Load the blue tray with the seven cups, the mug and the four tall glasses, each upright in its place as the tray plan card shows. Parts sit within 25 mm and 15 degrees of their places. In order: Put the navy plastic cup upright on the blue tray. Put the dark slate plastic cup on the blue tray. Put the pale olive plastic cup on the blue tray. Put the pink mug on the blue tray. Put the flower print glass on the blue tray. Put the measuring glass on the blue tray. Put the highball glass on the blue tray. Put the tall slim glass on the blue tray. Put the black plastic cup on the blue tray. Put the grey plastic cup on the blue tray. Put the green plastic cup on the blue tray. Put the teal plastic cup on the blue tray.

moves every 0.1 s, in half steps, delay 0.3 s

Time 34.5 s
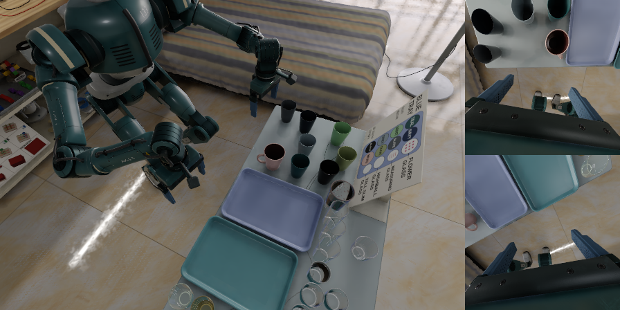C555 R459658332500600499435499424110e389630337 L520658412500600501435500424110e509633480

hold
B502500497
B507500488
B513499475
B520498462
B526497451
B531497441
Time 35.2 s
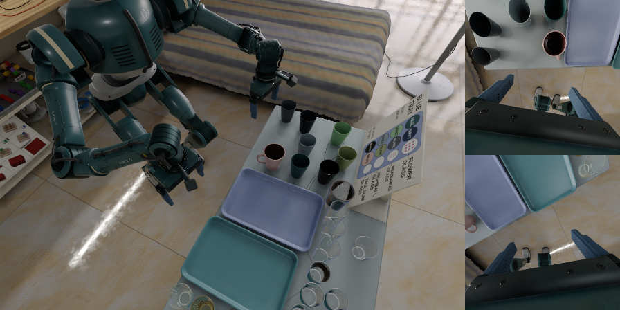C555 R457658329500600499433499426110e388630337 L521658408500600500433500425110e510633478

B534496434
B537496429
B539495425
B540495422
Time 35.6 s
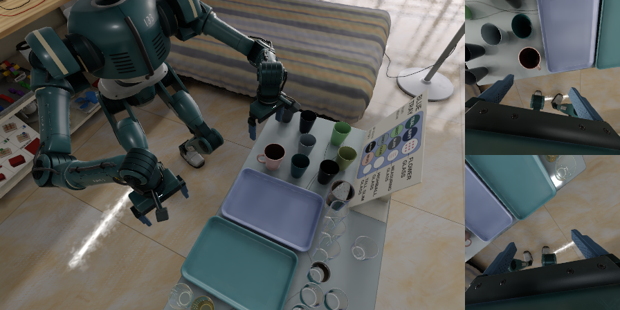C555 R445658312500600499422499437110e379630331 L519658380500600501423500437110e519633454

B540495423
B539495426
B536496431
B532497438
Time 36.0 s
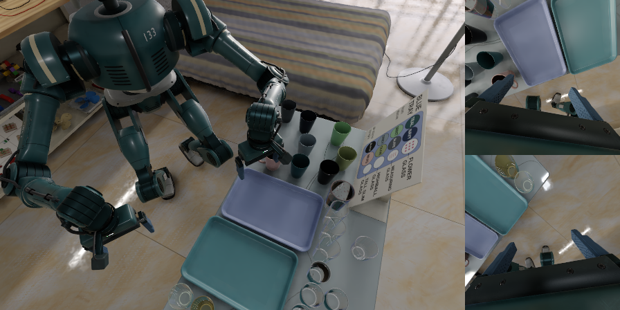C555 R422658291500600499410499456110e362630324 L510658341500600501410500456110e526633413

B528497446
B523498456
B517498468
B510499480
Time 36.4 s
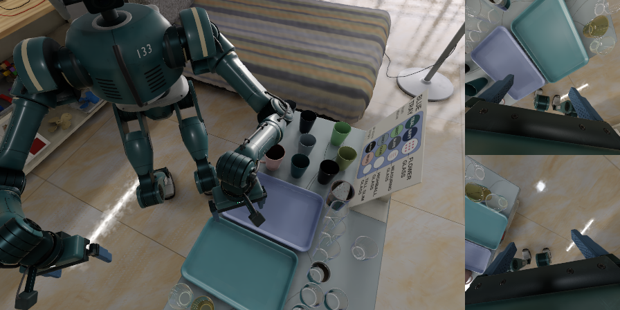C555 R398658277500600500403500475110e345630322 L494658308500600501403500474110e524633374

hold
hold
hold
hold
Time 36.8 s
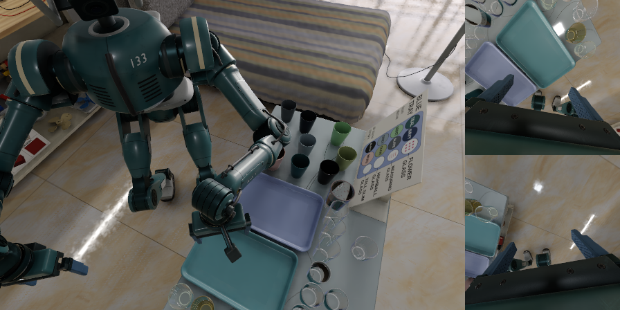C555 R387658273500600500401500483110e337630322 L486658295500600501401501483110e520633355

L502500501
L510502508e515494511
L518506516500498500500e530486519
L528508522500496500500e540482527
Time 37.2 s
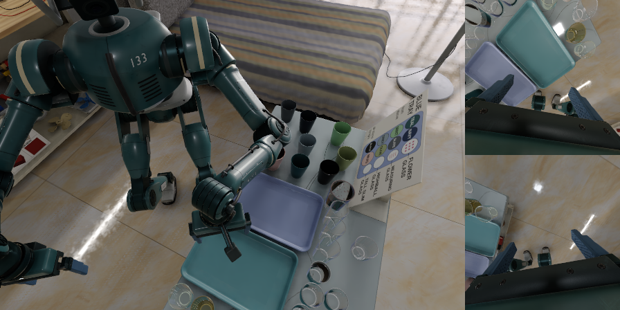C555 R387658273499600500401499483110e337630322 L486658296500600501402500483110e520633356

L536510526500494500500e543480532
L541514531500494500500e550476541
L544516536500492500500e554470548
L552520543500490502500e551472555
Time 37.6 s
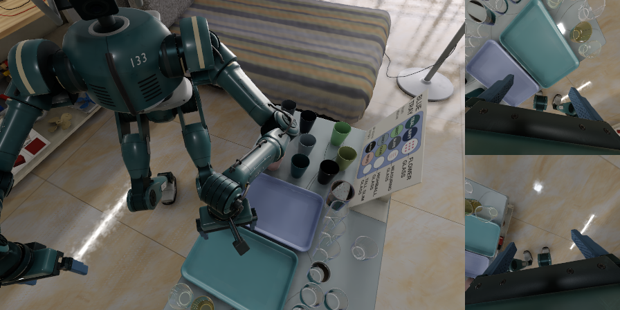C555 R387658273499600500401499483110e337630322 L491659300500600501402501481110e526630359

L557520545500486502500
L562522550502484500500
L565522554502484500500
L566522557500482500500
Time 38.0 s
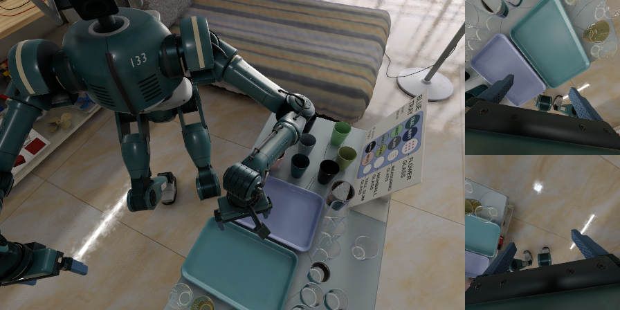C555 R387658273500600500401499483110e337630322 L501663308500600500403500474110e537625369

L567522561500482500500
L563522562500482500500
L561522563500480500500
L559522563500480500500
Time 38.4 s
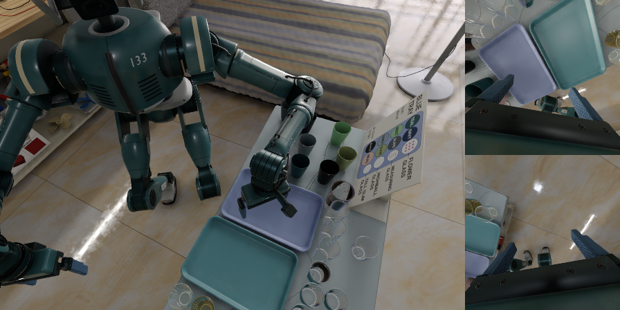C555 R387658273499600500401499483110e337630322 L515668320500600501408500462110e545623385

L559524563500482500500
L557524564502484500500
L556520564502484500500
L551518561500486500500
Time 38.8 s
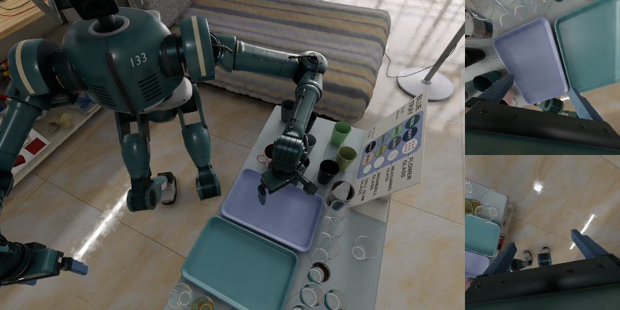C555 R387658273500600500401499483110e337630322 L530674335500600500415500447110e551612407

L547516556500488500500
L542514551500490500500
L537512546500492500500
L531510542500494500500
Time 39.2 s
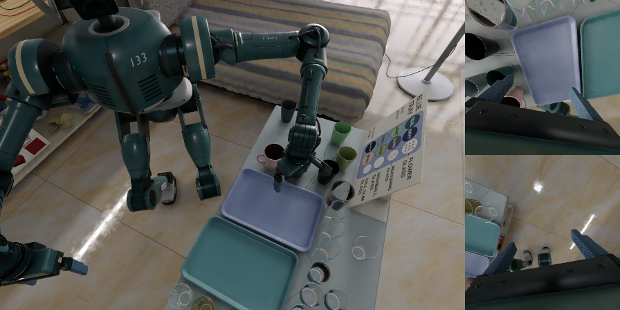C555 R387658273500600500401499483110e337630322 L539677347500600501420500440110e552603417

L525508533
L515506519500498500500
L506502507
hold
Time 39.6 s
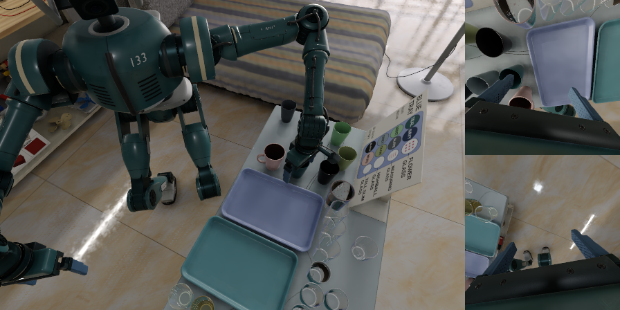C555 R387658273499600500401499483110e337630322 L547680357500600501424500435110e551593424

hold
L506502517502498500500
L515504535
L522504546500496500500
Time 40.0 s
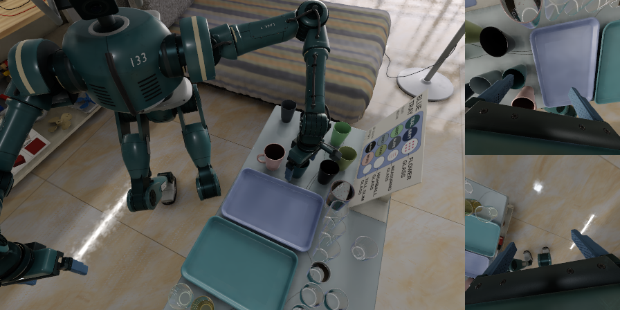C555 R387658273499600500401499483110e337630322 L548680358500600500424500435110e550591425

L523504552500494500500
L527504559500492500500
L531504566500492500500
L535504574500490500500
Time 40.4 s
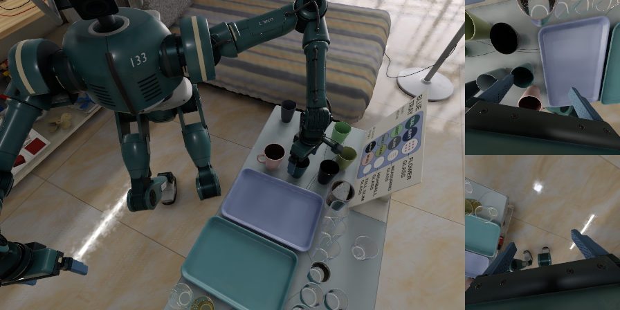C555 R387658273499600500401499483110e337630322 L552681366500600501426501433110e549586428

L536504577500488500500e479468530
L537504581500486500500
L538506585500486500500
L536508586502486500500
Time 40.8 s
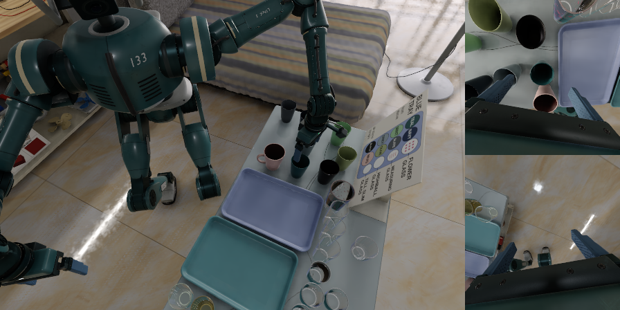C555 R387658273499600500401499483110e337630322 L558682381500600501430501428110e545577433

L534510584502486500500
L530514585500486500500
L528516586500486500500
L522516585500486500500
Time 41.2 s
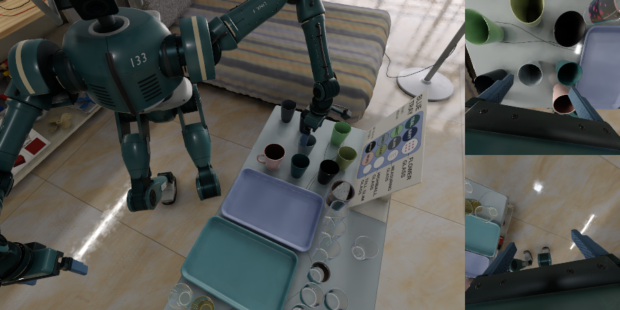C555 R387658273500600500401499483110e337630322 L566683399500600501438501421110e540571439

L515516583502486500500
L511516578502488500500
L510518572500490500500
L510516564500492500500
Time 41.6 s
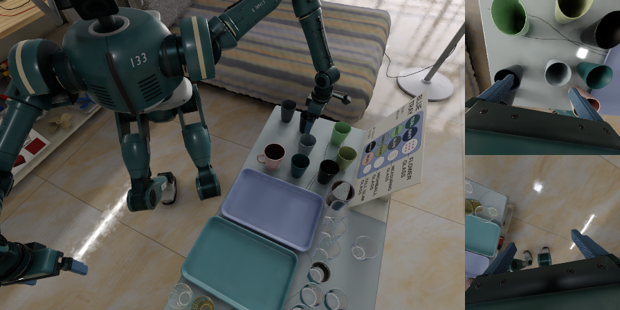C555 R387658273500600500401499483110e337630322 L571687417500600501447500415110e538571444

L508516556500494500500
L504514548
L502510541502496500500
L504508530
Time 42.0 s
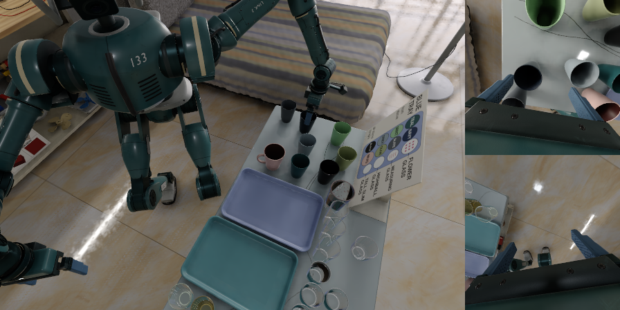C555 R387658273500600500401499483110e337630322 L573690432499600501453501412110e535573449

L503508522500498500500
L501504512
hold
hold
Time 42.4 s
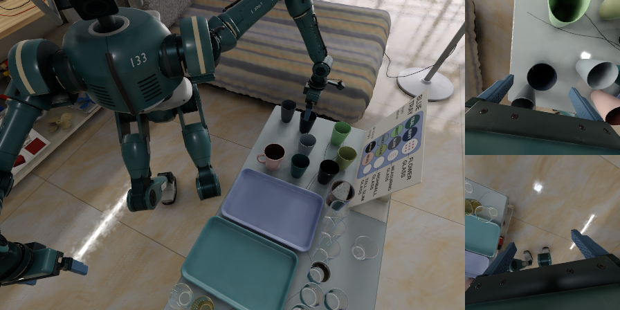C555 R387658273499600500401499483110e337630322 L574693440500600501455501411110e534575453

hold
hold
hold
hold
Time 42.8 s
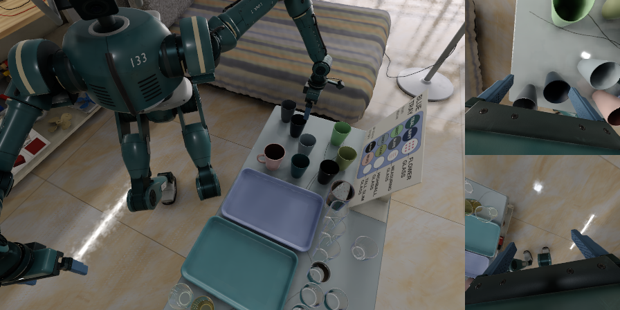C555 R387658273499600500401499483110e337630322 L574693441500600501455501410110e534576453

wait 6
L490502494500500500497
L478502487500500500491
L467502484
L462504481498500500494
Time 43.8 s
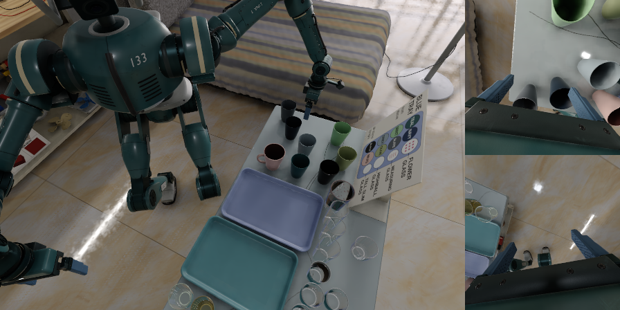C555 R387658273499600500401499483110e337630322 L574693441500600501455501410110e534576453

L457504478
L457506476
L460506479
L466508482
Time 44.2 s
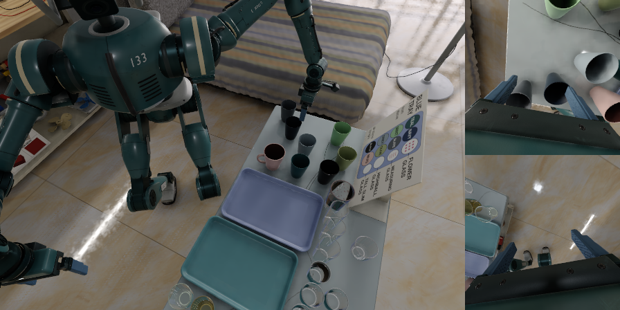C555 R387658273499600500401499483110e337630322 L568694438499600501455500411095e534573452

L474510486
L480514486500498500500
L488522493
L493530496500500500500
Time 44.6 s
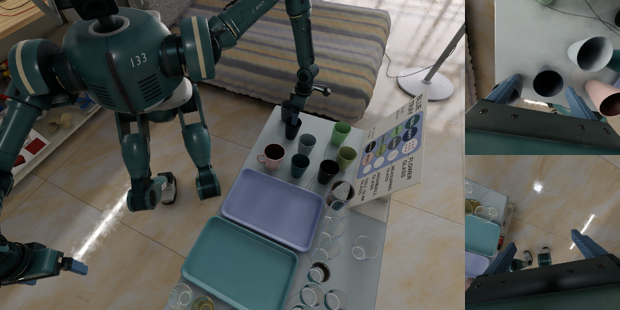C555 R387658273499600500401499483110e337630322 L559695433499600501455500411095e536570447

L498534499
L500534500
L500530500
L498524500
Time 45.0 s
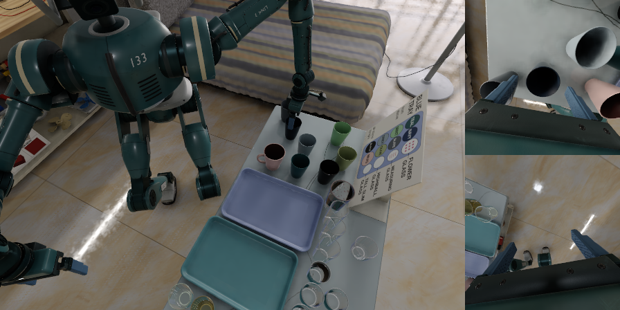C555 R387658273499600500401499483110e337630322 L556700431500600501456500410095e539572442

L500512502
hold
hold
hold
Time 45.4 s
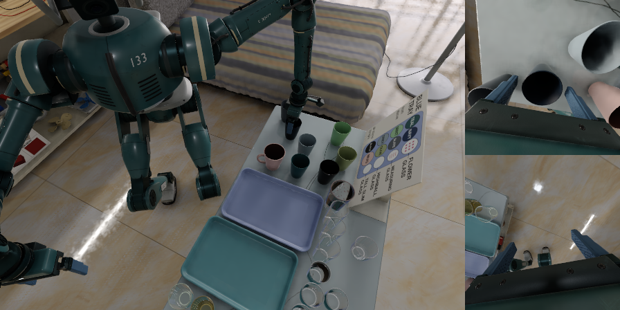C555 R387658273499600500401499483110e337630322 L556706431499600500456500410095e543578439

hold
L500500500500500500467
hold
hold
hold
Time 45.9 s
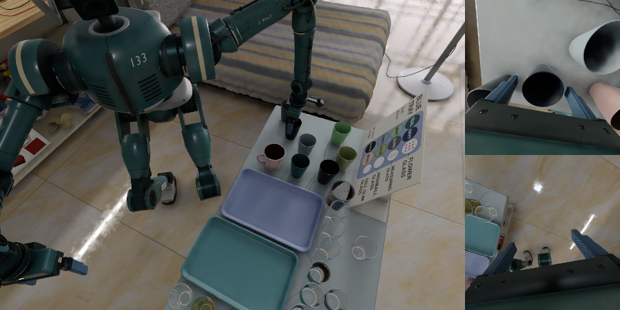C555 R387658273499600500401499483110e337630322 L556706431500600501456500410094e543578439

hold
hold
hold
hold
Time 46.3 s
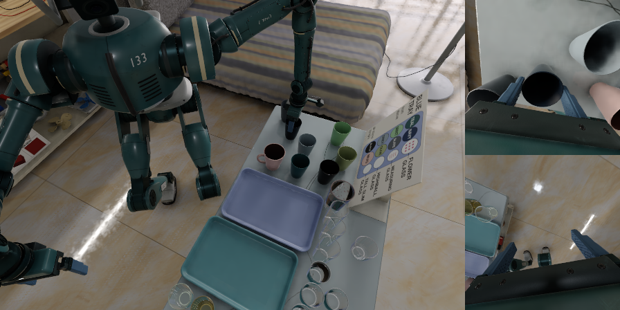C555 R387658273499600500401499483110e337630322 L556706431500600501456500410070e543578439

L500488498
L500474498
L500460500
L500454498
L498448499
L496442499
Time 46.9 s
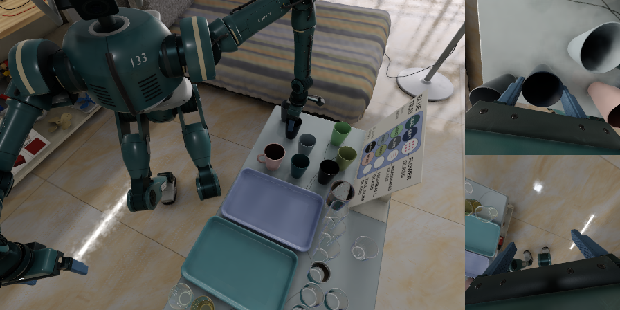C555 R387658273499600500401499483110e337630322 L556704431500600501456500410070e542576439

L498440499
L500440498
L500446494
L498454486
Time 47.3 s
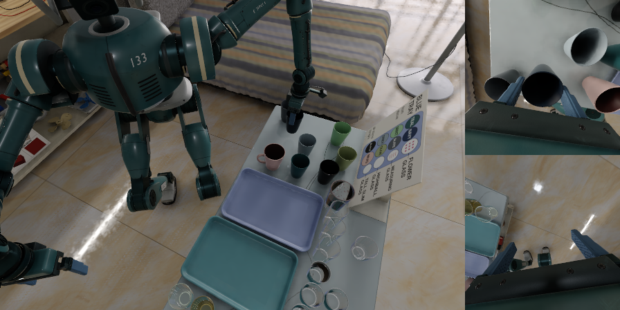C555 R387658273499600500401499483110e337630322 L556693431500600501456500410070e535567444

L498462478
L499468473
L500474469
L500480461
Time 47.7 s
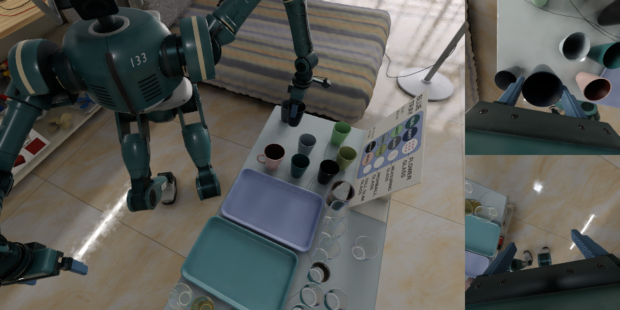C555 R387658273499600500401499483110e337630322 L556681429500600501456500410070e528559448

L500486451
L498492443
L496496435
L496498429
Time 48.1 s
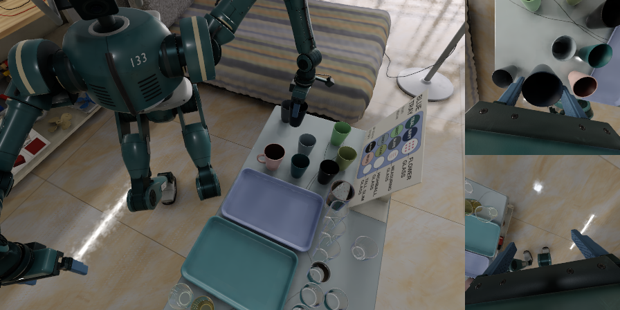C555 R387658273499600500401499483110e337630322 L556675423500600501456500410070e526555446

L498500420
L497502414
L494502411e527512454
L492500411
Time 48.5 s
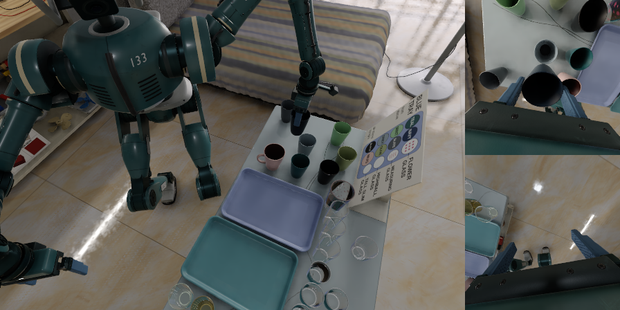C555 R387658273499600500401499483110e337630322 L555674409500600501456501410070e530555439

L495498408
L497498406
L496500404
L495504406
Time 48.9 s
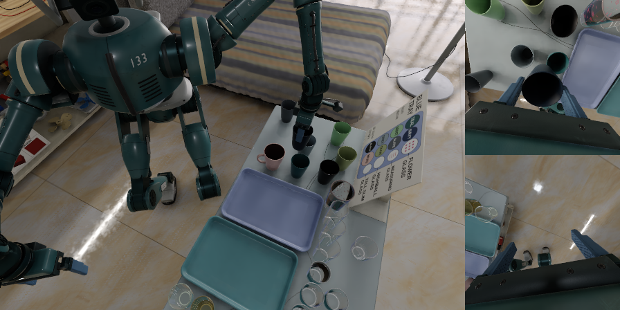C555 R387658273499600500401499483110e337630322 L554674390500600501456501410070e536558430

L494510411
L492516413
L493526415
L494534419
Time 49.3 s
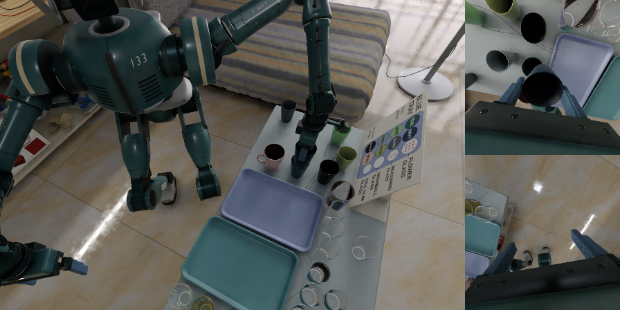C555 R387658273499600500401499483110e337630322 L553674370499600501456501410070e544567422

L498534436
L501530454
L500528461
L501530454
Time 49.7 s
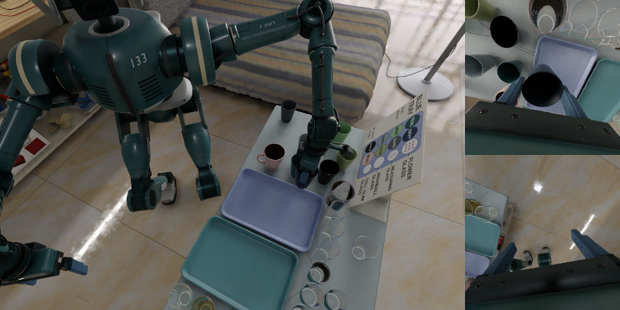C555 R387658273499600500401499483110e337630322 L552679352499600501456501410070e551589417

L500532451
L497534457
L496534466
L498536476
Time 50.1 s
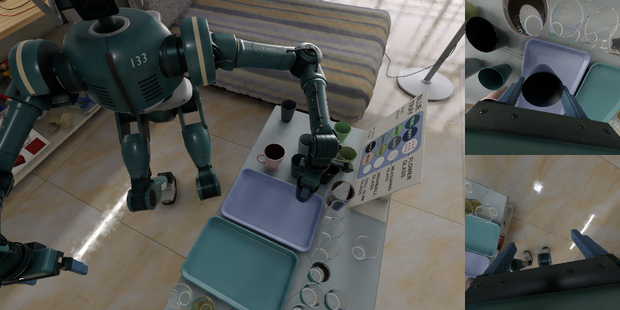C555 R387658273499600500401499483110e337630322 L552686342499600501456500410070e549620416

L500540484
L499540490
L501538496
L500530498
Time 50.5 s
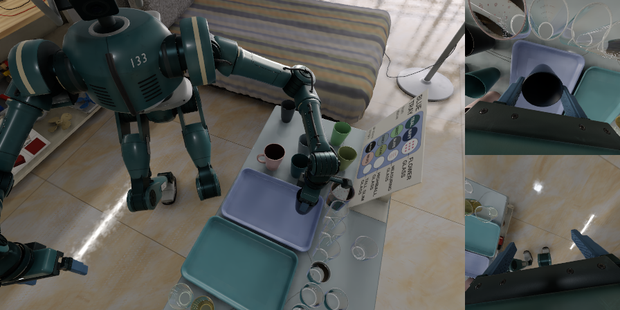C555 R387658273499600500401499483110e337630322 L552694335499600501456501410070e546631409

L500524500
L500512500
hold
hold
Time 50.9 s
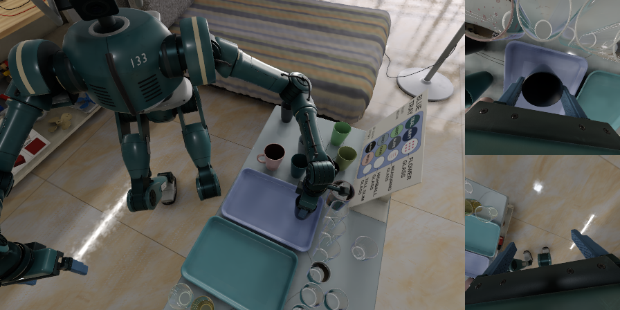C555 R387658273499600500401499483110e337630322 L552702333499600501456500410070e544636407

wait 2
L500500500
L500502500
L498504500
hold
L498502500
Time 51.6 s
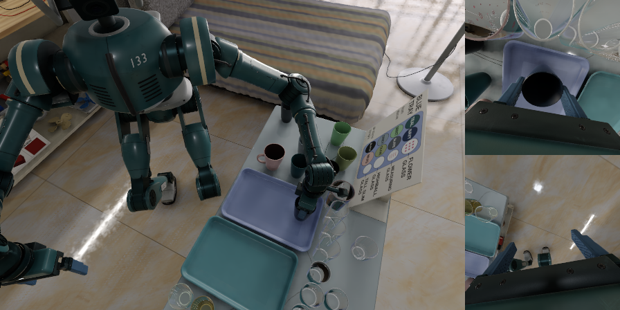C555 R387658273499600500401499483110e337630322 L552703333500600501456500410070e543637407

hold
L498502500
L498502500
L500504500
hold
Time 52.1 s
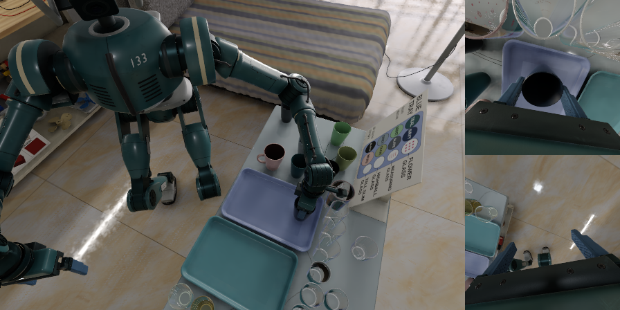C555 R387658273499600500401499483110e337630322 L552704333500600501456500410070e543637407

L500502500
hold
L498502500
L500502500
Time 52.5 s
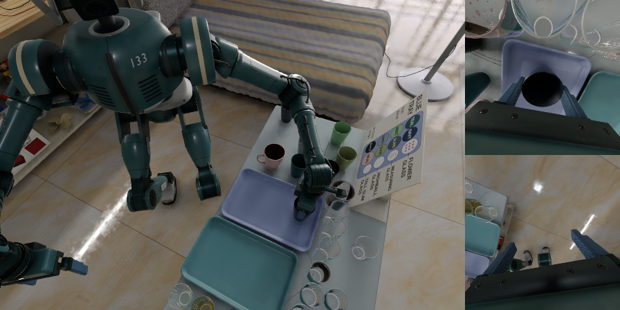C555 R387658273499600500401499483110e337630322 L551705333499600501456500410070e543637407

L500502500
L500502500
L500502500
L500502500
L500502500
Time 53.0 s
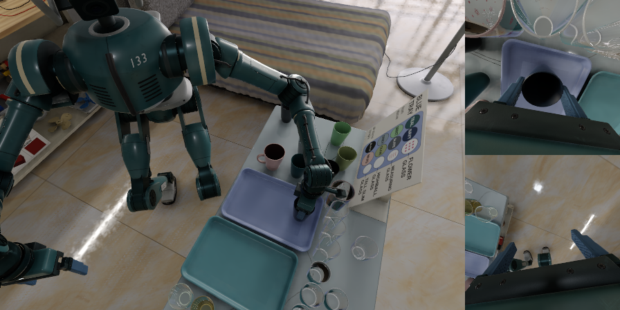C555 R387658273499600500401499483110e337630322 L551705334499600501456500410070e543637407

L500504500
hold
L500500500
hold
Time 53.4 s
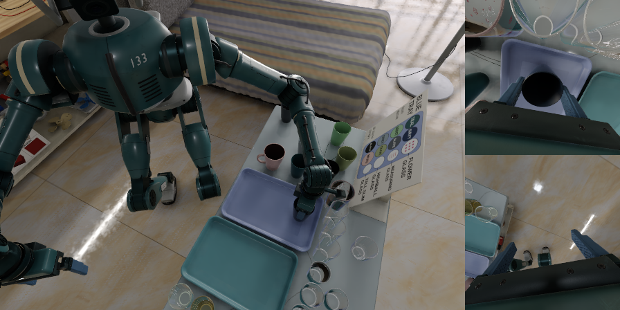C555 R387658273499600500401499483110e337630322 L551706333499600501456500410070e543638407

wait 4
L500500500500500500514
L500500500500500500510
hold
hold
hold
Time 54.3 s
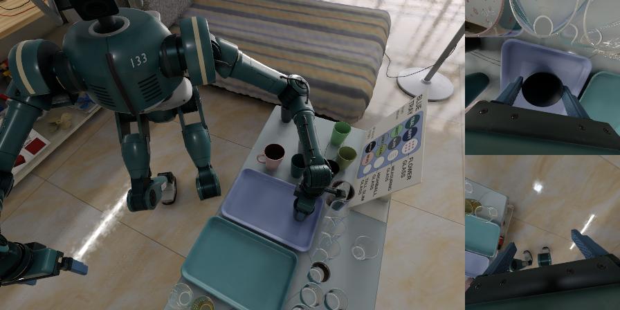C555 R387658273499600500401499483110e337630322 L551706333500600501456500410080e543638407

hold
L500488500
L502474501
L502464501
L498460500
L499460502
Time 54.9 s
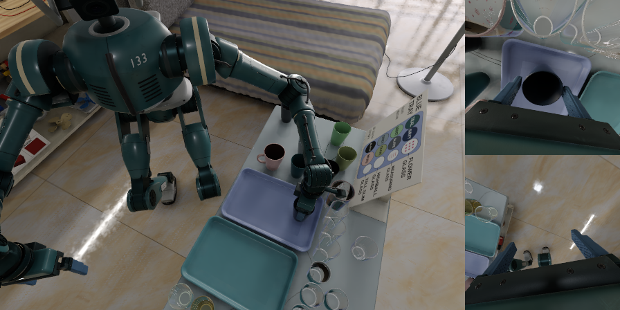C555 R387658273499600500401499483110e337630322 L551704334500600501456500410080e543637407

L500464508
L502472514
L503478520
L504484526
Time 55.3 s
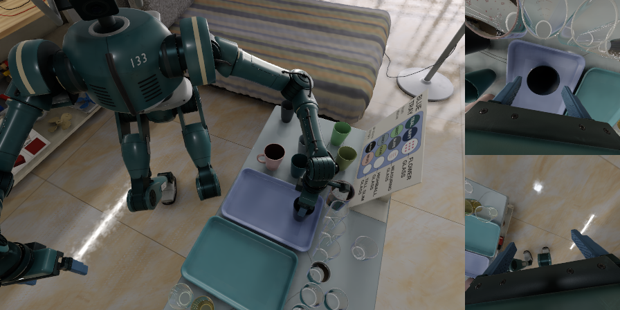C555 R387658273499600500401499483110e337630322 L551696334500600500456500410080e545633408

L506488533
L506494542
L508498549500500500505
L509500551e519404526
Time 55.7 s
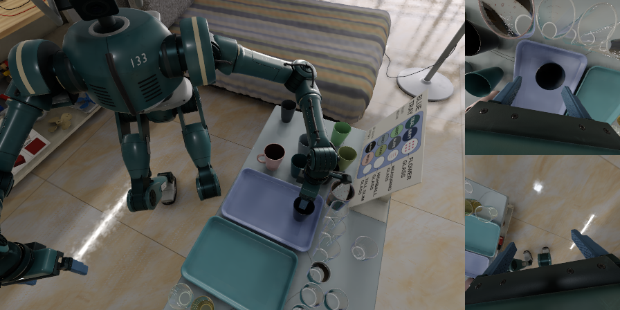C555 R387658273499600500401499483110e337630322 L552691339500600500456500410080e547628412

L506502550e518358499
L506500556e508324465
L512496573
L513498585
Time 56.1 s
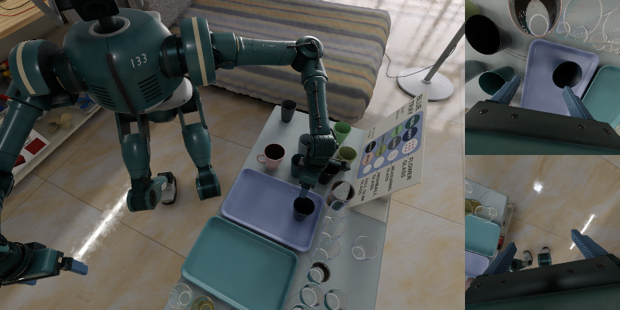C555 R387658273499600500401499483110e337630322 L554691349500600500456500410085e551613420

L516498589500500500504
L517500591
L517500591500500500506
L515502591
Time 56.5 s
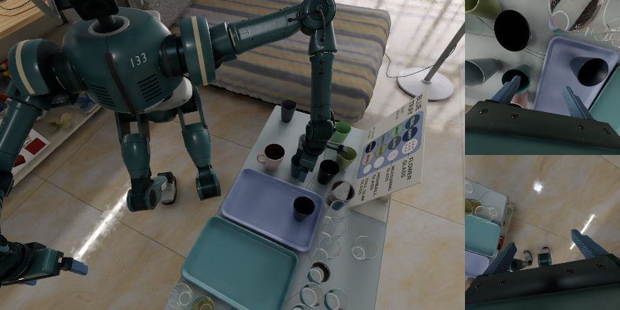C555 R387658273499600500401499483110e337630322 L556691368500600500456500410086e549577414

L513504594
L508504595
L503504594
L501504593
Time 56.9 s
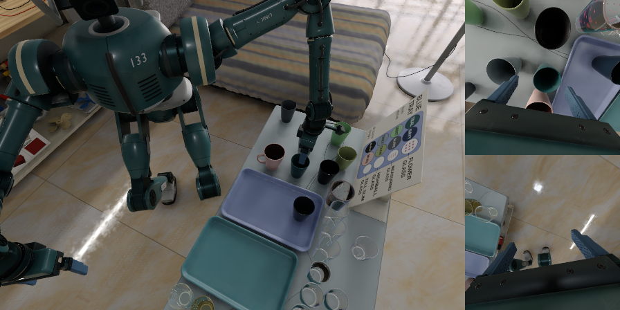C555 R387658273499600500401499483110e337630322 L559691385500600500456500410092e546570417

L501506595502500501504
L499506593
L496506592500500500497
L494504590
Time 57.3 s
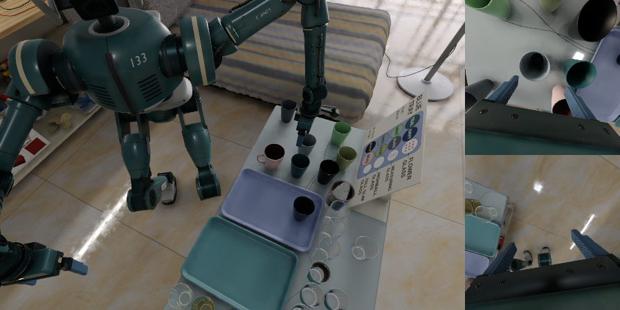C555 R387658273500600500401499483110e337630322 L560692405500600500456500410093e543566423

L493504593
L492502591
L491504587
L491506579
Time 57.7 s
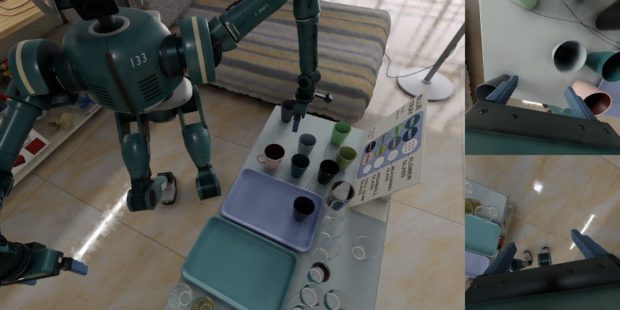C555 R387658273500600500401499483110e337630322 L559693425500600500456500410093e540566435

L489506571
L491504562
L491504556
L494504549
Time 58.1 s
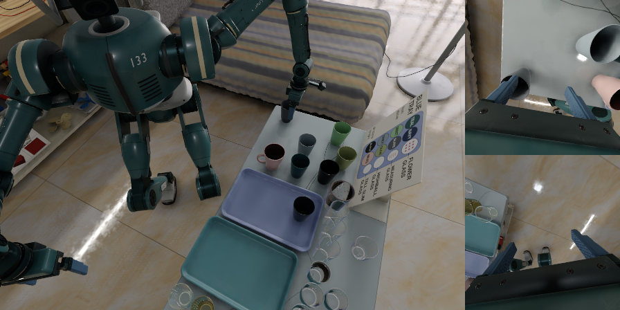C555 R387658273500600500401499483110e337630322 L557694442500600500456500410093e533568448

L496504540
L498504532
L498502523
L498500515
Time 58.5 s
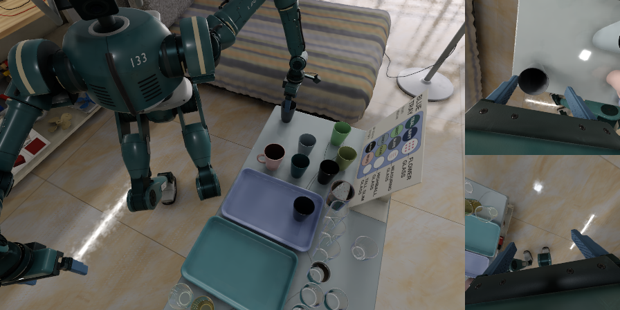C555 R387658273499600500401499483110e337630322 L555695454500600500456500410093e527570458

L498500507
hold
L500500500
hold
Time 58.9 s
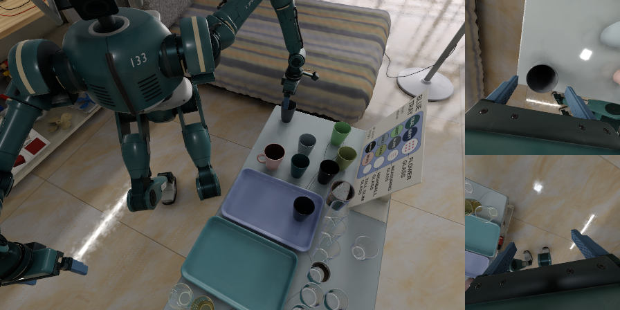C555 R387658273499600500401499483110e337630322 L554695458500600500456500410093e524572462

hold
L500510500
L502520500
L502528500
L500530500
L500530500
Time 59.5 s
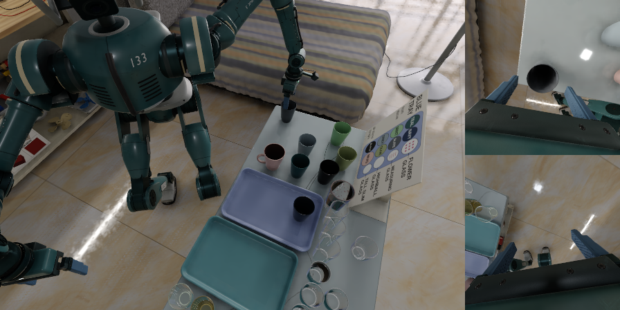C555 R387658273499600500401499483110e337630322 L554696459500600500456500410093e525572462

L502528500
L502524500
L500518500
hold
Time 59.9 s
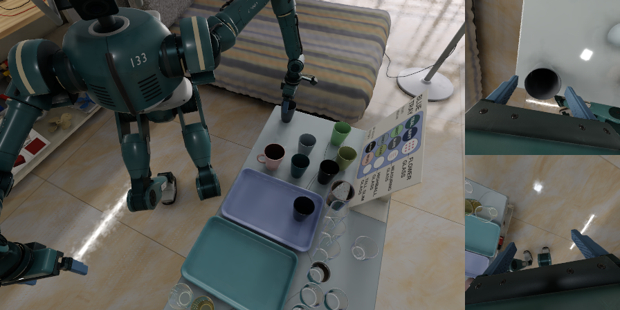C555 R387658273499600500401499483110e337630322 L554702458500600500456500410093e528577461

hold
hold
L500500500500500500468
hold
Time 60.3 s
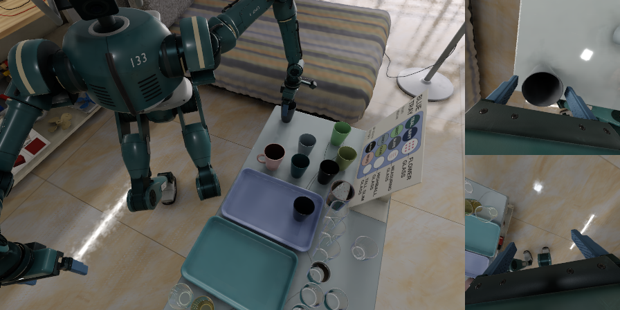C555 R387658273499600500401499483110e337630322 L555706458500600500456500410093e529581461

hold
hold
hold
hold
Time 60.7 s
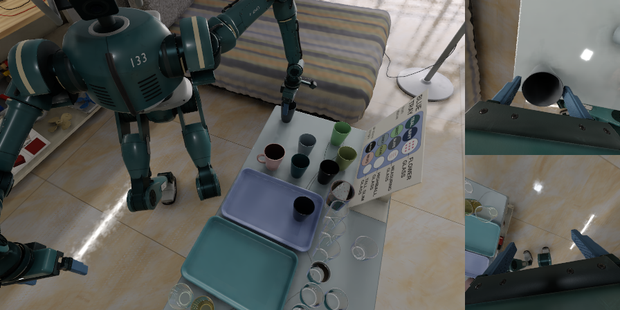C555 R387658273499600500401499483110e337630322 L555706458500600500456500410078e529581461

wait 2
L500488500e502486491
L500474500
L500464500
L500458502
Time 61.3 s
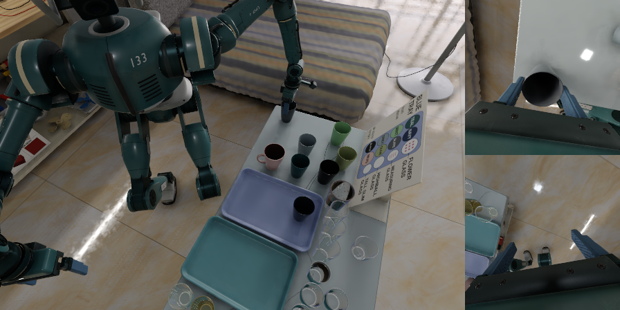C555 R387658273499600500401499483110e337630322 L555706458500600500456500410070e529581461

L498448500
L497442497
L496440493
L497442486
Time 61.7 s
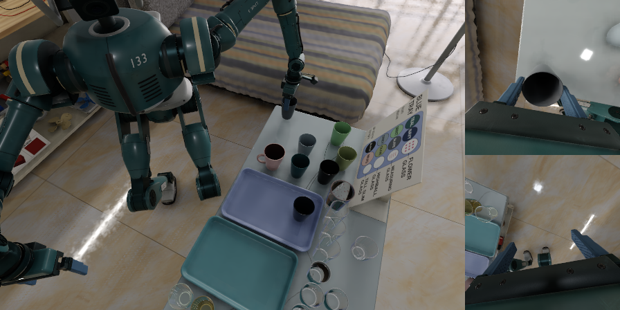C555 R387658273499600500401499483110e337630322 L555698459500600500456500410070e525572461

L497446480
L497454474
L496462470
L495470464
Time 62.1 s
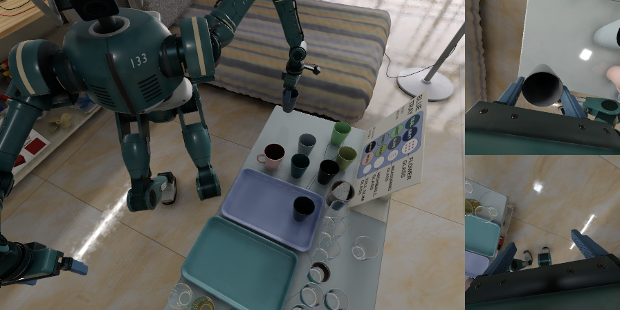C555 R387658273499600500401499483110e337630322 L554687457500600500456500410070e521564460

L494476458
L492480452
L492484442
L490490435500500500500
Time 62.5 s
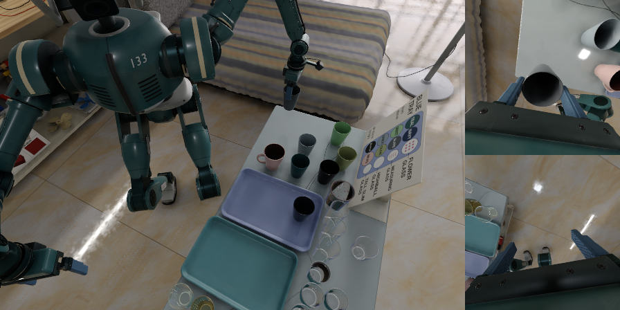C555 R387658273499600500401499483110e337630322 L553678451500600500456500410070e518557457

L490496426
L488500419
L486500413
L487498408e530486416
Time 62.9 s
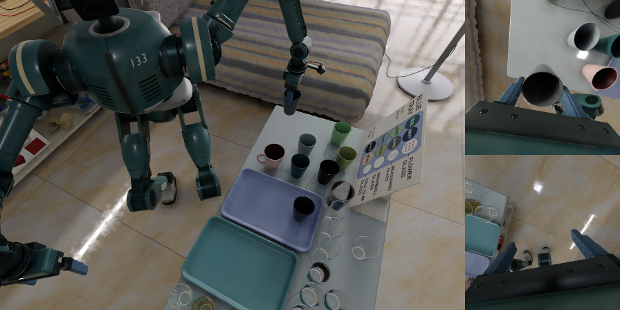C555 R387658273499600500401499483110e337630322 L551674438500600501456501410070e521552448

L487498406
L487498406
L487500406
L487502406
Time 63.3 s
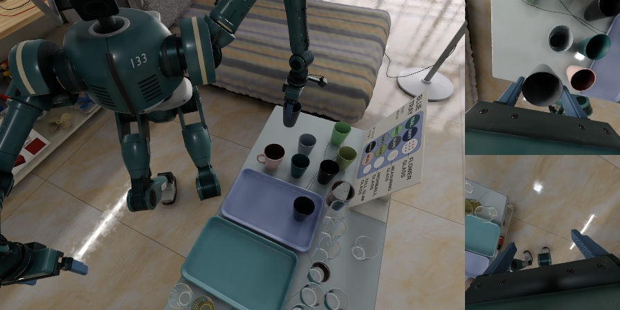C555 R387658273499600499401499483110e337630322 L549674420500600501456501410070e527548432

L485502409
L485498407
L487498406
L489500406
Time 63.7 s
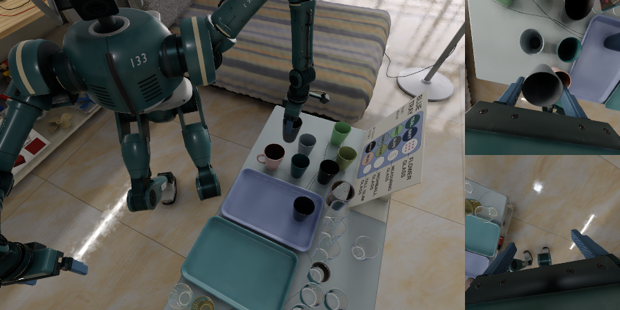C555 R387658273499600500401499483110e337630322 L546674400500600501456501410070e531547414

L487504406e507514455
L485506409e515522471
L482512412e521532478
L479516419e522536472
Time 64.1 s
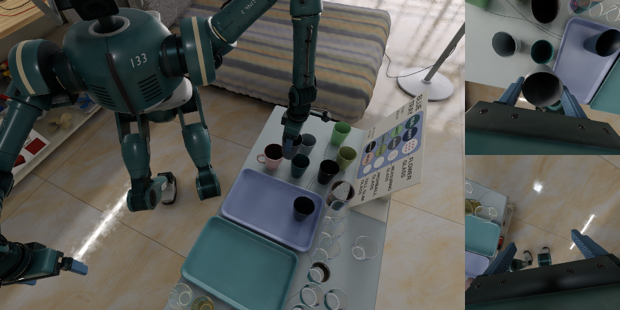C555 R387658273499600500401499483110e337630322 L543674380500600501456501410070e531548400

L479522427e521540470
L481526433
L483528440
L482526447
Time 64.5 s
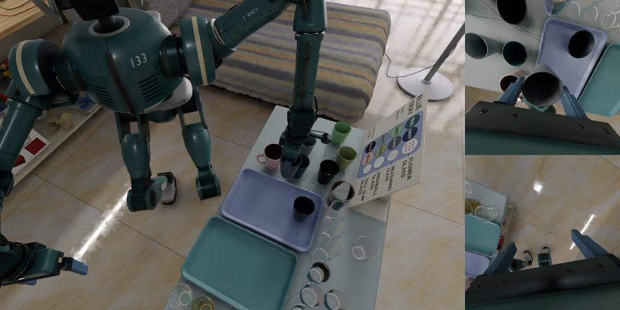C555 R387658273499600500401499483110e337630322 L539677361500600501456501410070e535554393

L484528454e506534466
L488530462e513538476
L493534473
L495538481
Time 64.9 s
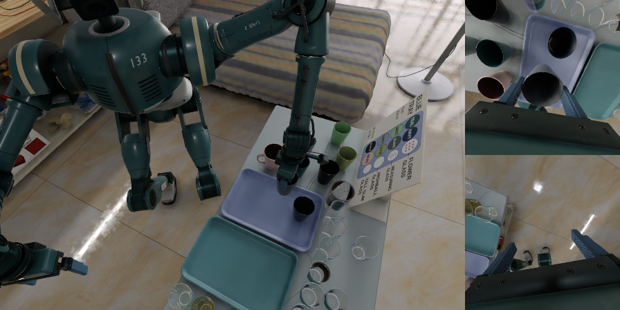C555 R387658273499600500401499483110e337630322 L535683348500600501456501410070e537561383

L498542486
L499544490
L499542496
L500536500
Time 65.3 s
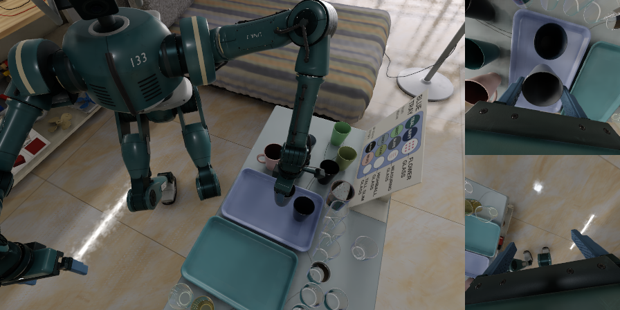C555 R387658273499600500401499483110e337630322 L533690341500600501456501410070e538569377

L502530500
L501524498
L500512498
hold
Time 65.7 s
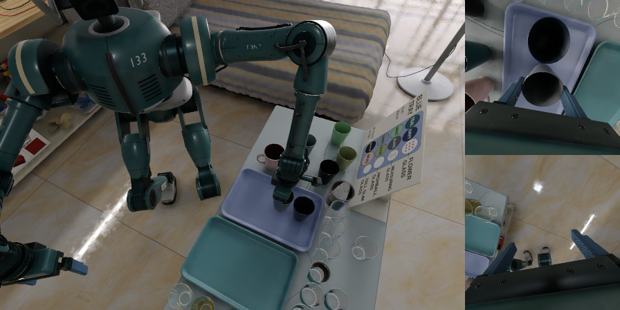C555 R387658273499600500401499483110e337630322 L533699340500600501456500410070e538576371

hold
hold
hold
L500504500
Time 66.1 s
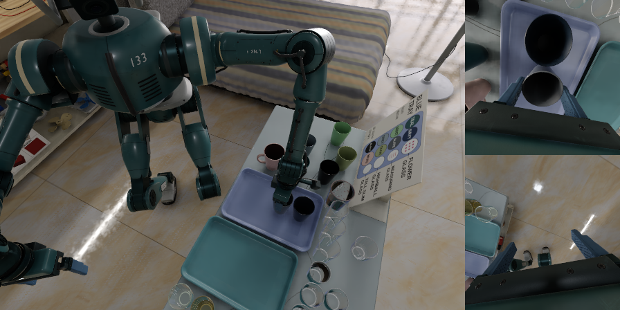C555 R387658273499600500401499483110e337630322 L533702340500600500456500410070e538579369

L500508500
L500508500
L498508500
L499508502e506510507
L500506502
L500504500
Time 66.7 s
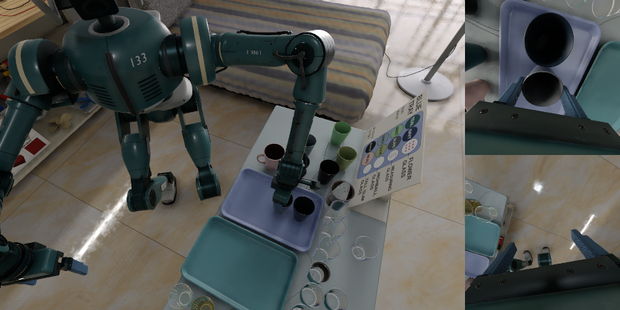C555 R387658273499600500401499483110e337630322 L533703340500600500456500410070e538579369

L500504498
L500504500
L500504500
hold
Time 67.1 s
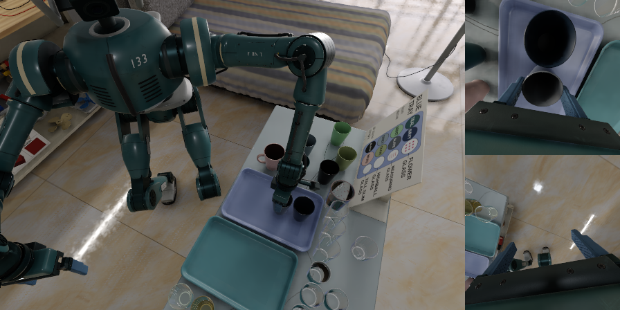C555 R387658273499600500401499483110e337630322 L533705340500600500456500410070e539581370

hold
hold
L500500500500500500514
L500500500500500500510
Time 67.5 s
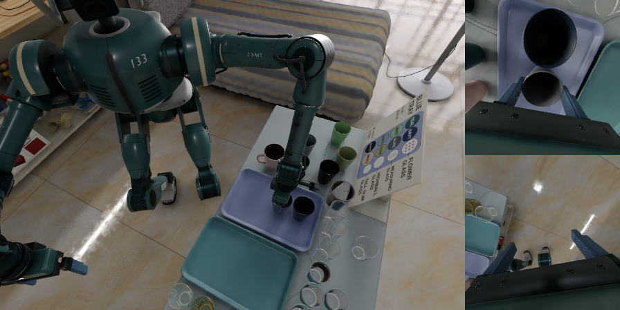C555 R387658273499600500401499483110e337630322 L533706340500600501456500410070e539582369

hold
hold
hold
hold
L500488500
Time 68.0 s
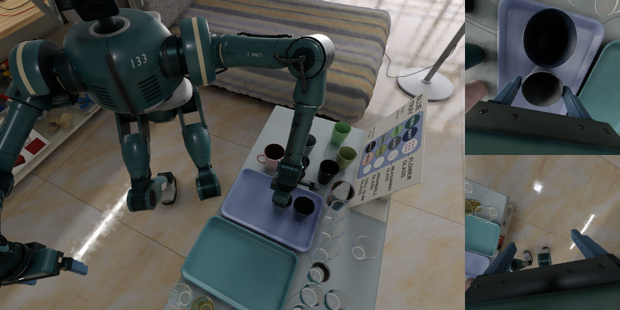C555 R387658273499600500401499483110e337630322 L533706340500600500456500410080e539582369

L500474500
L500464500
L502462501
L505462503
L505464503
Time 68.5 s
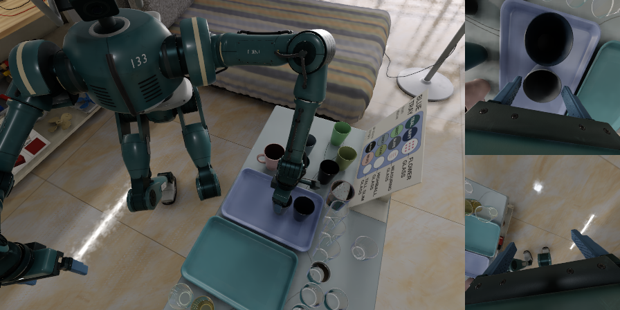C555 R387658273499600500401499483110e337630322 L533702340500600500456500410080e539580371

L508470506
L513476511
L520484515
L526492520
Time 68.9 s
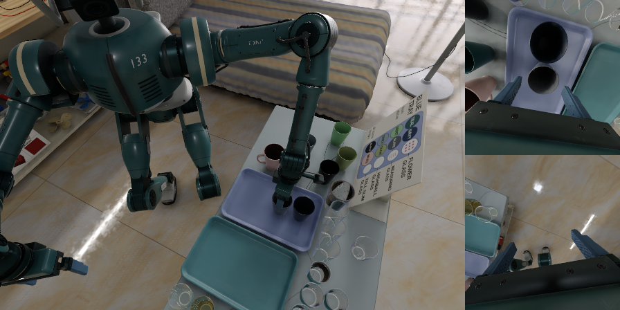C555 R387658273499600500401499483110e337630322 L534694340500600500456500410080e540574376

L533496525
L540500527500500500505
L548502533
L553500538
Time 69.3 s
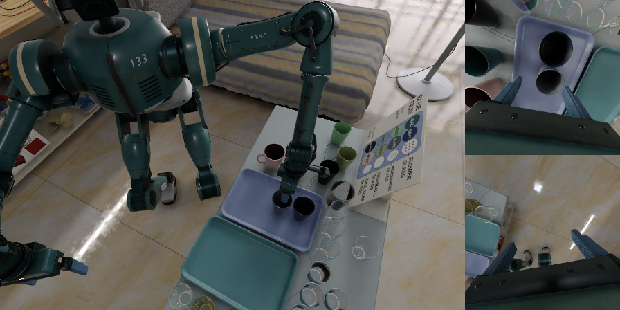C555 R387658273499600500401499483110e337630322 L539691344500600500456500410080e542572383

L558498541
L565500543500500500504e512508548
L570502548
L573502552501500498503
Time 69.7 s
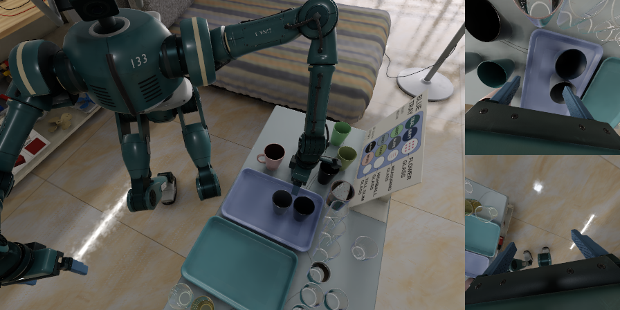C555 R387658273500600500401499483110e337630322 L549691352499600500456500410085e546574394

L574504556
L576506555
L575508553
L573506552
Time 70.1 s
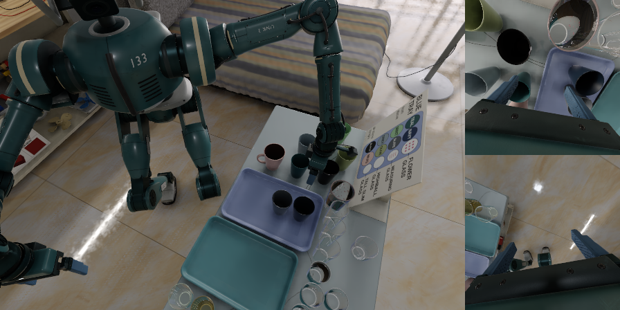C555 R387658273500600500401499483110e337630322 L564691362500600500456500410092e549577405

L568506547
L565508543500500500505
L562508540
L556506535
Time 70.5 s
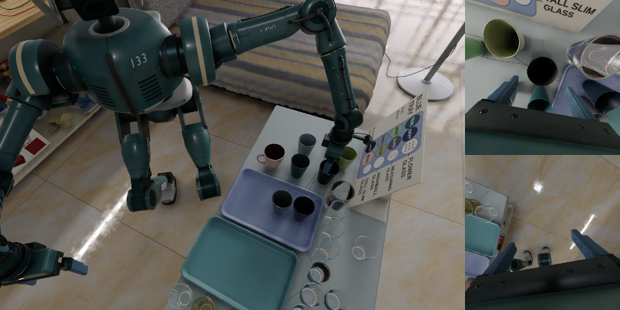C555 R387658273500600500401499483110e337630322 L580692374500600500456500410092e550581413

L549506531502500500497
L544506526
L539506523
L532504521
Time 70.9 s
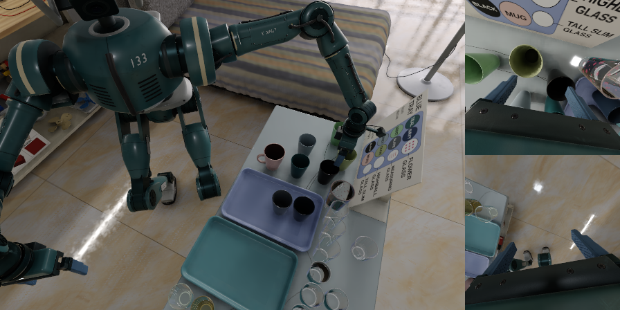C555 R387658273500600500401499483110e337630322 L593694382499600500456500410097e551587417

L525504516
L518502512
L510500506
hold
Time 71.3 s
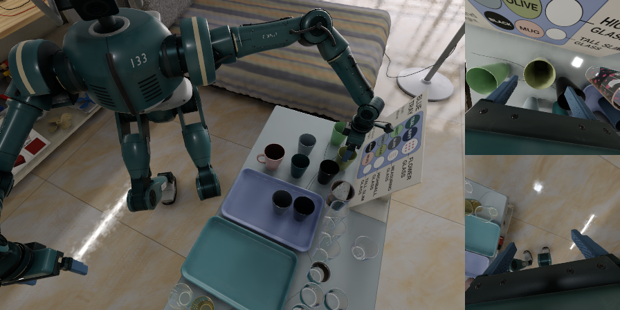C555 R387658273499600500401499483110e337630322 L600695387499600501456500410094e551592418

hold
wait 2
L500510500
L500520500
L500530500
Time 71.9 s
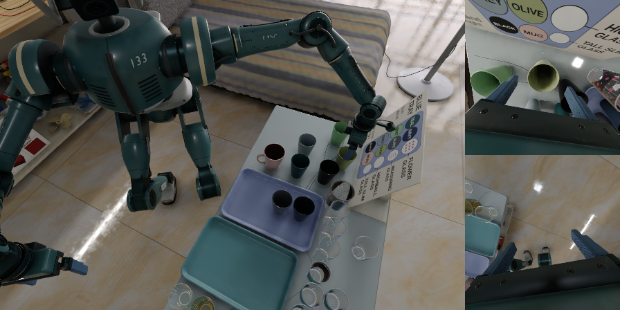C555 R387658273499600500401499483110e337630322 L602695388500600501456501410094e552594418

L501534498
L501534498
L501530498
L500522498
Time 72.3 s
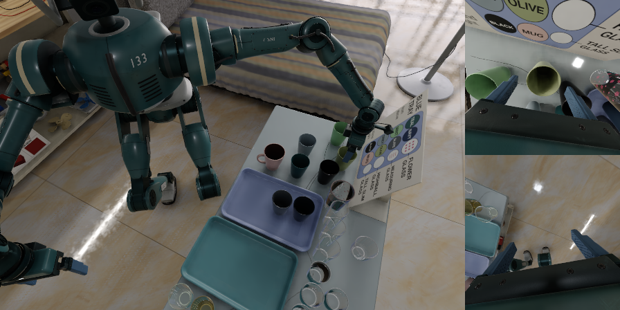C555 R387658273499600500401499483110e337630322 L602700388499600501456501410094e552598419

L500516498
L500508500
hold
L500502500
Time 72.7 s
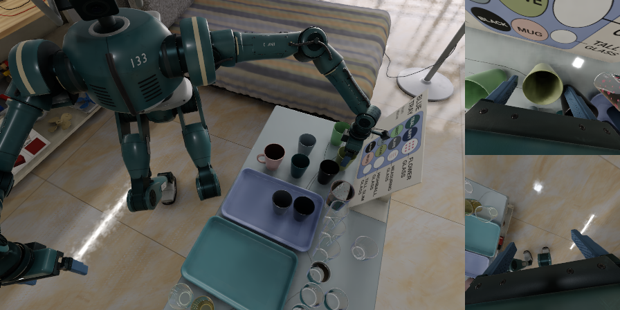C555 R387658273499600500401499483110e337630322 L602706388499600501456501410094e551605419

hold
L500500500500500500467
hold
hold
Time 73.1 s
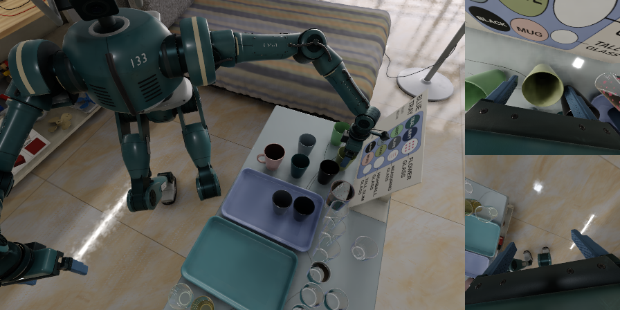C555 R387658273499600500401499483110e337630322 L602707388500600501456501410094e551607420

hold
hold
hold
hold
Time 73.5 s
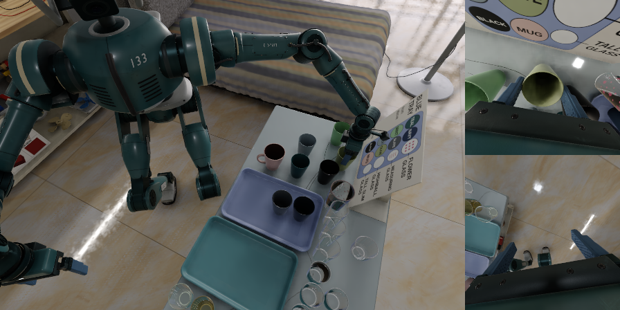C555 R387658273499600500401499483110e337630322 L602706388500600501456501410071e551607420

hold
L500488500
L500476500
L500462498
L500456498
L502446500
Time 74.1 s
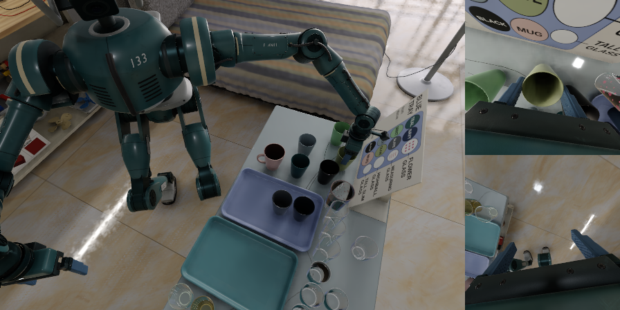C555 R387658273499600500401499483110e337630322 L602705388500600501456501410070e552604419

L500440502
L500438502e493436489
L500440500
L496446499
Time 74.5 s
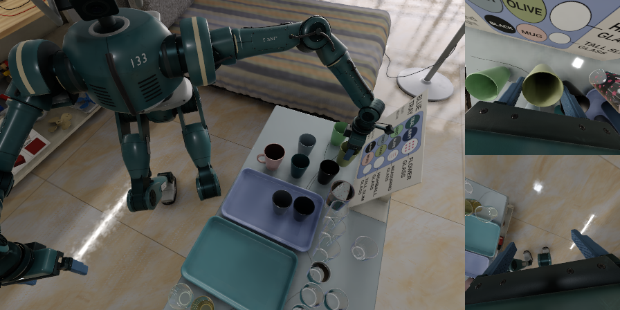C555 R387658273499600500401499483110e337630322 L602696387500600501456501410070e552596419

L491450496
L486458493
L482464492
L475474490
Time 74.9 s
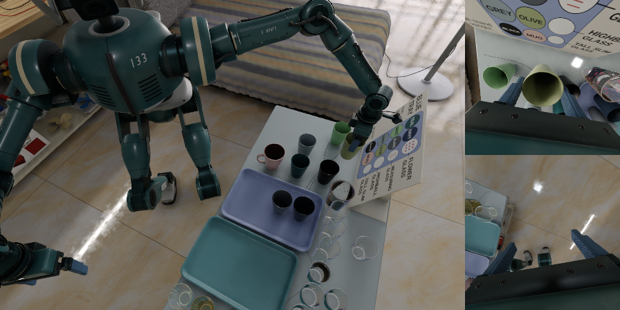C555 R387658273499600500401499483110e337630322 L602684388500600501456501410070e550583417

L468480488
L459486486e485464491
L452490483
L446496481
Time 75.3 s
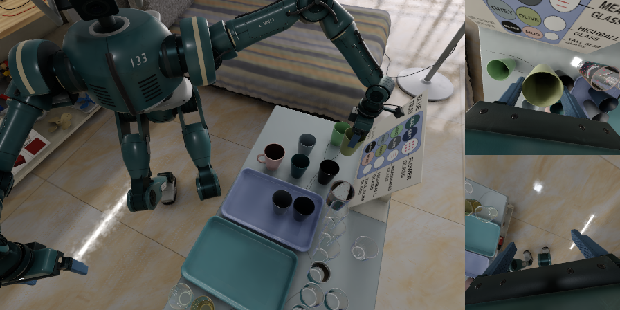C555 R387658273499600500401499483110e337630322 L598676386500600501456501410070e548575417

L441498478
L432500476e485464481
L424498476
L416498472
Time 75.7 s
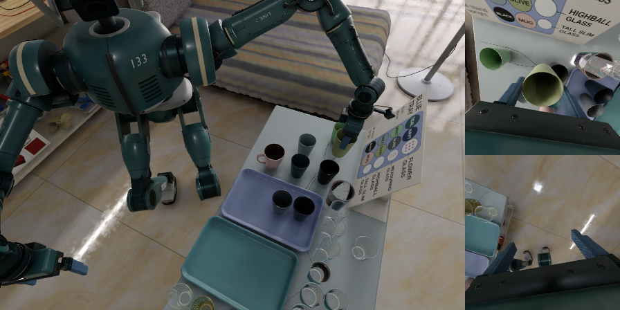C555 R387658273499600500401499483110e337630322 L588674382500600501456501410070e545567415

L412500469e477464465
L412500469
L412502469
L412502469
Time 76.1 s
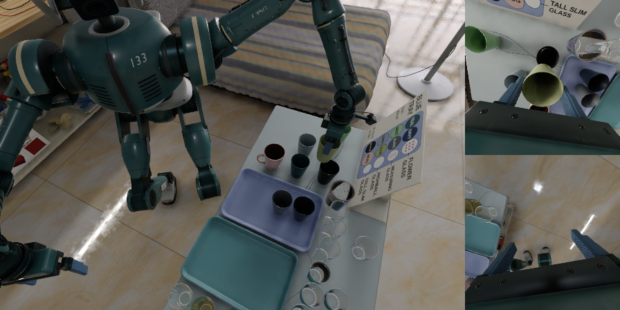C555 R387658273499600500401499483110e337630322 L572674377500600501456501410070e541559410

L412502469e480482462
L413504466e485490467
L416508463e488498462
L424514461e490504451
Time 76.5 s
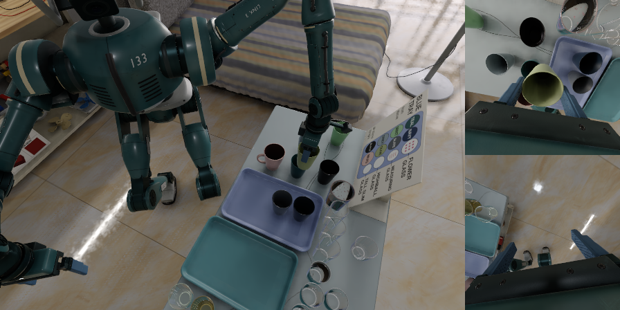C555 R387658273499600500401499483110e337630322 L553674370500600501456501410070e535553400

L430520462e493510446
L439522464e495516450
L448522466e497520455
L453522469e498522461
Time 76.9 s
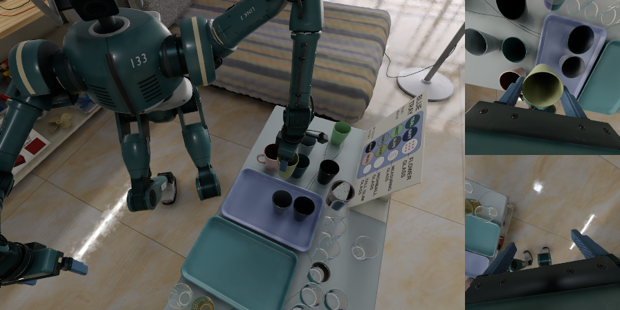C555 R387658273499600500401499483110e337630322 L535676362500600501455501410070e532552390

L458524473e499524465
L468526479e503528470
L475530484e511534477
L482538486e518542483
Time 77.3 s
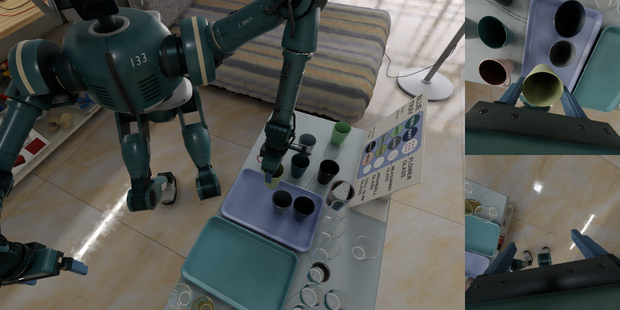C555 R387658273499600500401499483110e337630322 L523681355500600501456501410070e531556379

L489542490e524550490
L495546495e530554496
L500546498e532556502
L501544498e529554507
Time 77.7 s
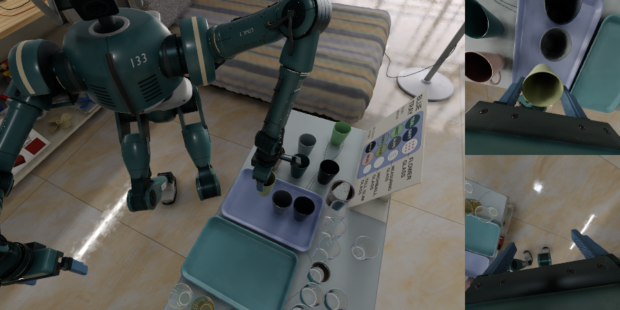C555 R387658273499600500401499483110e337630322 L518688351500600501456501410070e533563374

L501536498
L500528500
L498520499498500500500
L500512500
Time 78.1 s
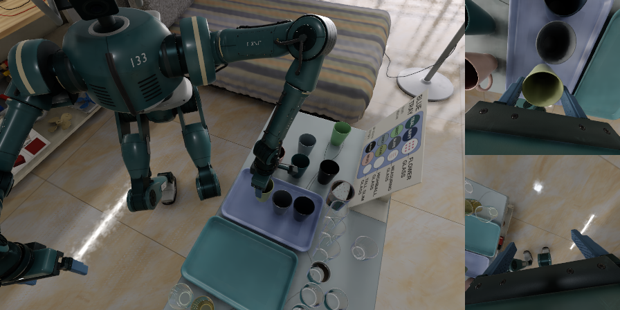C555 R387658273499600500401499483110e337630322 L517698350500600501456501410070e539575373

hold
hold
hold
hold
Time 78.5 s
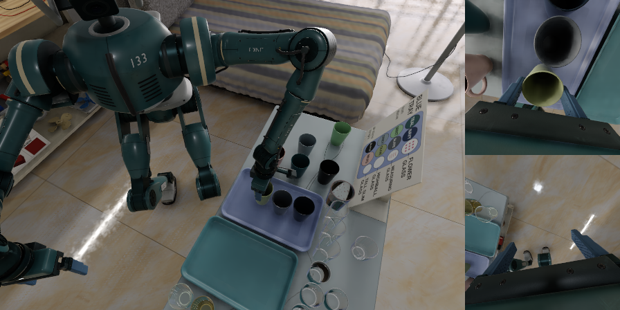C555 R387658273499600500401499483110e337630322 L517702350499600501456500410070e540580372

L498504499
L497508497
L499508496
L500508498
L500508498
L500506498
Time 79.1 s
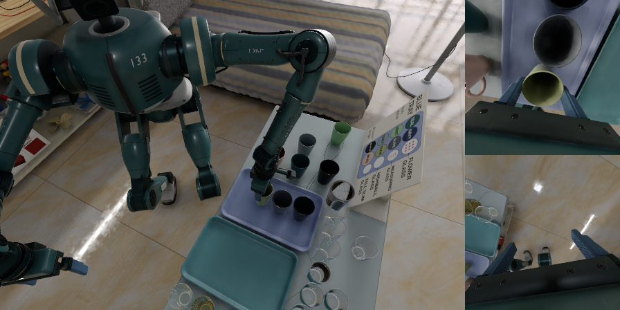C555 R387658273499600500401499483110e337630322 L517703349500600500456500410070e540580372

L500504498
L500504500
L500504500
L498504500
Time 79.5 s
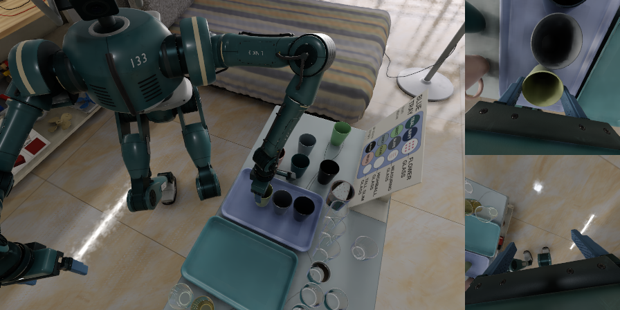C555 R387658273499600500401499483110e337630322 L517705349499600501456500410070e540582371

hold
hold
hold
L500500500500500500514
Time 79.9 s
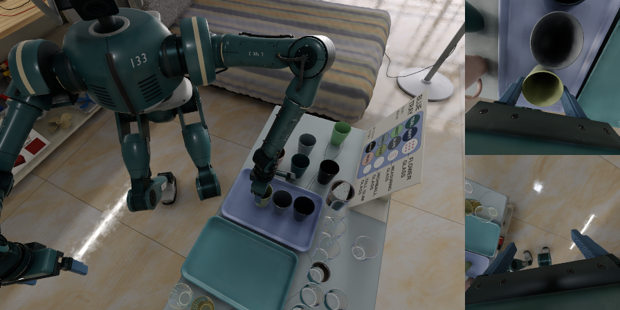C555 R387658273499600500401499483110e337630322 L516706349500600500456500410070e540583370

L500500500500500500510
hold
hold
hold
hold
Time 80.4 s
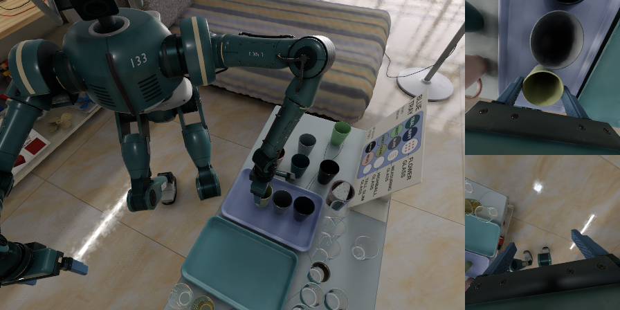C555 R387658273499600500401499483110e337630322 L516706349500600500456500410078e540583370

L500488500
L500474500
L500466500
L500462502
L503464503e496466516
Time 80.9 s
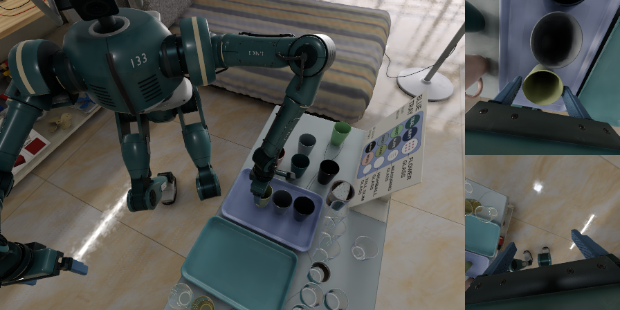C555 R387658273499600500401499483110e337630322 L516704349500600500456500410080e540582371

L502470508
L505478513
L507484519500500500503
L510492524
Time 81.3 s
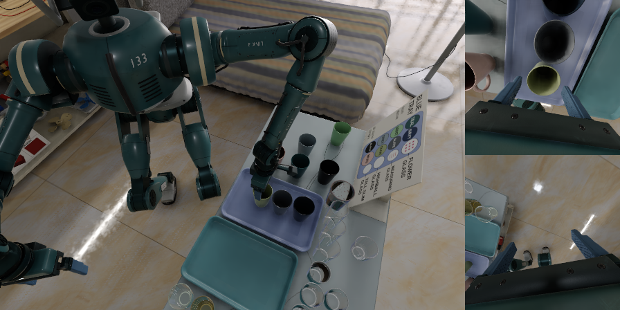C555 R387658273499600500401499483110e337630322 L517696349500600500456500410080e540575374

L512496530500500500506
L514500538502502500500
L516502546502502500508
L520502553500504500500e511492536
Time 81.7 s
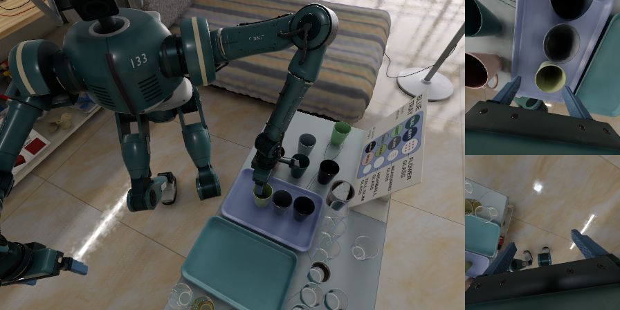C555 R387658273499600500401499483110e337630322 L518693354500600500456500410087e541572379

L521500559500506500509
L523500564500506500500
L524502570500506500500
L523502566
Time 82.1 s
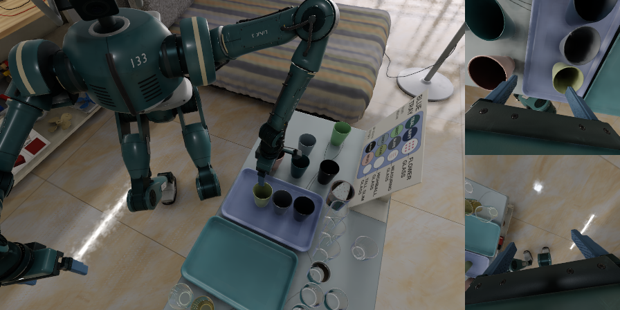C555 R387658273500600500401499483110e337630322 L522693364499600500453500412101e543571387

L520502561502504500500
L520502555502504500500
L519502549500504500500
L517504541500504500500
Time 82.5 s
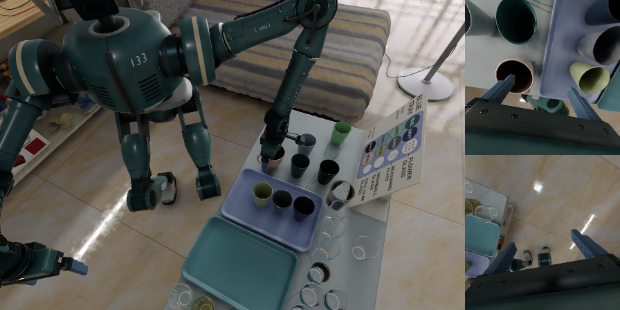C555 R387658273500600500401499483110e337630322 L527694378499600500450500413106e545569397

L513504534
L511502526
L507502521
L503502512
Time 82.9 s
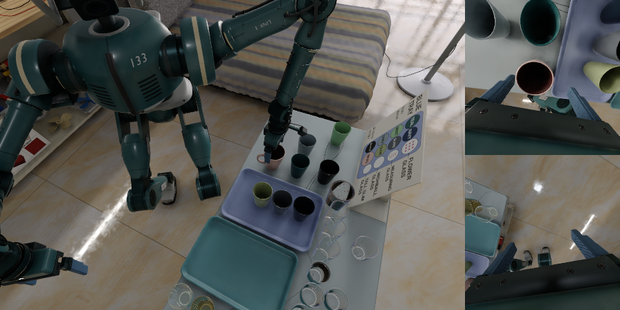C555 R387658273499600500401499483110e337630322 L531694388499600500447500415106e545567403

hold
hold
hold
hold
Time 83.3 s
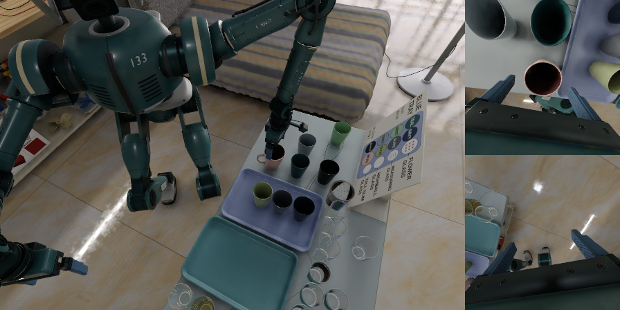C555 R387658273499600500401499483110e337630322 L532695392499600500448500415106e545567406

L500510500
L500520500
L500528500e514532505
L498532500
L498532500
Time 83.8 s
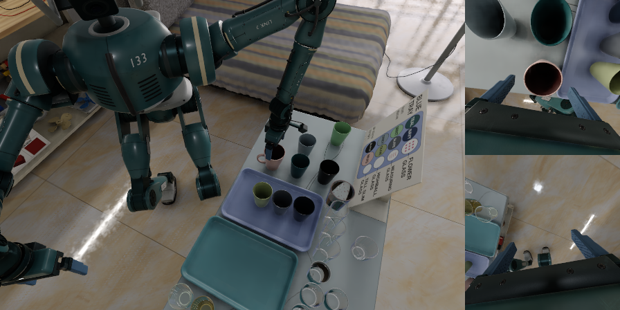C555 R387658273499600500401499483110e337630322 L532696392499600501448500415106e545568406

L498528499
L498522499
L500516500
L502510500
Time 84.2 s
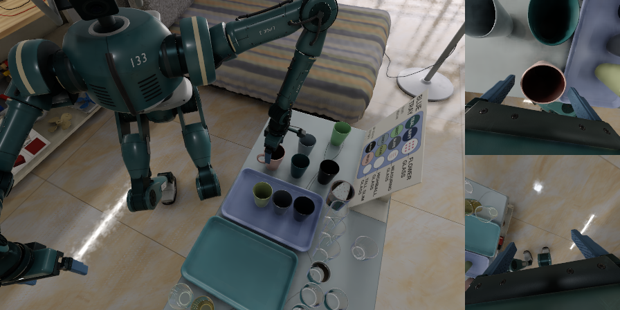C555 R387658273499600500401499483110e337630322 L531703392499600501448500415106e548576408

hold
hold
L498498500500500500469
hold
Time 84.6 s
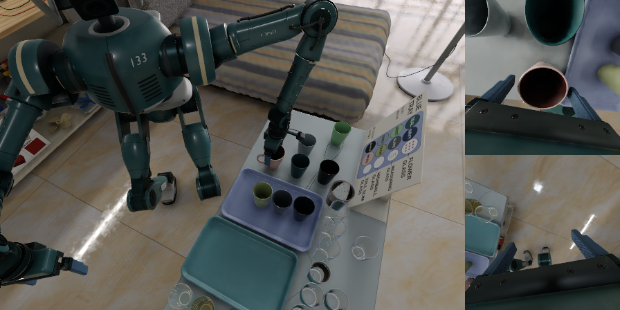C555 R387658273499600500401499483110e337630322 L531706392499600501447500415106e550580410

L500500500
hold
hold
hold
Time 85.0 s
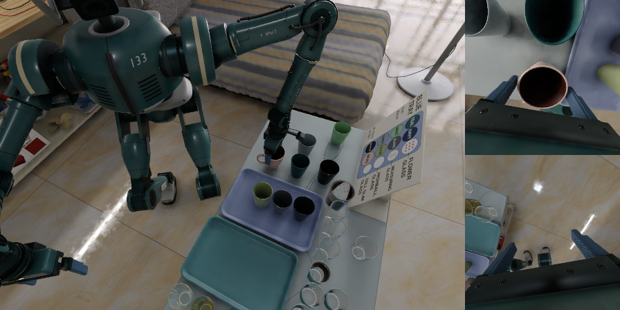C555 R387658273499600500401499483110e337630322 L531706392499600501447500415086e550580410

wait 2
L500488500
L500476500
L500466498
L498464499
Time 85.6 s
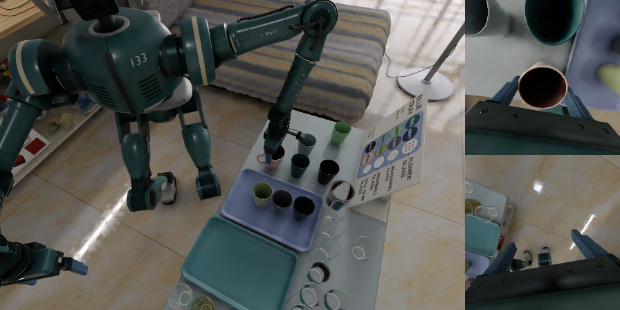C555 R387658273499600500401499483110e337630322 L531706392499600501447500415084e550580410

L493468496
L490476494
L485484489
L480488486
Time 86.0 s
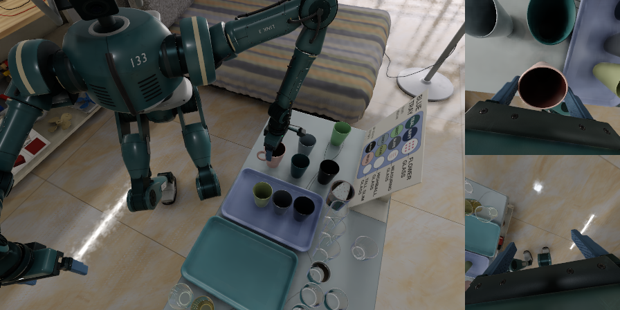C555 R387658273499600500401499483110e337630322 L531699392499600501447500415084e547573407

L473492482e500504494
L469498477
L462502472
L457502470
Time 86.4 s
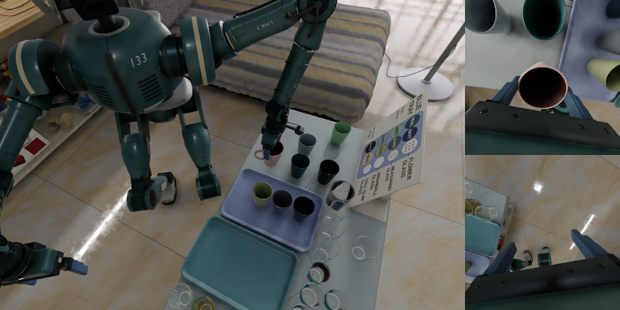C555 R387658273499600500401499483110e337630322 L528695390499600501448500415084e546570406

L450500467
L449500461
L447500460e517572516
L448500459498502500500
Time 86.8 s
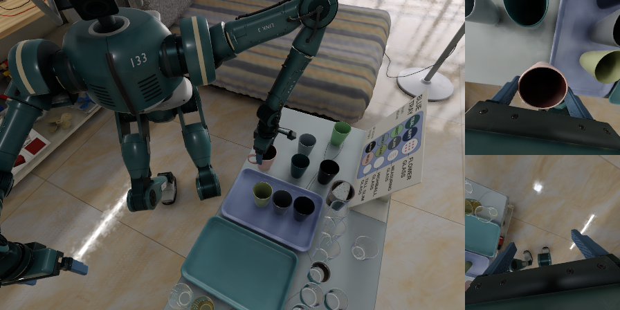C555 R387658273499600500401499483110e337630322 L520695384500600501447500415084e548575406

L460498465
L475498473
L480498478500498500500e480642585
L480498478
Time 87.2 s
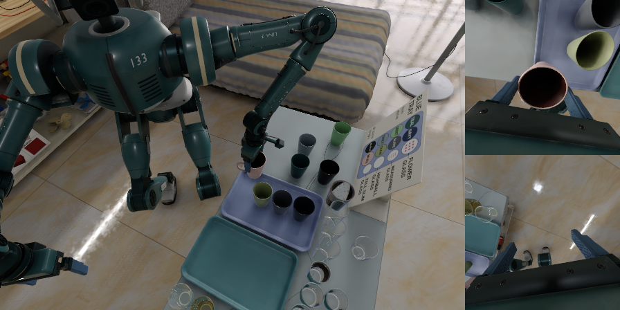C555 R387658273499600500401499483110e337630322 L509695375500600501447500415084e552590411

L475500467
L473504459
L475502459
L480500464
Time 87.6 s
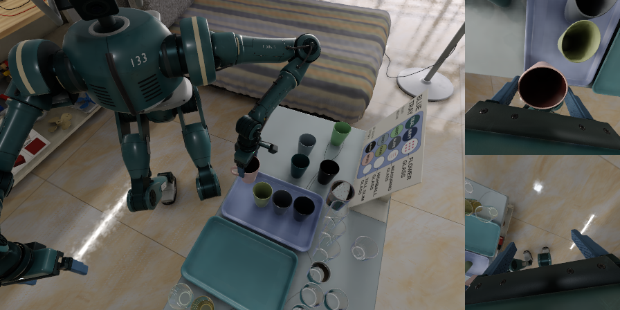C555 R387658273499600500401499483110e337630322 L503695369499600501448500415084e547622426

L484502471
L488508478
L492516484
L497520486
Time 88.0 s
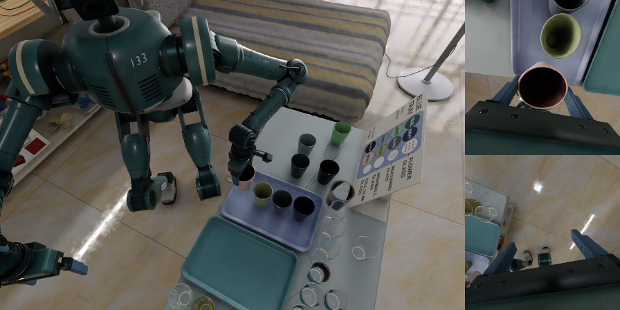C555 R387658273499600500401499483110e337630322 L499695362500600501447500415084e543635423

L500520492
L501520496
hold
L500504500
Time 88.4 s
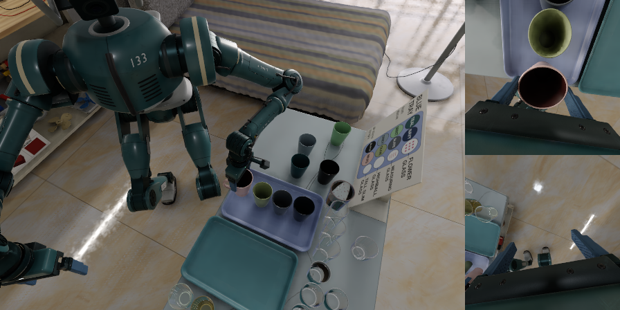C555 R387658273499600500401499483110e337630322 L497699358499600501448500415084e539642420

hold
hold
hold
L500504500
L501508498
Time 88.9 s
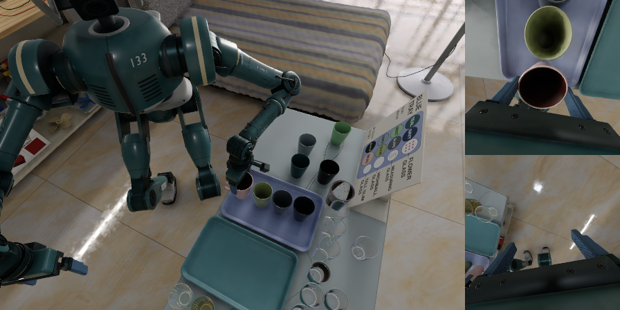C555 R387658273499600500401499483110e337630322 L497701357499600500448500415084e539643420

L501510498
L501510498
L500508500
L500506502
L500506500
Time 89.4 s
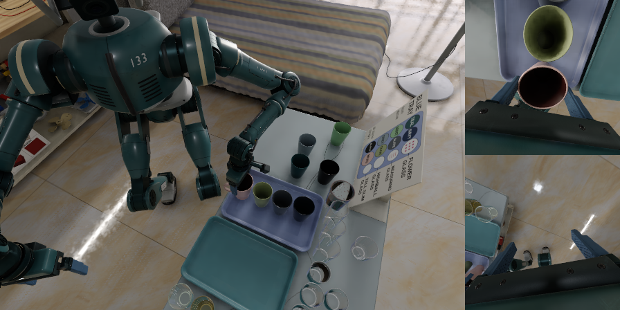C555 R387658273499600500401499483110e337630322 L498703357499600500448500415084e538643420

L500506500
L500504500
L500504500
hold
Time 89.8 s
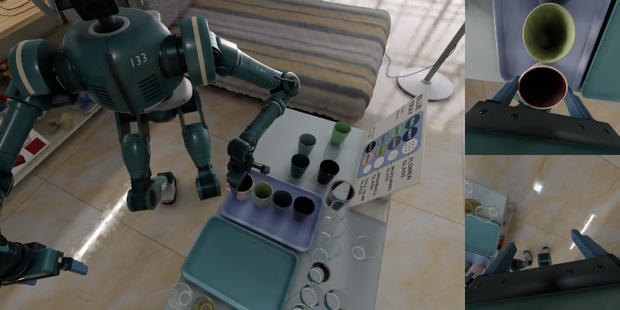C555 R387658273499600500401499483110e337630322 L498705357500600501448500415084e538644420

hold
hold
L500500500
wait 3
L500500500500500500514
L500500500500500500510
hold
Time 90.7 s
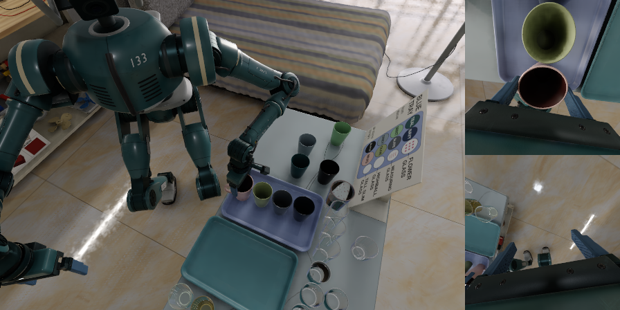C555 R387658273499600500401499483110e337630322 L498705357499600501448500415084e538644420

hold
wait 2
L500490498
L500478498
L501466498
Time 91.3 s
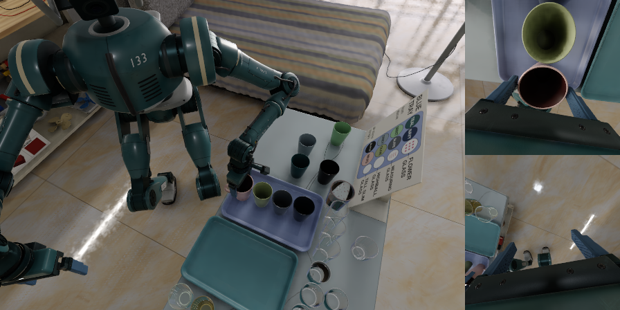C555 R387658273499600500401499483110e337630322 L498705357499600501448500415094e538644420

L502460500
L504460501
L510466499
L516474498
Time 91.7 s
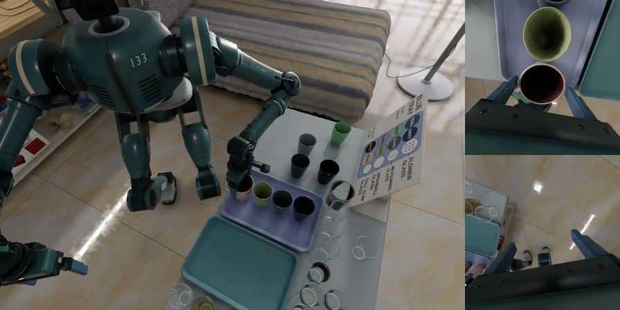C555 R387658273499600500401499483110e337630322 L498701357500600500448500415094e539643419

L524480498500502500500
L532486498500506500500
L540490494500508500500
L548492494500512500500
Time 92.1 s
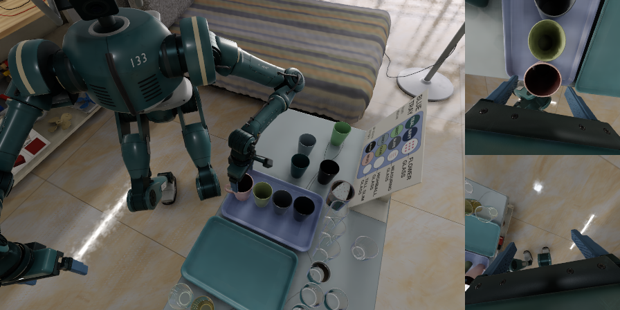C555 R387658273499600500401499483110e337630322 L500693357500600500448500415094e541639419

L556492492500516500505
L564494490500520500500
L569494489500524500504
L576494489502530500500
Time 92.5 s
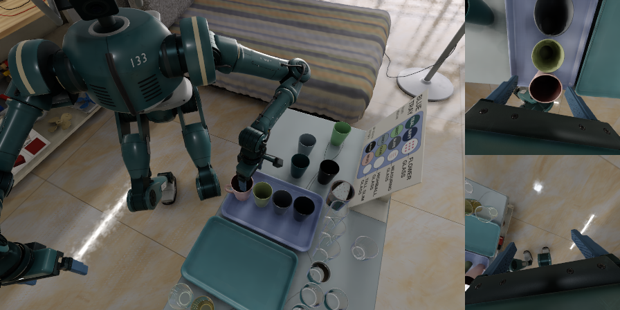C555 R387658273499600500401499483110e337630322 L508691356499600500442500418094e545630421

L580494490500534500500
L580494490500534498500e511438495
L576492489500534498500e504470501
L578494489500534500500
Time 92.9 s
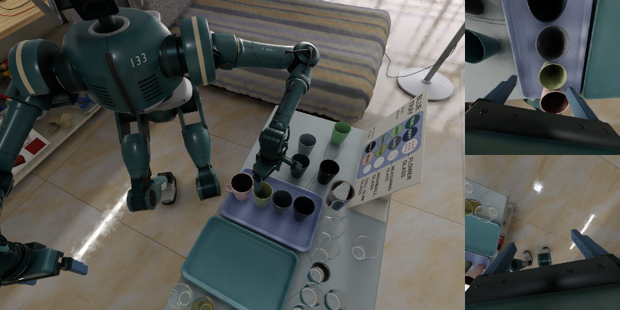C555 R387658273499600500401499483110e337630322 L523689354499600501428500430098e549617421

L581496488500534500505
L585496487500534498500e498510500
L585496487500536498500
L583500487500534500497
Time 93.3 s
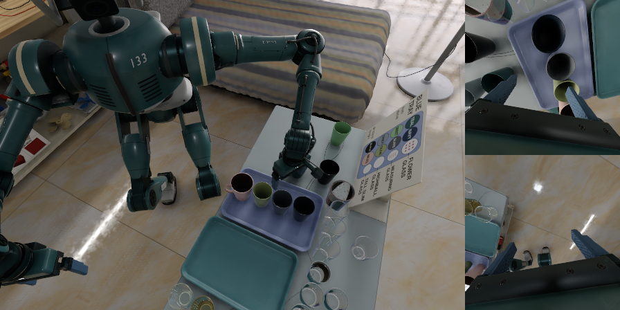C555 R387658273499600500401499483110e337630322 L540688351500600501413500450098e551609421

L583500487500530500500
L578502489500524500500
L571504488501520498500
L564504490501514498500
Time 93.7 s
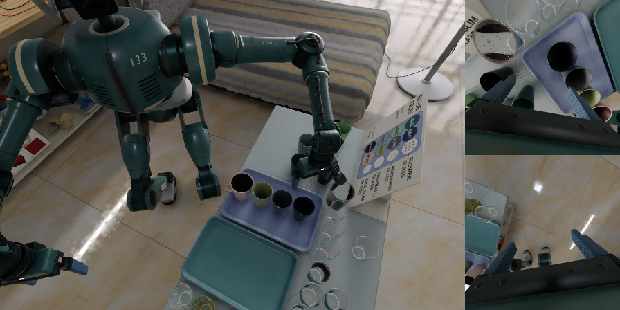C555 R387658273500600500401499483110e337630322 L558687348500600500403500474102e551611420

L556502492500508498500
L548500492
L537502493
L532502494
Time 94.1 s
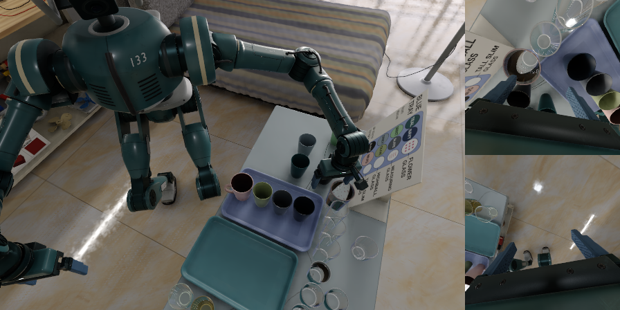C555 R387658273499600500401499483110e337630322 L574688346500600501401500489100e549620416

L524500496
L514498498
hold
hold
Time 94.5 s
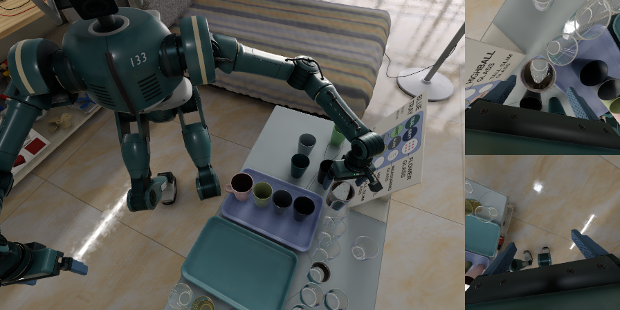C555 R387658273499600500401499483110e337630322 L582688345500600501401500490100e548624411

hold
hold
L500510500
L500520500
L501528498
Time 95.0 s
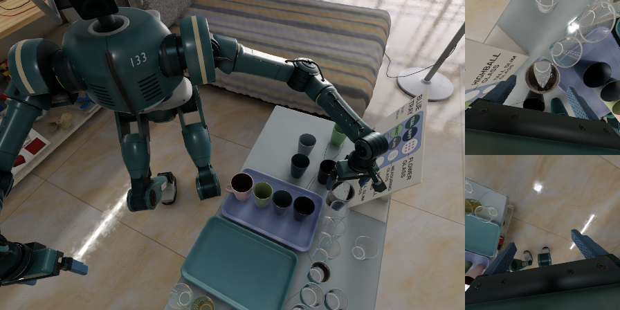C555 R387658273499600500401499483110e337630322 L584688344501600500401501490100e548625410

L501530498
L501530498
L500530500
L500524500
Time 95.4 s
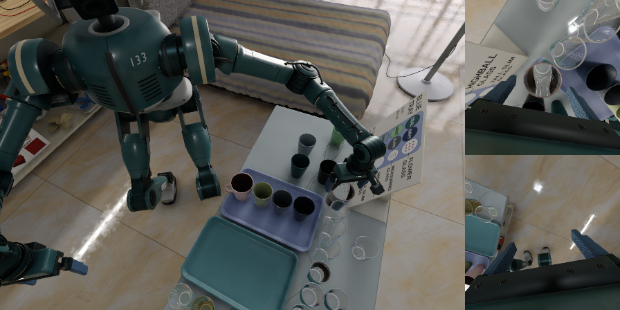C555 R387658273499600500401499483110e337630322 L584692344501600501401501490100e548626409

L500518500
L501510498
hold
hold
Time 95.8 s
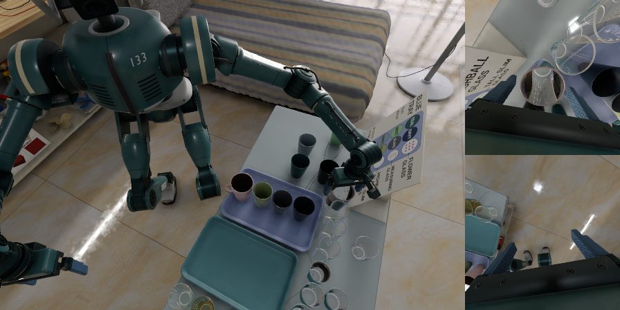C555 R387658273499600500401499483110e337630322 L584698344500600501401500490100e546630408

L500498500500500500469
hold
hold
hold
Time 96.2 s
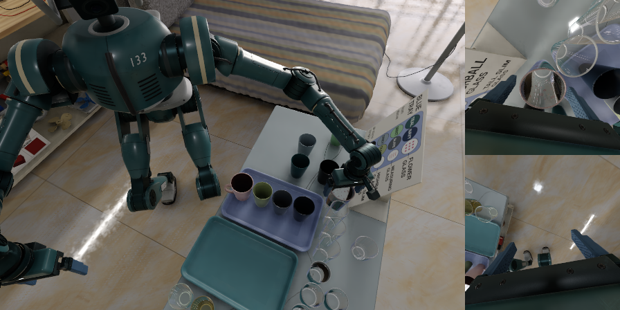C555 R387658273499600500401499483110e337630322 L584699344501600500401501490100e546630407

hold
hold
hold
hold
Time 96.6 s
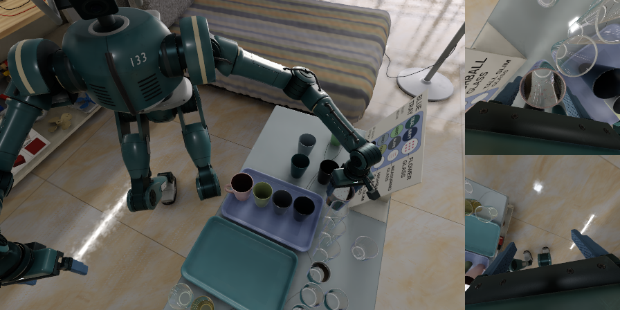C555 R387658273499600500401499483110e337630322 L584699344500600501401501490078e546630407

L500492500
L500480502
L503468503
L501462504
L497454505
L495448505
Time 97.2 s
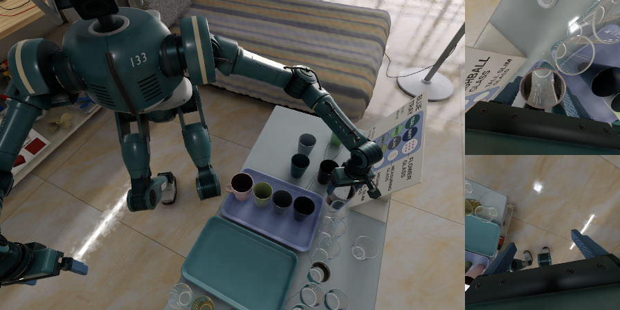C555 R387658273499600500401499483110e337630322 L585696344501600501401501490078e546629408

L488448509500498500500
L480450509
L472448511500494500500
L468446512500490500500
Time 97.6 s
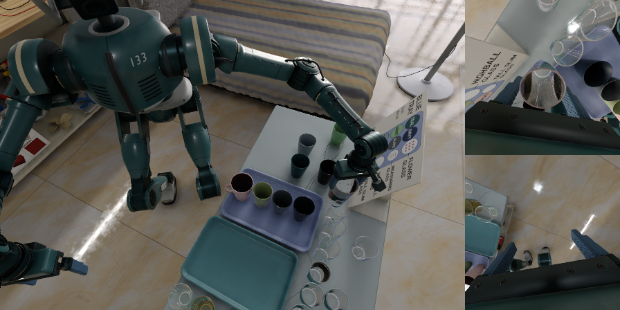C555 R387658273499600500401499483110e337630322 L584687345501600501401501490078e548624411

L468450510500488500500
L468456504500490502500e510396506
Re500502500 L469462502500490502500e505396497
L475464500500488500500
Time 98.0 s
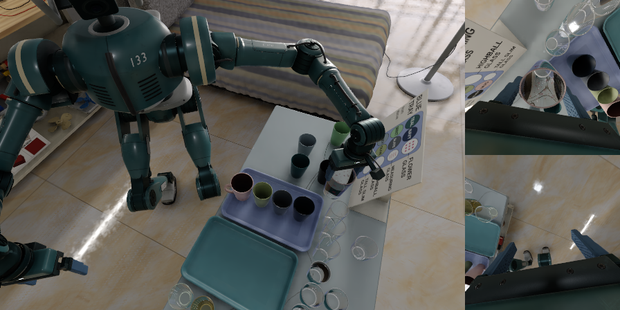C555 R387658273499600500401499483110e337630322 L578676348501600500401501484078e551613417

L473472492500488500500
L473478484500488500500
Re500500500 L470484472500488500500e501588496
L469490467500486500500
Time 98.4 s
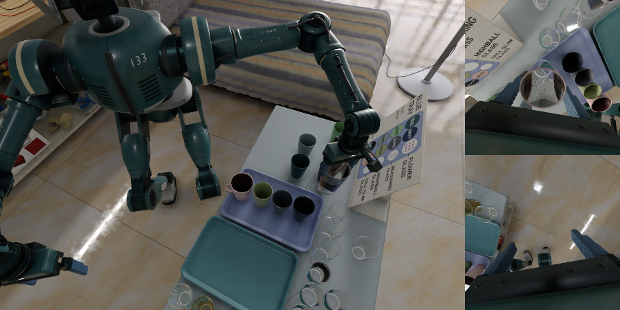C555 R387658273499600500401499483110e337630322 L571668348500600501403501476078e552595418

L468496455498482500500
L465496445498480500500
L460498438500480500500
L455500435500480500500
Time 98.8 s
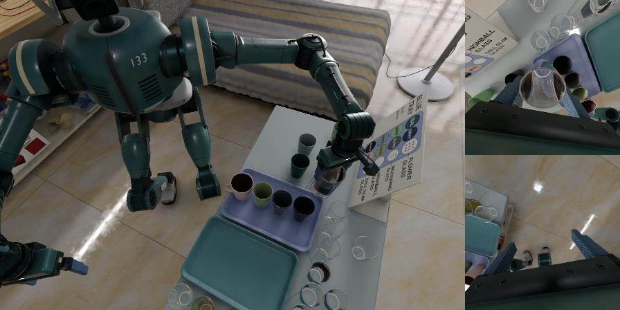C555 R387658273499600500401499483110e337630322 L565665342501600501406501466078e551609417

L455500437500482500500
L459498442498484500500e485522440
L464498449498486500500
L470500456498488500500
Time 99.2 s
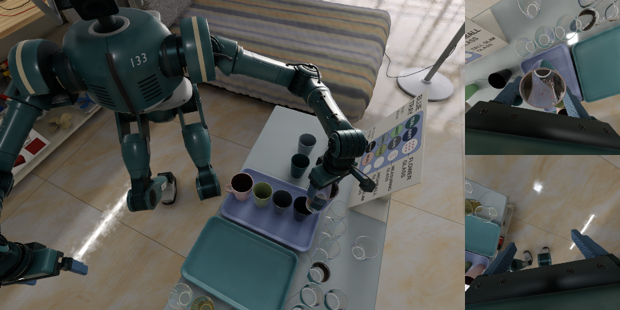C555 R387658273499600500401499483110e337630322 L556665328500600501412501452078e548624403

L475506465500492500500
L480510472500494500500
L486518479500496500500
L490524484
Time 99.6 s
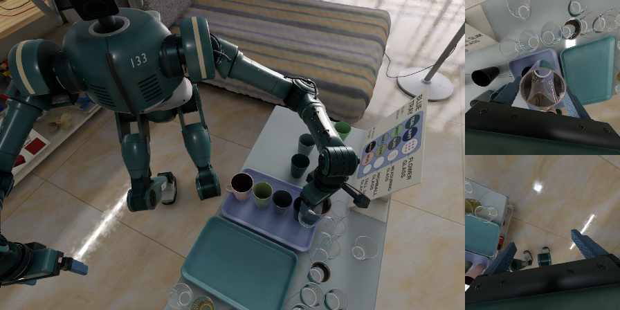C555 R387658273499600500401499483110e337630322 L549666318500600501417501444078e545629392

L494530491498498500500
L498538499
L501548504500500500500e498508509
L501556506
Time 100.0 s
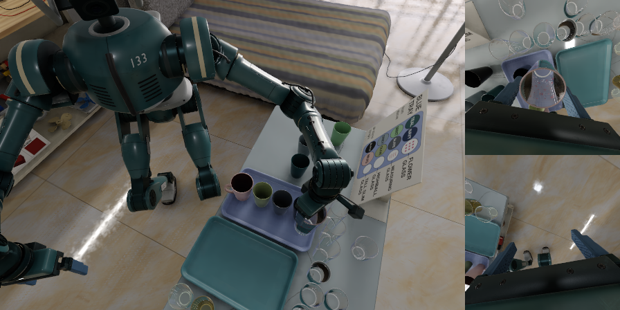C555 R387658273499600500401499483110e337630322 L546670314500600501419501442078e542632387

L503558505
L501556504
L501548504
L501542504
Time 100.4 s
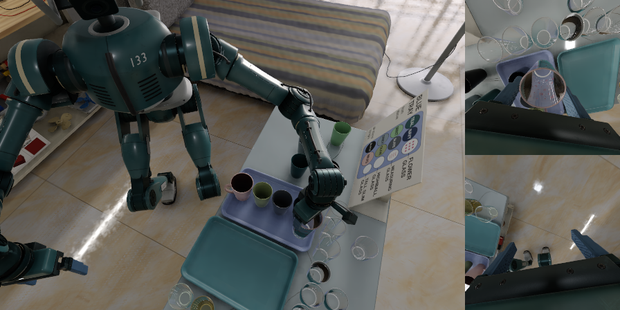C555 R387658273499600500401499483110e337630322 L546681314500600501419500442078e541634389

L501534504
L500524502
L500514502
hold
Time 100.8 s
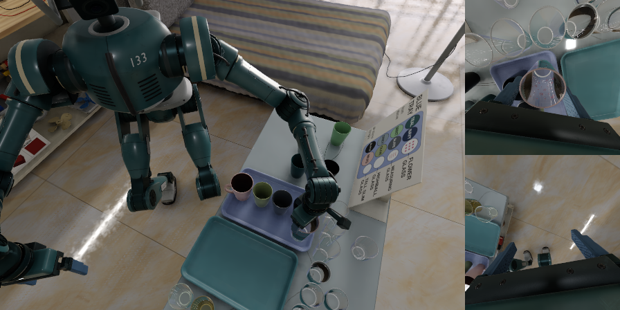C555 R387658273499600500401499483110e337630322 L547692315500600501419500442078e540638390

hold
hold
hold
L500500498
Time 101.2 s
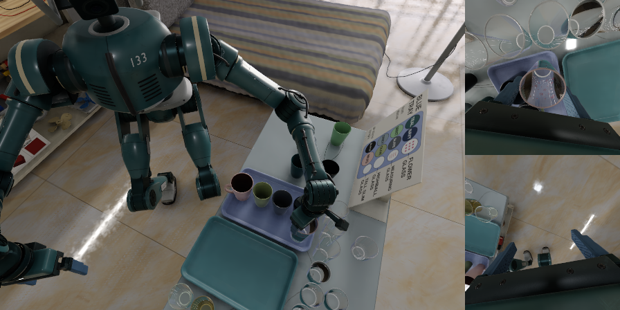C555 R387658273499600500401499483110e337630322 L547695315500600501419500442078e539639390

L499504496
L499508496
L499508496
L500506498
L500504498
L500504500
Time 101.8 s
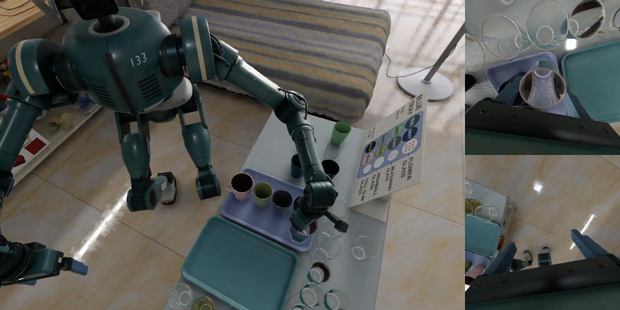C555 R387658273499600500401499483110e337630322 L547696315500600501419500442078e539639390

hold
L500502500
hold
L500500500
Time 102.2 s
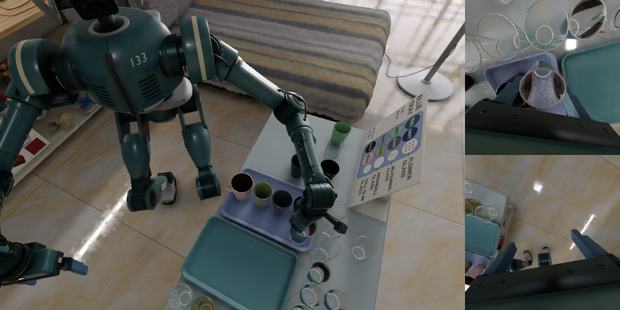C555 R387658273499600500401499483110e337630322 L547697314500600501419500442078e538640389

hold
hold
L500500502
L500502502
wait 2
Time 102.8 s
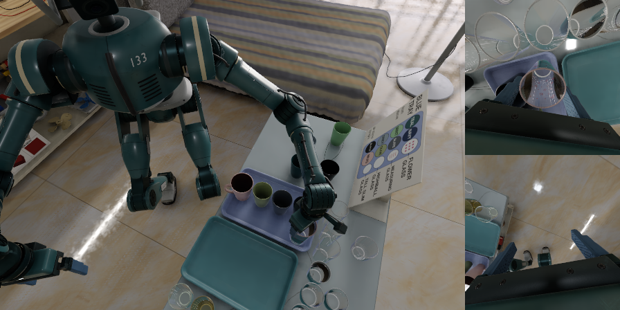C555 R387658273499600500401499483110e337630322 L547698314500600501419500442078e538640389

hold
L500504500500500500514
L500504500500500500510
hold
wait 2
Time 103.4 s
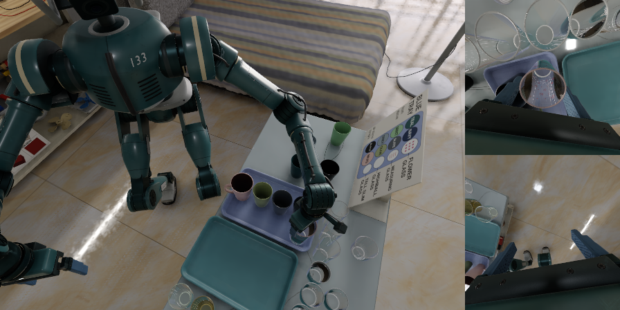C555 R387658273499600500401499483110e337630322 L547698314500600500419500442083e538640389

hold
L500486500
L500474500
L500466500
L500466502
L502466501
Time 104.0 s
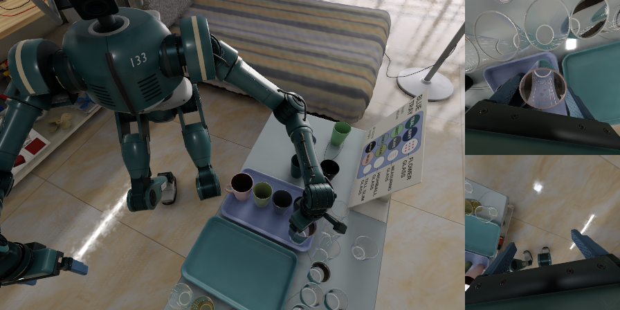C555 R387658273499600500401499483110e337630322 L547698315500600501419500442088e538640389

L507472502
L511478503500502500500
L516484506500504500500
L523490509500508500500
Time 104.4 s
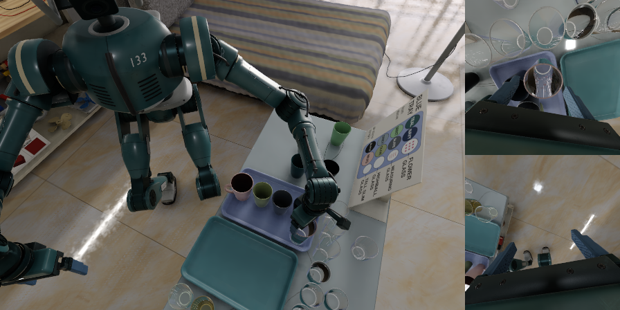C555 R387658273499600500401499483110e337630322 L547690315500600500419500442088e540638390

L528496512502512500497
L534500514500518500507
L541502516500522500497
L546502519500526500500
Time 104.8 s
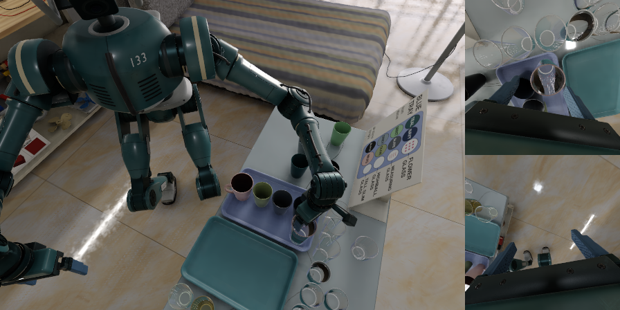C555 R387658273499600500401499483110e337630322 L550687316500600500417500444088e541636391

L546502519500530500496
L547502521500532500500
L547502521500530500500
L546502519500528500500
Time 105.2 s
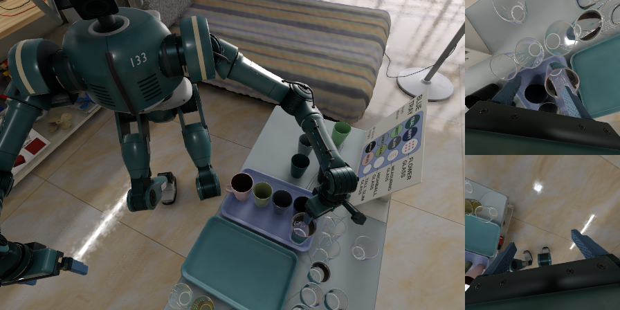C555 R387658273499600500401499483110e337630322 L559687319500600501409500458082e543633393

L544502518500526500500
L539502517500520500500
L534502514500514498503
L527500510500510498500
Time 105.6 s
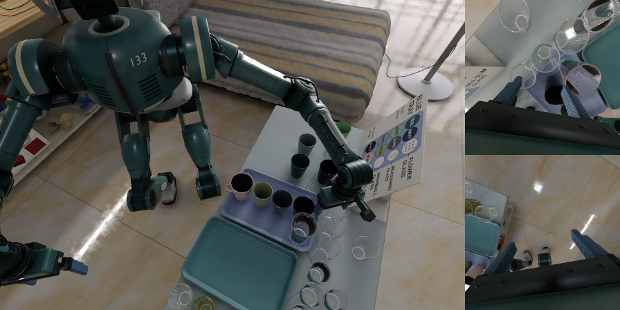C555 R387658273499600500401499483110e337630322 L569687324500600501402500480079e545630395

L521500509500506500496
L510500506500504500500
hold
hold
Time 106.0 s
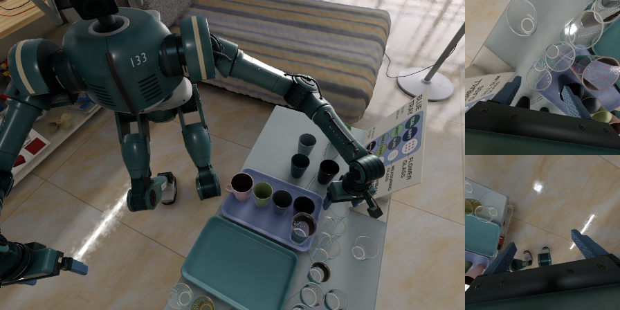C555 R387658273499600500401499483110e337630322 L576688327500600500400500492082e545629396

hold
hold
L502510500
L502520500
L500528498
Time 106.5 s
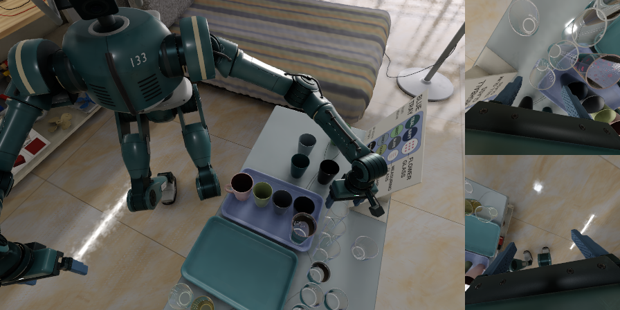C555 R387658273499600500401499483110e337630322 L577688328500600500400500494078e546629396

L500532500
L502532500
L502530500
L502524500
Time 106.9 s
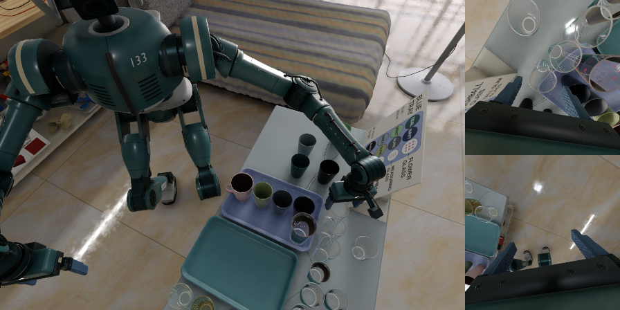C555 R387658273499600500401499483110e337630322 L578691327500600500400500494078e545630395

L501518498
hold
L500502500
hold
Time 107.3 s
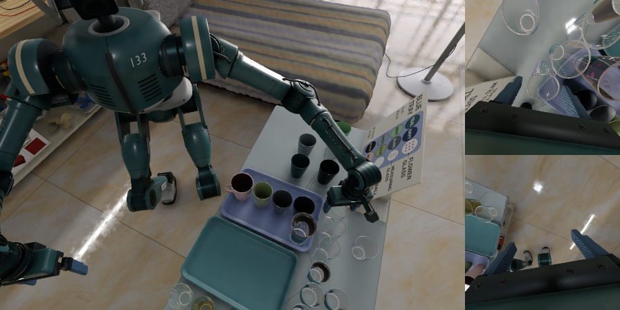C555 R387658273499600500401499483110e337630322 L578697327500600500400500494078e543632394

L500500500500500500469
hold
hold
hold
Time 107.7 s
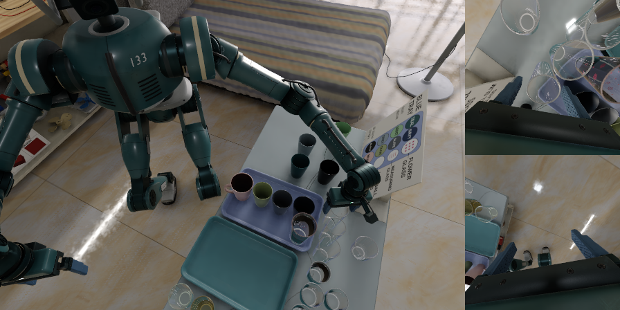C555 R387658273499600500401499483110e337630322 L578699327500600500400500494078e543633393

hold
hold
hold
hold
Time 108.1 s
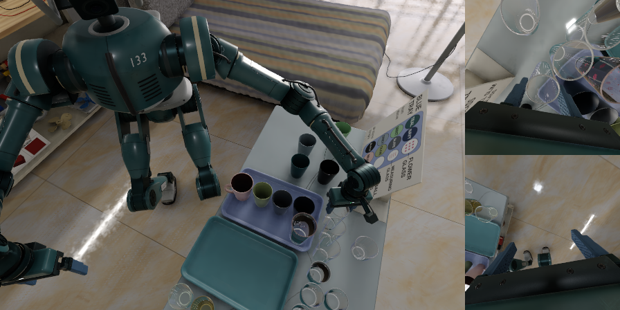C555 R387658273499600500401499483110e337630322 L578699327500600500400500494058e543633393

L500492502
L499482502
L499470502
L499464502
L499456502
L499448504
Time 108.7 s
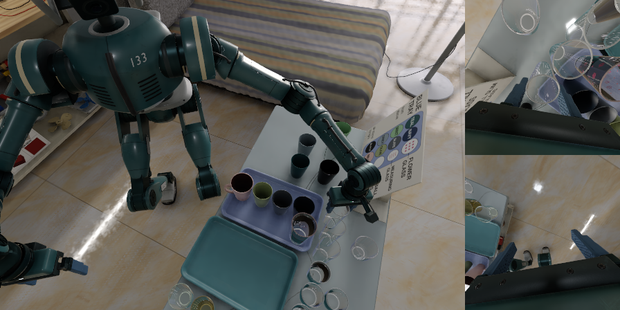C555 R387658273499600500401499483110e337630322 L578696328500600500400500494057e544632395

L500440506500498500500
L500436506
L498432507500492500500
L498430507500486500500e513470509
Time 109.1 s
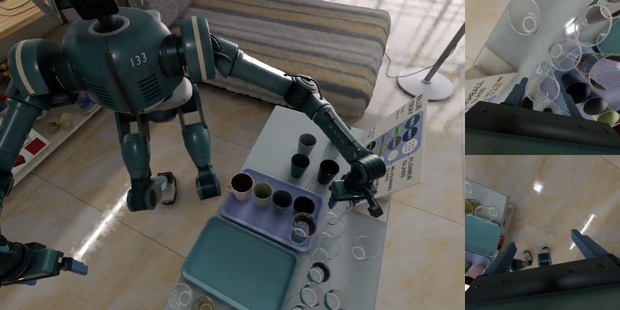C555 R387658273499600500401499483110e337630322 L578688328500600500400501493057e546629397

L498436507500484500500
L497442505500482502500
L492450502500482502500
L488458501500484500500
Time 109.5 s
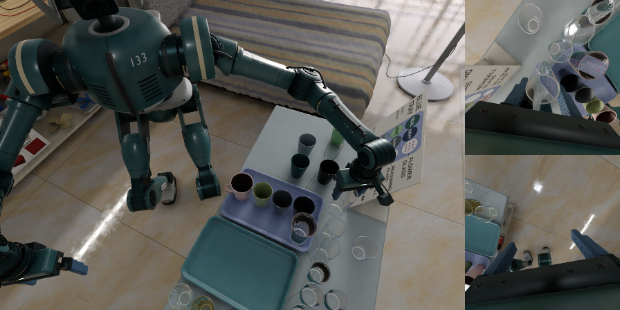C555 R387658273499600500401499483110e337630322 L577674330501600500401501488057e548623399

L481466499500486500500
L475472498500486500500
L466478496500484500500
L460486496500482500500
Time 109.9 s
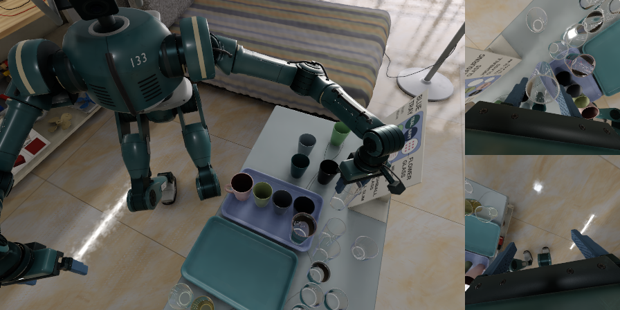C555 R387658273499600500401499483110e337630322 L576663330500600501403500475057e549620400

L450492492500478500500
L442496490500474500500
L434498490500472500500
L427500490500470500500
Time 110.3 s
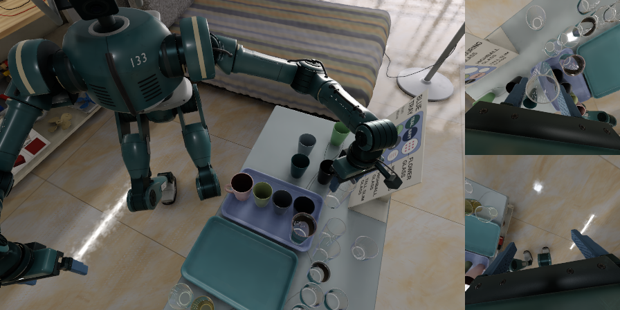C555 R387658273499600500401499483110e337630322 L569658330500600501407501464057e549619401

L425500488500468502500e499500494
L425502488500468502500
L429498489498472500500e499502488
L434500490500476500500e498498486
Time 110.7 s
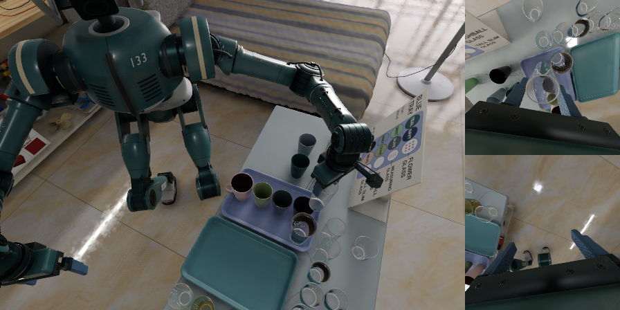C555 R387658273499600500401499483110e337630322 L555658328501600501416501445057e549622400

L444500491500480502500
L450506492500482502500
L457514494500486500500
L466516494500490500500e498504492
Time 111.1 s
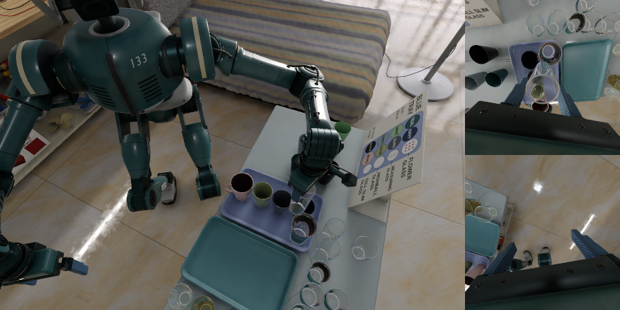C555 R387658273499600500401499483110e337630322 L540658325501600501430501429057e548622397

L474522496498492500500e501494498
L483528498500492500500
L487536499
L491542498
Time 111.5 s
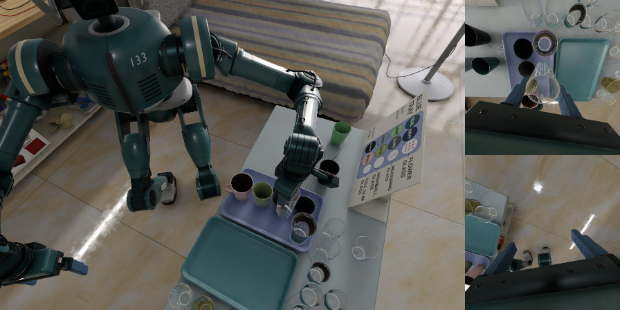C555 R387658273499600500401499483110e337630322 L530661324500600501438501422057e547624394

L500550500
L504556501
L507562502
L507562502
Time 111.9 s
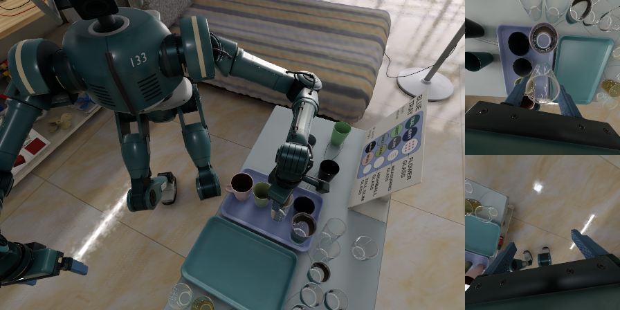C555 R387658273499600500401499483110e337630322 L527668323500600501441501419057e547625394

L507556502
L504548501
L506542499
L506536499
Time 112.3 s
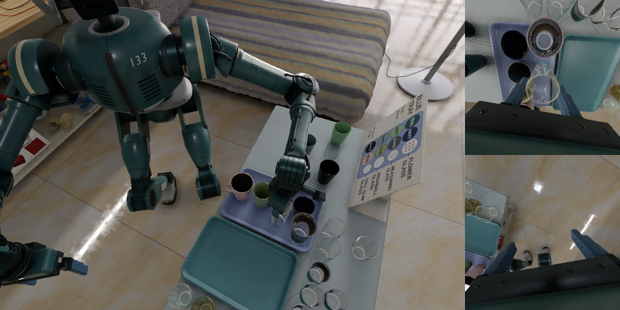C555 R387658273499600500401499483110e337630322 L528681324500600501441501419057e546629396

L504528499
L502520500
hold
L500502502
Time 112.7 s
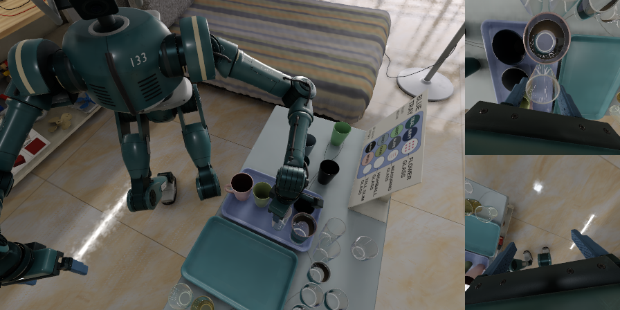C555 R387658273499600500401499483110e337630322 L530691324500600501441501419057e544632397

hold
hold
hold
L502504500
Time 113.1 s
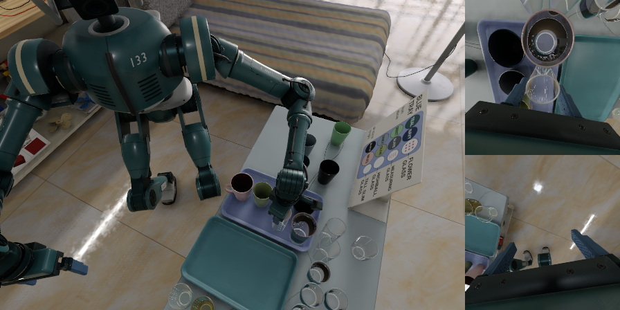C555 R387658273499600500401499483110e337630322 L530694324500600501441501419057e544633397

L501508498
L500510498
L500510498
L500510498
L500508498
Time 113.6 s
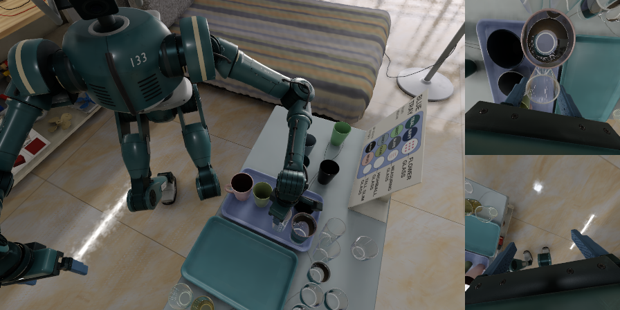C555 R387658273499600500401499483110e337630322 L530695323500600501441501419057e544633397

L500504500
L500504500
L500504500
hold
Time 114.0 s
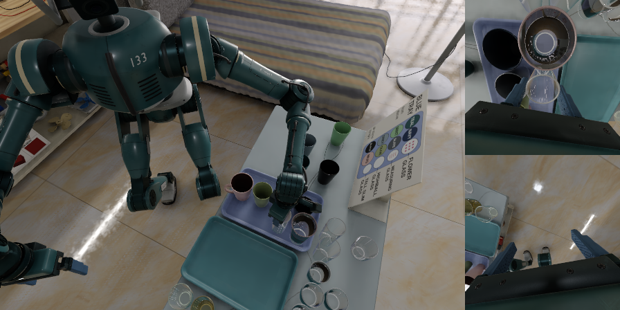C555 R387658273499600500401499483110e337630322 L530697323500600501441501419057e543634396

L500502500
hold
hold
L500500500
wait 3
L500500500500500500514
L500500500500500500510
hold
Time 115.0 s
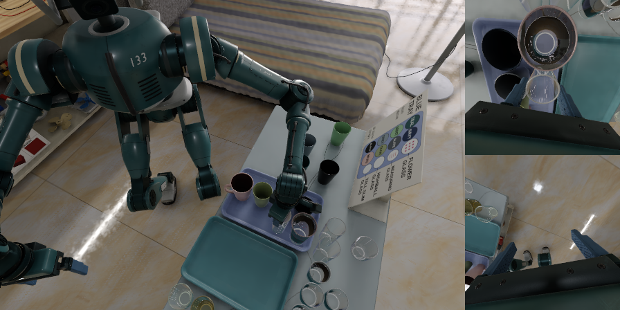C555 R387658273499600500401499483110e337630322 L530698323500600501441501419057e543634396

hold
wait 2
L500488500
L500476498
L501468498
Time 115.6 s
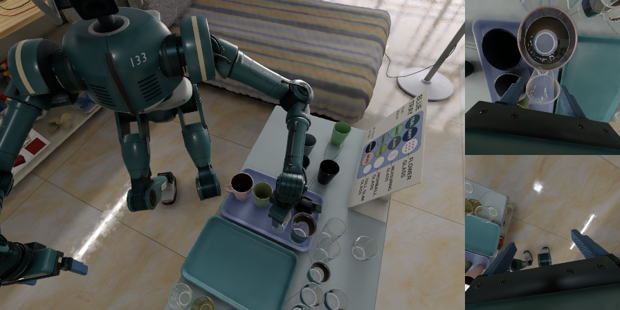C555 R387658273499600500401499483110e337630322 L530698323500600501441501419067e543634396

L502466500
L504466499
L505470497
L511478493
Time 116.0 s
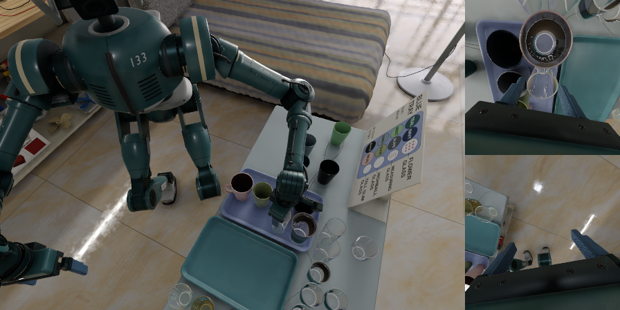C555 R387658273499600500401499483110e337630322 L530694323500600501441501419067e544633396

L515486488500502500500
L520494482500508500500
L526498479500514500503
L533500477500522500500
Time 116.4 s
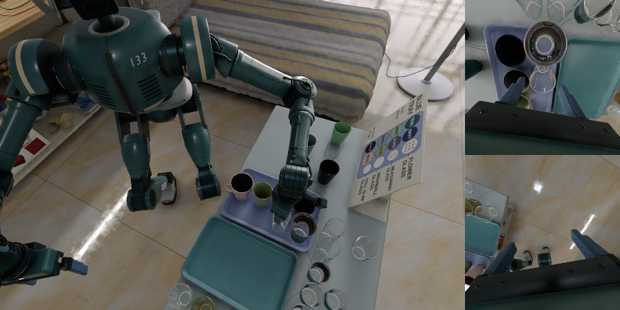C555 R387658273499600500401499483110e337630322 L531687322500600501441501419067e545631396

L539502474500528500506
L539502474498532500500
L537502474500532500503
L535502475500532500500
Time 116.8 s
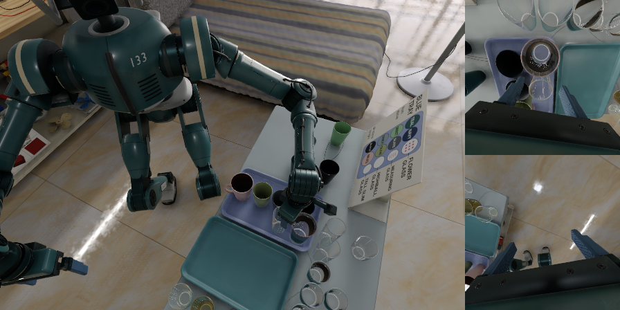C555 R387658273499600500401499483110e337630322 L537686318500600501433501426070e544631392

L533502475500534500503
L533502477500534498500
L531502476500534498500
L533502475500534500500
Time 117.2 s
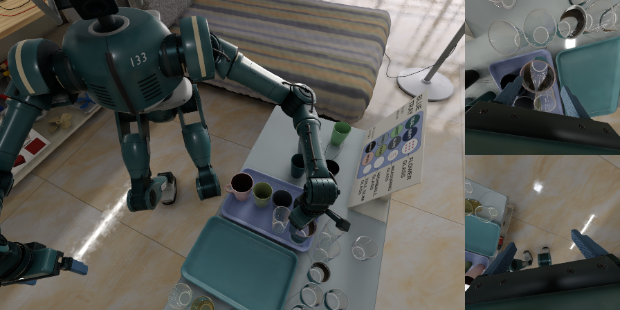C555 R387658273499600500401499483110e337630322 L545687312499600501417500444077e542631387

L535502475498532500500
L537502474498532499500
L536502472500532498505
L533502475500526500500
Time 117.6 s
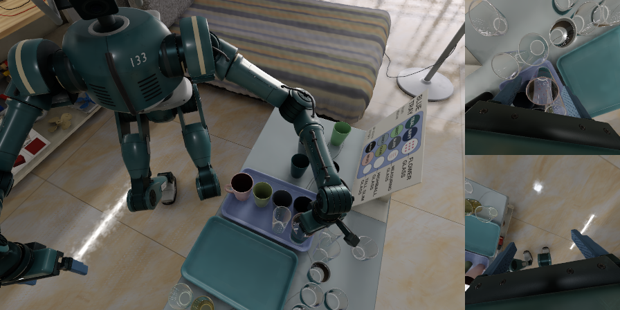C555 R387658273499600500401499483110e337630322 L552687307500600501406500467080e540630381

L528502480500520500500
L523502484500516498497
L517502485500510498500
L510502491
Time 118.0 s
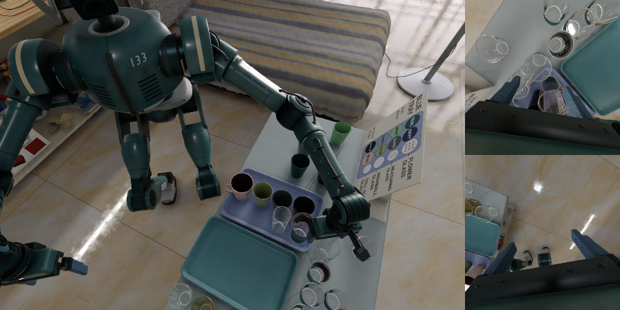C555 R387658273499600500401499483110e337630322 L560688301500600501401500488085e537628373

L503500497500502500500
hold
hold
hold
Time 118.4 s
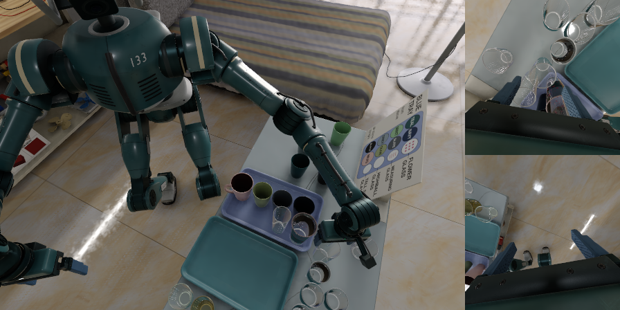C555 R387658273499600500401499483110e337630322 L564688299500600501400500496082e535627368

L500512500
L500522500
L500532498
L501536498
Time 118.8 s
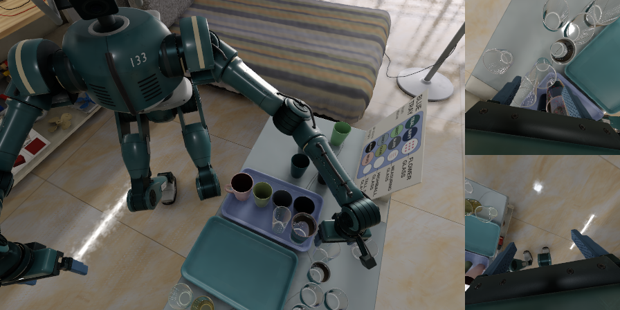C555 R387658273499600500401499483110e337630322 L564688298500600501400500497082e535627368

L501536496
L501532498
L500526498
L501520498
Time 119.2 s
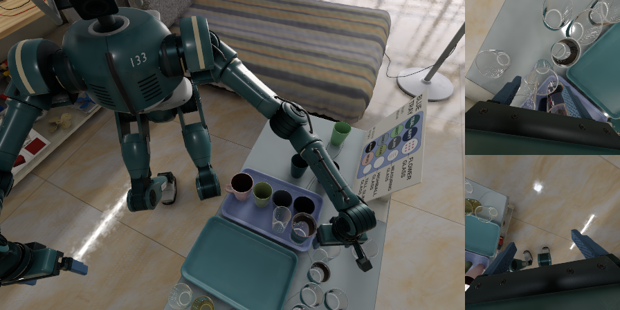C555 R387658273499600500401499483110e337630322 L564695298500600501400500497082e532628366

L500512498
hold
hold
hold
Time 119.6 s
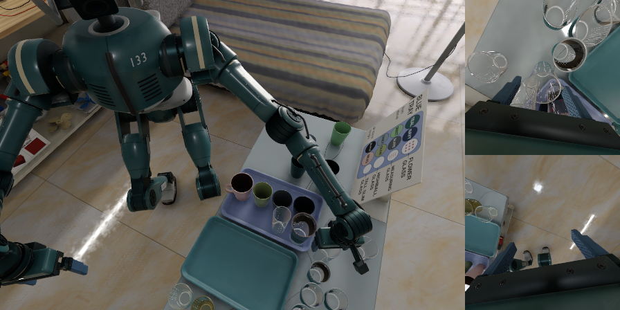C555 R387658273499600500401499483110e337630322 L564701298500600501400500497082e529630363

L500500500500500500472
hold
hold
hold
hold
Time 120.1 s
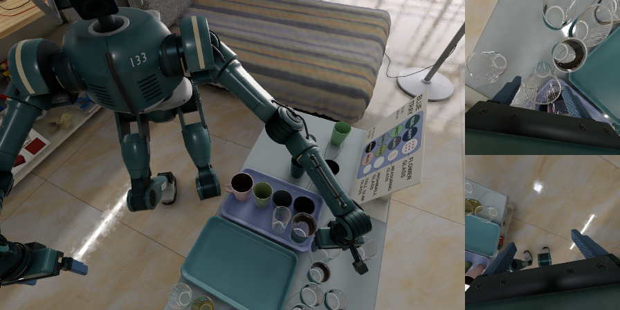C555 R387658273499600500401499483110e337630322 L564701298500600501400500497081e529630362

hold
hold
hold
L500490500
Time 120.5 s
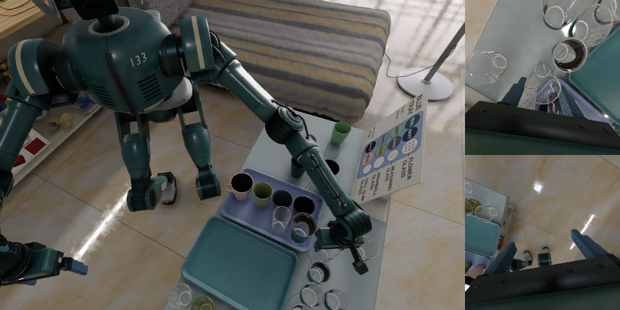C555 R387658273499600500401499483110e337630322 L564701298500600501400500497063e529630362

L500480500
L500470500
L500462498
L498454499
L498448500
L498442500
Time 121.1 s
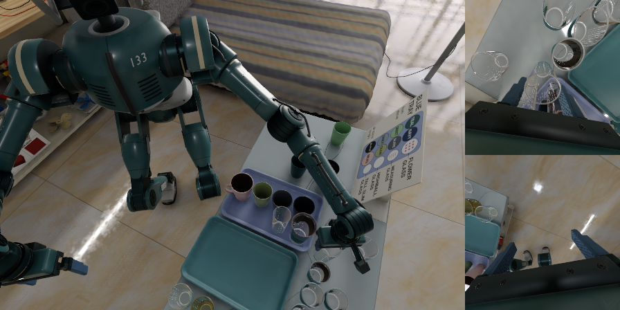C555 R387658273499600500401499483110e337630322 L564697298500600501400500497063e531629364

L498436500
L496432501e519474510
L494428501
L494430500500506500500
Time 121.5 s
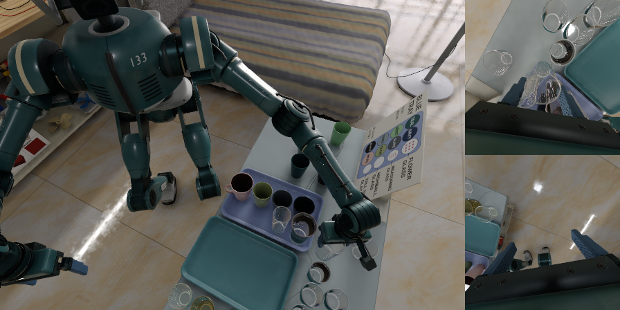C555 R387658273499600500401499483110e337630322 L563687298500600501400500497063e534626367

L494436500500512500500
L494446501500514500500
L491454504500514500500
L485462508500514500500
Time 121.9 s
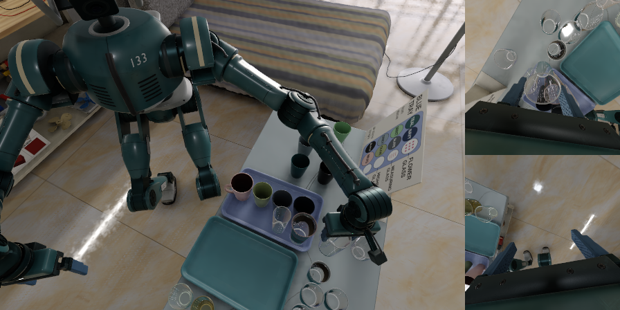C555 R387658273499600500401499483110e337630322 L562670298501600501400501500063e538620369

L480468511500516500500
L473476517500516502500
L468484519500518502500
L460490522500520500500
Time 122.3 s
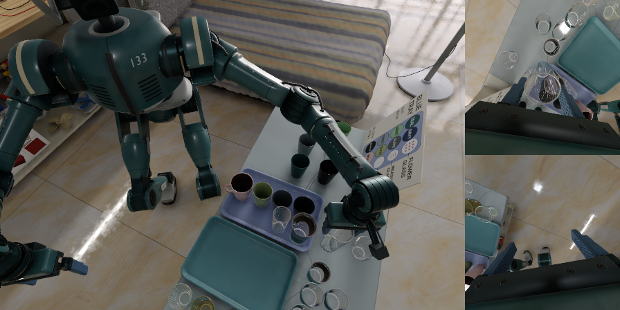C555 R387658273499600500401499483110e337630322 L560662298501600500400501509063e539618370

L453494526500524500500
L448496530500528500500
L446498532500530500500
L442498533500532502500
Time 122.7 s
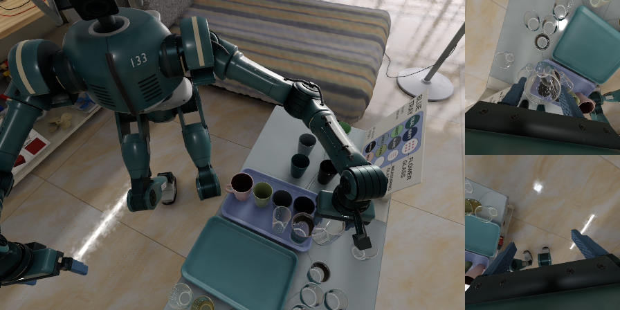C555 R387658273499600500401499483110e337630322 L553658302501600500403501523063e542619375

L442500533502534501500
L442502533502534500500e510496524
L443504535500534500500
L441502536500534502500
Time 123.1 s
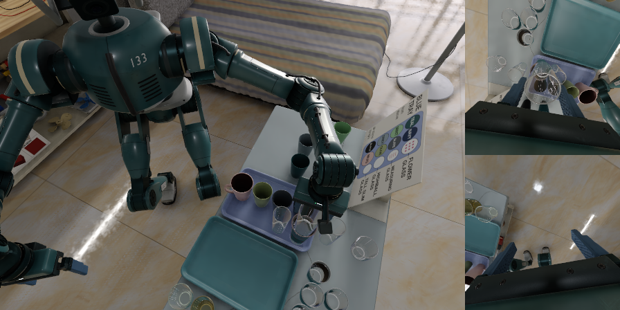C555 R387658273499600500401499483110e337630322 L542657309501600500410501544063e545620383

L439500536500532502500
L439498534500530500500
L440500534500528500500
L448504530502522501500
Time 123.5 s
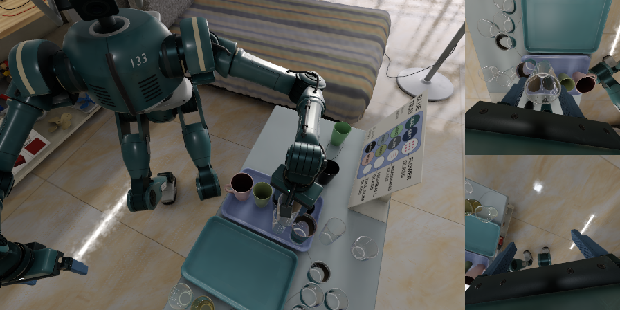C555 R387658273499600500401499483110e337630322 L529658316501600500424501565063e547620388

L455510526502518501500
L464516521500514500500
L472520520500512500500
L480526518
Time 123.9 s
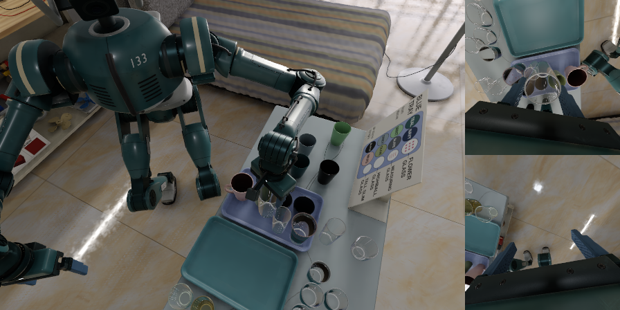C555 R387658273499600500401499483110e337630322 L516658323501600500439501579063e547620390

L483532515500504500500
L491540513
L498546509
L504554507
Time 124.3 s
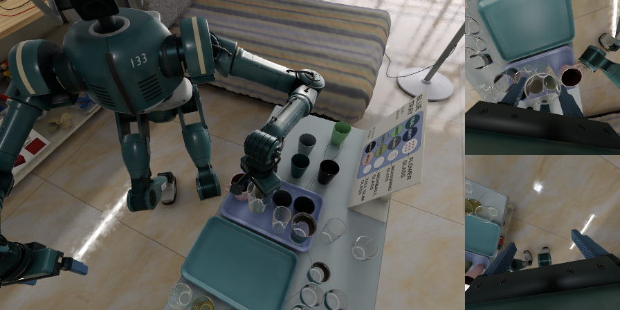C555 R387658273499600500401499483110e337630322 L510663328501600500446500584063e547622392

L509560504
L511562501
L511562501
L507556502
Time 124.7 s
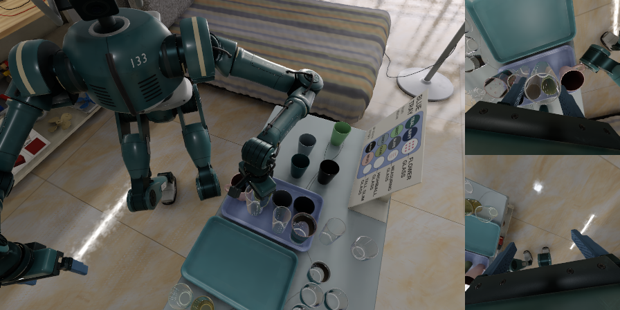C555 R387658273499600500401499483110e337630322 L509673330501600500446500584063e547624394

L507552502
L504544501
L504534501
L504526501
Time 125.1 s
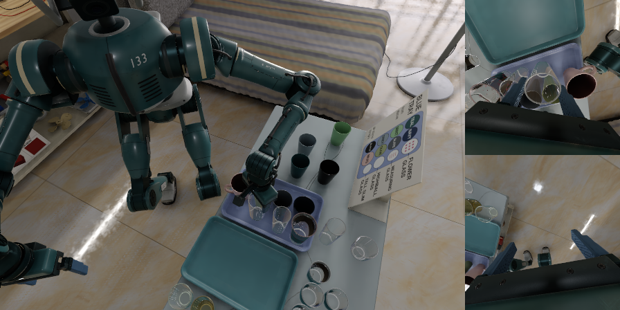C555 R387658273499600500401499483110e337630322 L511686330501600500446500584063e547627396

L503520503
L500510502
hold
hold
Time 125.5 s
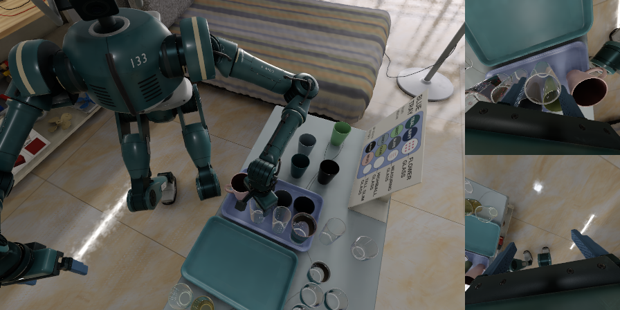C555 R387658273499600500401499483110e337630322 L512695331501600500446500584063e546629397

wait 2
L500504500
L502508501
L502510501
L502508501
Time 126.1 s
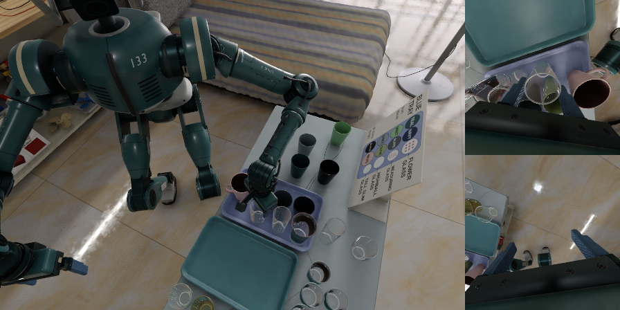C555 R387658273499600500401499483110e337630322 L512696331501600500446500584063e546630397

L500508502
L498506500
L500506500
L500504500
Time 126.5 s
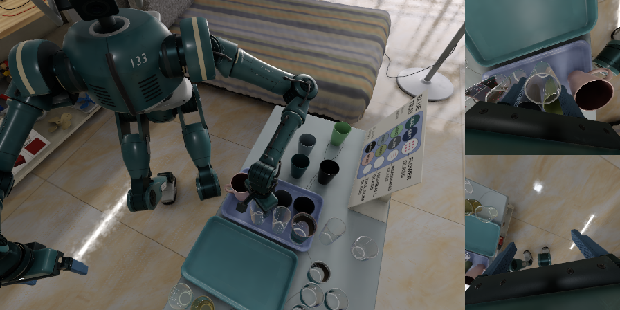C555 R387658273499600500401499483110e337630322 L513698331501600500446500584063e545630397

L500502500
L500502498
hold
hold
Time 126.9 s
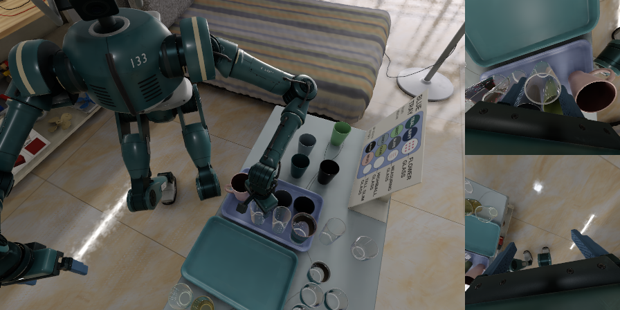C555 R387658273499600500401499483110e337630322 L513700331501600500446500584063e545631398

hold
L500500500500500500514
L500500500500500500509
hold
hold
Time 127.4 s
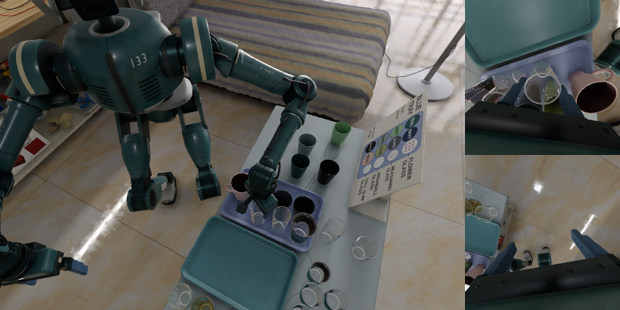C555 R387658273499600500401499483110e337630322 L513700331501600500446500584063e545631397

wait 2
L500492500
L500480502
L500470500
L500464500
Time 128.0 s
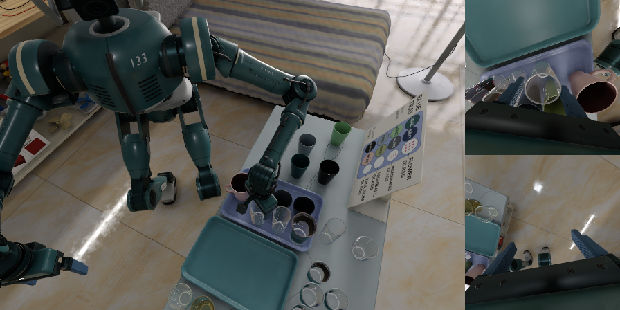C555 R387658273499600500401499483110e337630322 L513699331501600500446500584072e545631397

L500460500
L502460501
L506464499
L510472498
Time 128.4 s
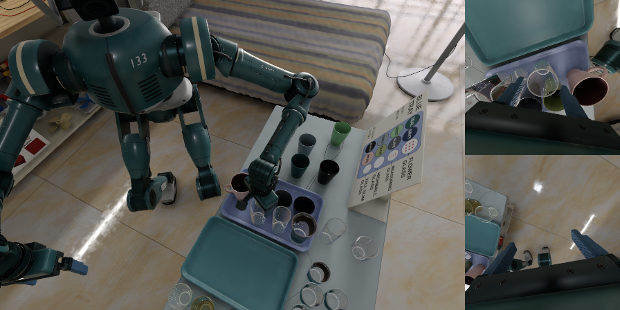C555 R387658273499600500401499483110e337630322 L513693331501600500446501584072e546629398

L517480494
L523486492
L531494490
L540498488500498500500
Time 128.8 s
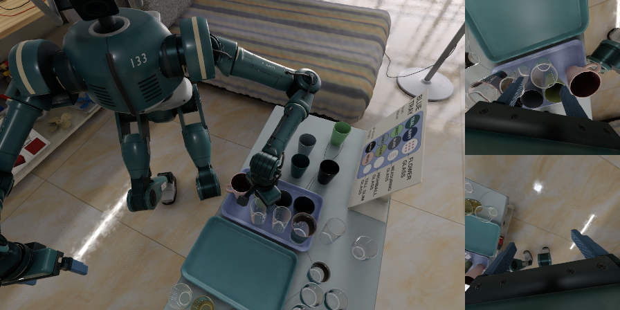C555 R387658273499600500401499483110e337630322 L514686331501600500447501584072e547626398

L547502484500496500500
L553502482500494500505
L561502480500492500500
L570502476500492500500
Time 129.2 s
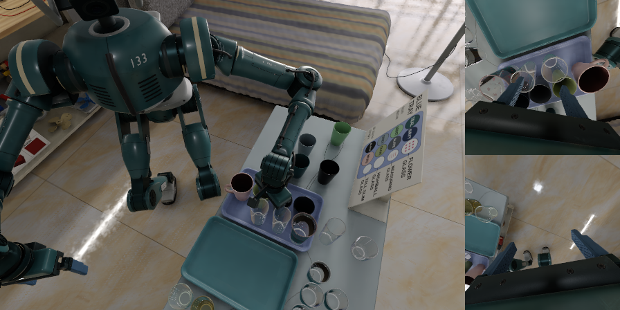C555 R387658273499600500401499483110e337630322 L522685328501600500446500584072e548624398

L578504472498490500500
L582504473498488500500
L582504475500486498500
L578502476500488498505e494498475
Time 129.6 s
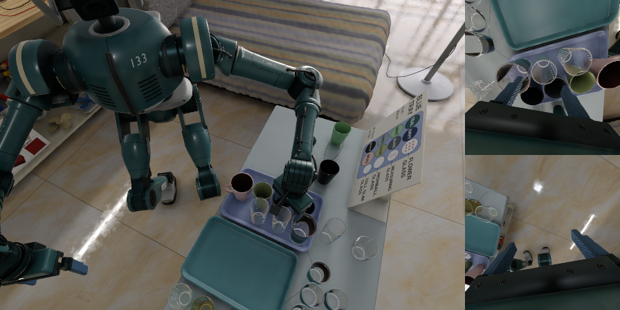C555 R387658273499600500401499483110e337630322 L535685324500600501441500581077e548624398

L575502477500490498500
L568502476500490500500
L559504479500492500497
L551502481500494498500
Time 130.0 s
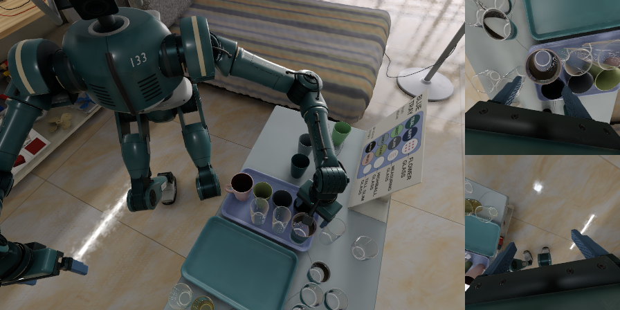C555 R387658273499600500401499483110e337630322 L553686318500600500434500575082e547624394

L544500485500494498500
L536500489
L529500491500498498500
L521500493
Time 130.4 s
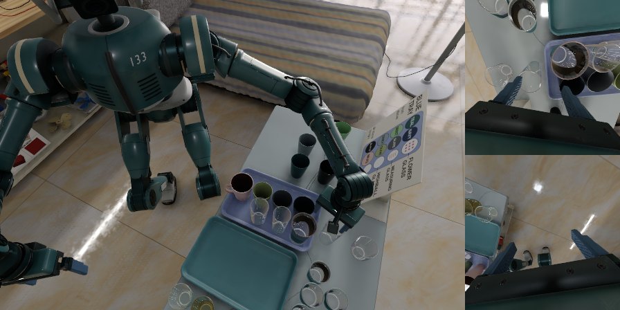C555 R387658273499600500401499483110e337630322 L565686314500600500430500571079e545625387

L512500497
hold
L500500500
hold
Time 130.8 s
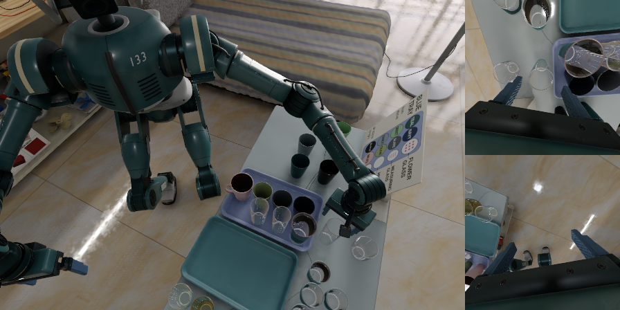C555 R387658273499600500401499483110e337630322 L571686312501600500428500570079e543625382

hold
L500510500
L502520500
L501530498
L500534498
L500534498
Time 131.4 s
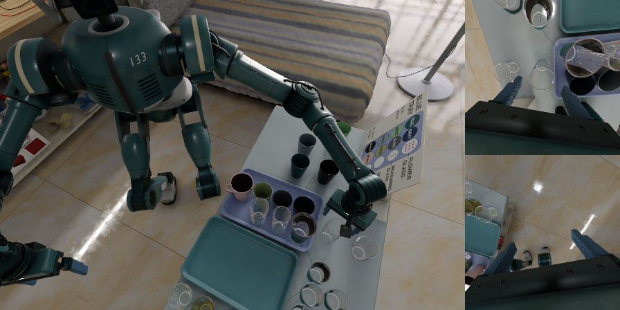C555 R387658273499600500401499483110e337630322 L571687312501600500428501570079e543625382

L502530500
L500526498
L502520500
hold
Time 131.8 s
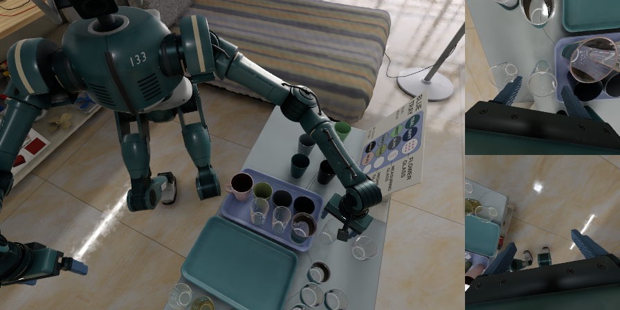C555 R387658273499600500401499483110e337630322 L571694312501600500428500570079e541627380

L500502500
hold
L500500500500500500469
hold
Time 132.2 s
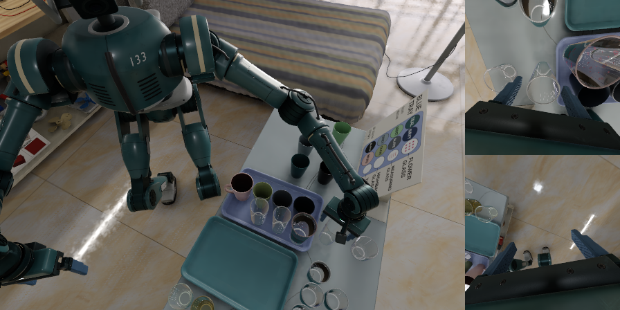C555 R387658273499600500401499483110e337630322 L572698312501600500428500570079e540629379

hold
hold
hold
hold
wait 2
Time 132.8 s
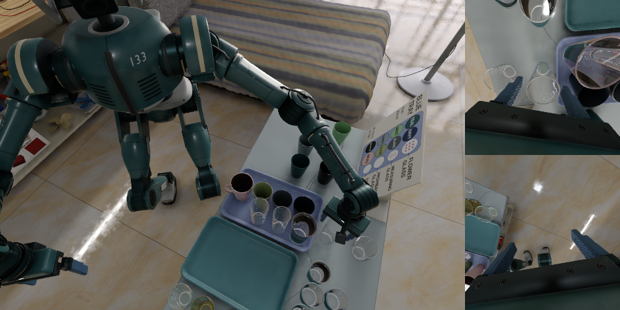C555 R387658273499600500401499483110e337630322 L571698312501600500429500570072e540629379

hold
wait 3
L500490500
L500480500
L500468500
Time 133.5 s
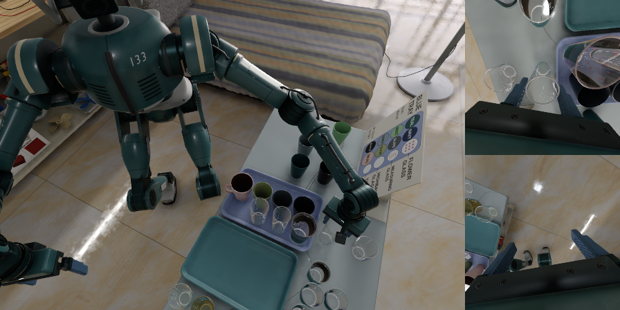C555 R387658273499600500401499483110e337630322 L571698312501600500429500570057e540629379

L500458500
L500450500
L500446500500498500500
L500438500500492500500
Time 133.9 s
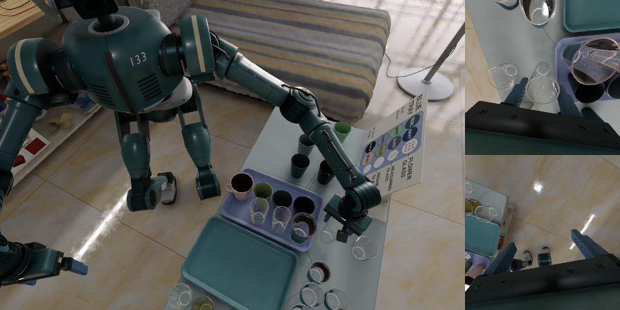C555 R387658273499600500401499483110e337630322 L571692312501600500429500570057e541627380

L500430502500488500500
L500428500500482500500
L499430502500478500500
L494436501500478500500
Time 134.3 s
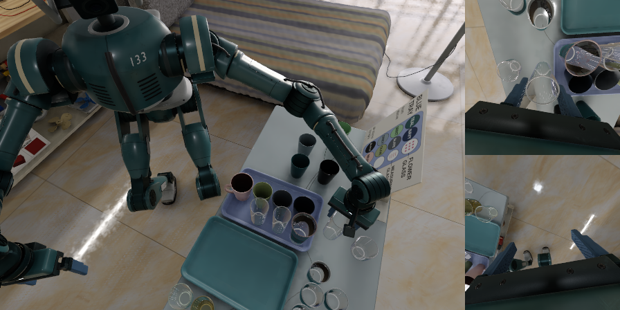C555 R387658273499600500401499483110e337630322 L571681312501600500426501567057e543624382

L491444504500478500500e510478506
L484454504500480502500
L479462505500482502500
L471472507500480500500
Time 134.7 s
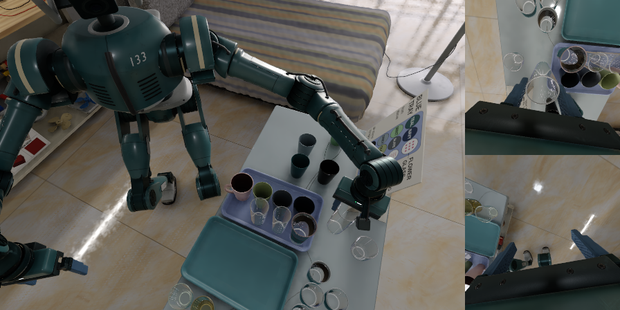C555 R387658273499600500401499483110e337630322 L571667312501600500416501555057e545619383

L465478509500478500500
L456486513500476500500
L448490515500474500500
L442496517500470500500
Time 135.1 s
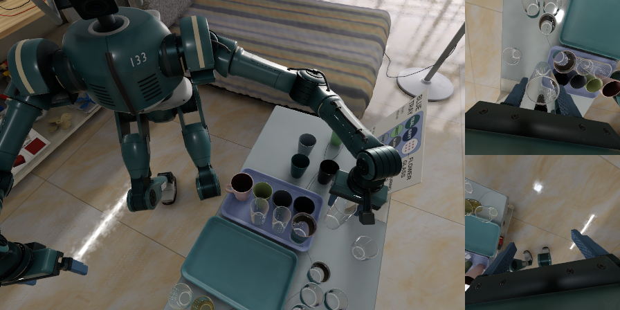C555 R387658273499600500401499483110e337630322 L564659314501600501408501540057e547617386

L440500517500466502500
L441504519500466502500
L441502519500466502500
L440502517500466500500
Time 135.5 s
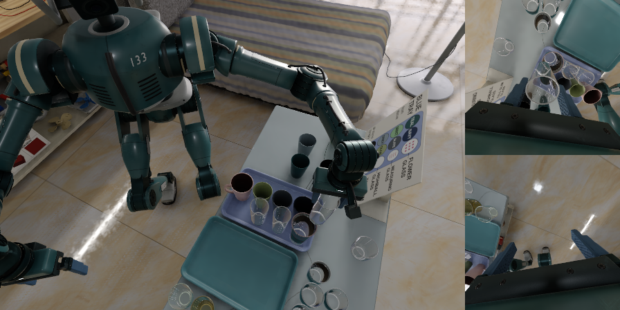C555 R387658273499600500401499483110e337630322 L554658317501600501402501522057e548617390

L438502518500466500500
L438502518500466502500
L437502518500466502500
L435502519500464500500e501500504
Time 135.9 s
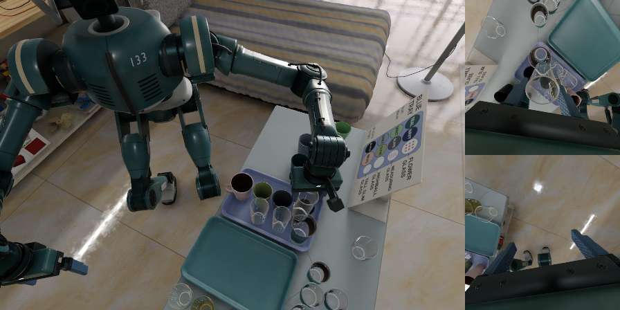C555 R387658273499600500401499483110e337630322 L539659321501600501400501493057e549618395

L433500519500464500500
L431500520500466500500
L427502521500466502500
L427504521500468502500
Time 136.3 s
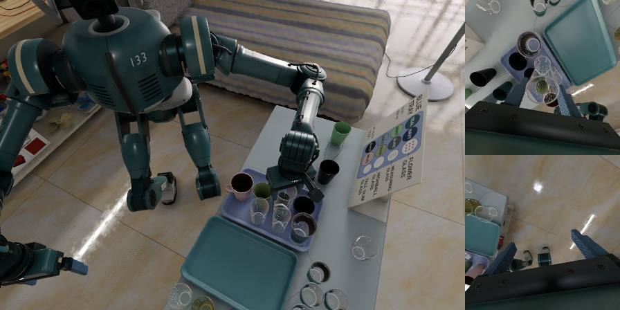C555 R387658273499600500401499483110e337630322 L526659325501600501405501467057e549619395

L426504519500470500500
L433504519500476500500
L438504518500480502500e493508481
L449506517500486502500e496498484
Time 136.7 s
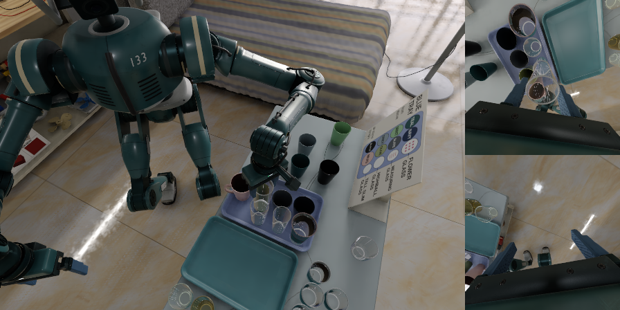C555 R387658273499600500401499483110e337630322 L512660329500600501414501448057e548621394

L456510515
L464516513500498500500
L472524511
L482528511
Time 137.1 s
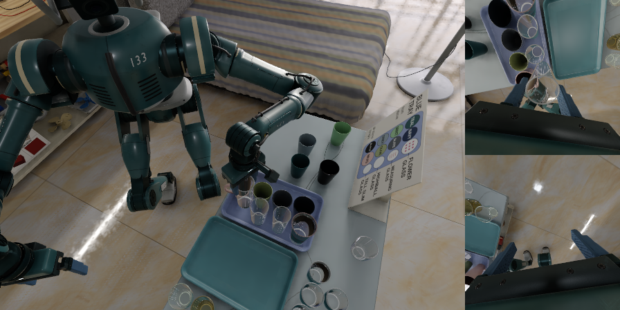C555 R387658273499600500401499483110e337630322 L499661333500600501422500438057e546623390

L488536511
L496544507
L501552504
L507558504
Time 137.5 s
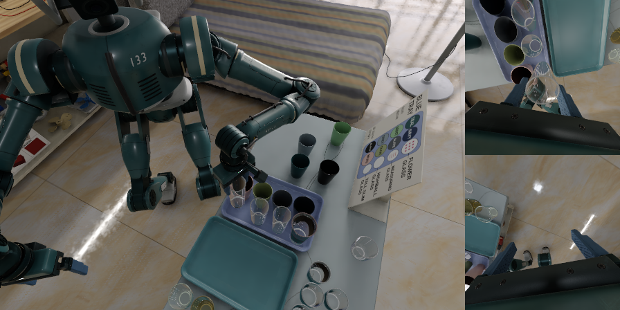C555 R387658273499600500401499483110e337630322 L494667336500600501422501437057e545626388

L512560507
L514558507
L510552506
L507544504
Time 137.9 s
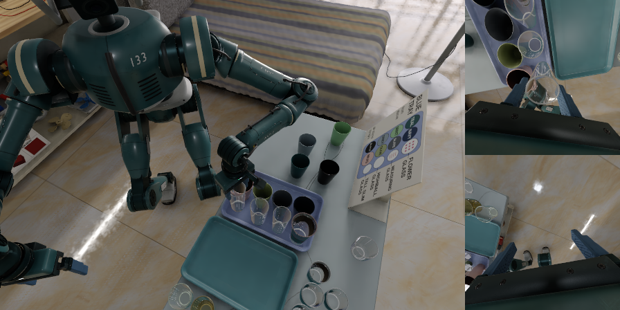C555 R387658273499600500401499483110e337630322 L494679337500600501422501437057e544629392

L505536503
L504528501
L504522501
L504512501
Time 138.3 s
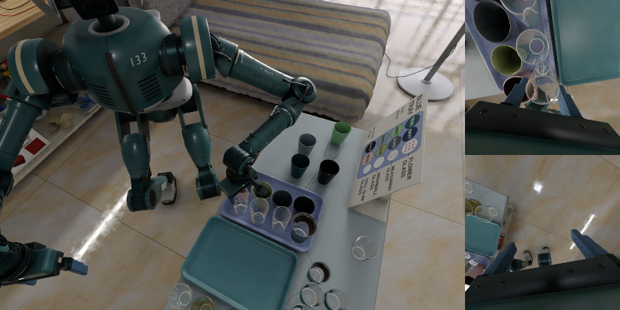C555 R387658273499600500401499483110e337630322 L497690338500600501422501437057e544631395

hold
hold
hold
hold
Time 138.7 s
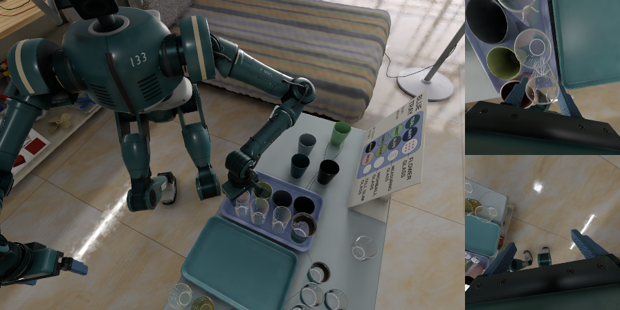C555 R387658273499600500401499483110e337630322 L498694338500600501422501437057e544632396

L498502500
L498506499
L496508499
L498508500
L498506500
L500506500
L500504500
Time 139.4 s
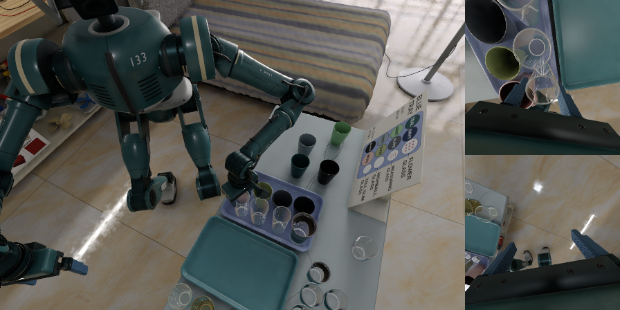C555 R387658273499600500401499483110e337630322 L497695338500600501422501437057e544633396

L500504500
L498502500
L498502500
hold
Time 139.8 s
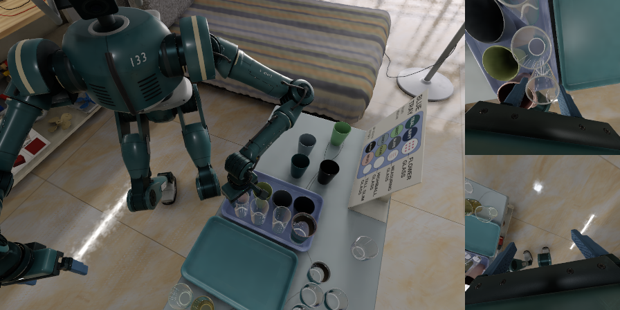C555 R387658273499600500401499483110e337630322 L497697338500600501422501437057e543634396

hold
hold
L500502500
L500504500
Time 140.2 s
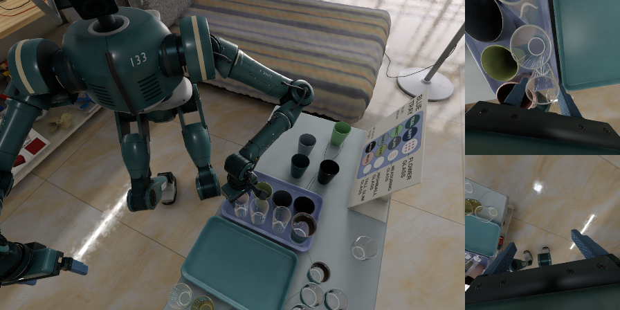C555 R387658273499600500401499483110e337630322 L497697338500600501422501437057e543634396

hold
hold
hold
L500500500
hold
hold
hold
L500500500500500500515
L500500500500500500510
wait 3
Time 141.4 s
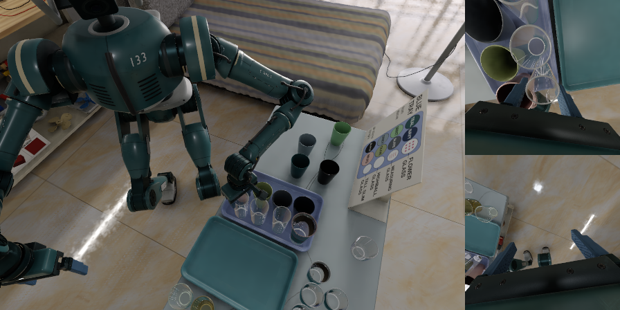C555 R387658273499600500401499483110e337630322 L497697338500600501422501437061e543634396

hold
L500494500
L500484500
L502472500
L502466500
L502466501
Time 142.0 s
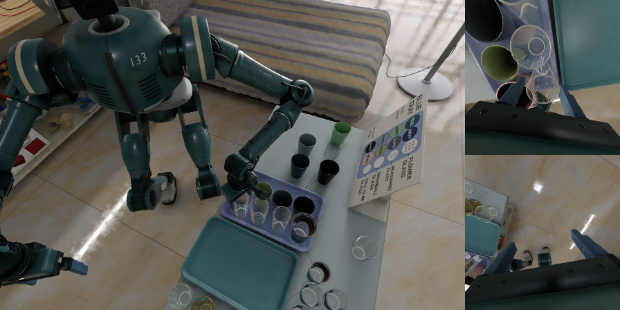C555 R387658273499600500401499483110e337630322 L497696338500600501422501437067e543634396

L504466501
L509472504
L516480506
L525488508
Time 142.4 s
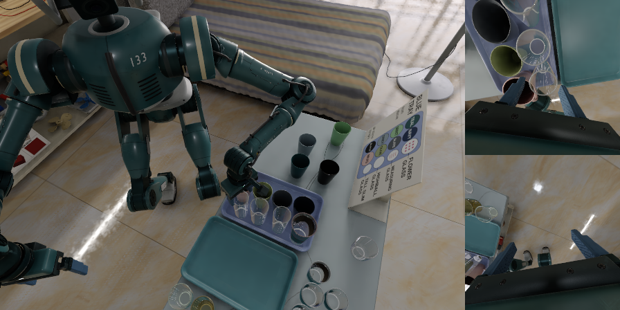C555 R387658273499600500401499483110e337630322 L497689338500600501422501437067e544632396

L533494508500504500500
L540500512500508500500
L548502517500512500503
L554502519500518500500
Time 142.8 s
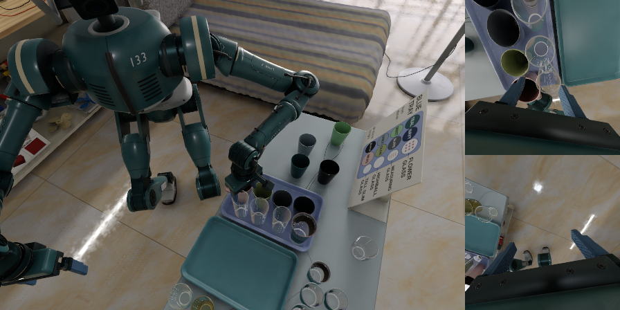C555 R387658273499600500401499483110e337630322 L501685339500600501422501438067e546628398

L559504520500522500504
L565504521500528500500
L572502523500532500505
L572502523500534500500
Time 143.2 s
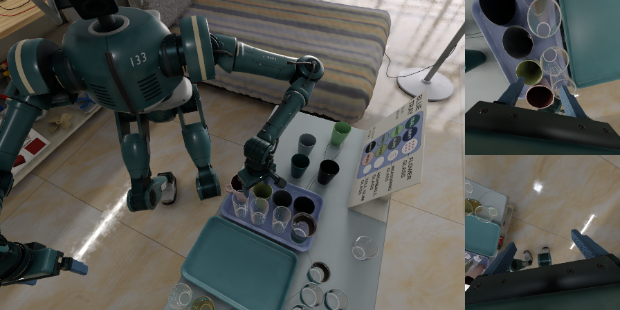C555 R387658273499600500401499483110e337630322 L512686343500600501415501447074e549620406

L568502524500534500504
L564504525500534500500
L562504525500534500504
L562504524500534500500
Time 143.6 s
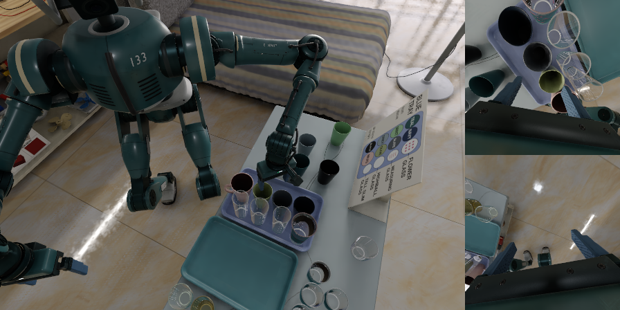C555 R387658273499600500401499483110e337630322 L527686348500600501405500468083e552609414

L562504524500534500504
L562506524500534500500
L562508524500534498500
L562510525500534498500
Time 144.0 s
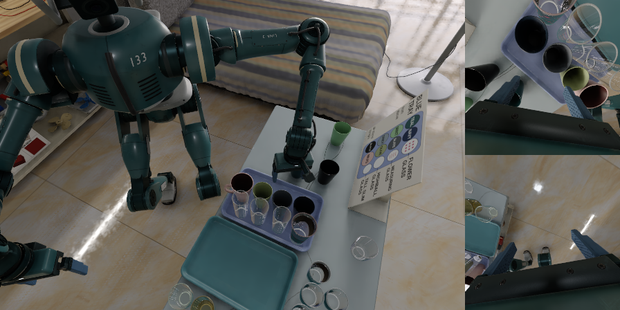C555 R387658273499600500401499483110e337630322 L540687353500600500400500493091e552600419

L566512531502534500500
L570514532500534500500
L572514531500532500504
L568514532500528500500
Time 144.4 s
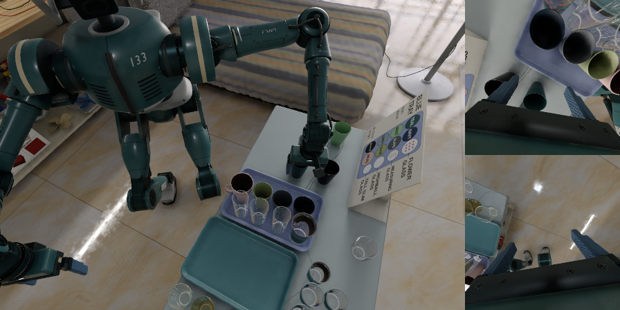C555 R387658273499600500401499483110e337630322 L554689359500600500402500518092e551594422

L561514530500522500500
L554512527500514498500
L549510523500508498500
L542508518
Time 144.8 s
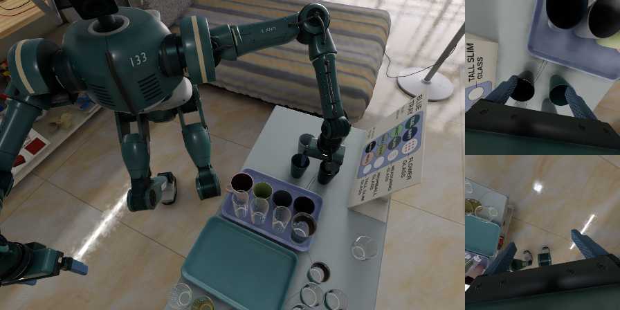C555 R387658273499600500401499483110e337630322 L568692366500600500408500539096e551592423

L535508516
L526508514500500500503
L519506510
L510502506500500500494
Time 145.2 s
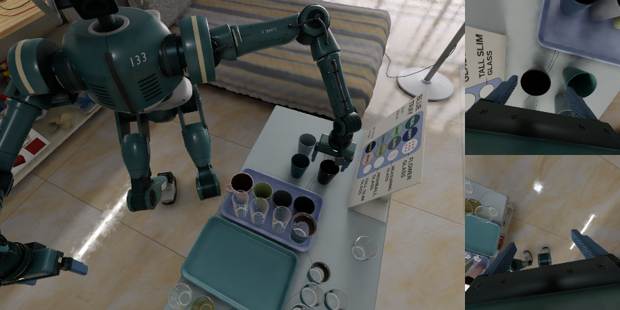C555 R387658273499600500401499483110e337630322 L578694370500600500410500544096e551593423

hold
L500500500
hold
hold
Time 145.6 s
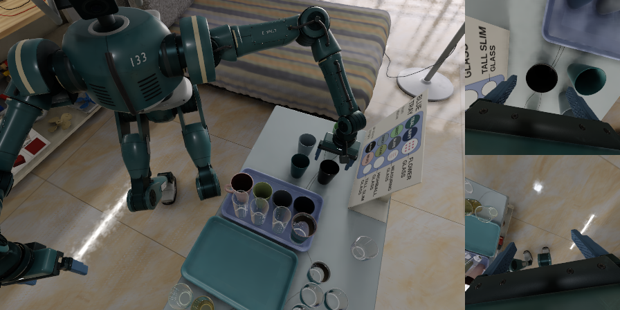C555 R387658273499600500401499483110e337630322 L582695372500600500410500544095e551593423

L500500500
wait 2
L502510500
L502520500
L500528500
L502530501
L502532500
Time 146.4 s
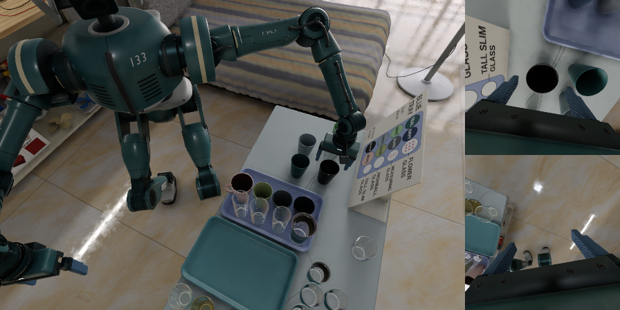C555 R387658273499600500401499483110e337630322 L582697372500600500410500544093e551594422

L502528500
L500524500
L500518500
L500510498
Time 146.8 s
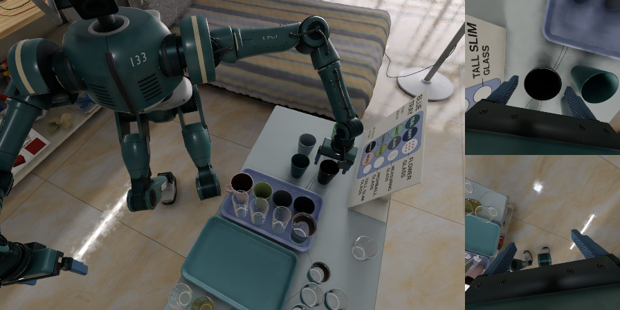C555 R387658273499600500401499483110e337630322 L582703372500600500410500544093e551599421

hold
hold
L500500500500500500469
hold
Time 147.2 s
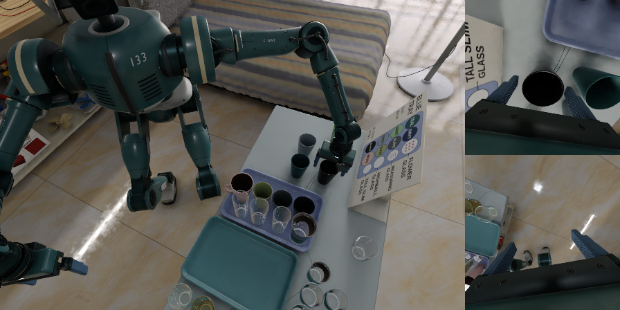C555 R387658273499600500401499483110e337630322 L582706372500600500410500544093e552602420

hold
hold
hold
hold
hold
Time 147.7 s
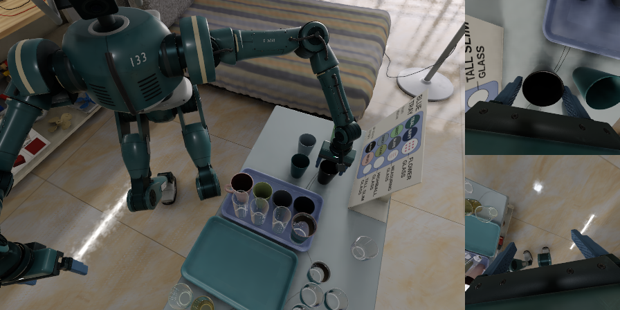C555 R387658273499600500401499483110e337630322 L582706372500600500410500544073e552602420

L500500500500500500492
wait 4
L500488500
L500474500
L500464498
L497464497
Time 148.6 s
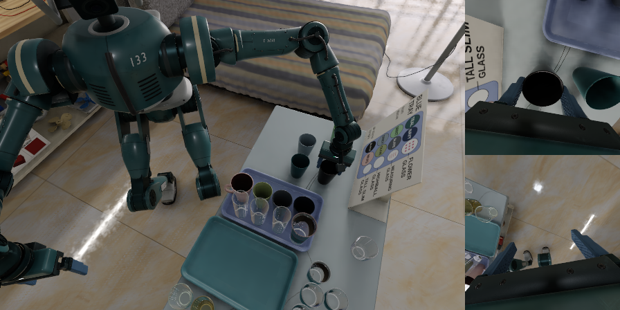C555 R387658273499600500401499483110e337630322 L582706372500600500410500544069e552602420

L494466493
L491472490
L487482483
L483490475
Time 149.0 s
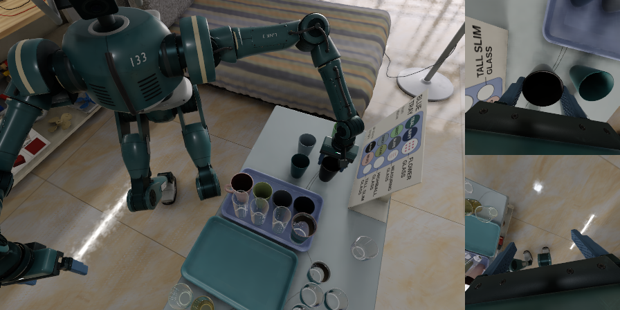C555 R387658273499600500401499483110e337630322 L582699371501600500410500544069e551597421

L478496470
L473498466
L466500463
L461498460
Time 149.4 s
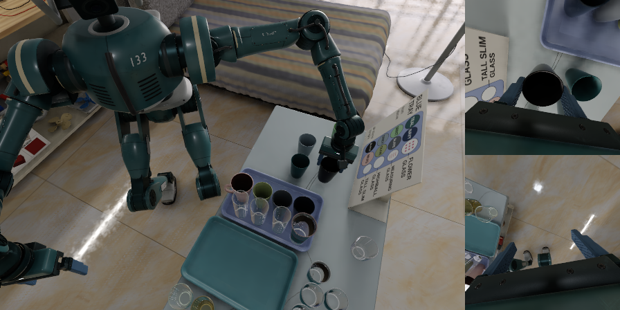C555 R387658273499600500401499483110e337630322 L579695367501600500410500544069e551596422

L458500465
L460500471
L458500480
L453500487
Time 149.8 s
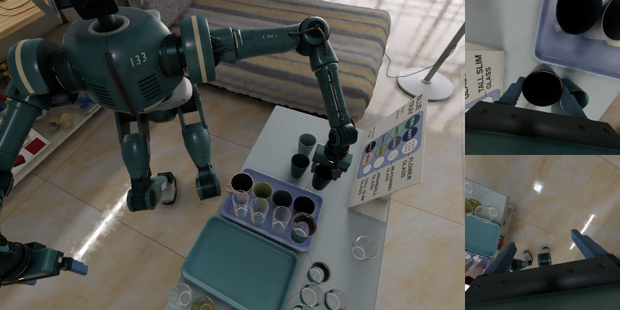C555 R387658273499600500401499483110e337630322 L571695359501600500410500544069e552599420

L448498499
L442498508
L439498520
L435498527
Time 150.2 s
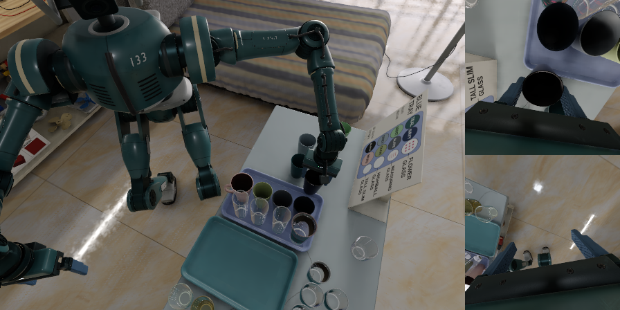C555 R387658273499600500401499483110e337630322 L561695355501600500410500544069e552601419

L430498534
L426500535
L426500535
L426500535
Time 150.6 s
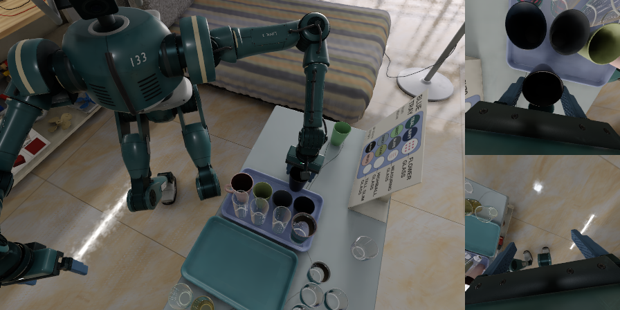C555 R387658273499600500401499483110e337630322 L548695360501600500410501544069e551597421

L430500532
L433502529
L440502525
L446502522
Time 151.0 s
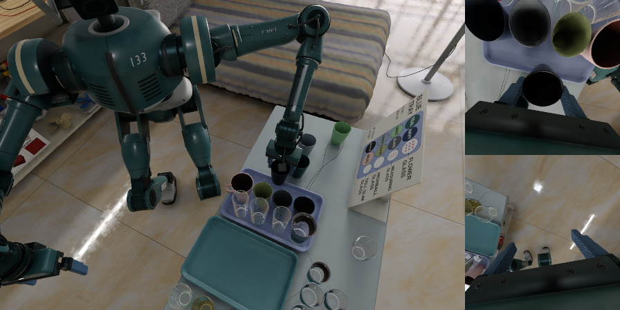C555 R387658273499600500401499483110e337630322 L532695367501600500410501544069e551592422

L455502518
L462504514
L468508510
L473512507
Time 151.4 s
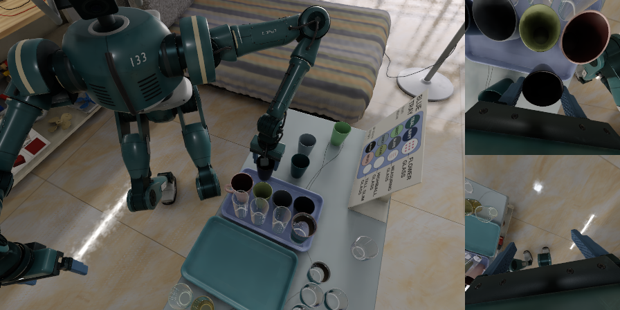C555 R387658273499600500401499483110e337630322 L520695372501600500410501544069e551593422

L480518501
L485522498
L493524496
L497522495
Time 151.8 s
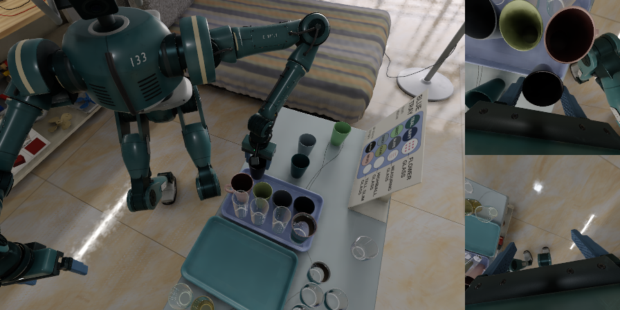C555 R387658273499600500401499483110e337630322 L513697374500600500410500544069e551597421

hold
L500504498
hold
hold
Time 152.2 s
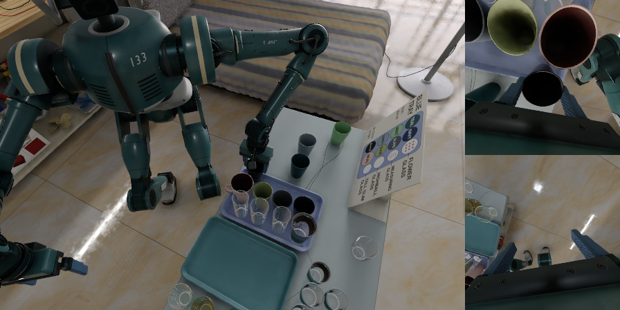C555 R387658273499600500401499483110e337630322 L511702373500600500410500544069e552603420

hold
L500502500
L498508500
L498510500
L498510500
L498508500
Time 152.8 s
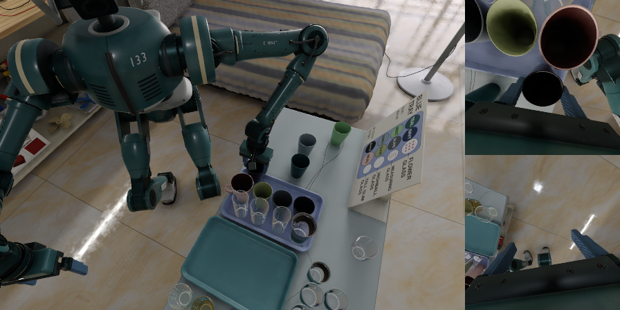C555 R387658273499600500401499483110e337630322 L512702373500600500410500544069e552604419

L498508500
L500506500
L500506500
hold
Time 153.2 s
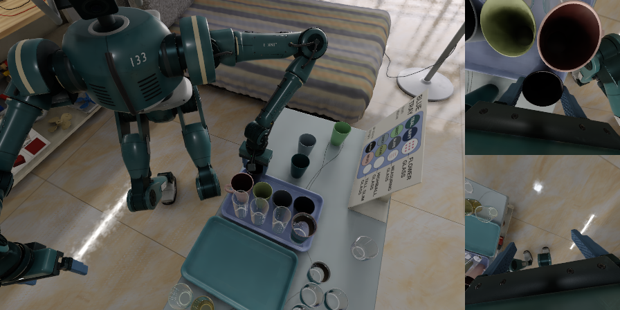C555 R387658273499600500401499483110e337630322 L511705373500600500410500544069e551606419

L500502500
hold
hold
hold
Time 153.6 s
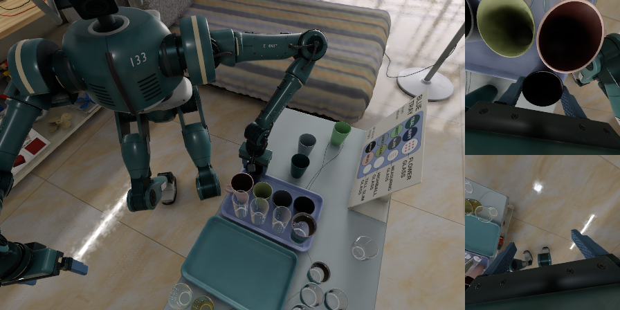C555 R387658273499600500401499483110e337630322 L511706373501600500410500544069e551607419

L500504500500500500514
L500504500500500500511
hold
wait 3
L502488500
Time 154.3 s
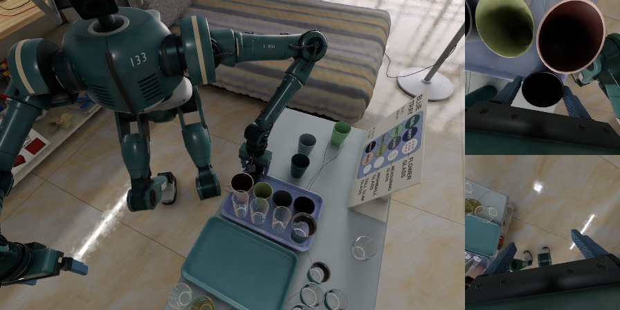C555 R387658273499600500401499483110e337630322 L511706373501600500410500544080e551607419

L502476500
L500466498
L500464498
L502466501
L505470505
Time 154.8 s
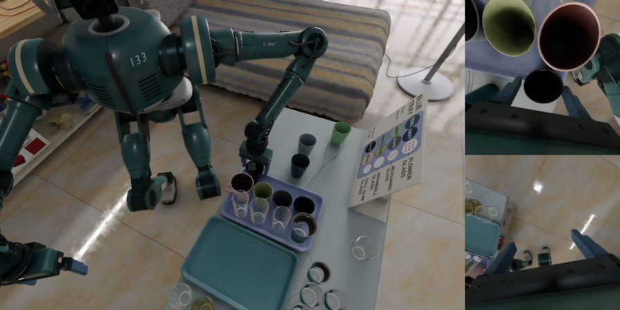C555 R387658273499600500401499483110e337630322 L511703373501600500410500544080e552605419

L510476508
L517482510
L522490515500502500500
L527496518500504500500e494468516
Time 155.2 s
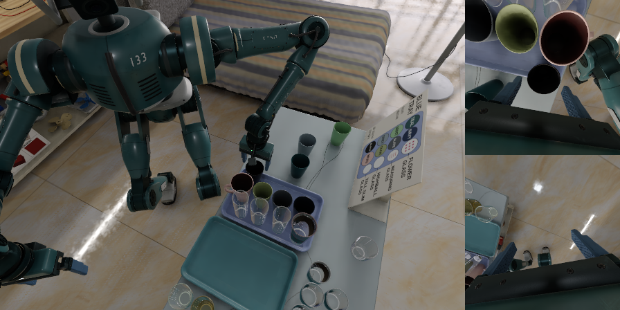C555 R387658273499600500401499483110e337630322 L512696374501600500410500544080e551598421

L534498520500510500500
L541500523500516500503
L549502529502522500500
L553504532500526500504
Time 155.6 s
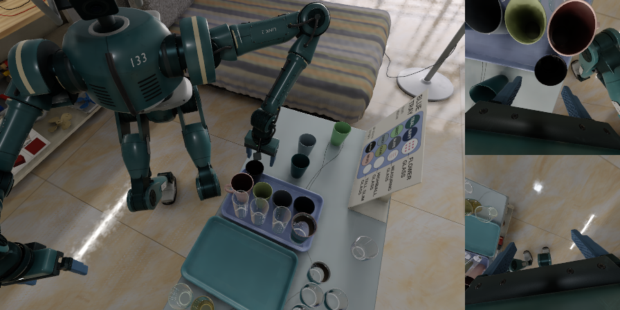C555 R387658273499600500401499483110e337630322 L517694377501600500411501546080e551591423

L556502533500530500500
L556500533500532500503
L555500531500534500500
L553500530500534500500e492472502
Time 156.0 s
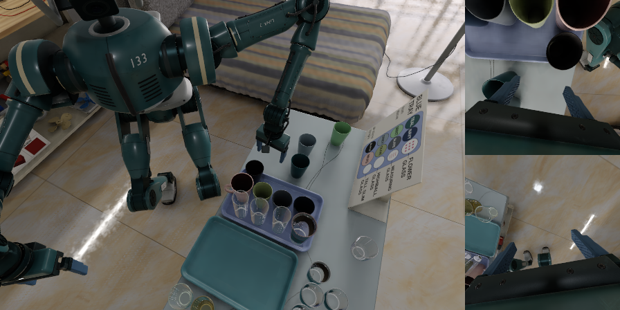C555 R387658273499600500401499483110e337630322 L528694383501600500421501561087e548582426

L551500530500534500500
L552500528500534500503
L553504530502534500500
L555504531500534500500
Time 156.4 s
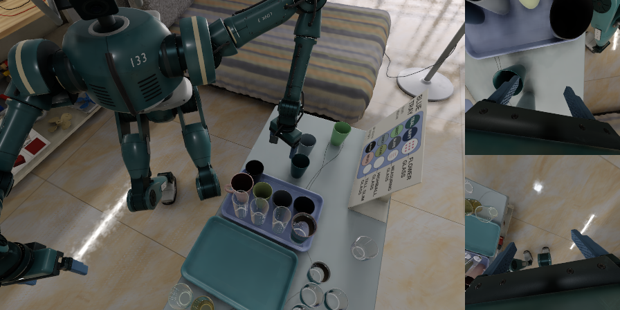C555 R387658273500600500401499483110e337630322 L539694390500600500438500578090e546574426

L556504533500532500500
L556502535500530498500
L551500530500526500500
L546500526500520500500
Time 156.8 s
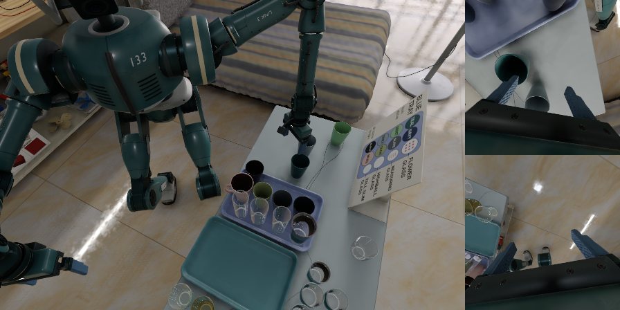C555 R387658273499600500401499483110e337630322 L551695397500600500459500591093e545570424

L536502522500514500500
L532502519500508500500
L526502514
L521502509
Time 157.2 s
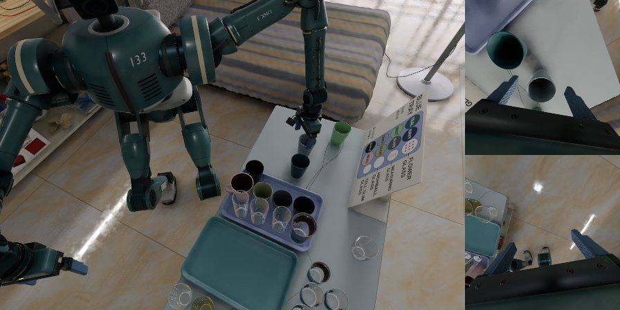C555 R387658273499600500401499483110e337630322 L561695403500600500475500597093e545571428

L512502505
L505500503
hold
hold
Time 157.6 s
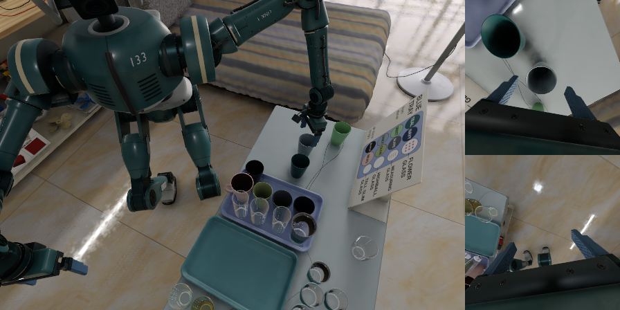C555 R387658273499600500401499483110e337630322 L566696406500600500477501597093e544573431

hold
L500510498
L501520498
L501528498
L501532498
L501532496
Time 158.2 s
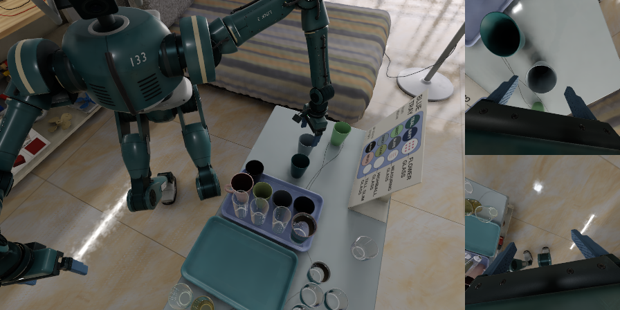C555 R387658273499600500401499483110e337630322 L567696406500600500477500597093e545574431

L501528498
L501522498
L502518500
hold
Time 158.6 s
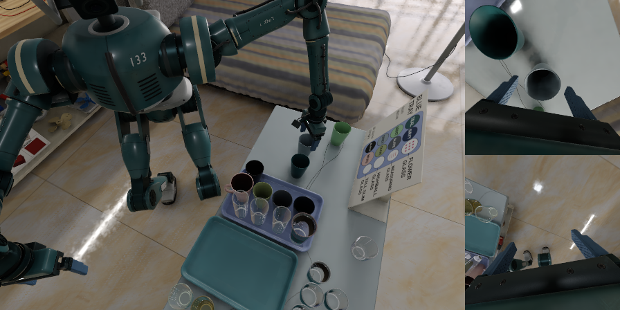C555 R387658273499600500401499483110e337630322 L567703405500600500477500597093e547579429

hold
hold
L500500500500502500468
hold
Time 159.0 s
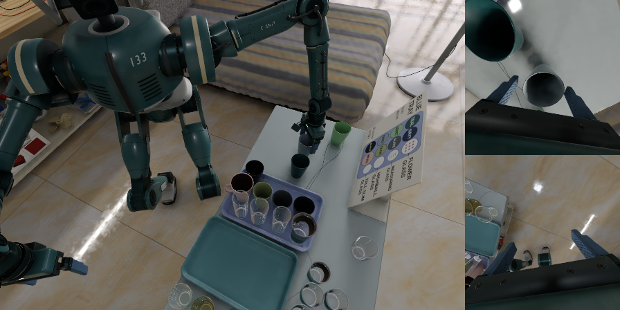C555 R387658273499600500401499483110e337630322 L567707405500600500477500597093e548583428

hold
hold
hold
hold
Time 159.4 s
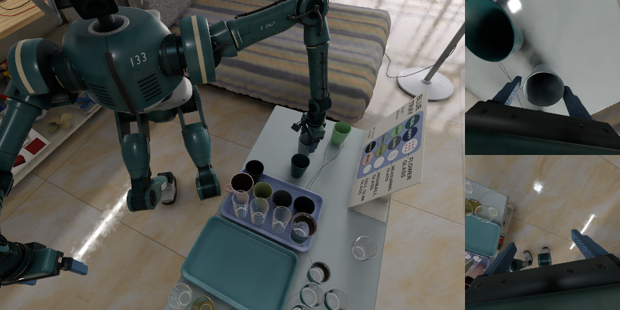C555 R387658273499600500401499483110e337630322 L567707405500600500478500598077e548583428

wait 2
L496488501
L495474503
L491464504
L486462503
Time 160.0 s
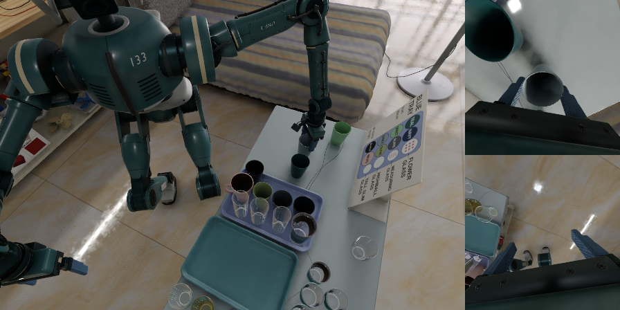C555 R387658273499600500401499483110e337630322 L567707405500600500478500598069e548583428

L485466500
L483474496
L476482494
L469488491
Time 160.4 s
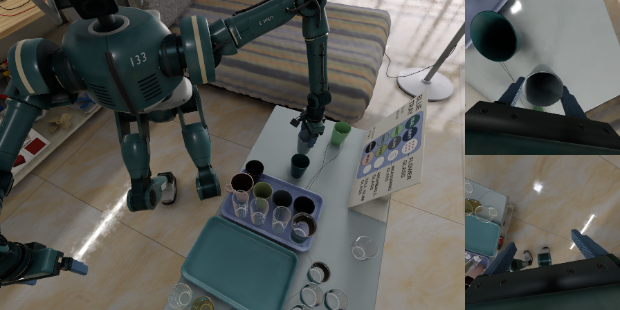C555 R387658273499600500401499483110e337630322 L565700406501600500478500598069e546576429

L464496487500498500500
L456500482
L449500480
L443500477
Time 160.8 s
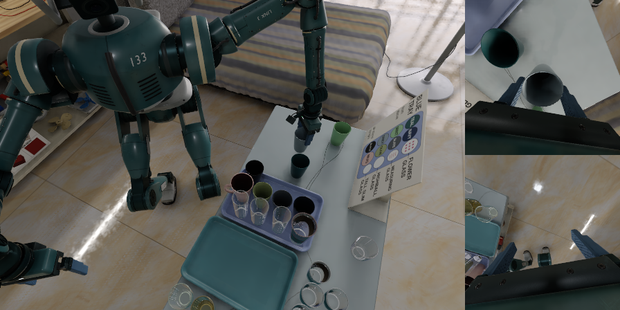C555 R387658273499600500401499483110e337630322 L560695404500600500478500598069e544571429

L438500475
L438498468
L445498460
L451502455
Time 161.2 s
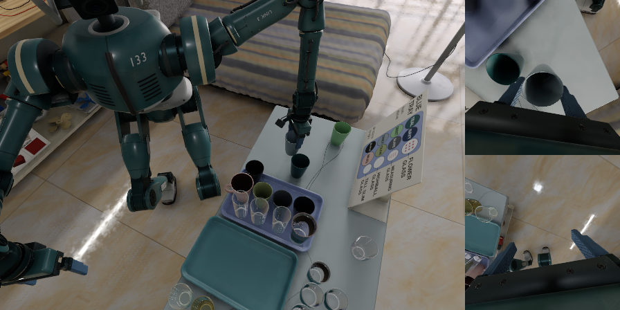C555 R387658273499600500401499483110e337630322 L550695400501600500478500597069e545570425

L460502448
L465500445
L474500438
L479500435
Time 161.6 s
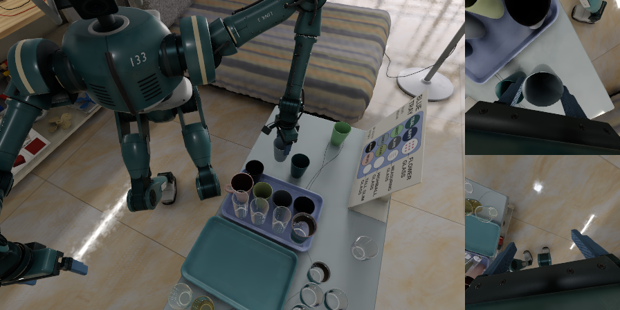C555 R387658273499600500401499483110e337630322 L538695392501600500477500597069e546573425

L485500440
L487500448
L490500453
L492502461
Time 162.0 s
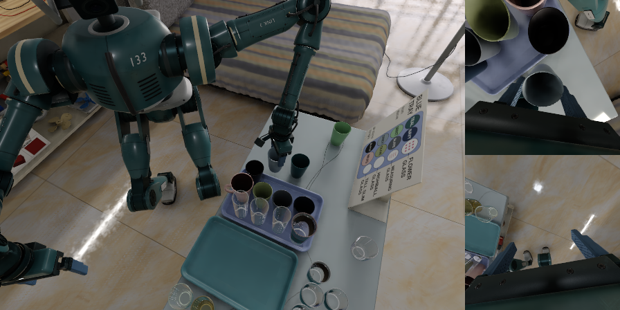C555 R387658273499600500401499483110e337630322 L532695379500600500477500597069e549582424

L495506470
L494512477
L494520483
L495524489
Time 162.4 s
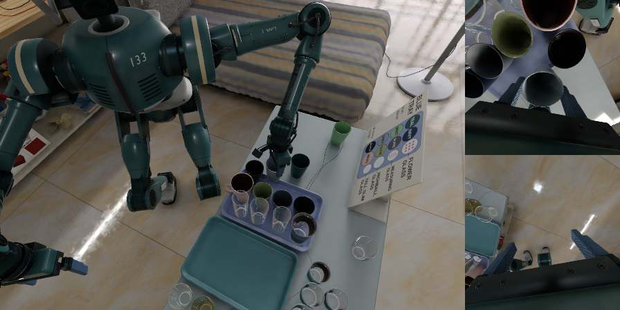C555 R387658273499600500401499483110e337630322 L530696369500600500477500597069e551591422

L496524493
L497522495
hold
L498504500
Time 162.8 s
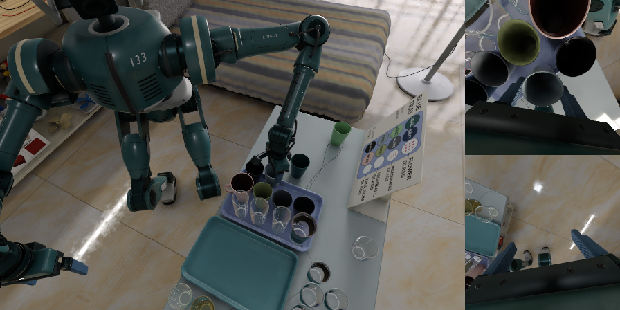C555 R387658273499600500401499483110e337630322 L528699365500600500477500597069e552599420

hold
L500500500
hold
hold
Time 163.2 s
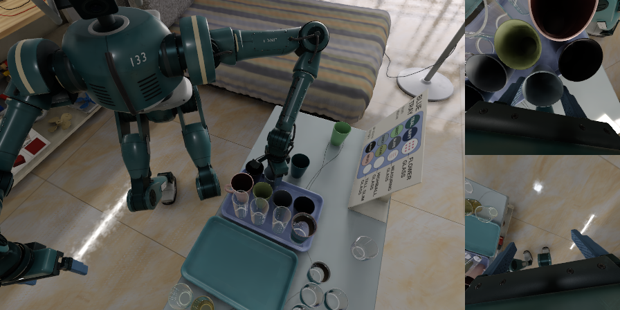C555 R387658273499600500401499483110e337630322 L528702364500600500477500597069e552602419

L500504500
L500508500
L500510500
L500508498
L500508500
L500508500
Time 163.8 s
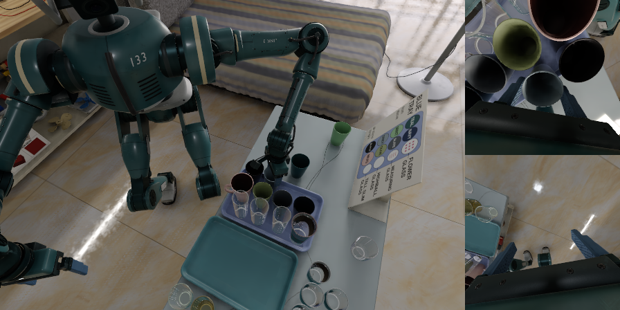C555 R387658273499600500401499483110e337630322 L528703364500600500477500597069e552602419

L500506500
L500504500
L500504500
L500504500
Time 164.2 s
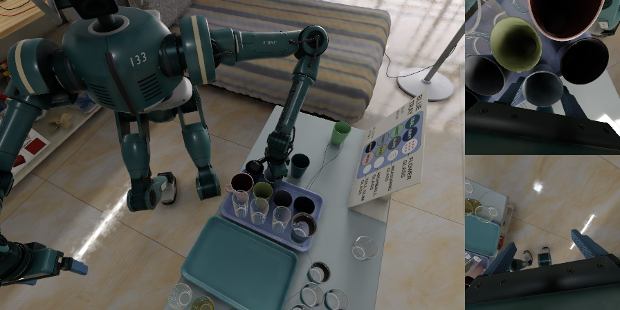C555 R387658273499600500401499483110e337630322 L528705364500600500477500597069e552604419

hold
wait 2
L500502500500498500514
L500502500500498500510
hold
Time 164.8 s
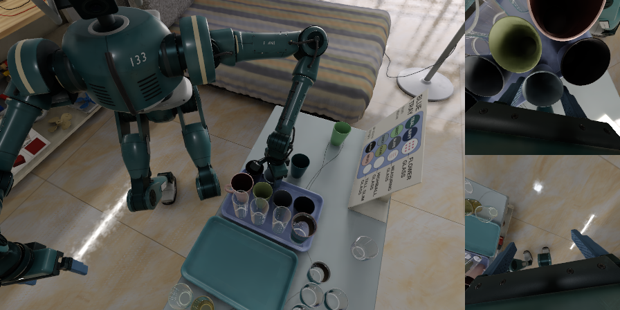C555 R387658273499600500401499483110e337630322 L528706364500600500477500597069e552605419

hold
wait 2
L500490500
L502480500
L502470500
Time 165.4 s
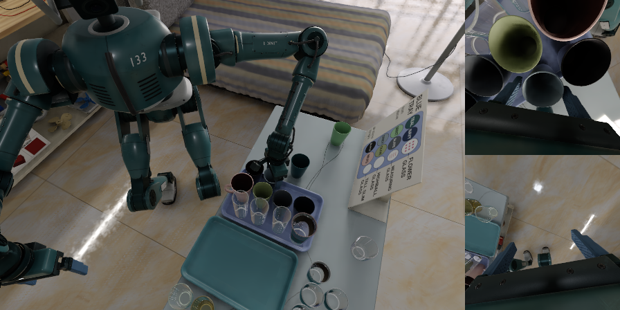C555 R387658273499600500401499483110e337630322 L528706364500600500476500597079e552605419

L500464500
L500464502
L503466503
L510472506
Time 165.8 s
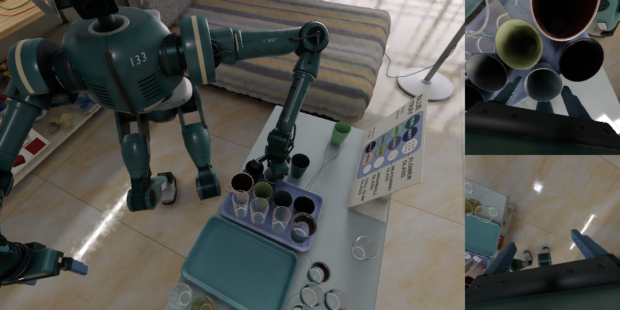C555 R387658273499600500401499483110e337630322 L528701364500600500476500597079e552602419

L513480511
L520488515
L528494520500500500504
L535498524
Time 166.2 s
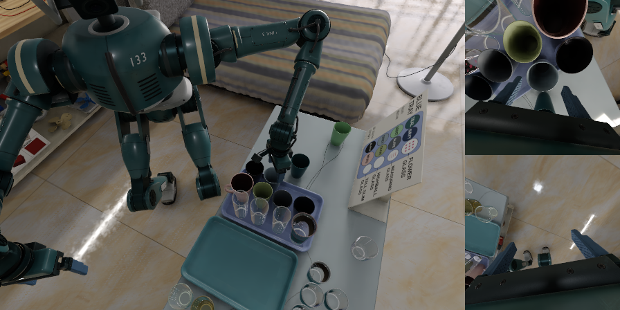C555 R387658273499600500401499483110e337630322 L529695365501600500476501597079e551595421

L538500529500498500500
L544500534502496500500
L551502537502494500500
L558502541500494500500
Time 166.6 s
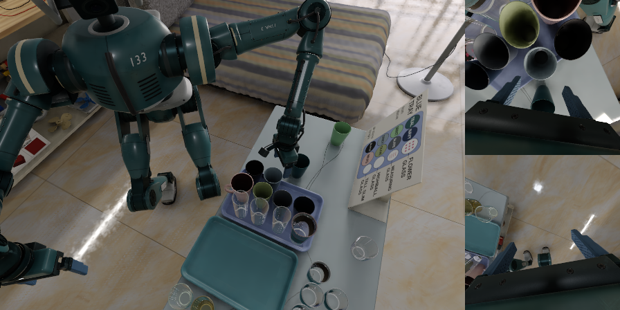C555 R387658273499600500401499483110e337630322 L536693370500600499476501597083e550588423

L563502546500494500506
L569502551500492500500
L574504556500490500505
L576502555500490500500
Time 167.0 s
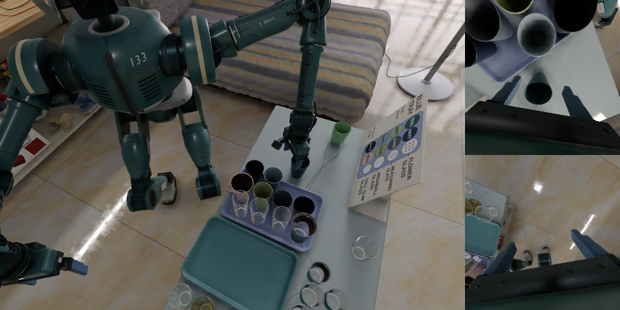C555 R387658273499600500401499483110e337630322 L547694378501600500472500596084e548580424

L576502555500490500500
L574502556500490500500
L573502554500490498500
L576500555500490498500
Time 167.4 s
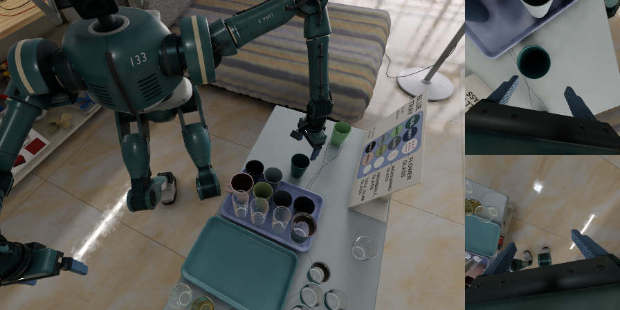C555 R387658273499600500401499483110e337630322 L563694390500600500465500594092e547576426

L576500555502490500500
L571502550502492500500
L567502545500492500500
L562502542500494500500
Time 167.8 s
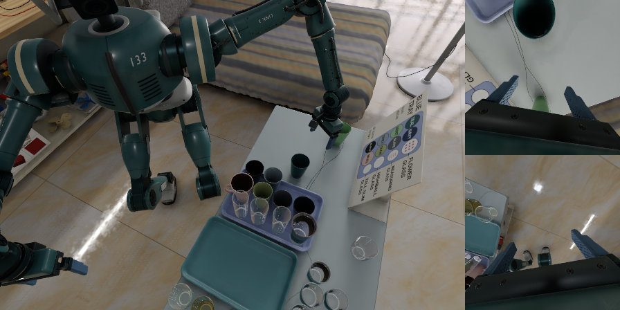C555 R387658273500600500401499483110e337630322 L579694402501600500458501591092e546577430

L557502539500496500500
L550502535500496500500
L547502531
L540502527
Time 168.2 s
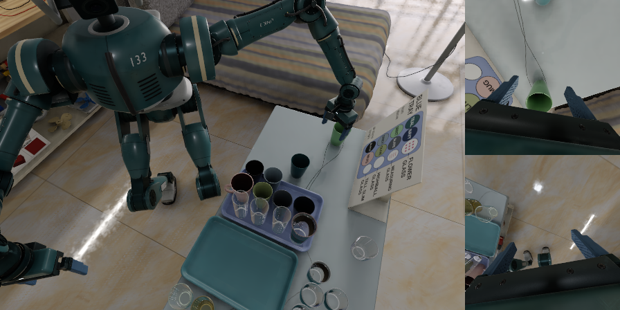C555 R387658273500600500401499483110e337630322 L594695413500600500453500588092e547585432

L533500523
L525500518
L520500514
L510500508
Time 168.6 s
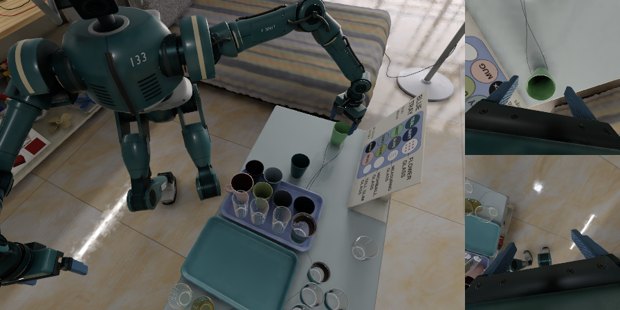C555 R387658273499600500401499483110e337630322 L602695418500600500452500588092e548589431

hold
hold
hold
hold
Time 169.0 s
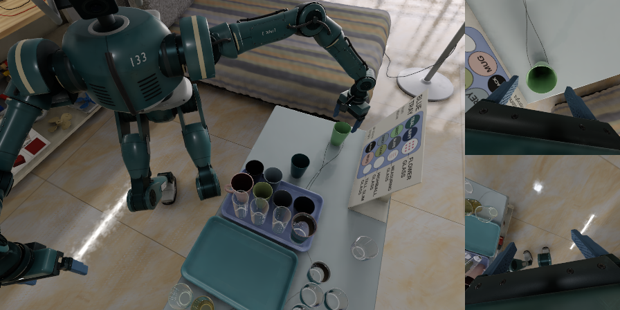C555 R387658273499600500401499483110e337630322 L606695420500600500452500588092e549592430

L502510501
L502520501
L502530500
L502530500
L502532500
L502530500
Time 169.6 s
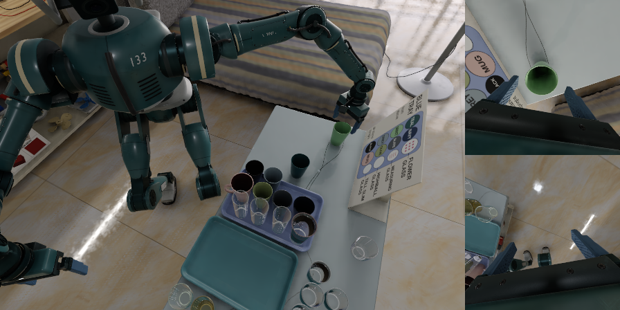C555 R387658273499600500401499483110e337630322 L606698421500600500452500588092e550593429

L502526500
L502520500
hold
L500504500
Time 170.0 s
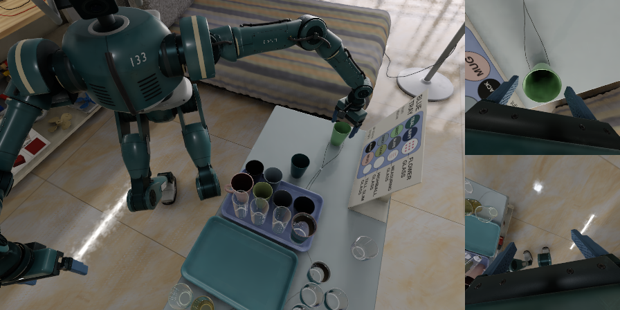C555 R387658273499600500401499483110e337630322 L606705420500600500452500588092e551600425

hold
L500500500502498500469
hold
L500500500500500500500
hold
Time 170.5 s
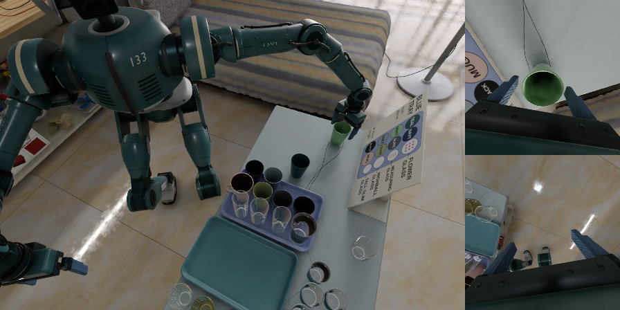C555 R387658273499600500401499483110e337630322 L607707420500600500452500588092e551601424

hold
hold
hold
L500500500500500500491
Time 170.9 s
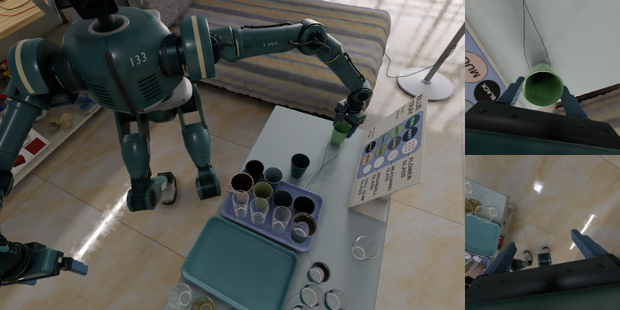C555 R387658273499600500401499483110e337630322 L607707420501600500452500588070e551601424

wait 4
L500488502
L500474500
L500464498
L499464496500502500500
L499468494
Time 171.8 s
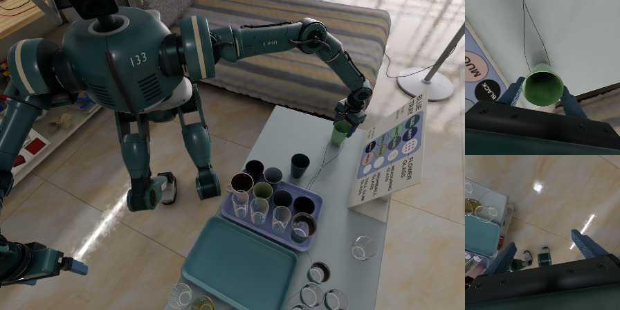C555 R387658273499600500401499483110e337630322 L607705421501600500452500588069e551601424

L495474489
L492480484498502500500
L488486478
L484492471500502500500
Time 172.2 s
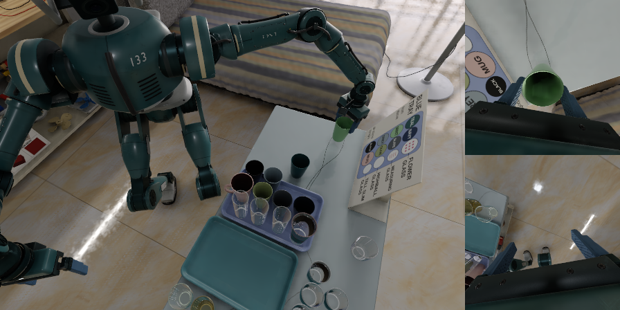C555 R387658273499600500401499483110e337630322 L606698420501600500453500588069e550595428

L479496464
L475498459500504500500
L472500454
L469502444500504500500
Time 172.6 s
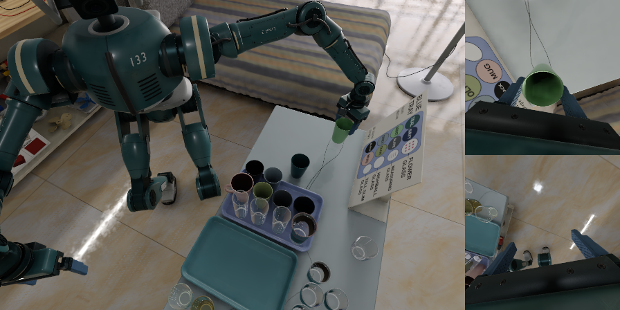C555 R387658273499600500401499483110e337630322 L603695414501600500454500589069e549591430

L466504439500506500500
L462502431500506500500
L459500428498506500500
L457498426499506502500
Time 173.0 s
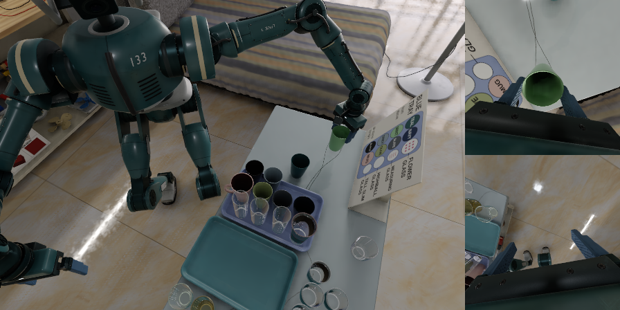C555 R387658273499600500401499483110e337630322 L597695403501600500457500590069e549589430

L458498424500508502500
L458498424500508500500
L458500424500506500500
L459502426500506500500
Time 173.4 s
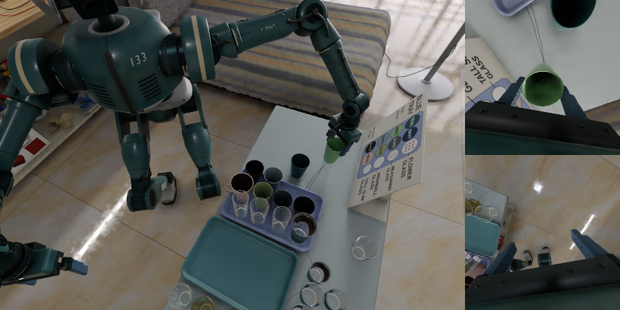C555 R387658273499600500401499483110e337630322 L589695388500600500461500592069e549589428

L461500427500508500500
L464498433498506500500
L464500439498506500500
L462500448500506500500
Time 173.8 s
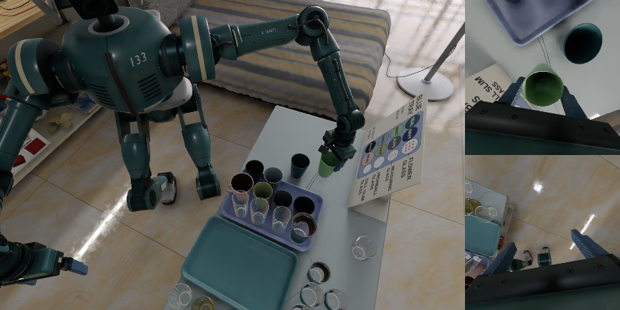C555 R387658273499600500401499483110e337630322 L580695372501600500466500594069e551594424

L458498457500504500500
L457498470500504500500
L456500480500504500500
L456500489
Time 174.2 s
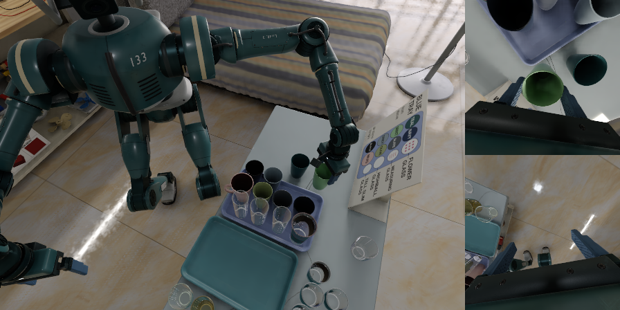C555 R387658273499600500401499483110e337630322 L572695359501600500470500595069e552600420

L451498496500502500500
L450498505500504500500
L451500508
L454502507500502502500
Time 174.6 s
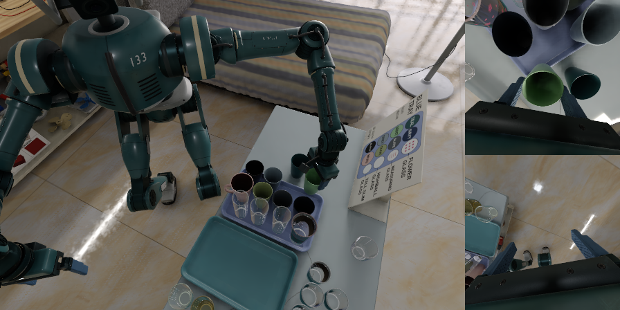C555 R387658273499600500401499483110e337630322 L562695355501600500472500596069e552601419

L462504505500502502500
L470508505
L476514504500502500500
L479520499
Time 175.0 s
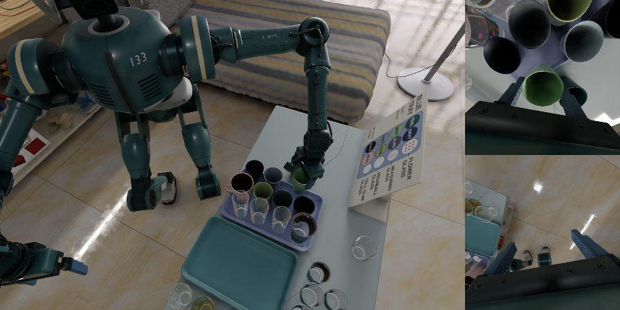C555 R387658273499600500401499483110e337630322 L552695356501600500474500597069e552600420

L483526498500502500500
L487524497
L491520498
L495510497
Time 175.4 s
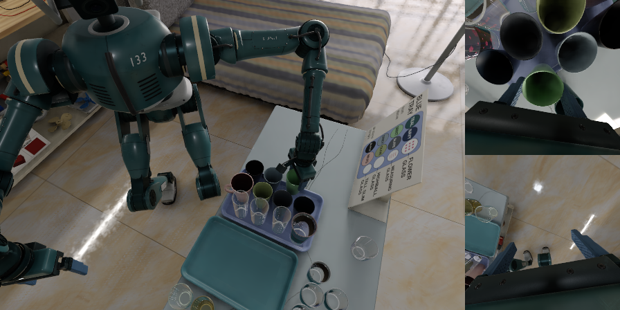C555 R387658273499600500401499483110e337630322 L547699357501600500476500597069e552601419

hold
hold
L500500500
hold
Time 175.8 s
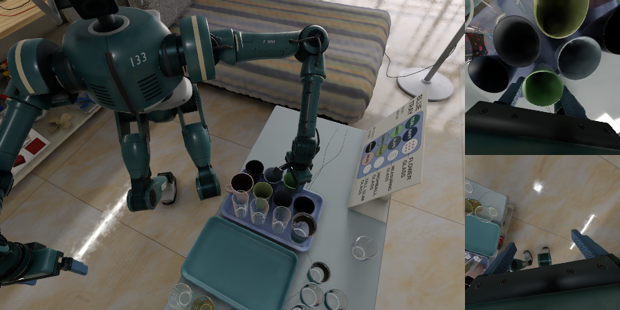C555 R387658273499600500401499483110e337630322 L545702356501600500476500597069e552604418

hold
L502504500
L503510497
L503512495
L501510496
L502508500
L502508501
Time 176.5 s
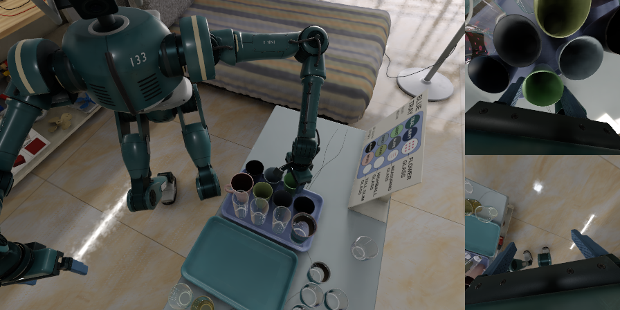C555 R387658273499600500401499483110e337630322 L546703356501600500476500597069e552605417

L500508500
L500506500
L500504500
L500504500
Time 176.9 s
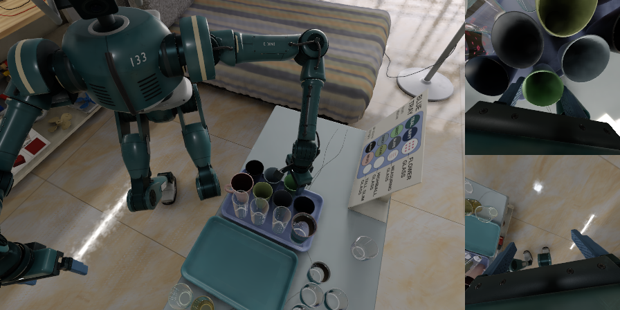C555 R387658273499600500401499483110e337630322 L546705356501600500476500597069e552606417

hold
hold
hold
L500500500
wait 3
L500500500500500500514
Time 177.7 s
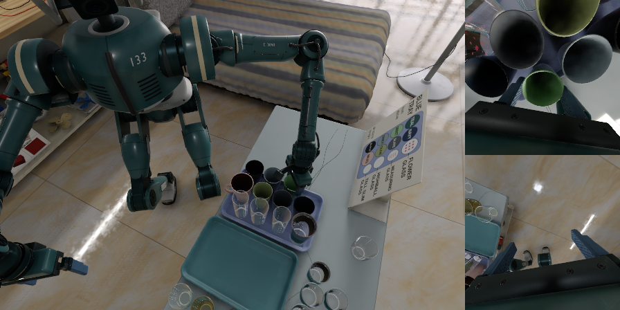C555 R387658273499600500401499483110e337630322 L546706356501600500476500597069e552607416

L500500500500500500509
hold
hold
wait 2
L500492500
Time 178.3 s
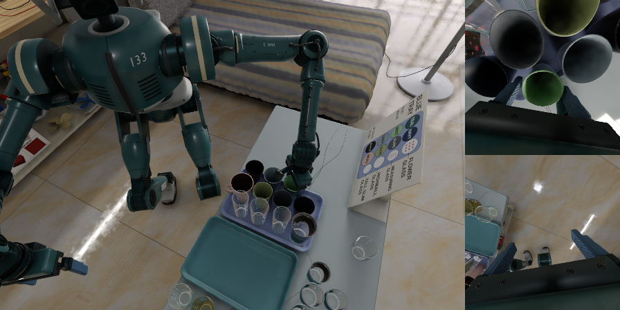C555 R387658273499600500401499483110e337630322 L546706356501600500476500597078e552607416

L500482500
L502472500
L502468500
L500468502
L499470504
L502474508
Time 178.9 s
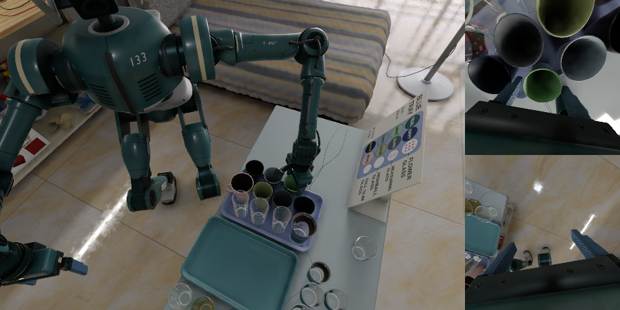C555 R387658273499600500401499483110e337630322 L546702356501600500476500597078e552605417

L505482511500500500505
L509490518
L509496527
L510498532
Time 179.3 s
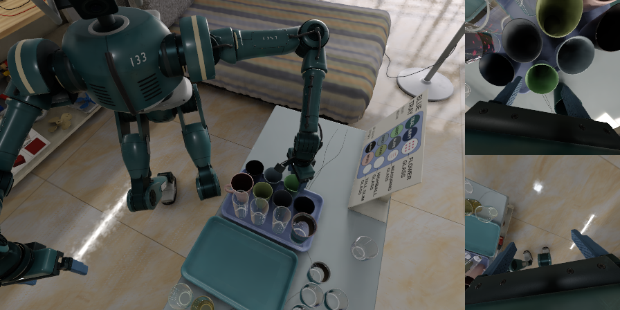C555 R387658273499600500401499483110e337630322 L546696357501600500476500597078e552600420

L514500538500500500507
L516504546
L519504551
L519502549
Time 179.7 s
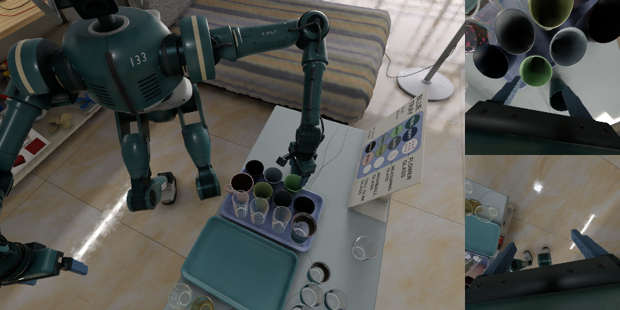C555 R387658273499600500401499483110e337630322 L548694362501600500476501597083e551596423

L517502543
L516502537
L515502533500500500505
L511500526
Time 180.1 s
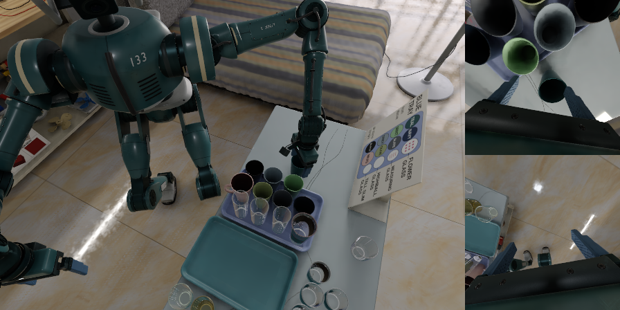C555 R387658273499600500401499483110e337630322 L552695372501600500476500597090e550588427

L507502521
L504500509500500500497
L503500503
L500500500
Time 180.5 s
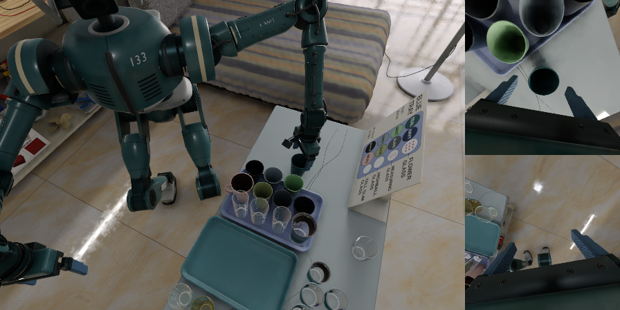C555 R387658273499600500401499483110e337630322 L555695379501600500476501597095e548584429

hold
hold
L500510500
L500520500
L500530500
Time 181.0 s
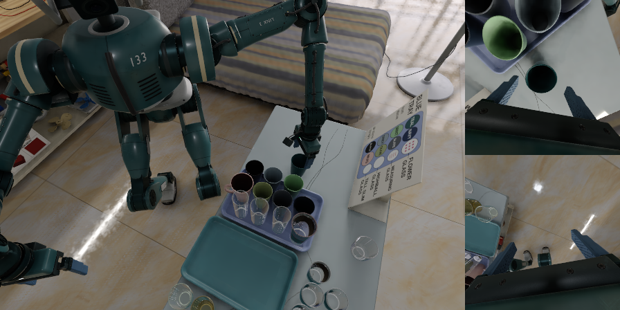C555 R387658273499600500401499483110e337630322 L555695380501600500476501597092e548583429

L501532498
L501532498
L501528498
L501522498
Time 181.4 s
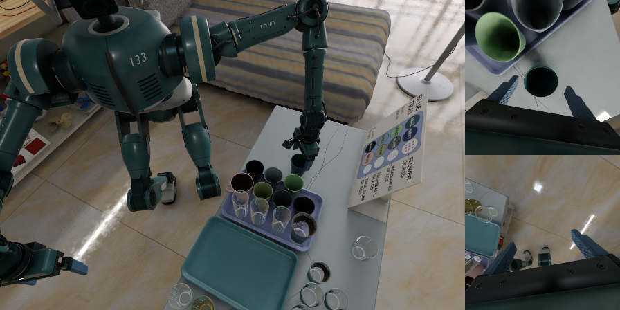C555 R387658273499600500401499483110e337630322 L555700380501600500476501597092e549586428

L501516498
hold
L500504500
L500500500500500500469
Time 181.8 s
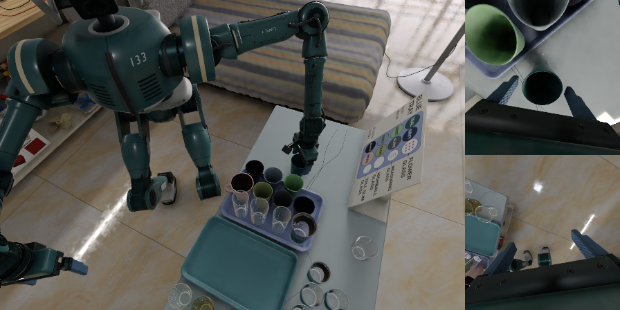C555 R387658273499600500401499483110e337630322 L556706380501600500476501597092e550591425

L500500500
hold
hold
hold
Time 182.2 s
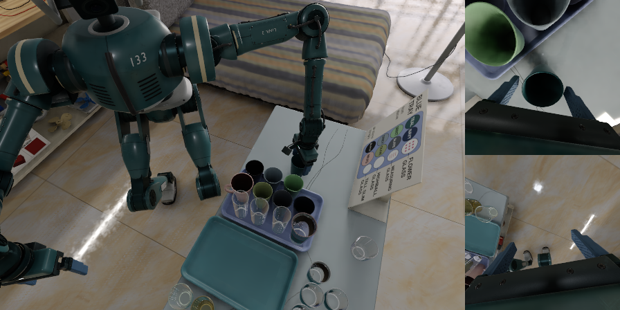C555 R387658273499600500401499483110e337630322 L556707380501600500476501597086e550592425

hold
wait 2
L500488500
L500474500
L502466500
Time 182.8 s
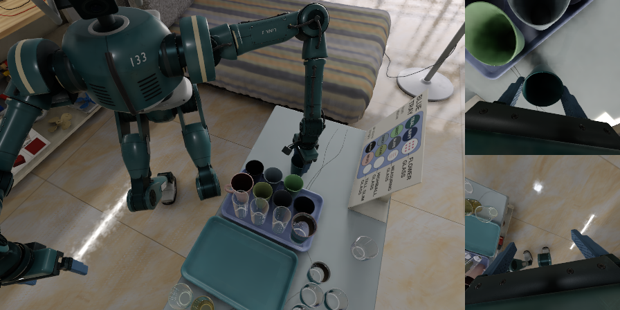C555 R387658273499600500401499483110e337630322 L556706380501600500476501597070e550592425

L501466498
L505468495
L506472492
L511480487
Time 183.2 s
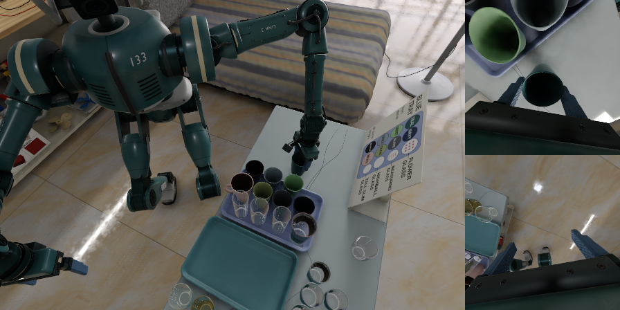C555 R387658273499600500401499483110e337630322 L556702380501600500476501597070e550588426

L514486482
L518492475
L523496469
L528498464
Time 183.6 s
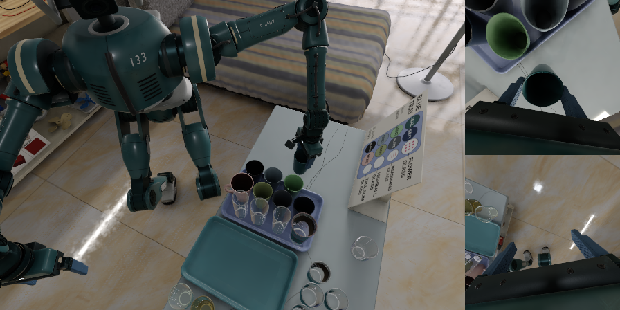C555 R387658273499600500401499483110e337630322 L557696378501600500476501597070e549585428

L531498459
L529498453
L525498450
L516498450
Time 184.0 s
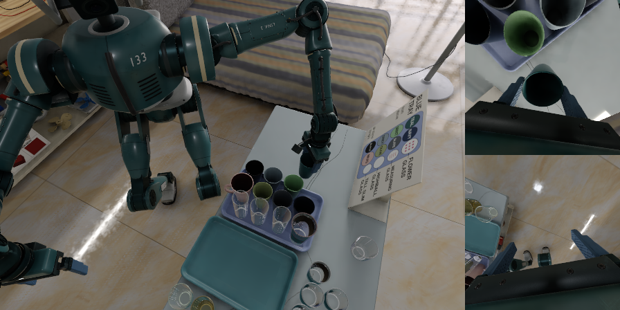C555 R387658273499600500401499483110e337630322 L562695372501600500476500597070e550589426

L511500452
L503502456
L495502458
L493502463
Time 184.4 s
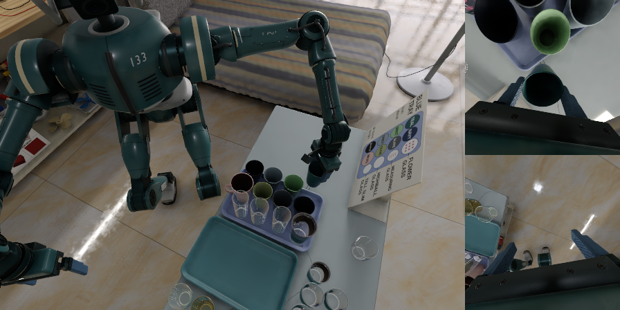C555 R387658273499600500401499483110e337630322 L568694360501600500476500597070e552599420

L492502467
L492508475
L493514479
L494522485
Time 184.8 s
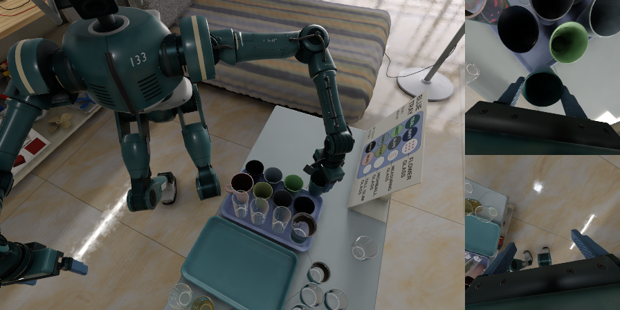C555 R387658273499600500401499483110e337630322 L567695352501600500476500597070e552604417

L493524489
L495524495
L495520497
hold
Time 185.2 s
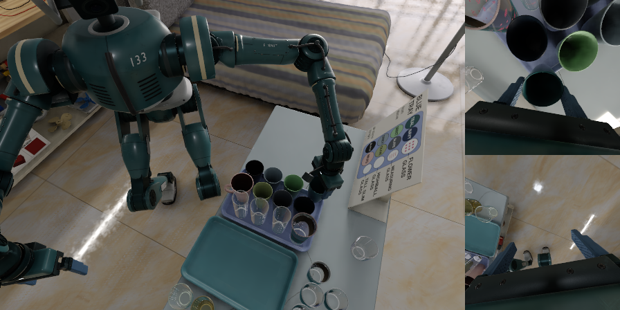C555 R387658273499600500401499483110e337630322 L566698348501600500476500597070e552609413

hold
L500500500
hold
hold
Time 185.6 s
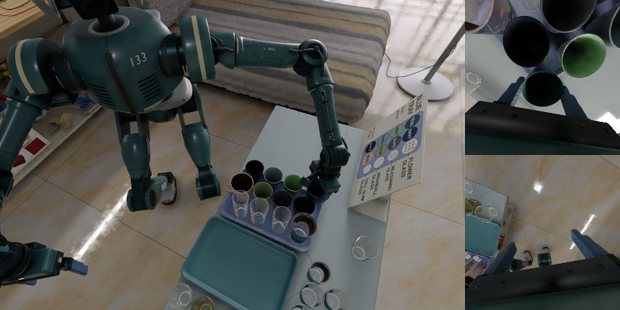C555 R387658273499600500401499483110e337630322 L565702347501600500476501597070e551611412

hold
L500504498
L498508499
L498510499
L498510499
L500510498
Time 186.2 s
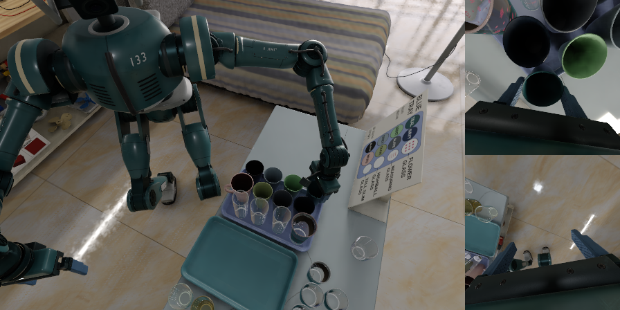C555 R387658273499600500401499483110e337630322 L565703346501600500476501597070e551612412

L500510500
L500508500
L500506500
L500504498
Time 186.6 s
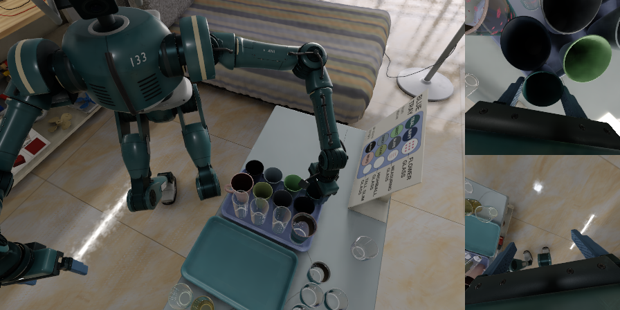C555 R387658273499600500401499483110e337630322 L564705346501600500476501597070e551613411

L500504498
hold
hold
hold
L500500500
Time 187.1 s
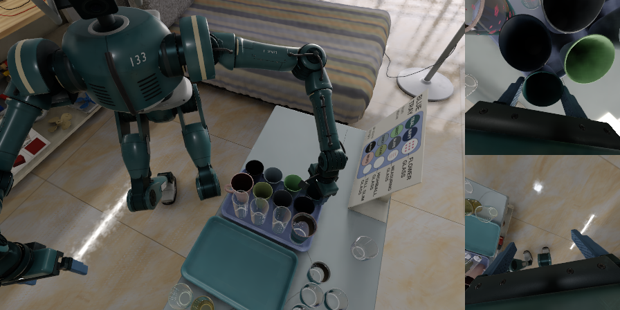C555 R387658273499600500401499483110e337630322 L564706346501600500476500597070e551614410

hold
hold
hold
L500500500500500500514
L500500500500500500510
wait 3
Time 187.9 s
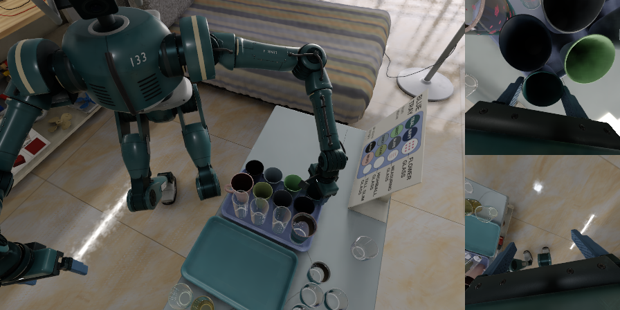C555 R387658273499600500401499483110e337630322 L564706346501600500476501597077e551614411

hold
L500492500
L499482502
L498472500
L500464498
L500458500
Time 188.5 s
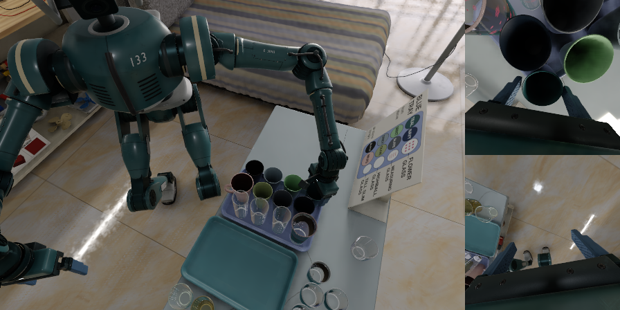C555 R387658273499600500401499483110e337630322 L564705346501600500476501597080e551614411

L501456504
L502458508
L502462514500500502504
L502468522
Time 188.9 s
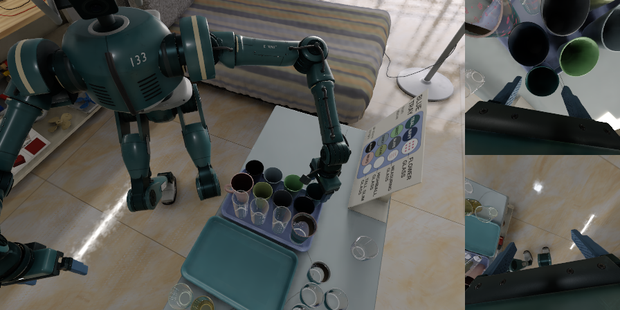C555 R387658273499600500401499483110e337630322 L564697346501600499476501597080e552610413

L502472531500498500500
L504478538500494500500
L503482545500492500505
L504484555502490500500
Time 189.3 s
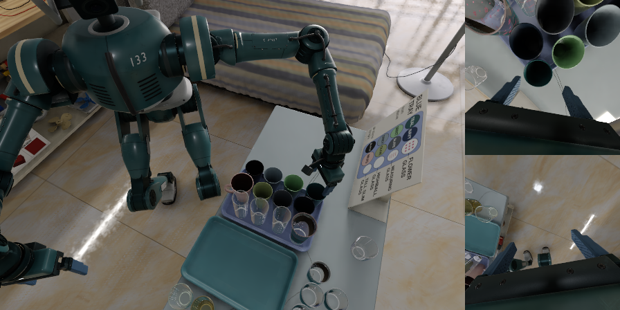C555 R387658273499600500401499483110e337630322 L564689350501600500476501597084e552604417

L505482561502488500508
L505478567500484500500
L505478575500482502507
L506478581500480502500
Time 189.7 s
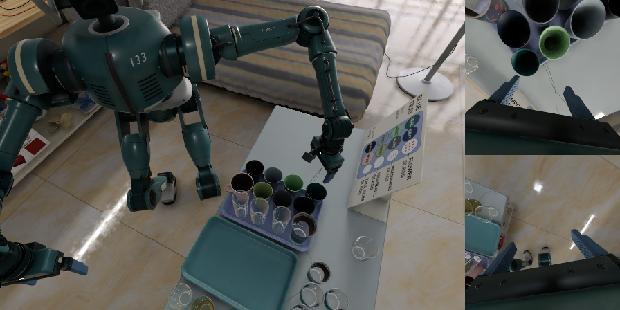C555 R387658273499600500401499483110e337630322 L565685361501600500469500595093e551594423

L507478583500478500506
L507476585500476500500
L507474585500476500500
L506476581500478500500
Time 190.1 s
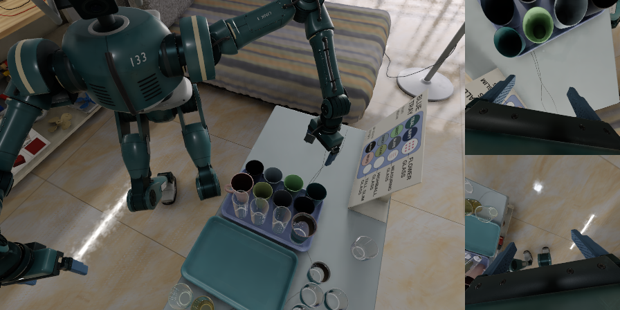C555 R387658273499600500401499483110e337630322 L566680377501600500457500590108e547580431

L505478575500480500500
L507482568500484502500
L506484563500486502500
L504486557500488500500
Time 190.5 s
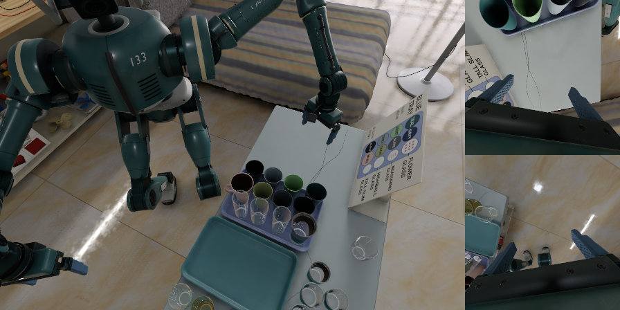C555 R387658273499600500401499483110e337630322 L568675395501600500442501581110e539568440

L499486552502490500500
L499488544502494500500
L501490535500496500500
L503492528500496500500
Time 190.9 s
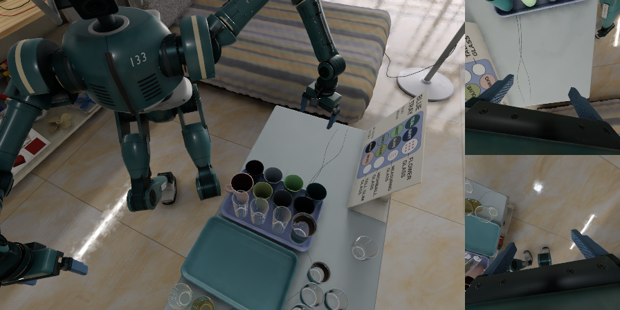C555 R387658273499600500401499483110e337630322 L568671408501600500434501575110e533563446

L503492522
hold
L500498502
L500500500
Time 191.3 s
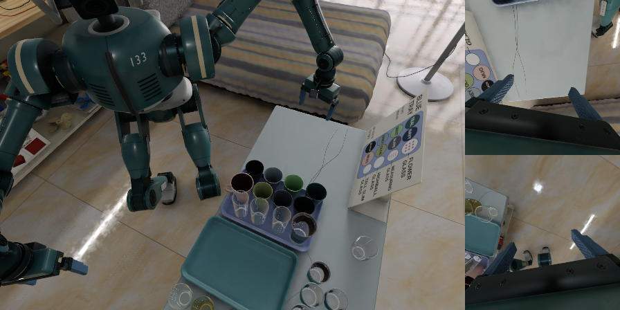C555 R387658273499600500401499483110e337630322 L569669415501600500431501572110e528561450

hold
hold
hold
hold
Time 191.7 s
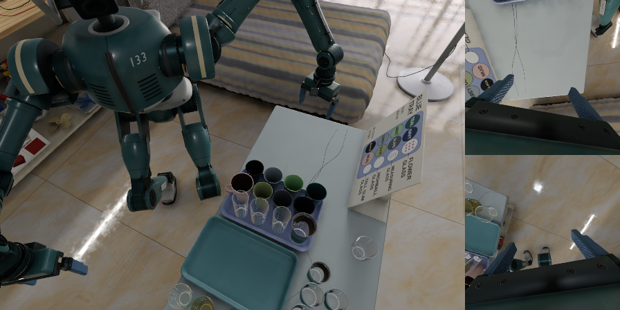C555 R387658273499600500401499483110e337630322 L569669416501600500431501572110e528561451

hold
hold
hold
hold
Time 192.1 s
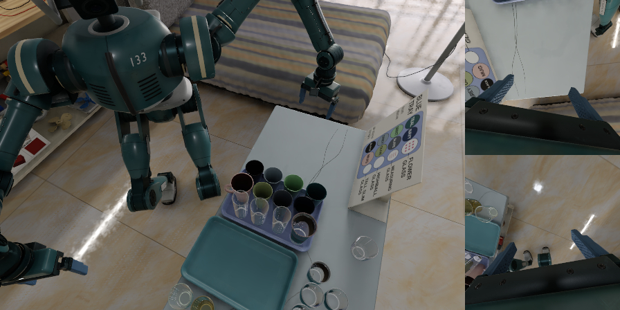C555 R387658273499600500401499483110e337630322 L569669416501600500431501572110e528561451

done
